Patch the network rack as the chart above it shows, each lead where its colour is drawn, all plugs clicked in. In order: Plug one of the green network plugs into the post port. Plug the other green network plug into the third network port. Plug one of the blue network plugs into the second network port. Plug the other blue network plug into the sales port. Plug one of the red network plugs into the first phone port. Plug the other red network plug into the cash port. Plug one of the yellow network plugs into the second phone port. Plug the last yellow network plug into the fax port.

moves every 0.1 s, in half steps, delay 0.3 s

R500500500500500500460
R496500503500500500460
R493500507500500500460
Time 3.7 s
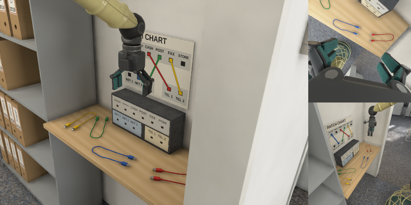C525 R481596480500600500589500455112e414484396

R487502517500498500460
R481506526500498500463
R471510537500496500500
R461514549
R456518556500496500500
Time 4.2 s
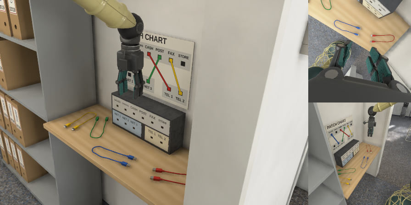C525 R479597483500600500590500456041e414485397

R452520563500494500500
R452522565500494500500
R454524565502494500500
R456528564502492500500
R458530566502492502500
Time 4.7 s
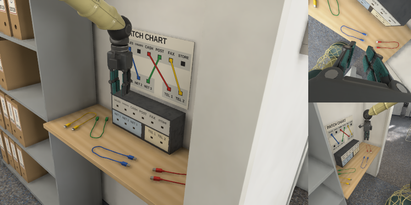C525 R467601498500600499592500460033e411487407

R458532566500494502500
R458532566500494500500
R458534566502494500500
R458536564502494500500
R462536563502494500500
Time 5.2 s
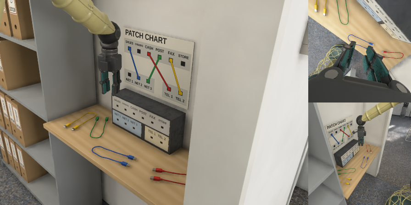C525 R455610516500600499594500466033e408492421

R465534566502494502500
R465536566500492502500
R467536566500492500500
R467536566502494500500
R467538568502494500500
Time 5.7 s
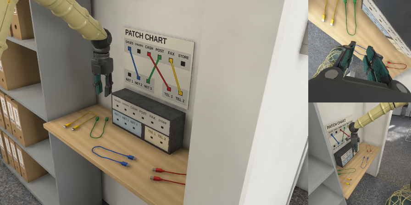C525 R444620534500600500596500471033e406500436

R469540568502492500500
R471542567502492500500
R475544566502492500500
R476548564502492500500
R481552559500492500500
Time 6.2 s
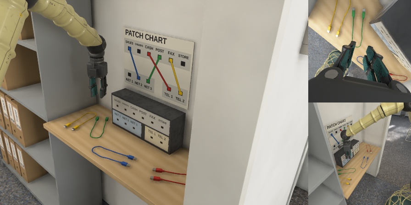C525 R435630553500600500598500478033e405511452

R489558555500494500500
R500564549
R512572538502498500500
R516572529
R517568525
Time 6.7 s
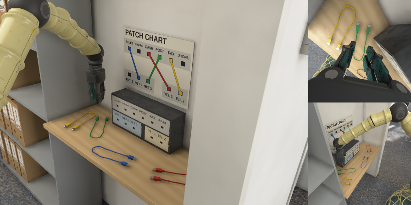C525 R430645570500600499599500485033e405527467

R514558520
R511548512
R507532507
R505520505
R503510504
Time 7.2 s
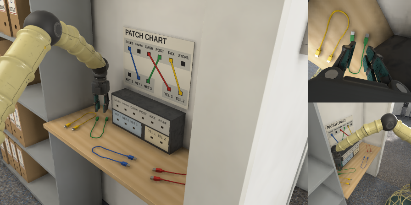C525 R434663577500600499599500485033e409543477

hold
hold
hold
hold
hold
R502502500
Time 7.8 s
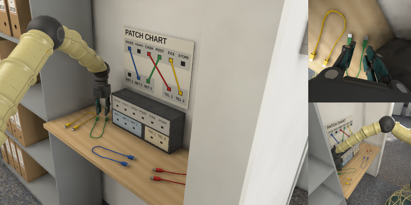C525 R435667578500600500599500485033e410547479

R504504499
R506508499
R506508499
R506508499
R504510499
R504512499
R504510499
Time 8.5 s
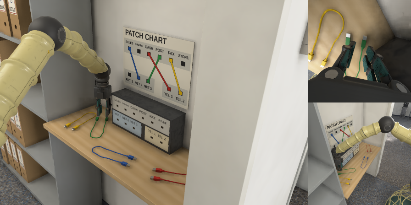C525 R436669578500600500599500485033e411547479

R504508499
R504508499
R502510498
R500512498
R500512500
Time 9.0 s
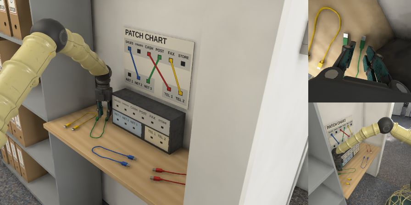C525 R437672578500600500599500485033e412549480

R500510500
R500500500
hold
hold
hold
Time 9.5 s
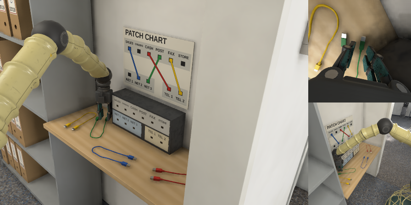C525 R438675578500600500599500485033e412551481

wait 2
R500498498500500500503
R500500498500500502500
R498500500
R500500500500500500500
hold
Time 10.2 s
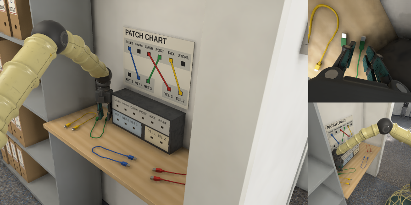C525 R438674578500600500599500485035e412550480

hold
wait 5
R496500501
R495500503
R495500503
R496502501
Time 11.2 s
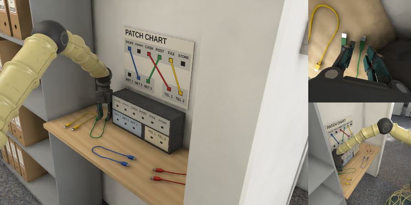C525 R438674578500600500599500485036e413550480

R498504500
R500506500
R500508500
R500510500
R498510498
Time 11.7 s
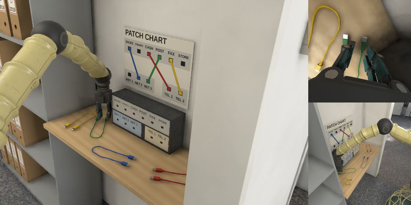C525 R437675578500600500599500485036e412551481

R498510498
R498506500
R500504500
R500502500
R500502500
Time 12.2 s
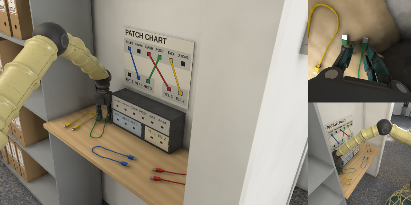C525 R436678578500600500599500485036e412552481

hold
R500502498
hold
R500500500
R500500500
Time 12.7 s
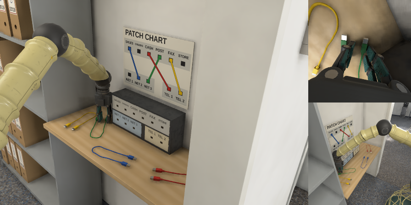C525 R436679578500600500599500485036e412553482

R500502500
hold
R500502500
hold
hold
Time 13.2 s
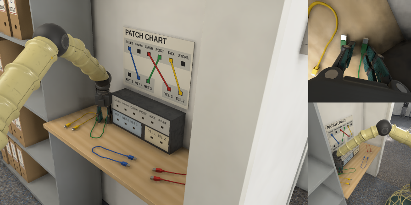C525 R436679578500600500599500485036e413553482

hold
R498502500
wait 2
R500500500500500502490
R500500500500500502490
R500500500500500500465
hold
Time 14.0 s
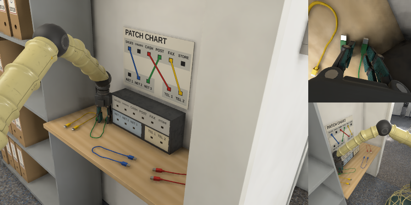C525 R436679578500600500599500485036e412553482

hold
hold
hold
hold
hold
R498494498
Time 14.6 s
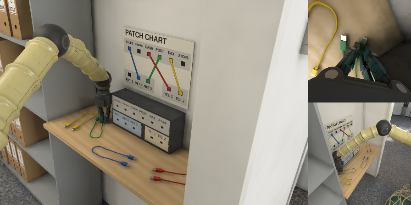C525 R436679578499600500599501485013e413554482

R495490497
R490482492
R485476487
R483470475500504500500
R483464467500508500500
R485462458500512500500
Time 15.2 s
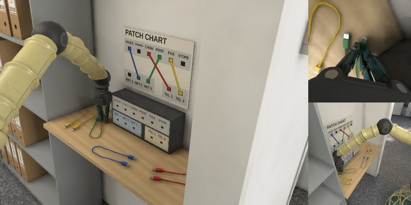C525 R435677577500600500599501485013e412551481

R488462451498516500500
R496464450498518500500
R506468450498520500500
R514472446498520500500
R519476443498520500500
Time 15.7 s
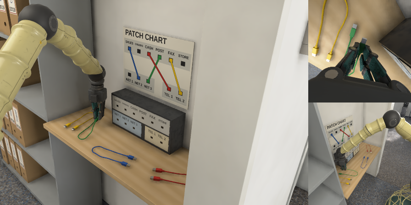C525 R431667566500600501597500475013e407538474

R525478444500518500500
R530480447500518500500
R537480452498518500500
R539482453498516500500
R540480457498516500500
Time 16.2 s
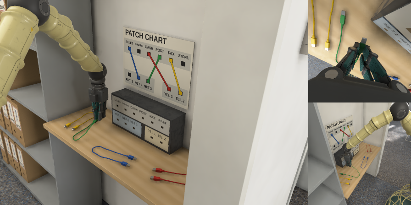C525 R436660551500600501590501457013e406525465

R543480459498516500500
R545482460500514500500
R547486460500514498500
R547486462500514498500
R548484464500512500500
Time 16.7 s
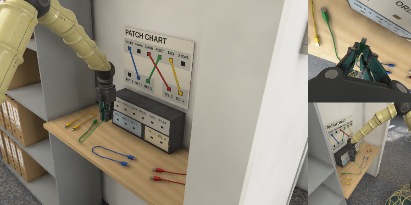C525 R448655539499600500582501443013e409518458

R550486465500510500500
R552490467498508500500
R555492468498506500500
R556494472
R556496483
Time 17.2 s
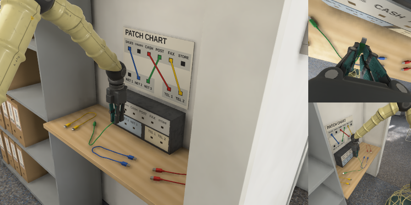C525 R462651529500600501575501434013e415514452

R550498496
R542500504500500498500
R534500505
R523496503
R513496502
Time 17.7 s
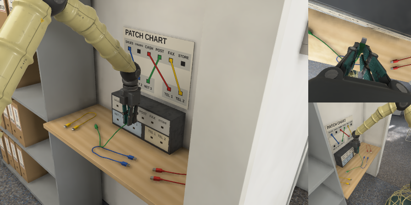C525 R477650524499600500574501433013e424514448

hold
hold
hold
hold
hold
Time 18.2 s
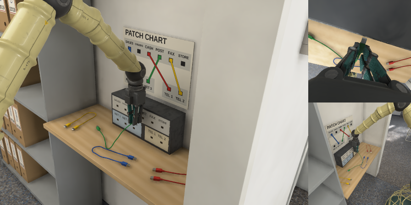C525 R481650525500600500574500433013e427516449

hold
R500498502
R503496504
R505498503
R503500504
R503500504
hold
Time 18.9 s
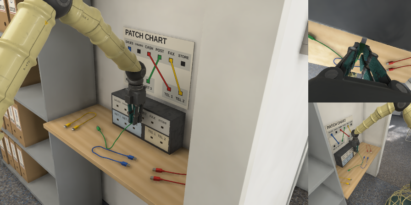C525 R482649525500600500574500433013e427516449

R500500502
R500500502
R502500502
R502500502
R502500502
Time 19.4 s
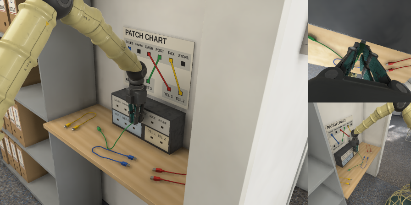C525 R482649526500600500574500433013e428516449

R500500502
R501500504
R503498504
hold
R502498502
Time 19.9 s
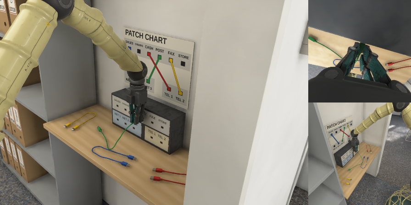C525 R483650527500600500574500433013e428517450

R503496504
hold
R503498504
R503498504502500500500
R503496504
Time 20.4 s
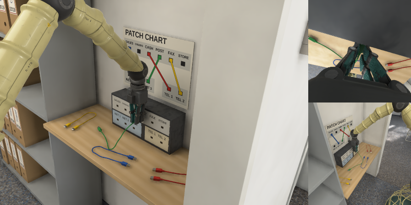C525 R483650527500600499574500433013e429518450

R503496505
R503498505
R503498505
hold
hold
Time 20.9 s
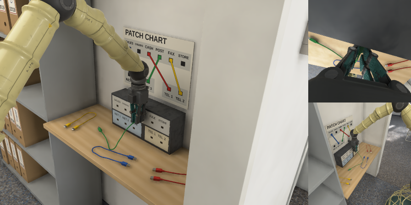C525 R484650528499600500574500433013e429518450

R503498504
hold
R505498505
hold
R505498505
R506498507
hold
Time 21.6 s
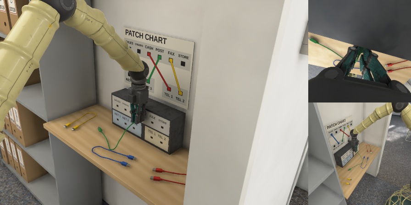C525 R484650528499600500574500433013e430518451

R506498507
R506498507
hold
R505498505
hold
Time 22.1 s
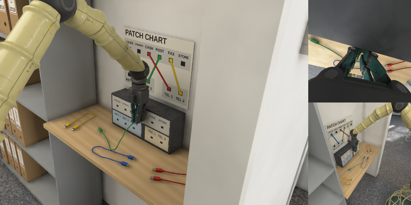C525 R484650528499600500574500433013e430519451

hold
hold
hold
R503498504
R500498502
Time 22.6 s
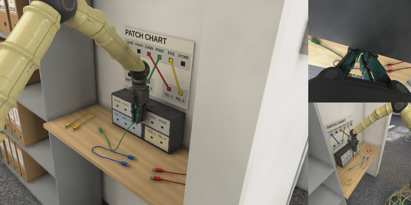C525 R485650529499600500574501433013e430519451

R500498500
hold
R498496498
R497496496
hold
R495496497
hold
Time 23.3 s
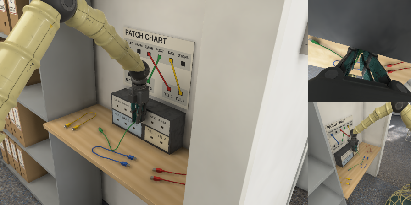C525 R485650529499600500574501433013e430518451

hold
R498498498
hold
hold
hold
R500498500
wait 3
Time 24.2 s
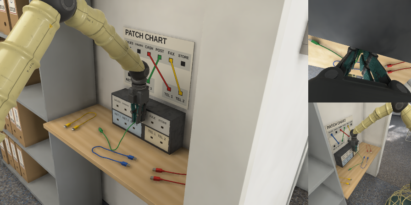C525 R485650529500600500574500433013e430518451

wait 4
R500500500500500500514
R500500500500500500511
hold
hold
R498498498
R496494499
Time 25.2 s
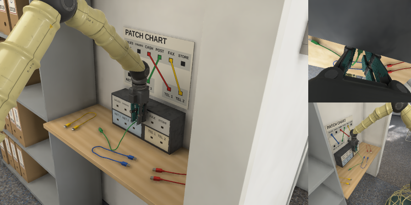C525 R485650529499600500574501433024e430519451

R495488497
R493480495
R493472493
R482468489502494498500
R469468488501486496500
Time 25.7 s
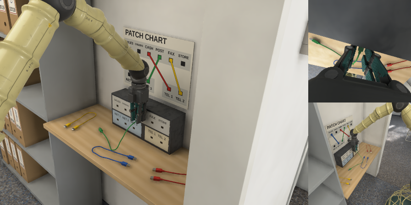C525 R484648528500600500574500433024e429518450

R460478494501478496500
R456496503504472497500
R458508513504470499500
R460510516504468499500
R460512516504468499500
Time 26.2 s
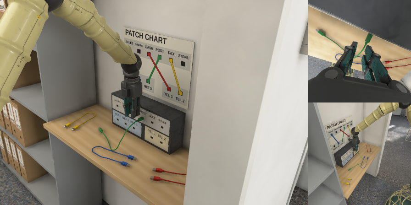C525 R476641526502600502582499443024e424511445

R460514516502468500500
R461514520502468500500
R461516520504468499500
R463516518504470499500
R463514518502470500500
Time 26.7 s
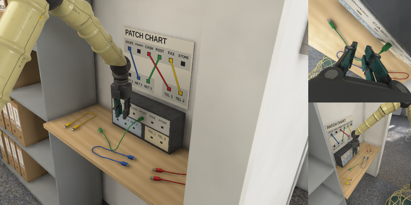C525 R465645531502600506596500471024e424510443

R463516518502468500500
R460520516504468501500
R458522517504468501500
R458524517502468502500
R459528519502468502500
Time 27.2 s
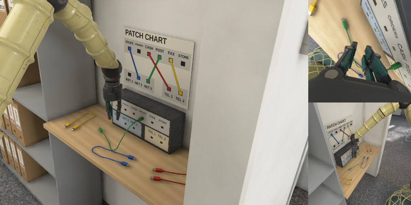C525 R455650536501600509600499501024e427512445

R459532519502470502500
R463536518502470500500
R465542517502470500500
R471548516502474502500
R482550512500480502500
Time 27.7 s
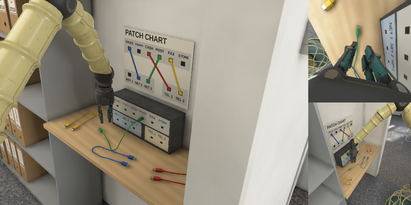C525 R444657541497599510595500531024e431516448

R491542506500488500500
R494532501502492500500
R494522501
R496514501500498500500
R500506500
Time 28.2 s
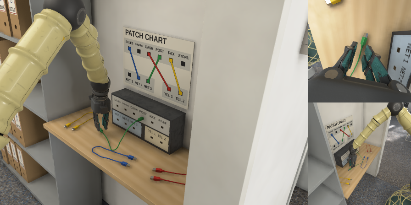C525 R438670544495599510587500549024e435525455

hold
hold
hold
hold
R500500500500500500493
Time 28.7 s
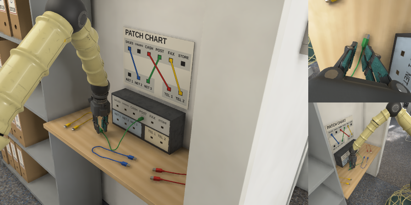C525 R438673544494599510586500550024e435527456

R500502502
R501504504
R503508504500502502500
R503510504
R502508502
R500504502
R498504500
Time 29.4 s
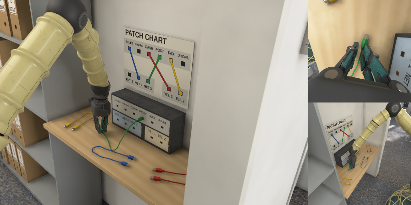C525 R438674544494599510587500550017e436528457

R498506500
R500506500
R500504500
R500502498
hold
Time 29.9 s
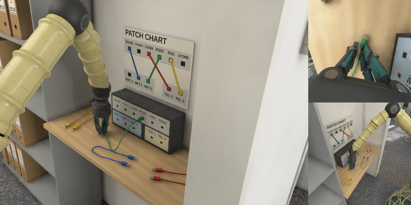C525 R438675545494599510587500549017e437529458

R502500502
hold
R502500502
R504500501
R504500501
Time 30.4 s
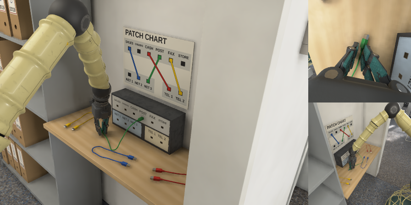C525 R439676545494599510587500549017e437530458

R502502502
R502502502
R502500502
R502500502
R502502502
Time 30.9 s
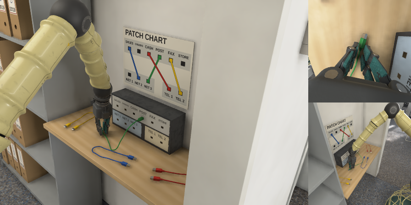C525 R440677545494599510587500549017e438531458

R503504504
R503504504
R502502502
R502502500
hold
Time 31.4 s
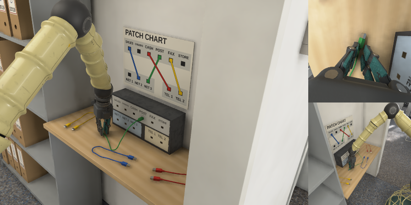C525 R440677546494599510587500549017e438531458

hold
hold
hold
hold
hold
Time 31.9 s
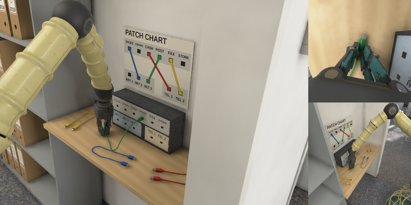C525 R441678546494599510587500549017e438532459

R500494500502500498500
R500486500503500495500
R500484500505500493500
R498488500506502489500
R495494497507504484500
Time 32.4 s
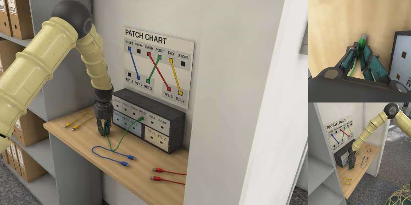C525 R441677546494599511587500549017e438531459

R491496496509504482500
R489496494509504482500
R493498493507506486500
R495498497504504491500
R498498498503502495500
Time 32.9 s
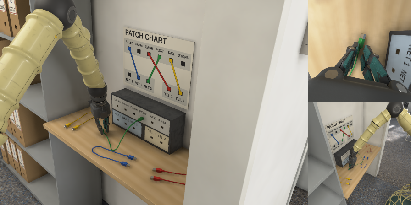C525 R440675546506598517587486547017e424525460

hold
R500500498
R500500500500500498500
hold
hold
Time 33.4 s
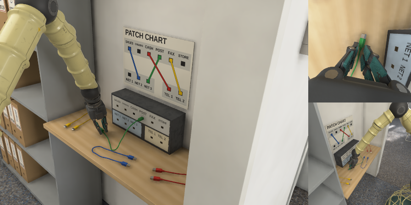C525 R439674545514597521587478544017e413523461

hold
R500502498500496500500
R498506498500492500500
R498506498
R500506498498498500500
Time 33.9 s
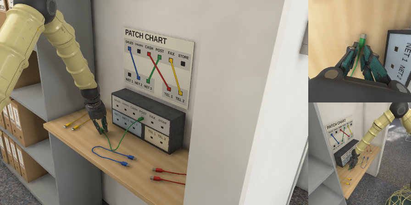C525 R439674545515597521587477544017e412523462

R500504498
R500504500
hold
R498502502
R500502500
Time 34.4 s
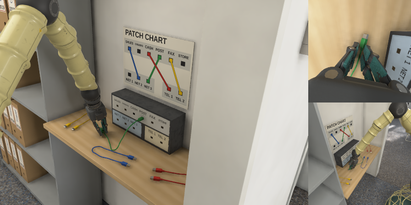C525 R439676544514597521585478547017e414524462

hold
R502500502
hold
R502500502
R502500502
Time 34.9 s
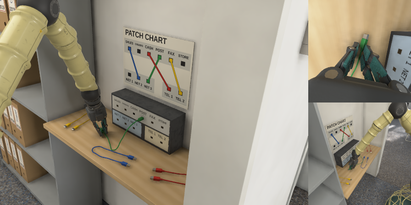C525 R439677544514597521585478547017e414524462

R502502502
R502502502
R502502502
hold
R502500500
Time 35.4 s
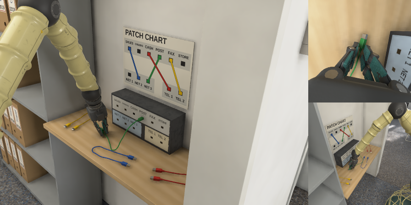C525 R440677545514597521585478547017e414525463

R502502502
hold
R500500500
hold
hold
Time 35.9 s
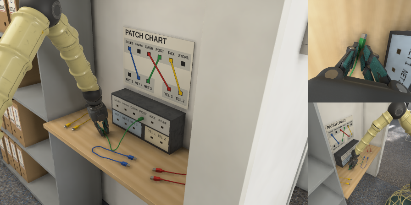C525 R440677545514597521585478547017e415525463

hold
hold
hold
R500496500
R500494498
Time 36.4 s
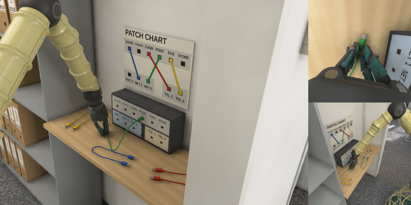C525 R440678545514597521585478547017e415525463

R498492498500500502500
R493492497
R493494497500500502500
R495498497
R498502498
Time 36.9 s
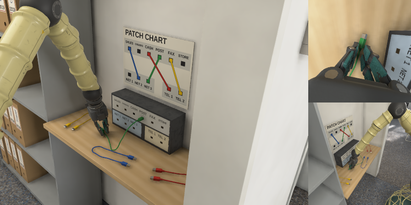C525 R440676545513597521585478547017e416525462

R500504500
R500504500
R500504500
R498504500
R500504500
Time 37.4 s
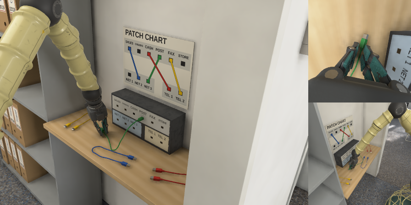C525 R439676545512597521586479547017e416524462

hold
R502504500
R502504502
R502504502
R502502502498500502500
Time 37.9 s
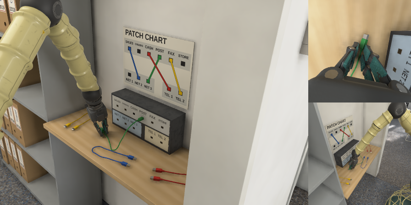C525 R439677545512597521586479547017e416525462

R502502502
R502504502498500502500
R502502502
hold
hold
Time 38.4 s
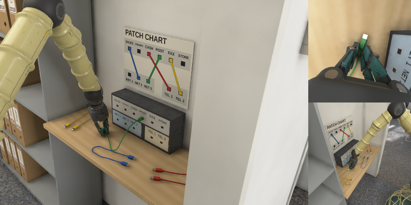C525 R440678545511597521586480547017e418525462

hold
hold
hold
R500500500500500500495
hold
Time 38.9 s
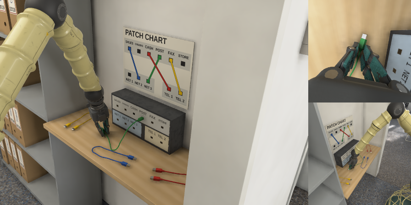C525 R441678545511597520586480547017e419526462

hold
hold
R500500500498498502500
R500500500497494505496
R502502500497494505509
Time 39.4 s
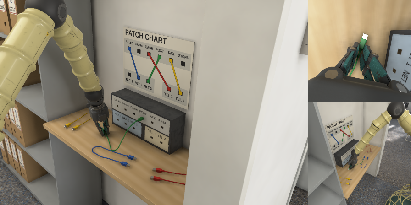C525 R441678546511597520586480547015e419526462

R504502499497498507500
R502502500495500507500
R502504502493500507500
R504504501494500509500
R504504501496500509500
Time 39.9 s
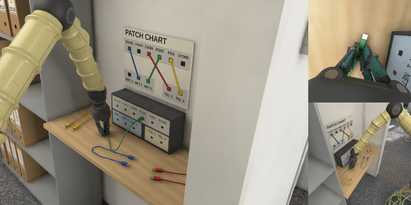C525 R441678546506598518585486550015e426527461

R504502501496500509500
R502502502496500509500
R503504504497500507500
R502504502497500507500
hold
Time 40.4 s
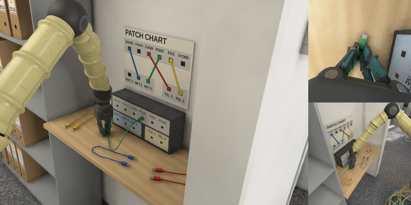C525 R442679546497599513586496551014e435531459

R500504502500500502500
R500504502500500500490
hold
hold
R500504500500500500514
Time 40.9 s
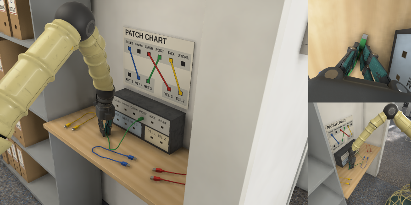C525 R443679546493599510586501551014e440533459

hold
R500504500500500500495
R498504500
hold
hold
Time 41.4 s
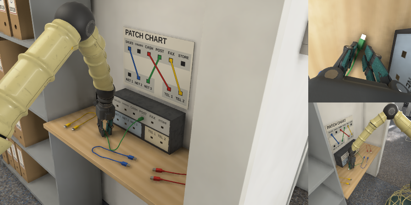C525 R443679546493599510586501551027e440533459

hold
R498504500500498502495
hold
hold
R498504500502500500500
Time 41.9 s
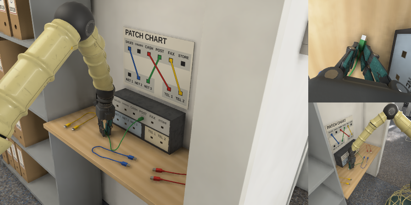C525 R443679546494599510586500551018e440533459

hold
R498502500500500500514
hold
R498500500
R500500500500500502490
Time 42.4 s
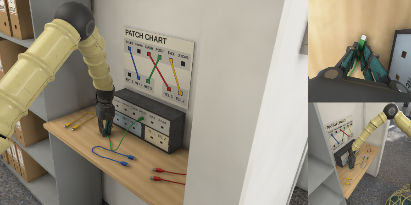C525 R443679546494599510586500551018e440533459

R500498500500500502489
R500492500
R498484498
R495480495502500500500
R496482493
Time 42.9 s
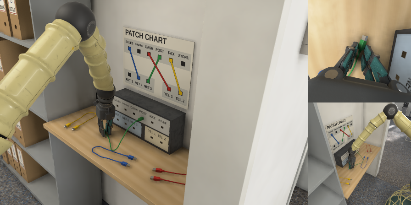C525 R443678546493599510586501551021e441533458

R496488493
R497492495500500498500
hold
hold
hold
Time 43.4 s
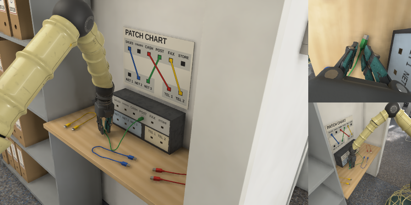C525 R442674545493599511586500551021e440530456

R498502500500500500495
R498500500502500498500
R498500500505502493500
R496502499508504488500
R493504497511506482500
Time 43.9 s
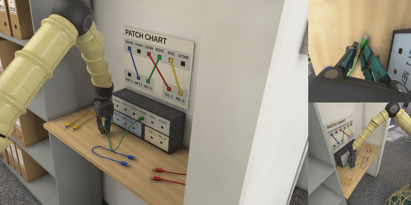C525 R442674545494599511586499551016e439529456

R493502497512506477500
R494502499512506477500
R498502498509506482500
R500502498504504489500
R500502500503502495500
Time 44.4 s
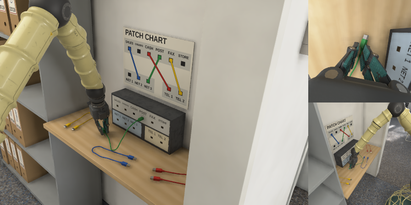C525 R440675544510598520587482547016e423524459

R498504498
R498506498
R500506500
R500506500
R500504498
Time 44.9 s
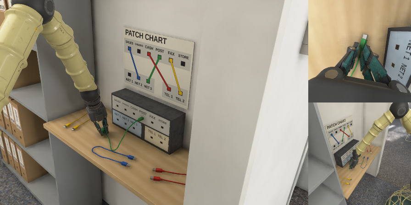C525 R440676544517596523586474543016e410523462

R500502500
R502502502
R504502501
R504502501
hold
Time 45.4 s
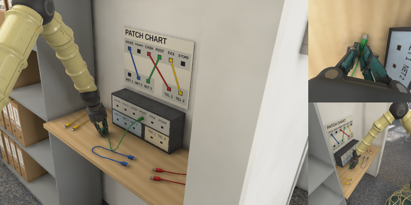C525 R440677544517596523586474543016e410524463

R502502502
R502502502
R502502502
R502502502
R502502502
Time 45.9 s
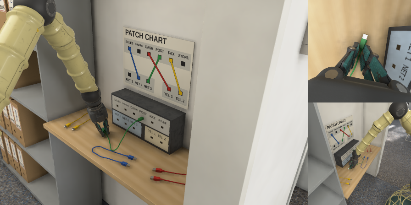C525 R441677544517596523586474543016e411524463

R502500502
hold
hold
hold
R498500500500500500495
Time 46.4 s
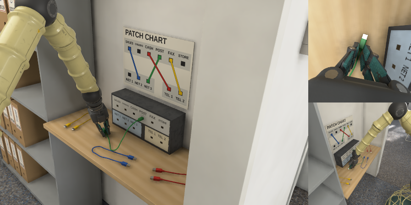C525 R442678545517596523586474543016e412525464

hold
R500500500500500500496
R500498500500500500505
R500500500498500500500
R502500500496502503500
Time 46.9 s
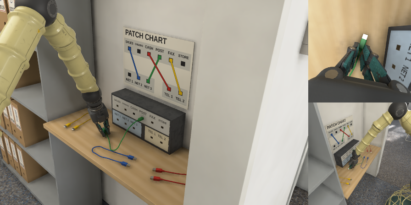C525 R442678545517596523586474543015e412525464

R502502500495502507500
R502502500494502509500
R504504499494500511500
R504504501495500513500
R504506501495500513500
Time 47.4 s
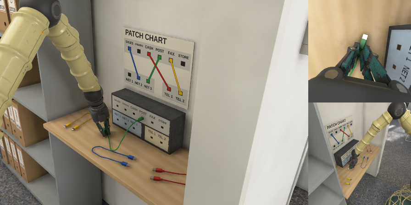C525 R442678545514597520588479543014e415525463

R504506501494500511500
R504506501494500511500
R502506502494500511500
R504506501494500509500
R504506501495500507500
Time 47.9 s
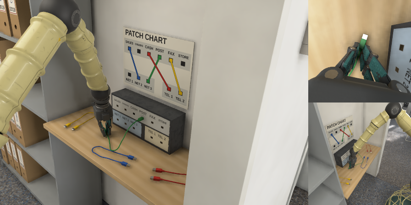C525 R443678545502599515590491544014e430528460

R502506502497500505500
hold
hold
R500502500500500500490
hold
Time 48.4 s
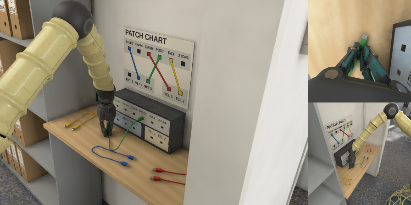C525 R444679545495599510590500544014e439532459

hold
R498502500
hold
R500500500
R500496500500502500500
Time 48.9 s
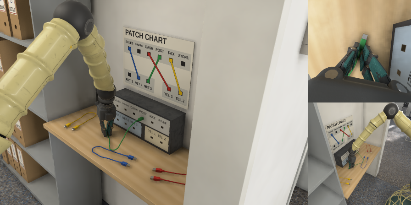C525 R444679546495599511590500544013e439532459

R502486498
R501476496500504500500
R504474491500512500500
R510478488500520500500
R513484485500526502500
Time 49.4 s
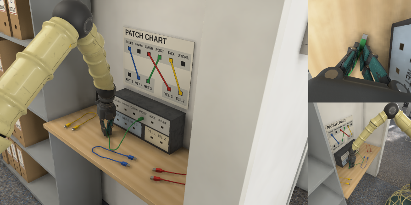C525 R445677545495599511590500543013e439532458

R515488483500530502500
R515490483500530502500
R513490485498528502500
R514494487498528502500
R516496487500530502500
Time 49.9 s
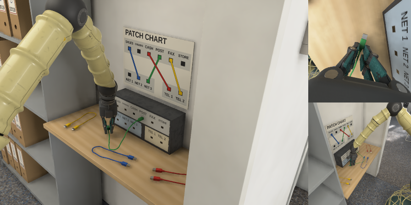C525 R448672541496599512598501521014e436526455

R515496485500530502500
R517496484500530500500
R515496485500530500500
R515498485500528500500
R518498486500528500500
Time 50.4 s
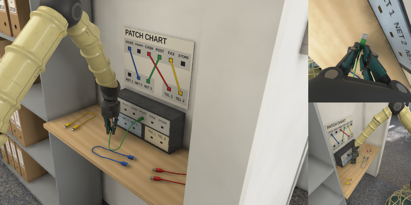C525 R452670537497599513600503493013e433523453

R520496486500530500500
R520496488500530500500
R520496488500530498500
R522496487500530498500
R520498490500528500500
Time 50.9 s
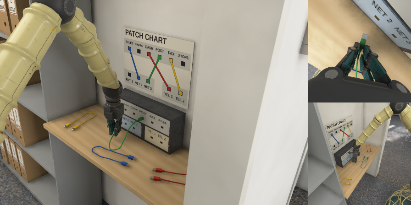C525 R457670533501599513594504465013e428521454

R523500493500526500500
R524500497500524500500
R523500503500520500500
R522500510500514500500
R518500511500510500500
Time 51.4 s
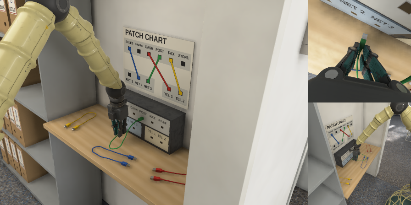C525 R464669531505599513581504441013e424520455

R512502508
R505500503500502498500
hold
R498500500
hold
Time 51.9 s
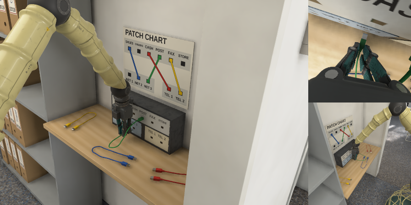C525 R469670533506599512574504433013e423522458

hold
R500498502502500502500
R501496504504500501500
R503496505502500502500
hold
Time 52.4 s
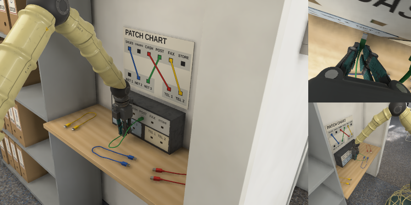C525 R469670533506599512574503433013e422523458

R501500504
R503500504
hold
R502500502
hold
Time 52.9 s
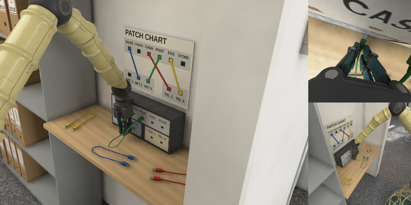C525 R469669534505599513574505433013e424523457

R500500502
R503498504
R503498504
R503500504
R501500504
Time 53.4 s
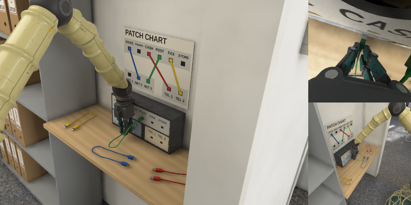C525 R470669535505599513574505433013e425523458

R501498504
hold
hold
R501500504502500500500
R503500505
hold
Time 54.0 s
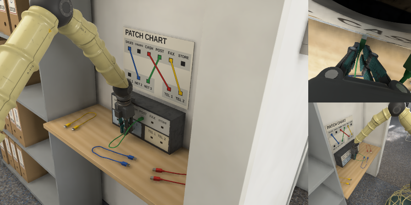C525 R470669535505599513574505433013e425524458

R504498507
R504498507
R504500507
R506500507
R506500507
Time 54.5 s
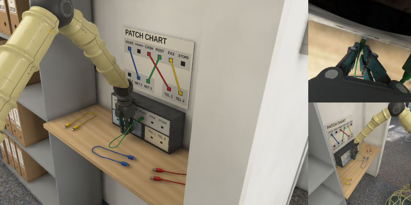C525 R471669536505599513574505432013e425524458

R506500509
R506500509
R508500509
hold
R506500507
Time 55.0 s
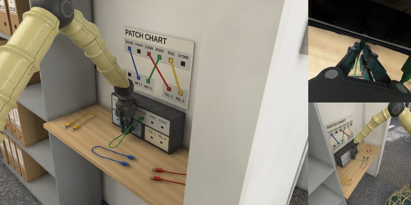C525 R471669536505599513574505433013e426524458

R506500507
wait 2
R503500505
R501500504
R500500502
hold
R498500500
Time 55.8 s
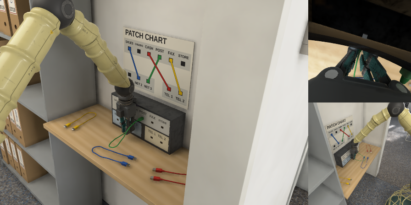C525 R472669537505599513574505433013e426525459

hold
R498500498
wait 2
R498498498500500500514
R498498498500500500511
hold
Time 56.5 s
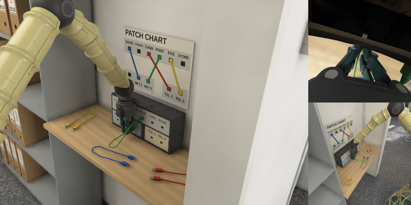C525 R472669537506599514574505433013e426524458

hold
R500498500
R498494500
R496484499
R495474495
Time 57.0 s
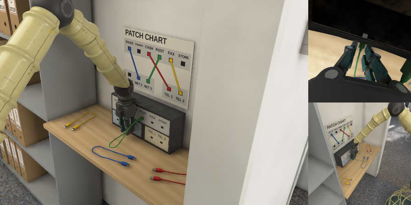C525 R472669537506599514574505433024e426524458

R493466493
R490458490498502498500
R487452484495506497500
R479448478493508497500
R476454470493514497500
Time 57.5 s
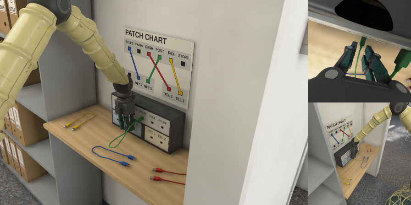C525 R471664536506599514574505433024e424521456

R474468462496522499500
R477480460498528500500
R484484460498530500500
R488490462498530500500
R494494462498532500500
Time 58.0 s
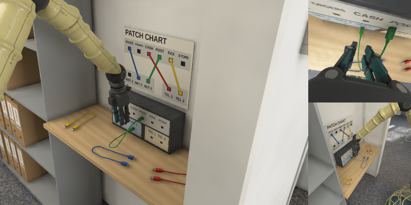C525 R465652529509599509565501424024e410512451

R497496464498532500500
R497494466500530500500
R499494465500530500500e482490491
R499496464500532500500e490492490
R503500463498532500500e490492490
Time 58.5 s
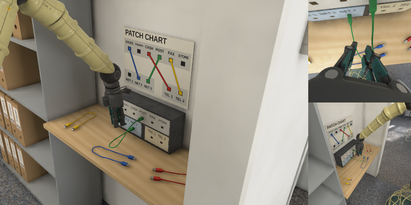C525 R462649518511599505540500408024e399509450

R503500463498530500500e498490488
R504500458500530500500
R507506454500532500500e491494496
R509512453498532500500
R510516457500530500500e498502502
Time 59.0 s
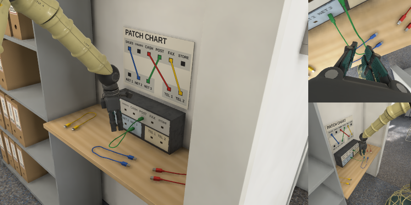C525 R463649508512599502511500401024e396506446

R512522457500530500500e518500496
R515528454500530500500e522502500
R514536456498530500500
R510544469498530498500
R507548482500526498500
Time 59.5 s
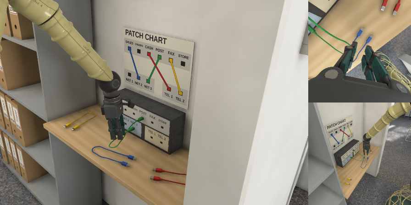C525 R465652495512599498481501402024e396505446

R503550493500518500500
R504546497500510500500
R502538500500506500500
R500526500
R498516500
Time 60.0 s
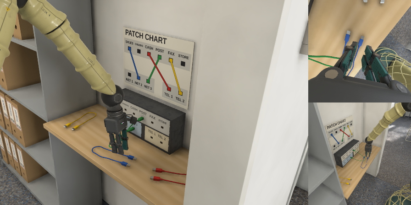C525 R468664488511599495457500410024e400511452

R498508498
hold
R500500500
hold
R500500500500502500500
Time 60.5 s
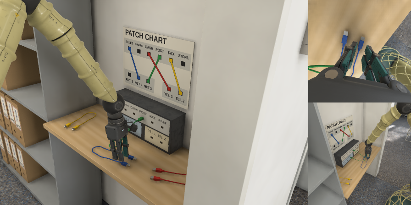C525 R468671488511599495454500411024e403515456

hold
hold
R500502500
R498504500
R496508501
R494512501
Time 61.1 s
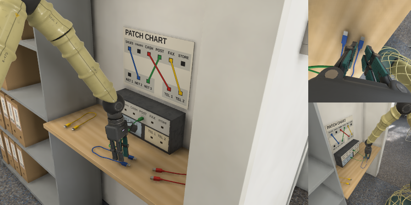C525 R468672488511599495454500411024e403515456

R492516502
R493520504
R495518503
R494514501
R496510501
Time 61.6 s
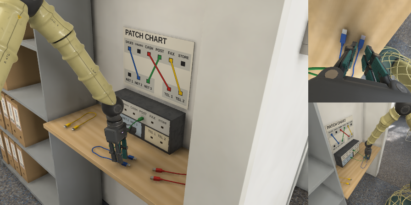C525 R467675488511599495454500411024e404517458

R498506500
R500504500
R500502498
hold
hold
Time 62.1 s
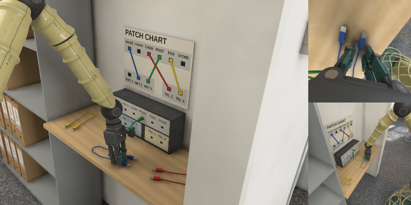C525 R466678489511599495454500411024e405519460

R500500500
hold
R500500500500500500476
hold
hold
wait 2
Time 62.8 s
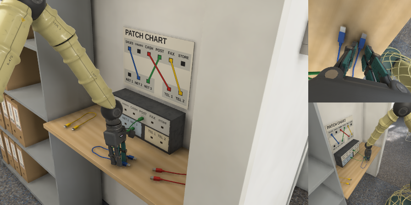C525 R466679489511599495454500411020e405519460

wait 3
R505496497
R513494495
R524490489
R535482483
R543468473500498500500
R548456466
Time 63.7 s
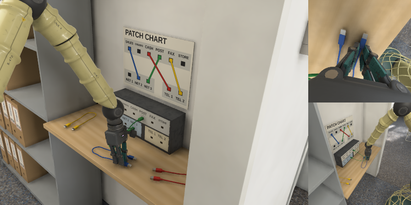C525 R468678488511599495454500411013e406519459

R547442462498494500500
R543434461498492498500
R538426466500490498500
R533420471500488500500e500454441
R525414481498488500500
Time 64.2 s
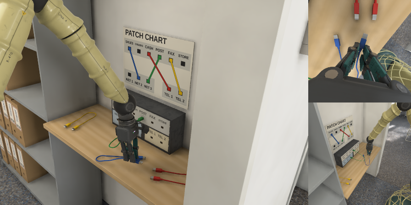C525 R481666479511599495457500410013e412512451

R516412491498486500500
R506408499500484500500
R502406500500484500500
R502406502500482500500
R502404508498480500500
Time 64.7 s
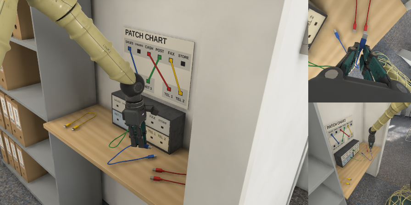C525 R488643474511599496468500405013e410500436

R502404508498480500500
R501406506500478500500
R501406506500476500500
R501406506500474500500
R495408515500472500500
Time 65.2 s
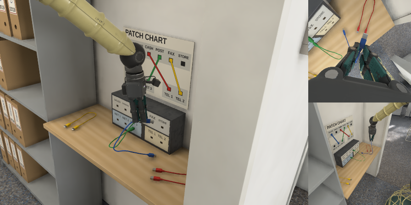C525 R489616475512599498487500401013e401491421

R487412525500472500500
R476420533498472500500e496488462
R470426541498472500500
R463432548500470502500
R454442556500470502500
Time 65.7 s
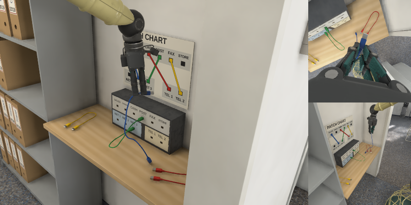C525 R487591479513599501513500401013e397485406

R449460561500468500500
R444478565500468500500
R438486566500468502500
R436488568502470502500
R434490569502472502500
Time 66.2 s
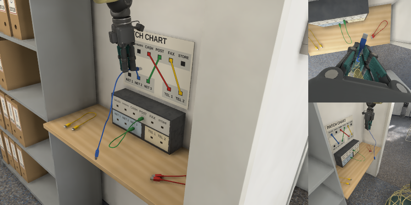C525 R475575494512599504541499409013e396483401

R434494569500476502500
R439500570500480502500
R441502571502482500500
R445506570502486500500
R448510574500490500500
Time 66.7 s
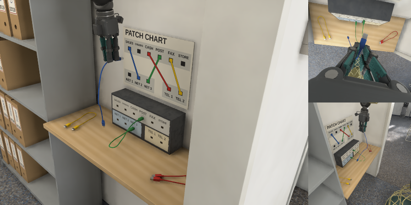C525 R457573512510599507563499423013e395484406

R455518579500492502500
R461526581502492502500
R469530576502494500500
R473528569502496500500
R475524558
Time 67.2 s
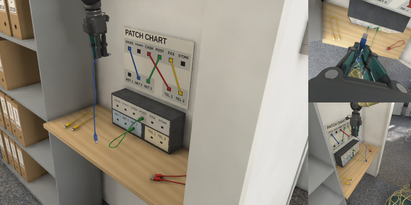C525 R442576533509599508572499430013e393489419

R483520544
R489512527
R493504514500498500500
R495500505
R498500502
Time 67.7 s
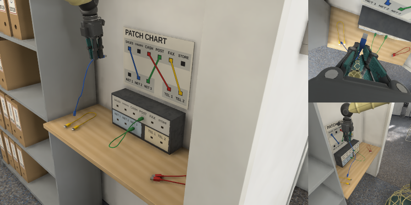C525 R436583549509599508574499432013e392497433

hold
hold
hold
hold
hold
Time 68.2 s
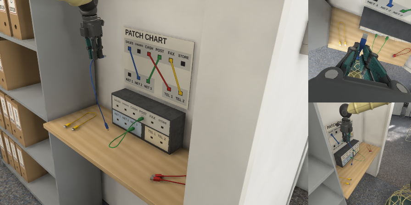C525 R435583551508599508574499433013e392498435

hold
hold
hold
hold
hold
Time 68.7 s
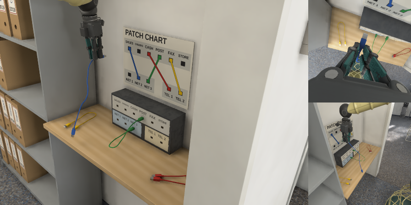C525 R435583551508599508574499433013e392498435

hold
hold
hold
hold
hold
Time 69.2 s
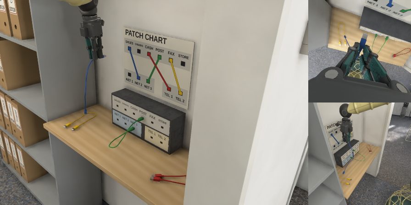C525 R435583551508599508574499433013e392498435

hold
hold
hold
hold
hold
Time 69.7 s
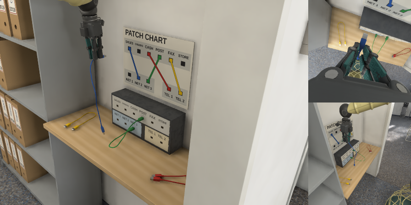C525 R435583551508599508574499433013e392498435

hold
hold
hold
hold
hold
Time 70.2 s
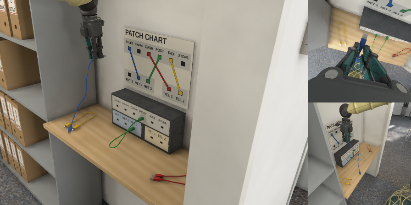C525 R435583551508599508574499433013e392498435

hold
hold
hold
hold
hold
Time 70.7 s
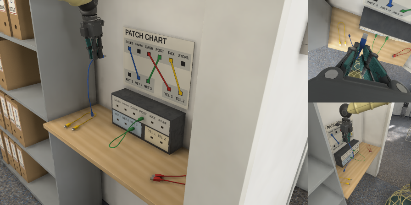C525 R435583551508599508574499433013e392498435

hold
hold
hold
hold
hold
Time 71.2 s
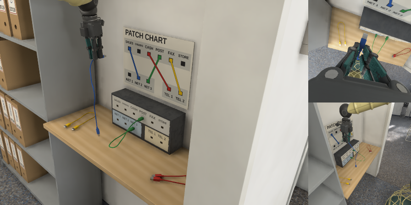C525 R435583551508599508574499433013e392498435

hold
hold
hold
hold
hold
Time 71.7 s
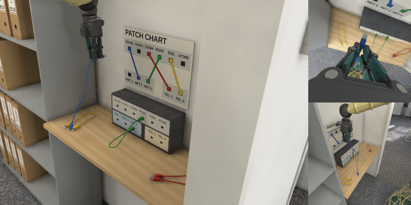C525 R435583551508599508574499433013e392498435

hold
hold
hold
hold
hold
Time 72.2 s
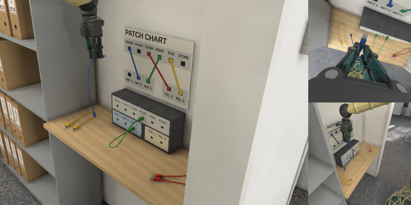C525 R435583551508599508574499433013e392498435

hold
hold
hold
hold
hold
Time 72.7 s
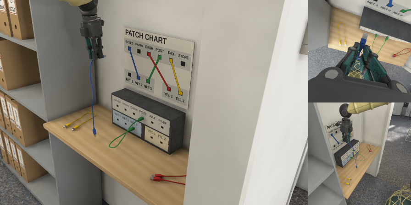C525 R435583551508599508574499433013e392498435

hold
hold
hold
hold
hold
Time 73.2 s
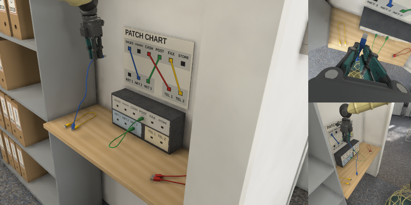C525 R435583551508599508574499433013e392498435

hold
hold
hold
hold
hold
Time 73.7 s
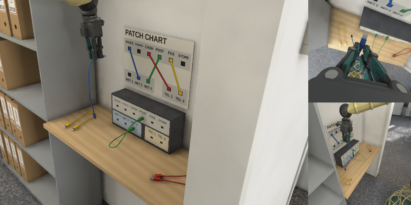C525 R435583551508599508574499433013e392498435

hold
hold
hold
hold
hold
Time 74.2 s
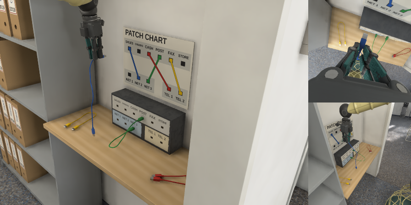C525 R435583551508599508574499433013e392498435

hold
hold
hold
hold
hold
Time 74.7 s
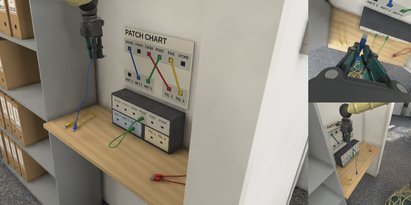C525 R435583551508599508574499433013e392498435

hold
hold
hold
hold
hold
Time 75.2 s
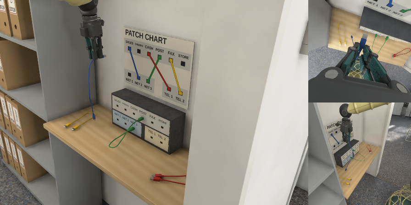C525 R435583551508599508574499433013e392498435

hold
hold
hold
hold
hold
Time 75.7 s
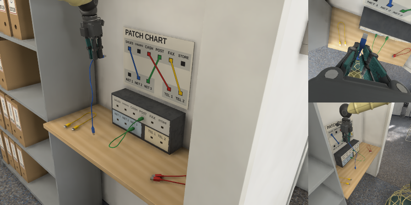C525 R435583551508599508574499433013e392498435

hold
hold
hold
hold
hold
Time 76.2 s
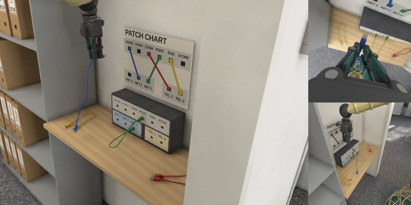C525 R435583551508599508574499433013e392498435

hold
hold
hold
hold
hold
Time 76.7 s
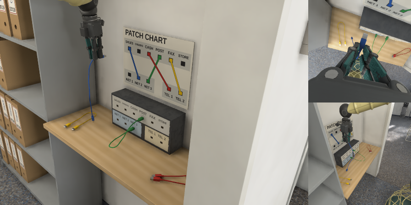C525 R435583551508599508574499433013e392498435

hold
hold
hold
hold
hold
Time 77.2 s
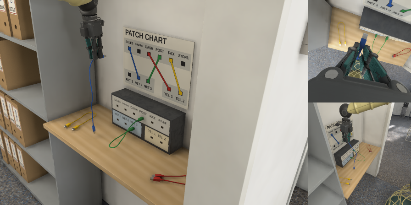C525 R435583551508599508574499433013e392498435

hold
hold
hold
hold
hold
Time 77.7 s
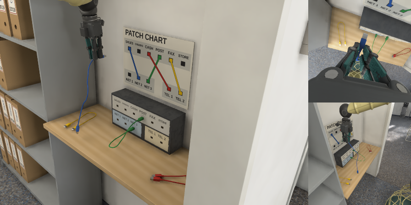C525 R435583551508599508574499433013e392498435

hold
hold
hold
hold
hold
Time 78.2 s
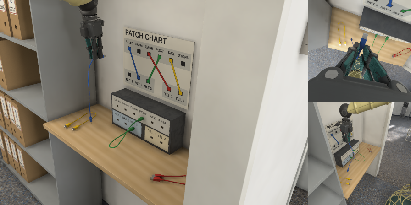C525 R435583551508599508574499433013e392498435

hold
hold
hold
hold
hold
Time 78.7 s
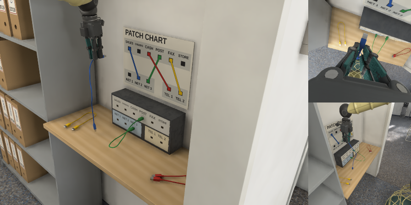C525 R435583551508599508574499433013e392498435

hold
hold
hold
hold
hold
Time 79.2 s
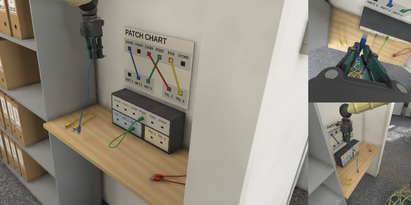C525 R435583551508599508574499433013e392498435

hold
hold
hold
hold
hold
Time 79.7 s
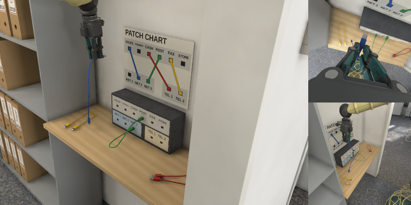C525 R435583551508599508574499433013e392498435

hold
hold
hold
hold
hold
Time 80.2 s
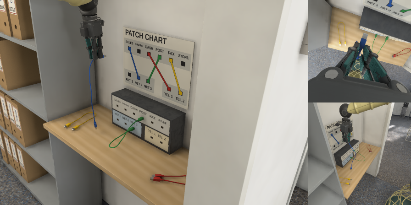C525 R435583551508599508574499433013e392498435

hold
hold
hold
hold
hold
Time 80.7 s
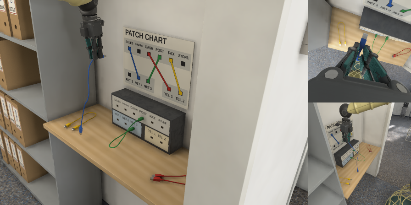C525 R435583551508599508574499433013e392498435

hold
hold
hold
hold
hold
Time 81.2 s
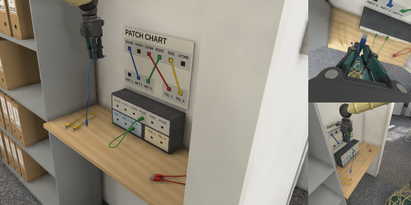C525 R435583551508599508574499433013e392498435

hold
hold
hold
hold
hold
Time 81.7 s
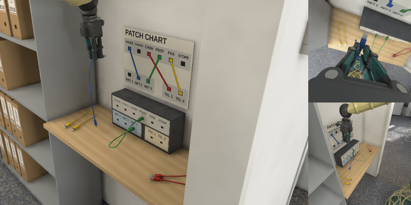C525 R435583551508599508574499433013e392498435

hold
hold
hold
hold
hold
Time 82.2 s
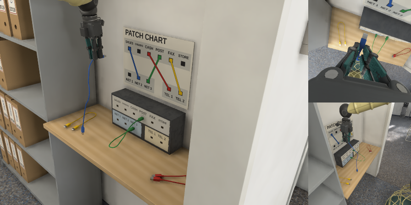C525 R435583551508599508574499433013e392498435

hold
hold
hold
hold
hold
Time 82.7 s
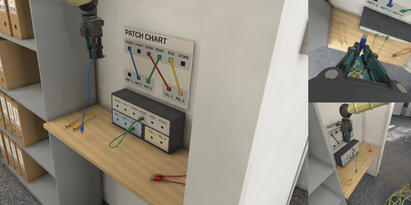C525 R435583551508599508574499433013e392498435

hold
hold
hold
hold
hold
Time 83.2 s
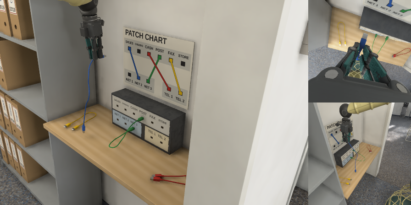C525 R435583551508599508574499433013e392498435

hold
hold
hold
hold
hold
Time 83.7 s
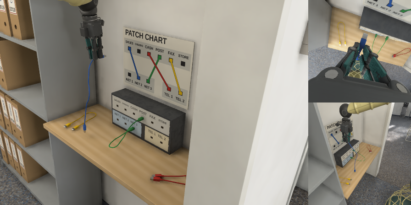C525 R435583551508599508574499433013e392498435

hold
hold
hold
hold
hold
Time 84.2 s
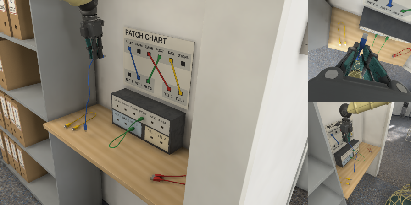C525 R435583551508599508574499433013e392498435

hold
hold
hold
hold
hold
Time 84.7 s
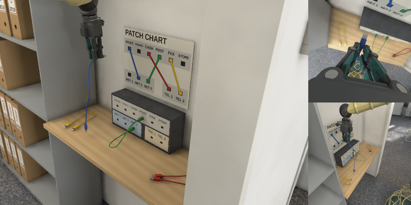C525 R435583551508599508574499433013e392498435

hold
hold
hold
hold
hold
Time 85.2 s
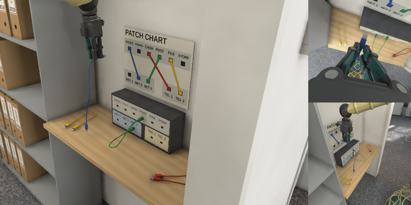C525 R435583551508599508574499433013e392498435

hold
hold
hold
hold
hold
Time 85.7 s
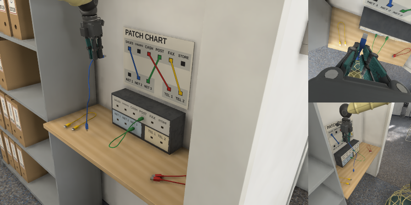C525 R435583551508599508574499433013e392498435

hold
hold
hold
hold
R498504500
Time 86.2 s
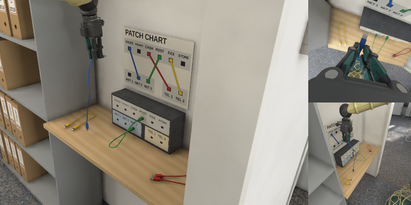C525 R435583551508599508574499433013e392498435

R499508504
R500514508
R500522512502502502500
R503534514
R505542513
R506550509
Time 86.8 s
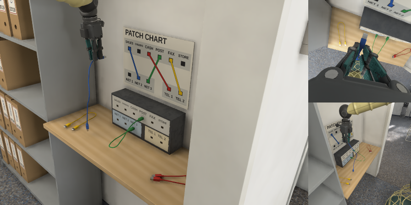C525 R435585552508599508574499433013e392498436

R507552505
R508554498
R510552498
R511554496
R509554496
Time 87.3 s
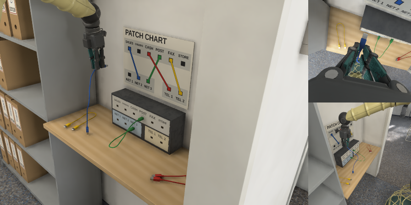C525 R436597555508599509574500432013e395502441

R507554496
R507552494
R505554493
R503556493500504500500
R503554495500506500500
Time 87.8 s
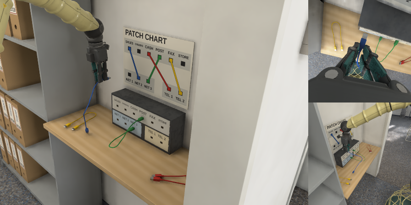C525 R439613554508599509574501432013e397505446

R503554493500506500500
R504556491500506500500
R504554491500508500500
R504552491500508500500
R504554491500506500500
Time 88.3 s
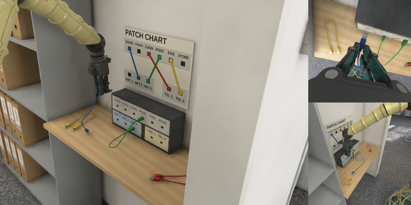C525 R441628552508599509571500430013e399509450

R506554491
R508554490500502498500
R510552488
R512550487
R515550485502498500500
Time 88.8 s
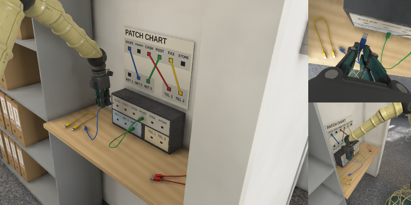C525 R442643550508599508567501426013e400514456

R519552484502496500500
R520550480500496500500
R522546479500494500500
R527538484500492500500
R528530488500492500500
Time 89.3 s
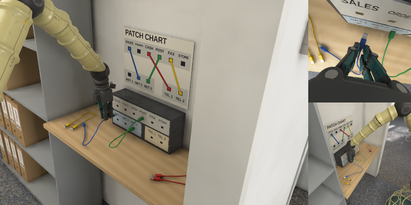C525 R446658546509599509568500426013e405519460

R528520496500494500500
R523512503500494500500
R517506505
R513502502500498500500
R506500501
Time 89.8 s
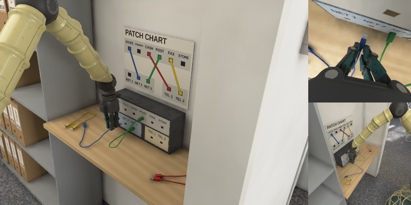C525 R454668543508599509572500431013e414524462

hold
hold
hold
R504498501
R507498503500498500500
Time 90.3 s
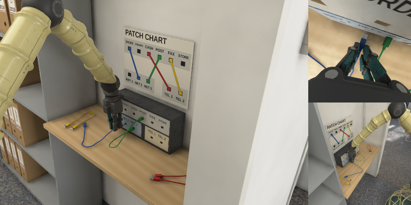C525 R457669543508599509574501433013e417525462

R507498503
R505498503
hold
R500500502
R500500502
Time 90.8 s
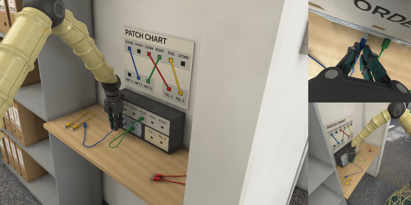C525 R458669544507599509574501433013e418525462

R502500502
R503498504
R503498504
R503500504
hold
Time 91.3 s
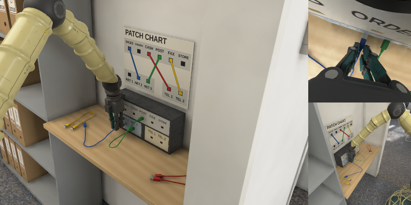C525 R458669544508599509574500433013e418526462

R502500502
R503500504
hold
hold
hold
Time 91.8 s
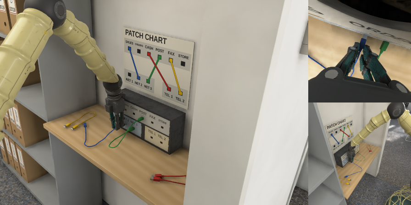C525 R459669545507599509574500433013e419526463

hold
R503500504
R505500505
R505500505
R505500503
R505500505
R505500505
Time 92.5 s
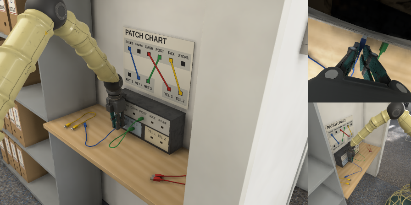C525 R460669546507599509574500433013e419527463

R506500507
R507500507
R508500509
hold
R508498509
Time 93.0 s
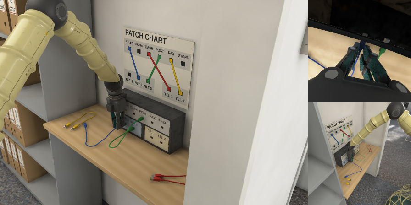C525 R460668546507599508574500433013e419527463

R506498509
hold
R506498507
hold
hold
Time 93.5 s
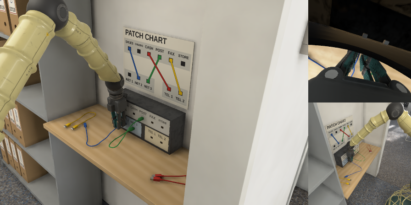C525 R461668547507599508574500433013e420528464

R505500503
R502500502
R500498500
R498498498
hold
R495498497
hold
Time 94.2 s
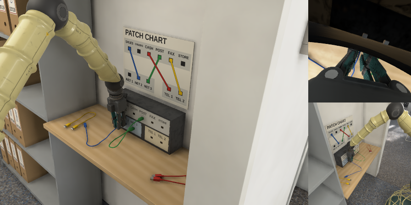C525 R461669547507599509574501433013e420527463

hold
R495498495
hold
hold
R498498498500500500500
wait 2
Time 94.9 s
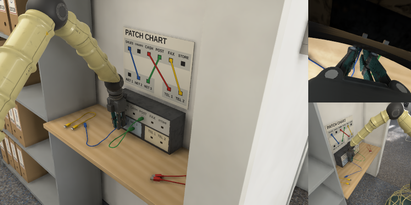C525 R461669547508599510574501433013e419527463

hold
R500500500
hold
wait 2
R500500500500500500514
R500500500500500500511
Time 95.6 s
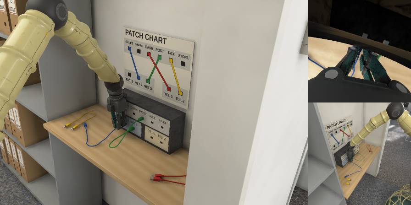C525 R461669547508599510574501433013e419527463

hold
hold
R498496498
R495492497
R495486495
R495480495
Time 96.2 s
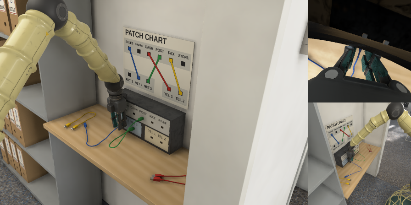C525 R461669547508599510574501433024e419527463

R491472496498498500500
R478468494498492502500
R467468497498484502500
R460474502496474501500
R455482507496470501500
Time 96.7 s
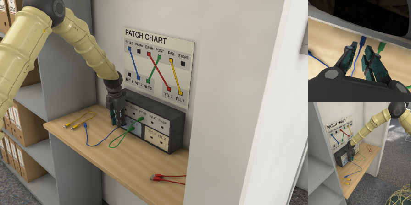C525 R459664546508599509575500434024e418524461

R455494509496468503500
R455498511495468503500
R456502513495468503500
R454504514496470503500
R454504514496470501500
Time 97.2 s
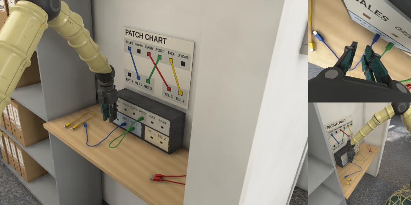C525 R448658546504600508588500453024e417520457

R456504513496468501500
R456506515494468501500
R457510517494468501500
R455512517496468501500
R455514517496470501500
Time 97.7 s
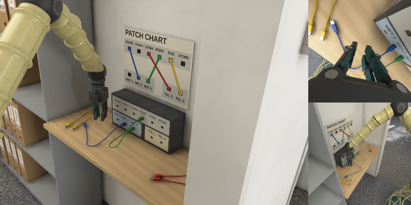C525 R436659550501600504598500482024e418522459

R457516519498470500500
R457522521498470500500
R461528520498474500500
R467530517500478502500
R476530511502484502500
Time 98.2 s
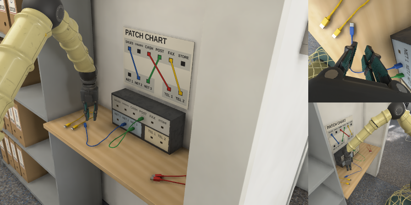C525 R423663555500600500599500513024e417527464

R485526507502490500500
R491518504500494500500
R495512503500496500500
hold
hold
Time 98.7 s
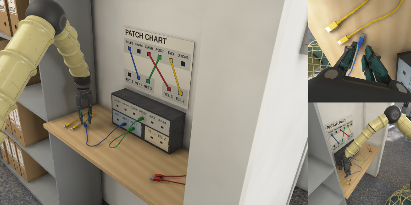C525 R416671559500600500595500531024e416533469

hold
hold
R500502500
R500504500
R498508500
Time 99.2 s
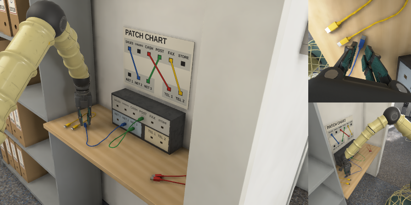C525 R415672559500600500595500533024e416534470

R500512500
R500516502
R502518502
R500518500
R500514500
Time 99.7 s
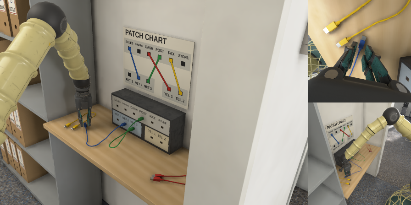C525 R415675559500600500595500532024e416535471

R500508500
R500504500
R498502500
R498502500
R500502500
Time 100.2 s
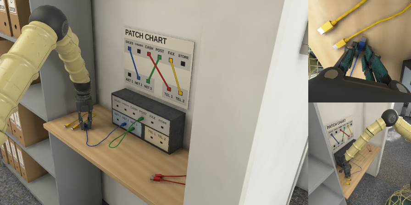C525 R415679560500600500595500532024e416538472

hold
hold
hold
R500498498500500500476
hold
R498500500
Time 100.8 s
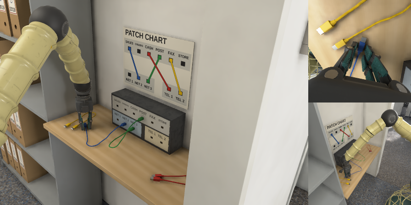C525 R415679560500600500595500532024e416538473

hold
R500500500
hold
hold
hold
R500496500
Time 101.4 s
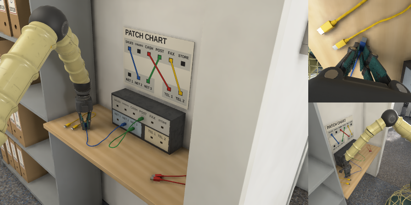C525 R415679560500600500595500533013e416538472

R500492498500502500500
R500484498500504500500
R502474498500508500500
R507466494500514500500
R513464491500518500500
R517464492500522500500
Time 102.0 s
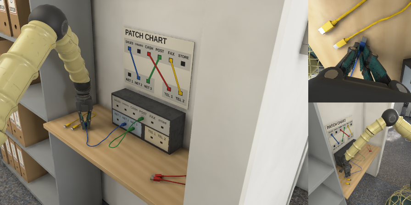C525 R415677559500600500595500531013e416537472

R521468492500526500500
R525474493500526500500
R527476494500526500500
R527478492498526500500
R527480492500526500500
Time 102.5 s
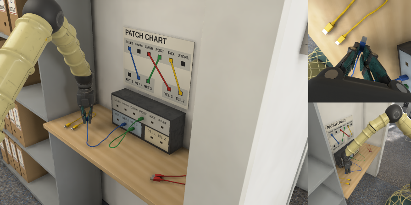C525 R419668557500600500599500513013e414530467

R527480494500526498500
R527480494500526498500
R527478492500526500500
R527478490500526500500
R527476490500526500500
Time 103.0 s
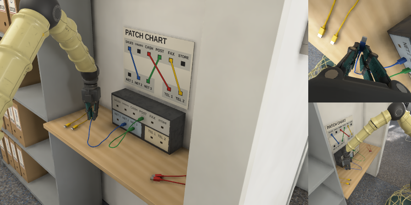C525 R427662556500600500599500487013e413527464

R525476491500526500500
R525478491500526500500
R525480493500526500500
R527480494498526500500
R530482496498524500500
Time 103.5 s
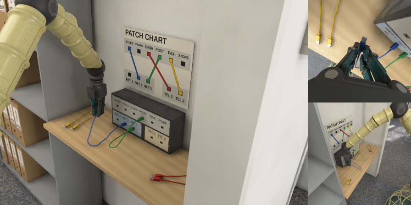C525 R434656553500600501593500463013e413523462

R529486500500524500500
R529488502500522500500
R526492505500516500500
R522494510500512500500
R517496511500508500500
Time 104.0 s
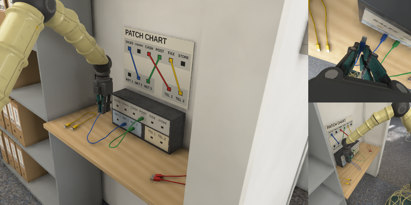C525 R442651552499600500581501441013e412521460

R509498506500504498500
hold
hold
R500500502
R501500506502500502500
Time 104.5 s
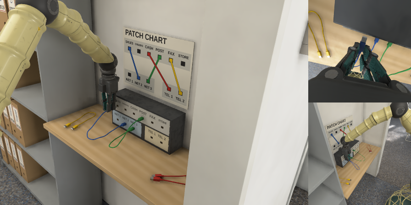C525 R448649554500600500574500433013e413523462

R501500506
R503500504
R503500504
R501500504
R501500504
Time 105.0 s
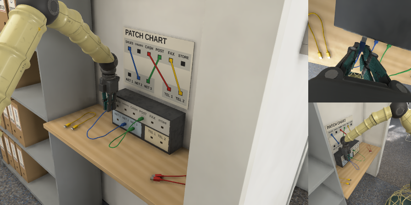C525 R448649555499600501574501433013e414523462

hold
R502500502
hold
R503500504
hold
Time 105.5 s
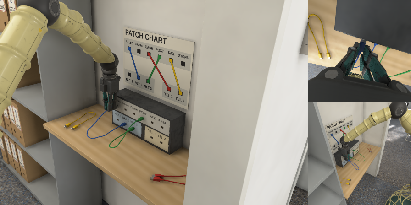C525 R448650556499600501574501433013e414524462

R500500500
R498500500
hold
hold
hold
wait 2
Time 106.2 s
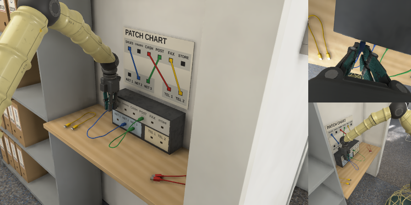C525 R449650557500600501574501433013e414525462

hold
R500498500
R502498500
hold
R503500504
R503500505
R503500505
R503500505
R503500505
R503500505
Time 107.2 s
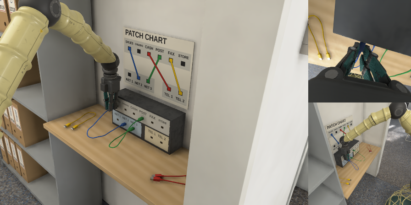C525 R449650557499600501574501433013e415525463

R505500505
R505500505
R506500507
R506500507
R508500509
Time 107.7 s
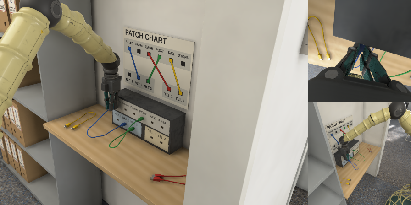C525 R450649557499600500574501433013e415526463

R508500509
R508500509
R506500507
R506500507
R506500507
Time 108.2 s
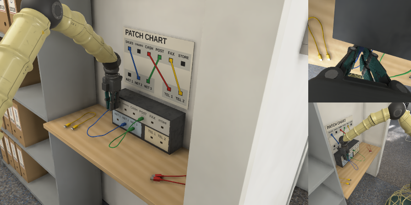C525 R451649558499600500574501433013e416526464

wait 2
R505500505
hold
R503500504
R500500502
R500500500
hold
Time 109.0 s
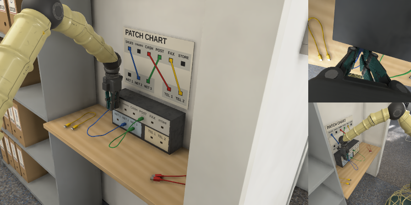C525 R451649559499600500574501433013e416527464

hold
R498500500
hold
hold
R498500498
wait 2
R495500497
hold
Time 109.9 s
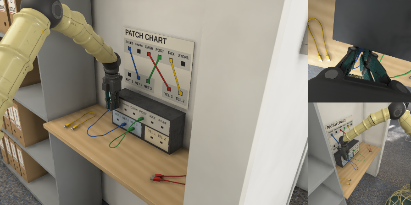C525 R451650558500600501574501433013e416526463

hold
hold
R498498500500500500500
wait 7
R500500500500500500537
hold
hold
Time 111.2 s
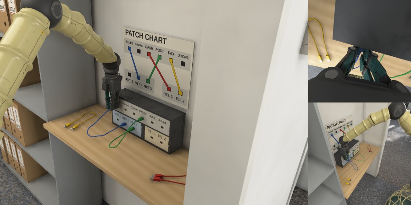C525 R451650558500600501574501433013e415526464

hold
R500498498
R497492496
R495486495
R493478495
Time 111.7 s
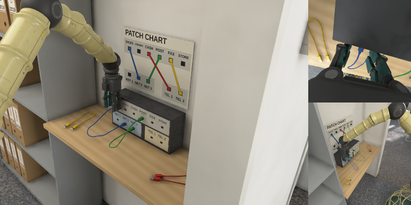C525 R451650559500600501574501433050e415526464

R493468493
R491460486500498500500
R487456474500494500500
R484454462500490500500
R482458453498488500500
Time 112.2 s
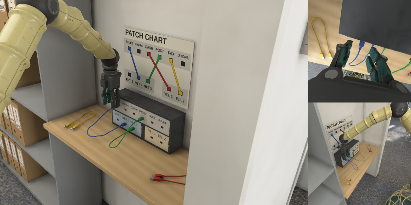C525 R449644557500600501574501433050e414523461

R483466446498484500500
R484474442500482500500
R486482442500482500500
R487486446500484500500
R489494455500488500500
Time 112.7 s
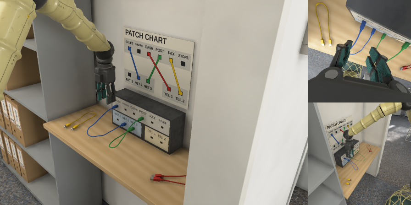C525 R445633545500600501582501442050e411511450

R493498465498490498500
R495500476498492498500
R495500487
R499500494
R500500498
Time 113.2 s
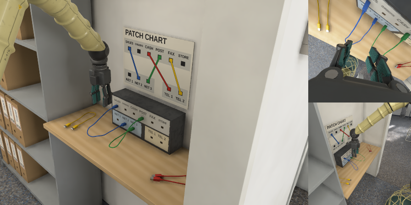C525 R443631532501600501588500453050e411503439

hold
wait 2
R502500500500498500500
R506500499500496500500
R511500496500494502500
R517502492500490502500e511500496
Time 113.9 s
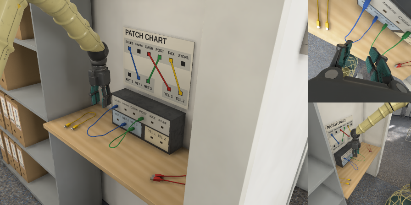C525 R442631531501600501589500454050e411502438

R524502489500488500500
R528502488502486500500e515500493
R534504485502482500500e519500492
R539506482500480500500e523502491
R543506479500478500500e527502490
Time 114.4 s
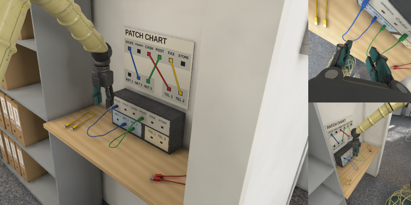C525 R446631529500600501592501461050e414502437

R548508476500474502500e529502490
R552508473502472502500e530502488
R555510470502470500500e532502487
R557512468502468500500e536504485
R558516464502466500500e538506484
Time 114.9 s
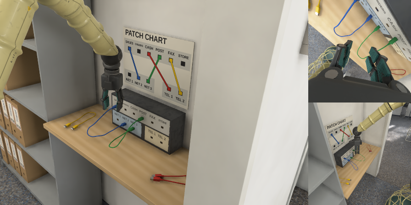C525 R458633524499600502598502480050e421503434

R561518459500466500500e538506484
R563518457500464500500e540506484
R560520455502462502500e541508481
R561522451502462502500e539508482
R561524449502462500500e539508480
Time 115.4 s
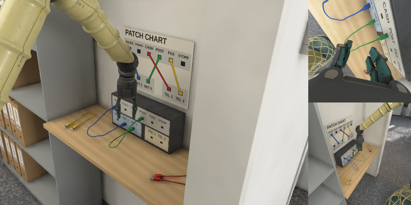C525 R474637515497600503599502512050e432504430

R559526447502462500500e541510479
R556528446502462500500e539512480
R554528444502462500500e538512478
R552528443502462500500e538512478
R550528443502462500500e537512480
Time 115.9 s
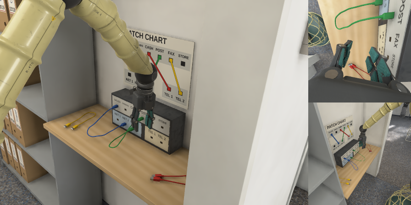C525 R491644501494600504588503547050e444506424

R545530442500462500500e535512481
R541530443500464500500e533514481
R538530445502466502500e531514479
R534528446502468502500e531512481
R530528447502470500500e529512482
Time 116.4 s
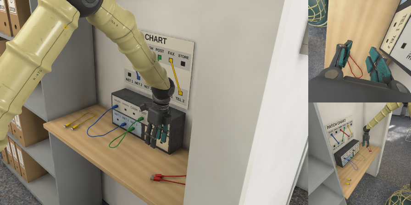C525 R506652485492600503565502576050e455510418

R526528450502472500500e525512483
R523524454500474502500e523514485
R522522459500476502500e522512487
R517520464502478500500e518510488
R514518467502480500500e514508489
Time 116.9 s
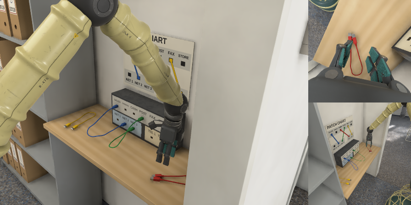C525 R515660470490599503539501592050e464513412

R510514469500484500500
R509512476500488500500e511506494
R507510482500490502500
R503506487500494500500
R503502493500496500500e500502502
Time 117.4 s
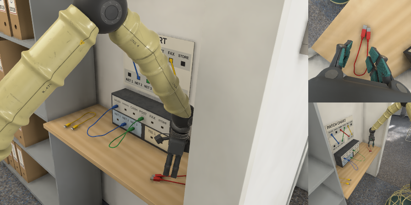C525 R520666460489599502519500598050e469516408

R500500498
hold
hold
hold
R498500500500500498500
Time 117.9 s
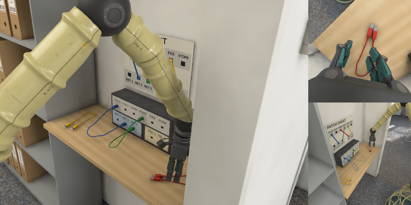C525 R522668457488599502513500599050e471517407

R498502500
R496504501499500496500
R496508501499500494500
R498508500498500492500
R498508500500500492500
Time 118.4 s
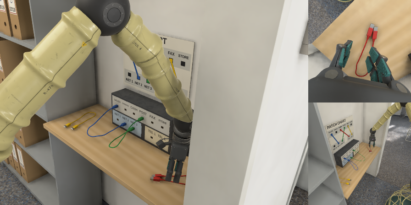C525 R522668457489599501513500599050e470517407

R498510500501500494500
R498512498499500494500
R498512500499502494500
R498510500499502494500
R498508500499500496500
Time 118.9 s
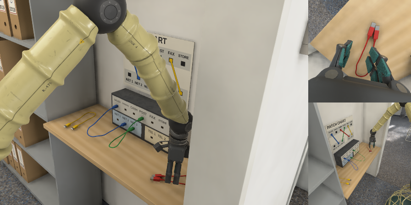C525 R521671457495600501513500599050e468517411

R498508500
R498510500500500498500
R500512500
R498510500500500498500
R498510498
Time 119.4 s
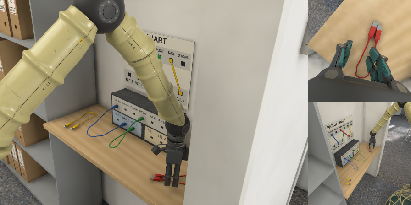C525 R521674457498600500514500599050e467517415

R498510500
R498510500
R498510500
R500508500
R500506502
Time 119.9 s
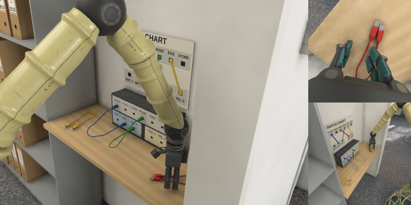C525 R521677457500600500514500599050e468519417

hold
R500500502
R501498504
R501498506
R500498510
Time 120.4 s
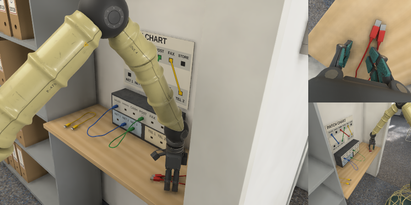C525 R521679457500600500514500599050e469521417

R500500512
R500500510
R500500510
R500500510
R500498508
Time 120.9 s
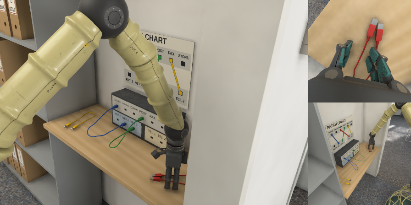C525 R521679460500600500514500599050e469521419

R500498508
R499498506
hold
R500498502
hold
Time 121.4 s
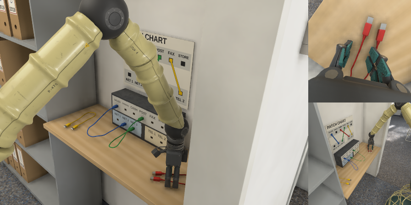C525 R522679462500600500514500599050e468522420

hold
R496500501500500500474
R494500499
R491498498500500502500
R487496498501500504500
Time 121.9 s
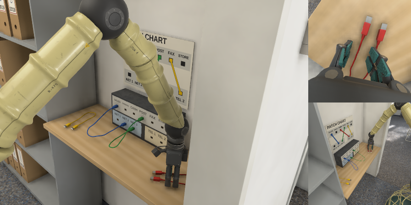C525 R522679463500600500514500599050e468522420

R484498499502498508500e506498489
R480500500502498508500
R480500500502500508500
R480498500502500508500
R482498500502500508500
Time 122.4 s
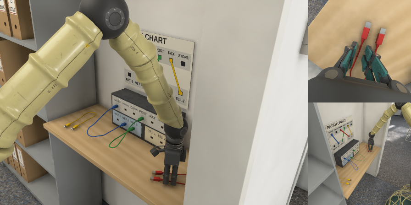C525 R519679462496600501513500599024e469521419

R486500501501500506500
R490500502501500504500
R493498504
R496500503500500502500
hold
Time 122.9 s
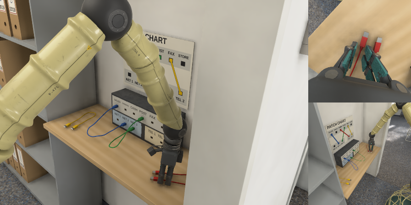C525 R514679462490599502513499599024e471521415

hold
R500500500500500500476
hold
hold
R498500500
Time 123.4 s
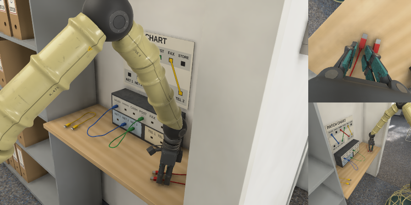C525 R514679463488599502513500599024e472522415

hold
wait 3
R498496500500502500500
R496490501500506500500
R495482503500510500500
R493474506500514500500
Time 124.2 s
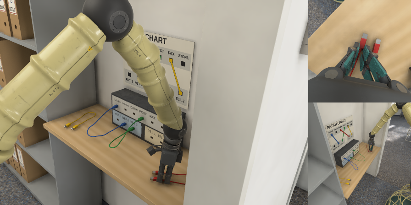C525 R513679463488599502514500599013e472522415

R491470506500518500500
R491472506498524500500
R489478508498528500500
R486484511500530500500
R486488511500530500500
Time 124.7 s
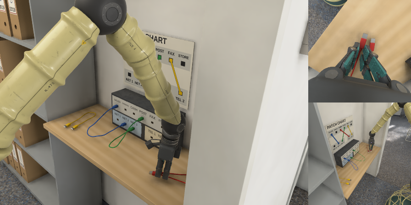C525 R512673464489599504527500596013e468518414

R487488509500530500500e471488520
R487490509500530500500
R487492509500530500500
R487494507500530500500
R487494507500530500500
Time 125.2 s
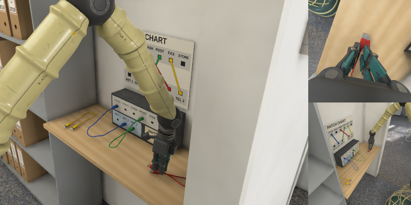C525 R509669466490599506553500585013e460514418

R487494509500530500500
R487494509500530500500
R486494511500530500500
R486496513500532500500
R484498513500532500500e468498531
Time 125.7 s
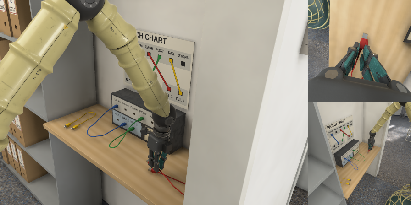C525 R505667469492599509575500566013e454512422

R484500513500530500500
R485500515500530498500
R487500517500530498500
R486498521500530500500
R484498524500530500500
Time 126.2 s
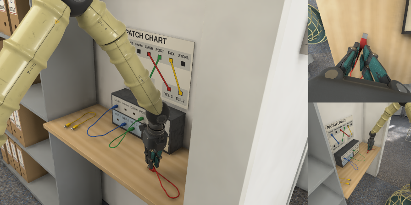C525 R501667472495599511592500540013e446511429

R484500524500530500500
R485500526500530500500
R485500526500530500500
R485500528500530500500e459510537
R486498529502530500500
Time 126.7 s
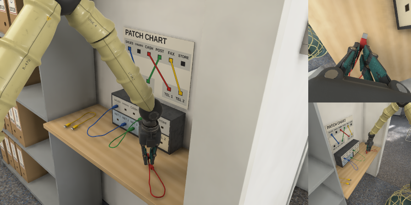C525 R497667478499599511599500512013e437511438

R484498532500530500500
R484498534500530500500
R486500533500530500500
R486498533500530500500e451520541
R484500532500530500500
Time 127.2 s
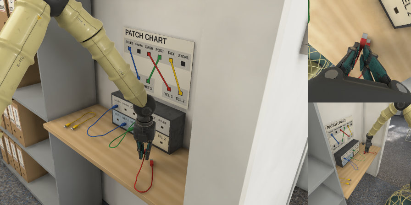C525 R493667486502599511598500482013e426514448

R484502534500530500500
R487502535502530500500
R488504539500530500500e464522532
R488506543500530500500e475522528
R494506548500526500500e488518519
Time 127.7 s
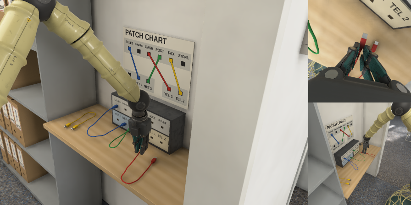C525 R489667496505599510589500454013e413520458

R499506547500520500500e501516514
R508504541502514500500e515510505
R513504532e526504499
R512502520500502500500e522504498
R508500511
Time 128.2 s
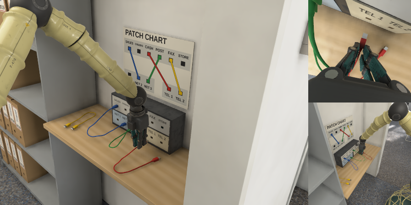C525 R488669508508599508576499434013e407526465

R503500505
R500498502
hold
hold
hold
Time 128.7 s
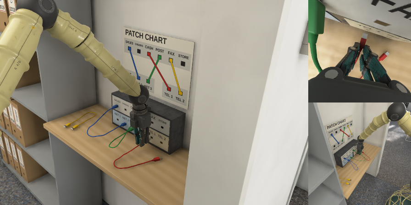C525 R490669513508599508574499433013e411527465

R501498504
R503498505502502500500
R505500505
R503500504
R503500504
hold
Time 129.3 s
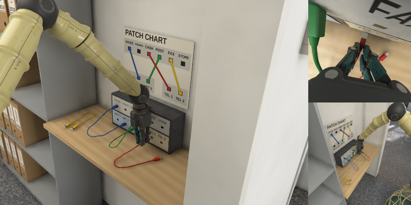C525 R491669513508599509574500432013e411527465

R503500504
hold
R503500504
hold
R502498502
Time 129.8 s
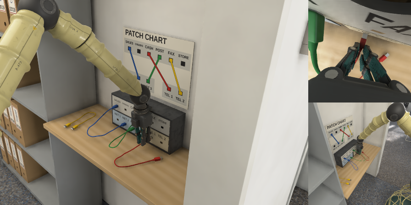C525 R492669514508599509574500432013e412528466

R503498504
hold
R503498504
hold
hold
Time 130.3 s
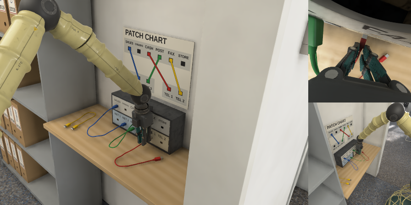C525 R492669515508599508573500432013e413528466

hold
hold
R500500502
hold
R503500504
R505500505
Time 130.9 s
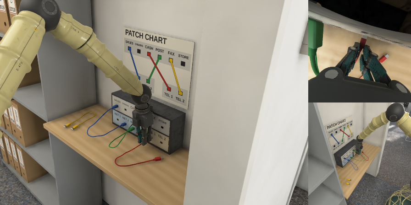C525 R493669515508599508574500432013e413529466

R505500505
R505498505
R506498507
R507498507
R508498509
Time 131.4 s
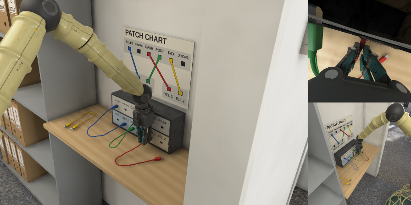C525 R493669516508599508574500432013e413529467

hold
R506500507
R506498507
R506498507
hold
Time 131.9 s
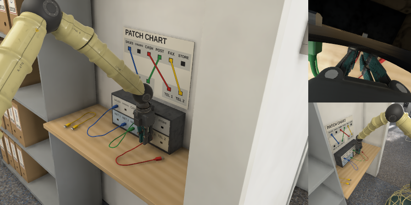C525 R494669516507599508574500432013e414530467

R506500507
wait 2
R505500505
R503500504502500498500
hold
R500500502
R500500500
hold
R498498498
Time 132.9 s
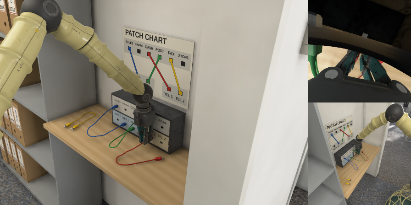C525 R494669517508599508574500432013e414530467

hold
hold
R497498496
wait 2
R495498497
hold
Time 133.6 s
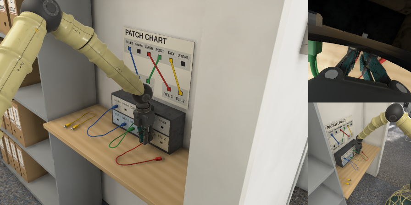C525 R494669516508599509574500432013e413529467

hold
hold
R498498498500500500500
hold
hold
hold
R500498500
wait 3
R498500500500500500514
R498500500500500500511
hold
hold
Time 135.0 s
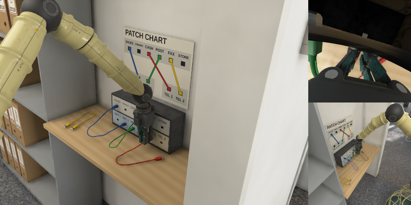C525 R494669516508599508574500432013e413529467

R500498498
R497494496
R495488495
R493478495
R496472491500502500500
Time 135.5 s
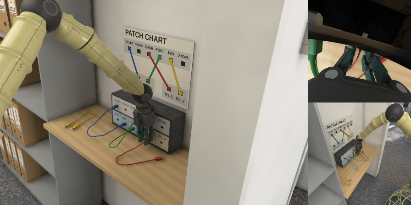C525 R494669516508599508574500432024e413529467

R502482471498510502500
R509496453497518505500
R520504447495524505500
R528506445493530507500
R529510453493532507500e513518512
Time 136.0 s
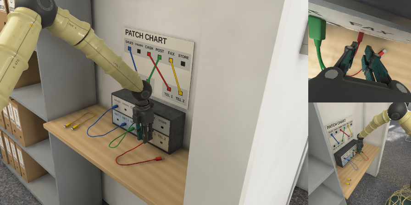C525 R493664511507599507570500429024e411526464

R529516461495532505500
R524520469497530505500
R521522473497526505500
R516520478498522502500
R512516487498518502500
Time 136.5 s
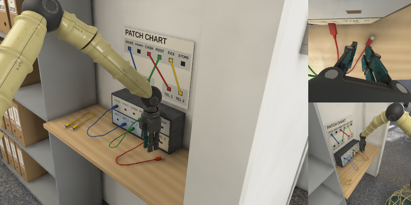C525 R501667499503600501547500412024e415528466

R507510493498510502500
R503506495500506500500
R502502498
hold
hold
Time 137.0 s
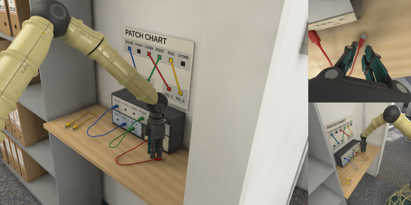C525 R504672495500600500532500405024e420533467

R498502500
R498504500
R498506502
R499512504
R501518504e502516510
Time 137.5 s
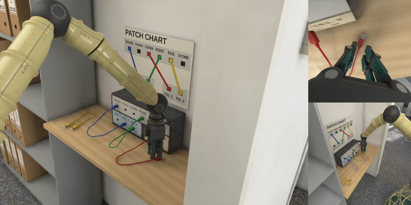C525 R504672494500600500531500405024e420533468

R501520504
R498518502
R498514500
R500508500
R500504502
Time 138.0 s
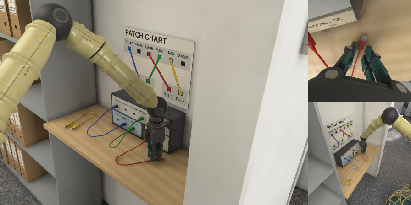C525 R504677495500600500531500405024e421536469

R500504502
hold
hold
hold
R498500498500500500476
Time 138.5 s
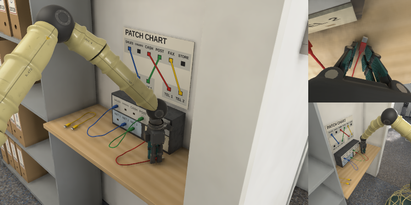C525 R505679496500600500531500405024e422537470

hold
R500500500
hold
hold
hold
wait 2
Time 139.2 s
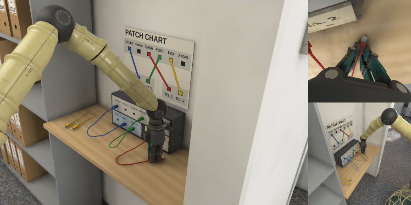C525 R504679495500600500531500405013e422537470

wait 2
R498494500
R498490498500498500500
R495482497500496500500
R493476497500494500500
R491466498498492500500
R490460500498492502500
R488454502500490500500
R486452503500486500500e475472487
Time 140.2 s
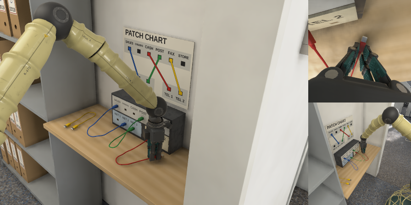C525 R504676495500600500534500406013e421535468

R483450508500484500500
R482452512500486500500
R481454516500486500500
R479456517500484502500
R477456519500484502500
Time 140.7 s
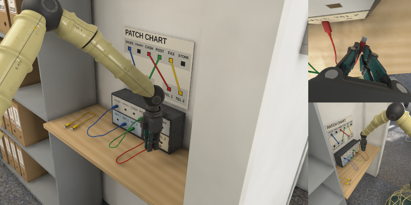C525 R500663496500600500544500410013e414527464

R476458521500486500500e480476484
R472462524500486500500e489472476
R469468527500484500500
R469472527500486500500
R465474530498488502500e491482484
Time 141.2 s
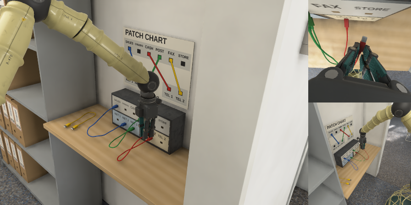C525 R494651501500600500557500418013e408520460

R464478532500488502500e501478477
R465482530500488500500e494482483
R464486532500490500500e497486486
R461490537500490500500e503488487
R462496536500490502500
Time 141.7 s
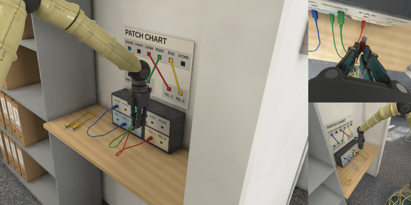C525 R485643509500600500567500426013e405514455

R466500535500490502500
R465504538500492502500
R466506542502494500500e497506507
R470514541e511508506
R479522539
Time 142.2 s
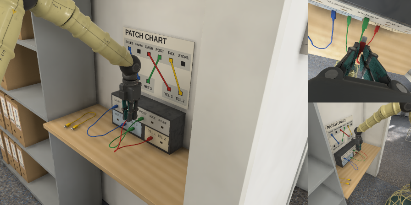C525 R475641518499600499574500433013e403512453

R487526537500504500500
R495526534
R501518526500502500500
R510510518502502502500
R511506512
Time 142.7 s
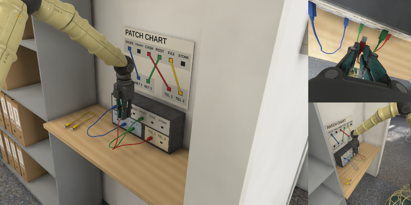C525 R468646529500600500575500434013e403517458

R506504507
R501500504500500498500
hold
hold
R500500500
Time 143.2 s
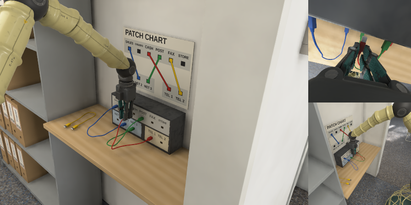C525 R470649534499600500574501433013e406521461

hold
hold
R501500504
R502502508
R503502505
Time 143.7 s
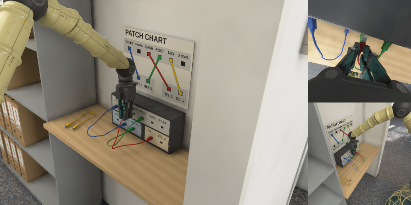C525 R470649534500600500574500433013e405521461

R503500504
R503498504
hold
R500500502
R502500502
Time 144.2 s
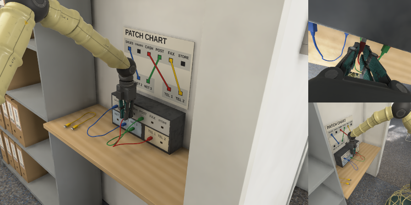C525 R470649536500600500574500433013e406522462

R503500504
R503500504
hold
R498500500
hold
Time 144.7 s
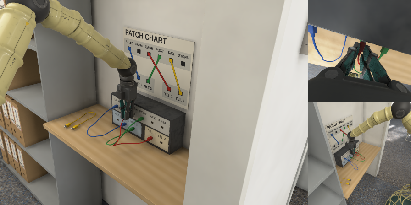C525 R471650536500600500574500433013e406522462

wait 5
R500500502
hold
R503500504
hold
R503500504
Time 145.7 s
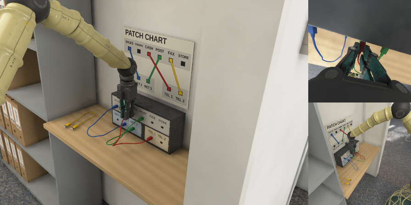C525 R471650536500600500574500433013e406522463

R503500505
R503500505
R503500505
R505500505
R505498505
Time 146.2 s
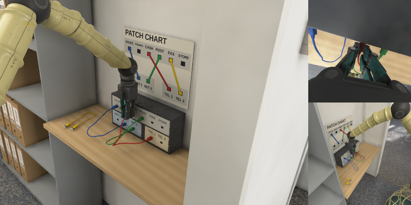C525 R472650537500600500574500433013e407523463

R504498507
R504500507
R506500507
R506500509502500500500
hold
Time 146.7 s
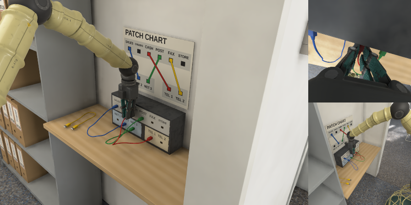C525 R472649538499600499574500433013e408524463

R508500509
hold
hold
hold
hold
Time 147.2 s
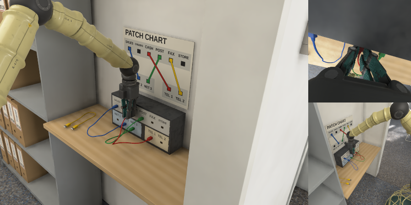C525 R473649538499600499574500433013e408524464

R503502504
R500502502
R498502500
hold
R498500498
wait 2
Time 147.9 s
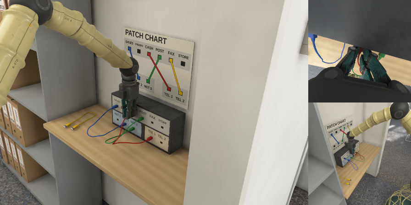C525 R473650538500600500574500433013e408524463

hold
R496500499500500500515
R496500499500500500511
R498500498
hold
R502498498
R500492498
R498480498
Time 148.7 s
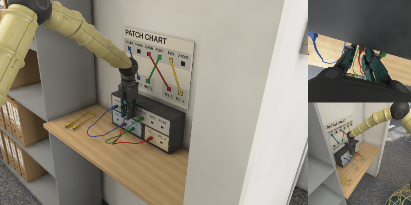C525 R472650538500600500574500433024e408523463

R493470495
R484462491500496500500
R471456488500488500500
R455458489500478500500e494458458
R439470492502466498500
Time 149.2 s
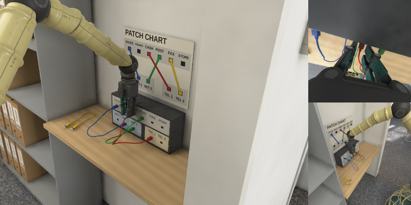C525 R472646537500600500574500433024e407521461

R438484496502458498500
R439494500500454500500
R445500501500452500500
R451502500502450502500
R455500501502450502500
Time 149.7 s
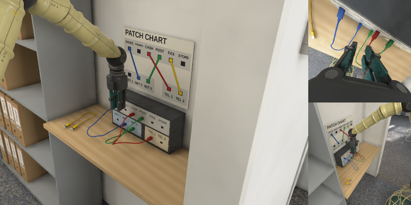C525 R459637535501600501588500453024e402511452

R456500503502452500500
R456500505500452500500
R458500504500452502500
R462500506502452502500
R464502505502452502500
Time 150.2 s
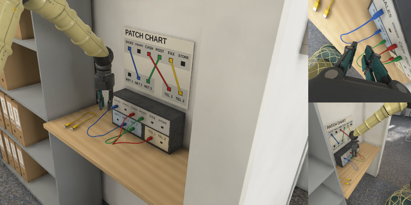C525 R445637535500600503600500499024e404507446

R462502506500452502500
R465500509500452502500
R469500510502452502500
R471502510502452502500
R472504514500452502500
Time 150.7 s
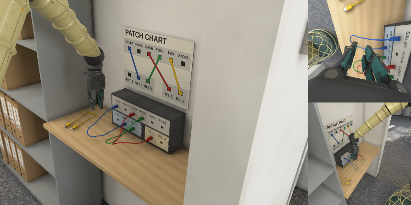C525 R434638537498600504590500544024e411506443

R471504518500452502500
R473506520502452502500
R475508519502452502500
R478508521500452502500
R478510523500452502500
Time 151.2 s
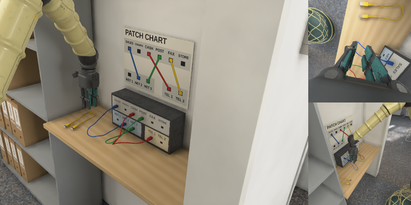C525 R426638540495600503560500580024e420508443

R478512523500452502500
R478512521500452502500
R477516519501452504500
R480518520501452504500
R482522520500452502500
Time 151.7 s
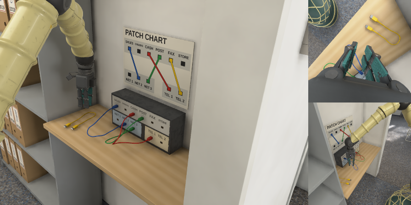C525 R420641546493600501517500599024e429515447

R478522523500452502500
R478524523500452502500e512536528
R480528522500452502500
R480532520500452502500
R480534522500452502500
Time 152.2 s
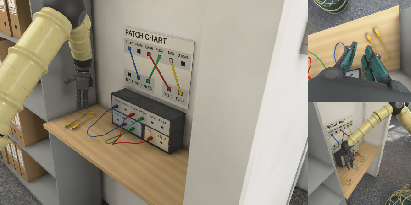C525 R414646552491600497470500595024e436525453

R478536523498452500500
R476542523498452500500
R480550520500456502500
R486556519500462502500
R491552516500470500500
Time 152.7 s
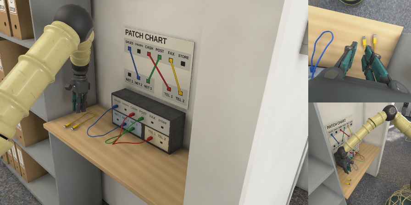C525 R409655558492599492430500571024e438537462

R490544510500480500500
R491532508500488500500
R495520503500492500500
R498508502
R500502502
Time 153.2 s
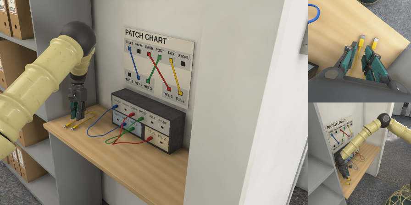C525 R405669563495599489411500545024e438549471

R500500500
hold
hold
R502500500
R502504500500498500500
R504508501
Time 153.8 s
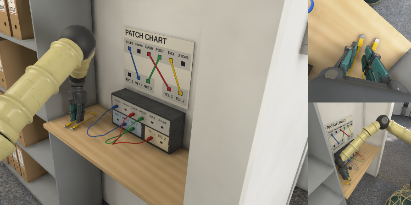C525 R404672564495599488409500541024e437552472

R504512501
R502516502502500500500
R502518502
R502518502
R500514500
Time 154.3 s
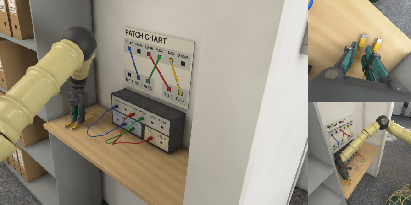C525 R405674564495599488409500541024e438553473

R500510500
R500506498
R498504498
hold
R500502500
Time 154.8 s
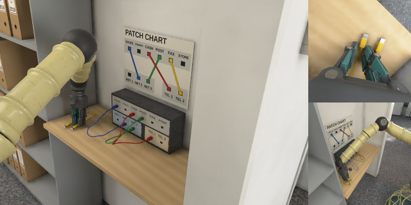C525 R405678564495599489409500541024e438555474

hold
R500500500
hold
R500500500500500500476
hold
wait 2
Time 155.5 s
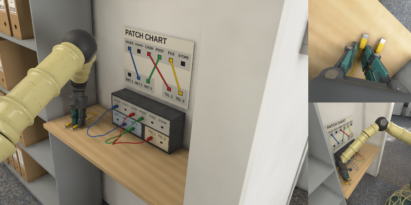C525 R405679564495599489409500541024e438556474

hold
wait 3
R498490500
R498480500
R500464500
R500450500
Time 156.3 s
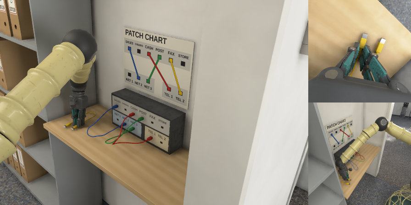C525 R405679564495599489409500541013e438556474

R498438500
R496432501
R498426500500502500500
R500422498498504500500
R500418498498504500500
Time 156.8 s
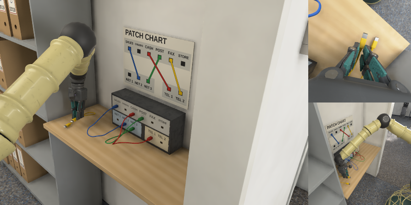C525 R405666564495599489409500541013e438549471

R500416498
R498414500500504500500
R498416500500506500500
R497420496
R497424495500504500500
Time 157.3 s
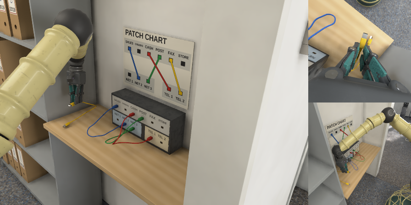C525 R405643564495599489410500543013e437539465

R493430495500506500500
R491434496498506500500
R489438494498506500500
R488440490500506500500
R487446486500508500500
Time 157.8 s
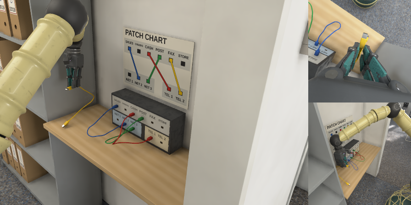C525 R404622563494599490412500548013e435529458

R487450484500508500500
R485458485500506500500
R485462485500506500500
R487466486498506500500
R487470488498506500500
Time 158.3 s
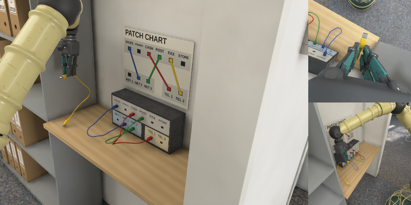C525 R400607560494599490416500554013e433522452

R488476490500506500500
R487480488500506500500
R488482490500504500500
R490482492500504500500
R490484492500504500500
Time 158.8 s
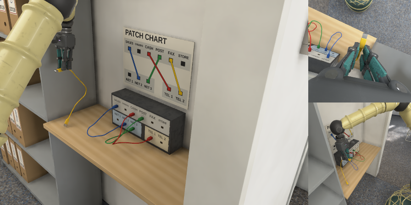C525 R397599556493599490419500558013e430517448

R490486492500504500500
R492486491500506500500
R493486493
R495484495500504500500
R495484497498504500500
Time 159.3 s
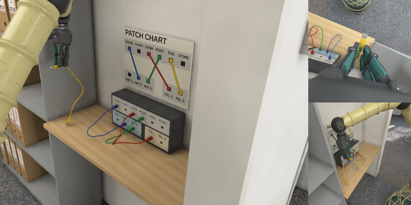C525 R394594554493599491421500562013e429513445

R495484497498504500500
R495484497500504500500
R497480495500504500500
R497476495500504500500
R498474498500504500500
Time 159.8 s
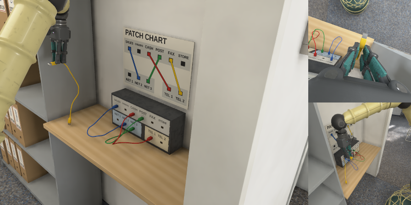C525 R393590553492599491424500565013e428512444

R498474500500504500500
R498474498
R500474498500502500500
R500474498500504500500
R500474498
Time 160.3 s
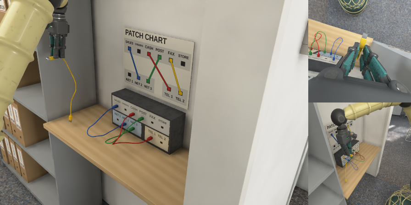C525 R392584552492599491426500568013e426510442

R500476500
R500480500
R500486500500502500500
R500490500
hold
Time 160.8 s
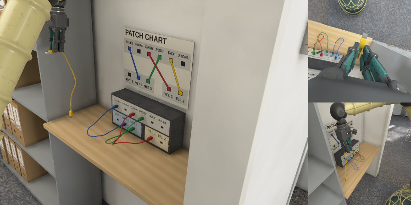C525 R392577552491599491428500569013e425508440

hold
hold
hold
hold
hold
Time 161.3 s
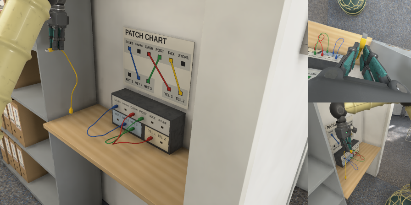C525 R392575552491599491428500570013e425508440

hold
hold
hold
R499500496
R498498492502504498500
R502496487502508498500
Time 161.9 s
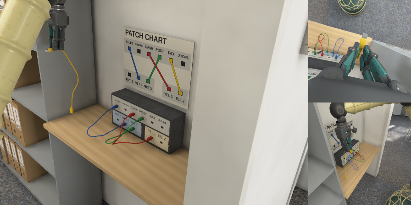C525 R392575552491599491428500570013e425508440

R503494483500510500500
R506492478500514500500
R511490475500518500500
R512486471500522500500
R513486465500526500500
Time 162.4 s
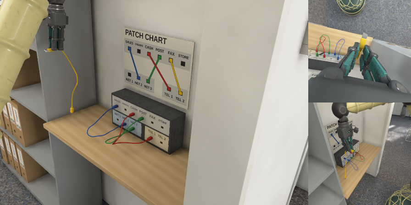C525 R393575549492599492432500573013e425506437

R519484461500530500500
R520484459498534500500
R522482457498536500500
R523482454500536500500
R528484456500538500500
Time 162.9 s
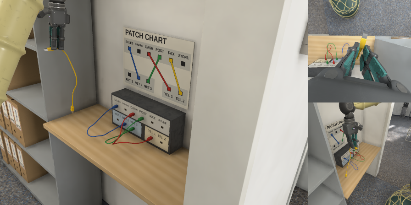C525 R397571541490599495451500587013e426499426

R528484458500538500500
R531486461500538500500
R533488461500538498500
R535490462498538500500
R536490464500536500500
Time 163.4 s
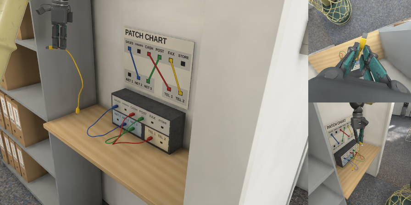C525 R404567528488599499485499599013e426492411

R540490465500536500500
R542490465500538498500
R545492468500538498500
R545494470498538500500
R549496472498538500500
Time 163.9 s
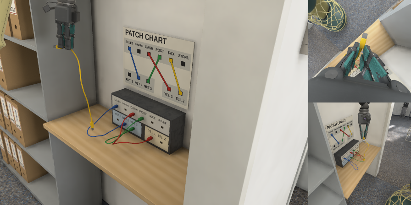C525 R414564518488599503521499598013e424487398

R554498473500538498500
R556498474500538498500
R558498476500538500500e500496478
R563498477500538500500e523502475
R567500478500538498500e542508475
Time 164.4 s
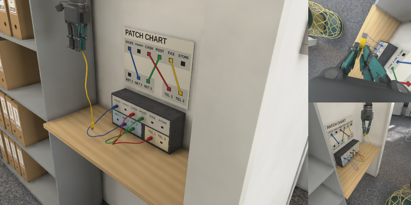C525 R428563510490599507555500583013e420484388

R569502480500538498500e542510477
R569504480500536500500e535510481
R570504484500536500500e524508487
R574504485500538498500
R579504486500538498500
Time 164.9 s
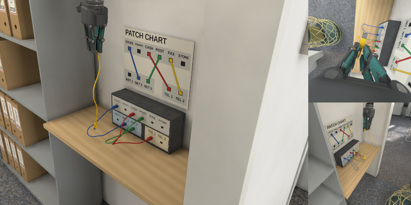C525 R446563504493599510582500558013e427485381

R581504488500538500500
R584508489500538500500
R586512491500538498500
R588512490500538498500
R586512491500538498500
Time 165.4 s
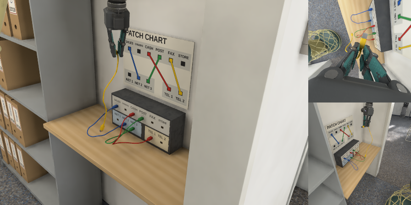C525 R468564499497599512597500525013e431487380

R584514491500536498500e515510525
R580516494500534498500
R574512493500532498500
R564508493500528498500
R552506494500522498500
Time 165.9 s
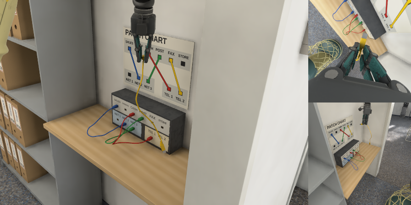C525 R492568497501599512599501489013e434489386

R545506493500520498500
R537504492500516500500
R528502496500512500500
R520502496500508498500
R510502498500504498500
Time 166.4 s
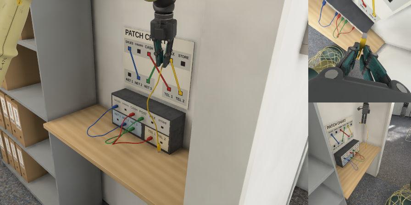C525 R509571495504599511593500464013e438491393

R502500500
hold
hold
hold
hold
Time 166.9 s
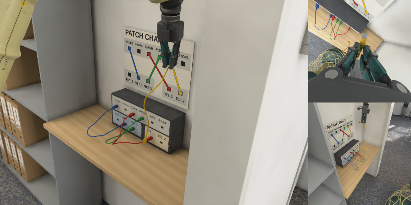C525 R514572494505599511591500458013e439492394

R498498500
hold
hold
hold
hold
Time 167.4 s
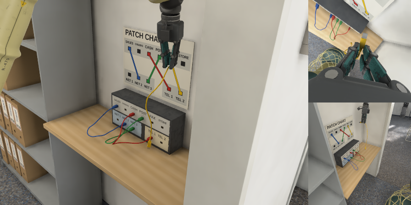C525 R514571494505599511591500458013e439492394

hold
hold
hold
hold
hold
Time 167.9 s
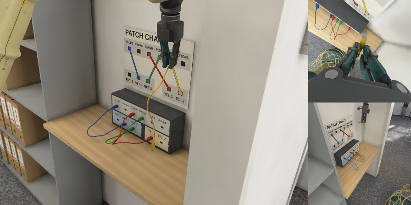C525 R514571494505599511591500458013e439492394

hold
hold
hold
hold
hold
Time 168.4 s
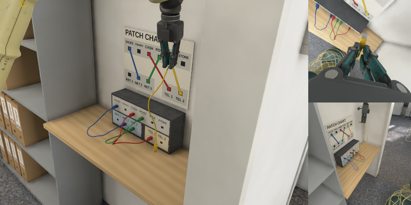C525 R514571494505599511591500458013e439492394

hold
hold
hold
hold
hold
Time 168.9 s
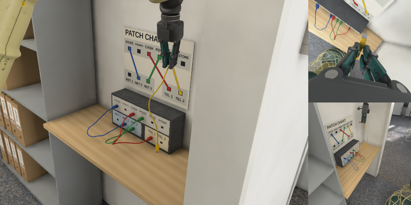C525 R514571494505599511591500458013e439492394

hold
hold
hold
hold
hold
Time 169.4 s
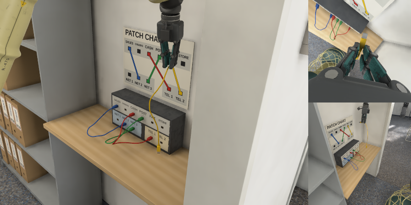C525 R514571494505599511591500458013e439492394

hold
hold
hold
hold
hold
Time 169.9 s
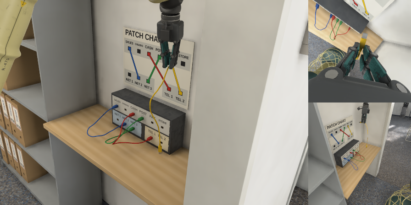C525 R514571494505599511591500458013e439492394

hold
hold
hold
hold
hold
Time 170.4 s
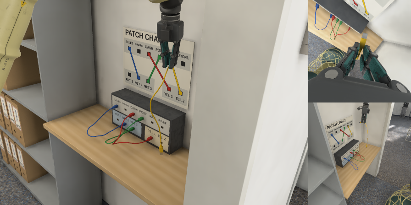C525 R514571494505599511591500458013e439492394

hold
hold
hold
hold
hold
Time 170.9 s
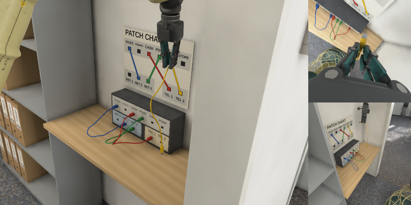C525 R514571494505599511591500458013e439492394

hold
hold
hold
hold
hold
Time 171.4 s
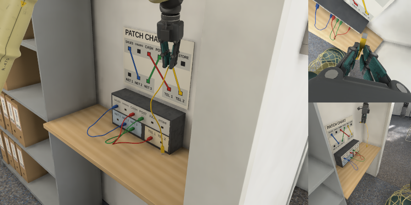C525 R514571494505599511591500458013e439492394

R498500500
R498504500500502502500
R500508500
R502516500502502500500
R502524498502504500500
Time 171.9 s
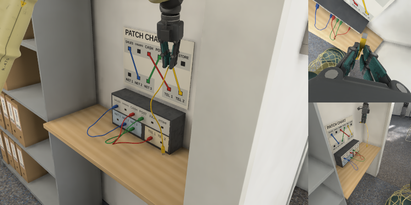C525 R514572494505599511591500458013e439492394

R500528498500504500500
R500528500500504500500
R500532498500506500500
R499538494500506500500
R498540492500506500500
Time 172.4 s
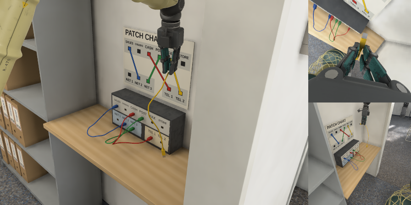C525 R515578494505599511589501455013e440493395

R496542493500508500500
R494538491500508500500
R491534487500506500500
R488532480500506500500
R483532475500506500500
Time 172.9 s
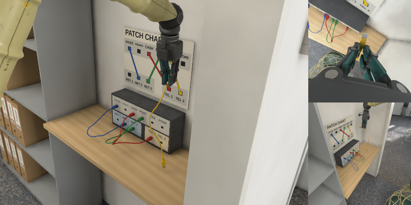C525 R515589492506599511586501449013e440493396

R481532477500506500500
R480534480500506500500
R478538482498506500500
R478542484498506500500
R479546486500506500500
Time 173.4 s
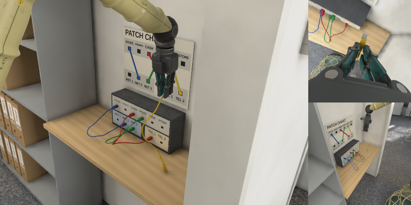C525 R511598487506599511583501444013e438492395

R481548486500506500500
R483548487500506500500
R482550493500506500500
R483554497500504500500
R485556499500504500500
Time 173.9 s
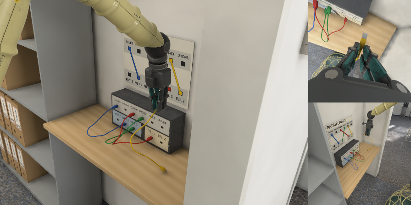C525 R505611482507599510579501439013e436491397

R486556501500504500500
R487556505500504500500
R485560507500504500500
R486560511
R488560513500502500500
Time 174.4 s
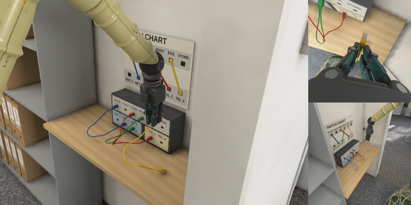C525 R501626482507599510577501436013e437494403

R491558514
R491558514500502500500
R491560516
R492556520502502500500
R492550522
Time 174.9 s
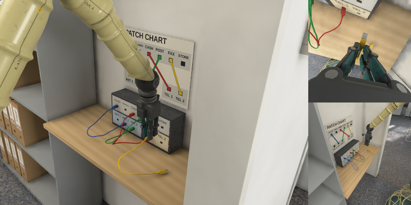C525 R498643485507599509575501434013e440499413

R494544522
R498540521
R500538520500502498500
R500536522
R503528524
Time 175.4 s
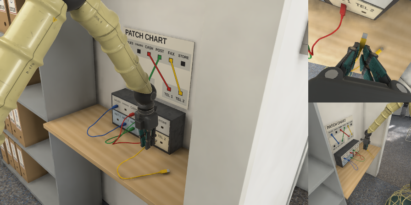C525 R497658491507599509574501433013e444507424

R504522522
R506518519
R508512521
R510508518
R511506516
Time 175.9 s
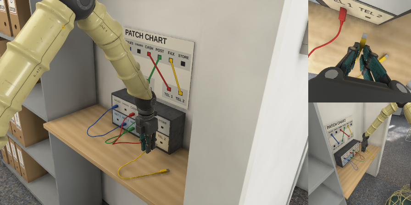C525 R497667497508599509574500433013e447514433

R509504514
R509502513
R506500511
R506500507
hold
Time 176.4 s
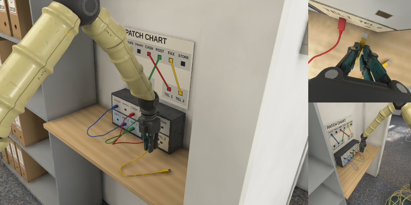C525 R500669502508599509574500433013e448518437

hold
hold
hold
R500498502
R503498504500500502500
R503500504
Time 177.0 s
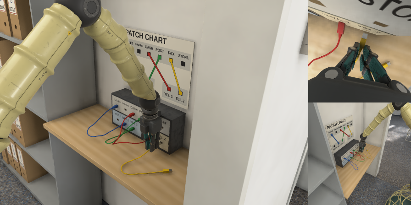C525 R501669503508599509574500433013e449519437

R501500504
R501500506
hold
R503498504
hold
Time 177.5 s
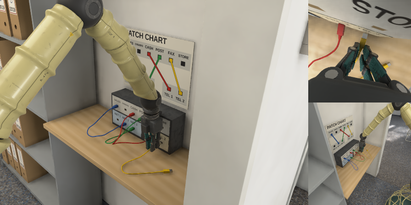C525 R502669504507599509574501433013e450519437

R502500502
R503500504
hold
R503498504
hold
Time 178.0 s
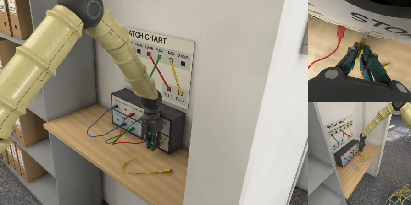C525 R503669504507599509574501433013e451520437

R503498504
hold
hold
hold
R501498504
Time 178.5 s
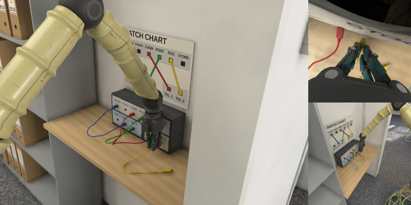C525 R503669505507599509574501432013e451520438

R503498505
R504498507
R504498507
R503498505
R504498507
hold
R504500507
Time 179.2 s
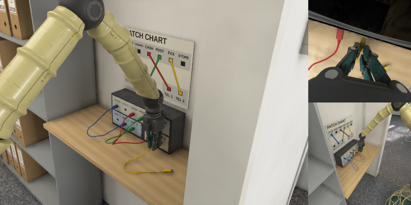C525 R504669505507599509574501432013e451521438

R506498509
R508498509
R508500509
R506500509
hold
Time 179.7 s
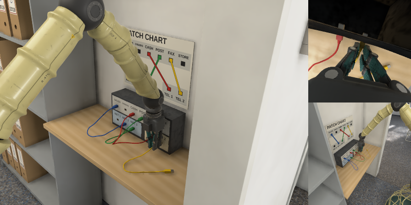C525 R504669506507599508574501432013e451521439

R506500507
R506500507
hold
hold
R503500505
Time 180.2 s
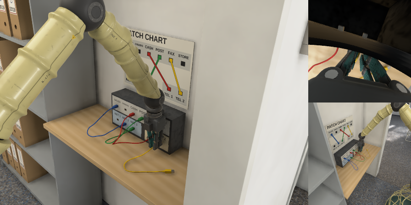C525 R505669507507599508574501433013e452522439

R501500504
R498498502
R498498500
R498498498
R496498499
R495498497
hold
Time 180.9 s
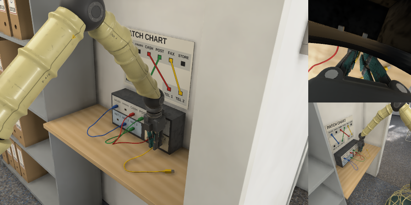C525 R505669507507599509574501432013e451521439

hold
R498498500500500500500
hold
hold
hold
R498498498500500500515
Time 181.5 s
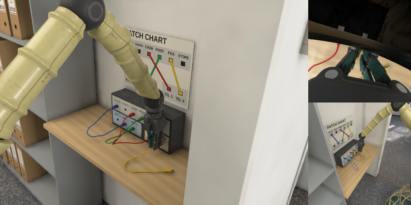C525 R505669506507599509574501432013e451521439

R498498498500500500511
hold
hold
R500498500
R498494498
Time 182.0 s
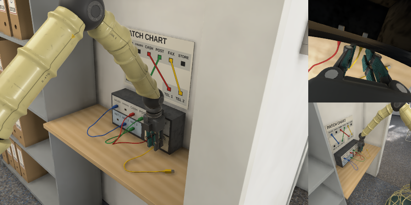C525 R505669506507599509574501432025e451521438

R495486497
R493476495
R495472487500504500500
R498482470498514500500
R501494455496522503500
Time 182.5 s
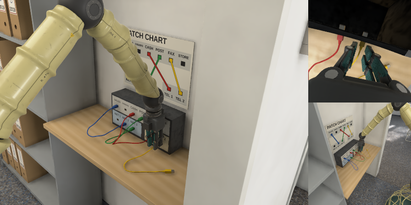C525 R504667506507599509574501432024e451520438

R506500448495528505500
R510500449495530505500
R513502452495532505500
R514502456497532505500
R514504460496532503500
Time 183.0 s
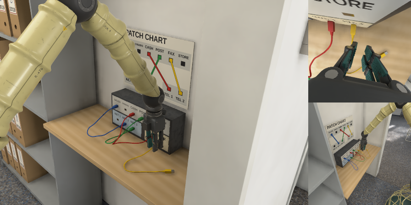C525 R505664495506600506560501420024e447515435

R514508460496532503500
R513514463497532505500
R515520464499532504500
R516524468499530504500
R515522472498526502500
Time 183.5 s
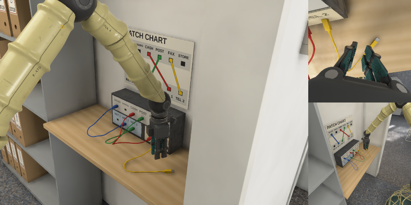C525 R509665484503600501533500405024e447515434

R511518482498520502500
R507512486500516502500
R504508491500510500500
R501504494500506500500
hold
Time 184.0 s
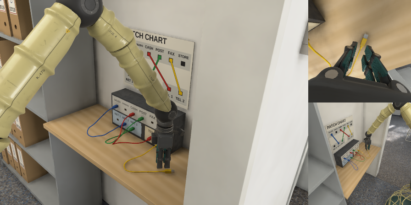C525 R513671477500600500509500400024e450518436

hold
R500502500
R500504502
R500508502
R500512502
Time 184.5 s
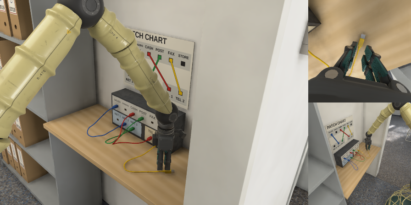C525 R513672475500600500504500400024e451519436

R501518504500498500500
R503520504
R502518500
R500514498
R498510498
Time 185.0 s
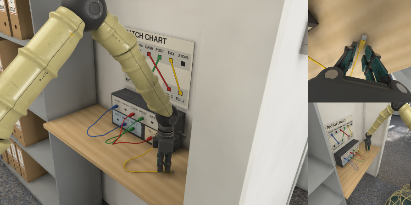C525 R513676476500600500505500400024e453521437

hold
R498502500
R498502500
hold
R500500500
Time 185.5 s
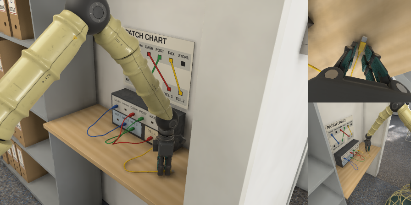C525 R514679476500600500505500400024e455523438

hold
hold
R500498500500500500476
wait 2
R498500500
hold
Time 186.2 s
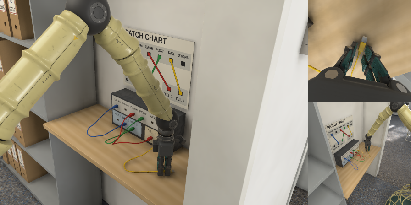C525 R514679476500600500505500400020e455523438

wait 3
R498496500
R498492502500498500500
R498484502500496500500
R496476503500496500500
R495468503500494500500
R493464506498490500500
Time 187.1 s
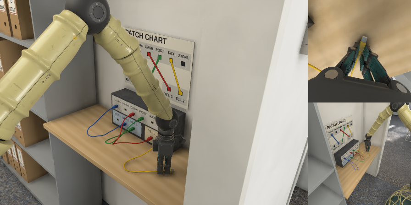C525 R514678476500600500506500400013e455523438

R490460510498486500500
R486458513500484500500
R482458514500482500500
R481460518500480500500
R480464522500478500500
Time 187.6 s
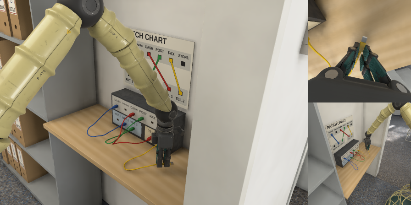C525 R512670478500600500514500401013e450518435

R480466524500478500500
R477466525500478500500
R475468528500478500500
R473472530500478500500
R474476532500478502500
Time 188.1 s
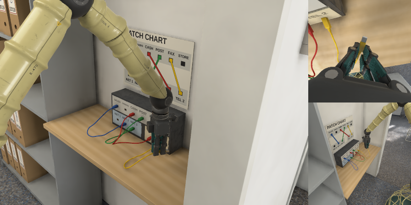C525 R507659483500600500533500406013e445512432

R474478534500478502500
R476478533500478500500
R473480536500478500500
R473484538500480500500
R475492540500482500500
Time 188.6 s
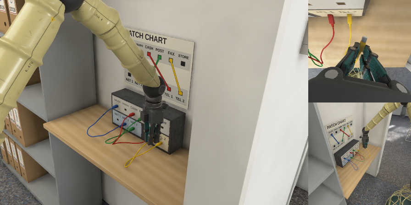C525 R500652491500600500553500415013e441509430

R476498542500484500500
R478502543500486502500
R482504542500486502500
R488504541502490500500
R495502538502494500500
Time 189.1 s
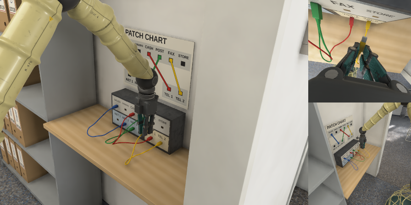C525 R493649502500600499568499426013e438509433

R502502530500496500500
R508502521500498500500
R509502514
R504500509
hold
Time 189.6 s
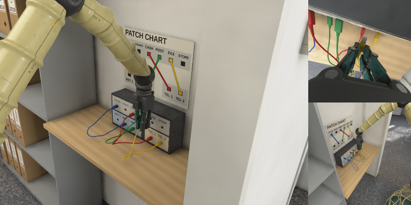C525 R491649512500600499574500432013e439513438

hold
hold
hold
R502498500500498500500
R504496499
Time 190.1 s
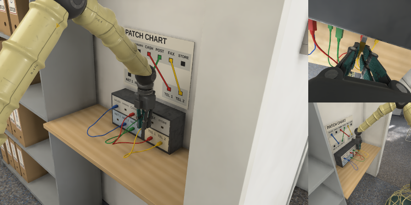C525 R492650515500600500574500432013e440514440

R504498501
hold
R501500504
R503498504
R502498502
R502500502
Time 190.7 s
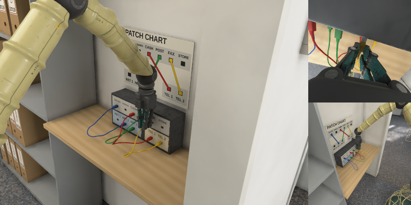C525 R493650515500600500574500433013e440514439

R503500504
hold
R502498502
R502498502
R503498504
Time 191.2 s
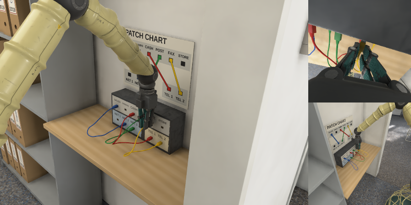C525 R494649516500600500574500433013e441515440

R503498504
R505500503
hold
hold
hold
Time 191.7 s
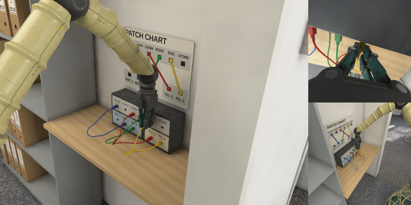C525 R494649516499600499574500433013e441516440

R505498503
R505498505
R505500505
R505500505
R507500505
R507500505
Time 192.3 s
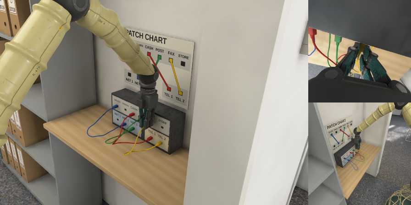C525 R494649517499600499575500433013e441516440

R507500505
R507500507
hold
R507498507
R508498509
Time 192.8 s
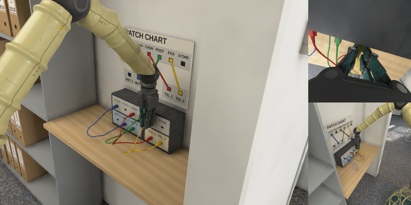C525 R495649517499600499575500433013e442516441

hold
R507498507
hold
hold
R505498503
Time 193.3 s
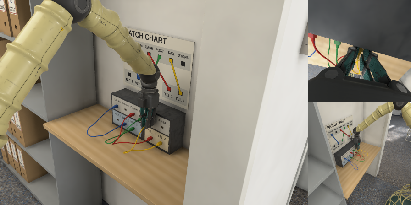C525 R495649518499600499574500433013e442517441

R502498502
R502498500
R500498498
hold
R497498496
hold
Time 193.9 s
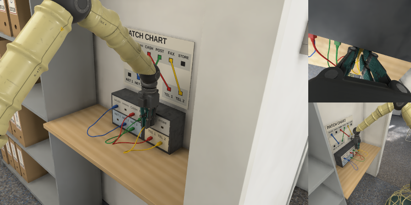C525 R495649518499600499575500433013e442517441

hold
hold
R498498498500500500500
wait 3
R498498500
hold
hold
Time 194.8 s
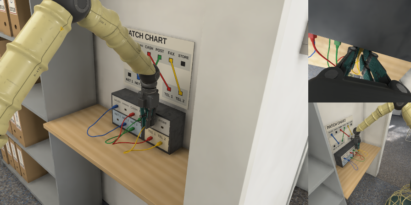C525 R495649518500600500574500433013e442517441

hold
R500498498500500500537
hold
hold
R498500500
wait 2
R500498500
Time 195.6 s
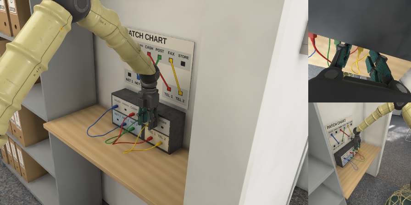C525 R495649518500600500574500433050e442517441

R498494498
R497488496
R495476495
R494466493
R491456487
R486450482
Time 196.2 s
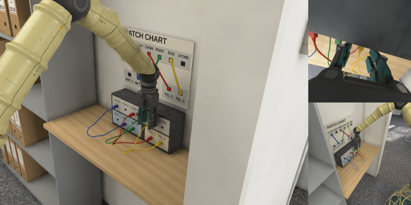C525 R495648518500600500574500433050e441516440

R480444473
R475444466
R472446461
R471448459
R472450461
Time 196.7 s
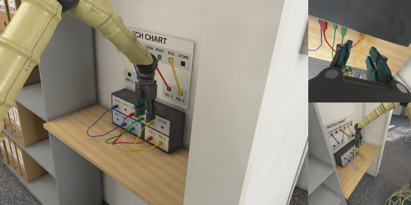C525 R492636513500600500574500433050e436508433

R472452461
R471452457498502500500
R470452455
R470454455
R470458455
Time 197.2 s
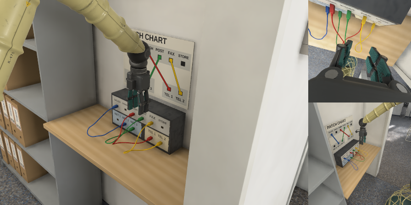C525 R485622502500600500574500433050e428497420

R470460453
R470460451
R470464453
R471470459
R477476468
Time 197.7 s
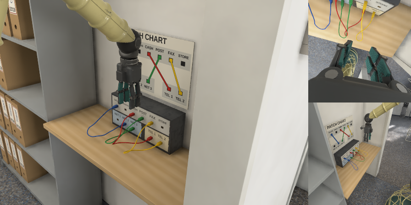C525 R476610489500600500574500433050e418488406

R483482477
R487488484
R492492491
hold
hold
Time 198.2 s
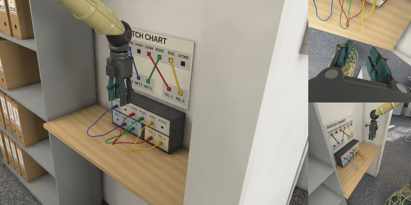C525 R470602479500600500574500433050e410483394

hold
R498500500
hold
hold
hold
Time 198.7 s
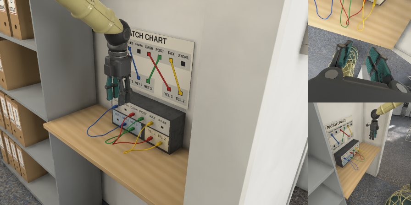C525 R469601478500600500574500433050e409483393

hold
hold
hold
hold
hold
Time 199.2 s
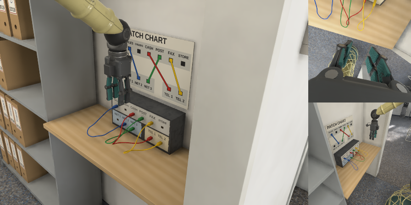C525 R469601478500600500574500433050e409483393

hold
hold
hold
hold
hold
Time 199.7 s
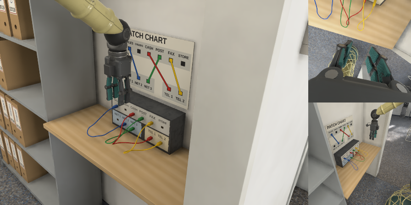C525 R469601478500600500574500433050e409483393

done
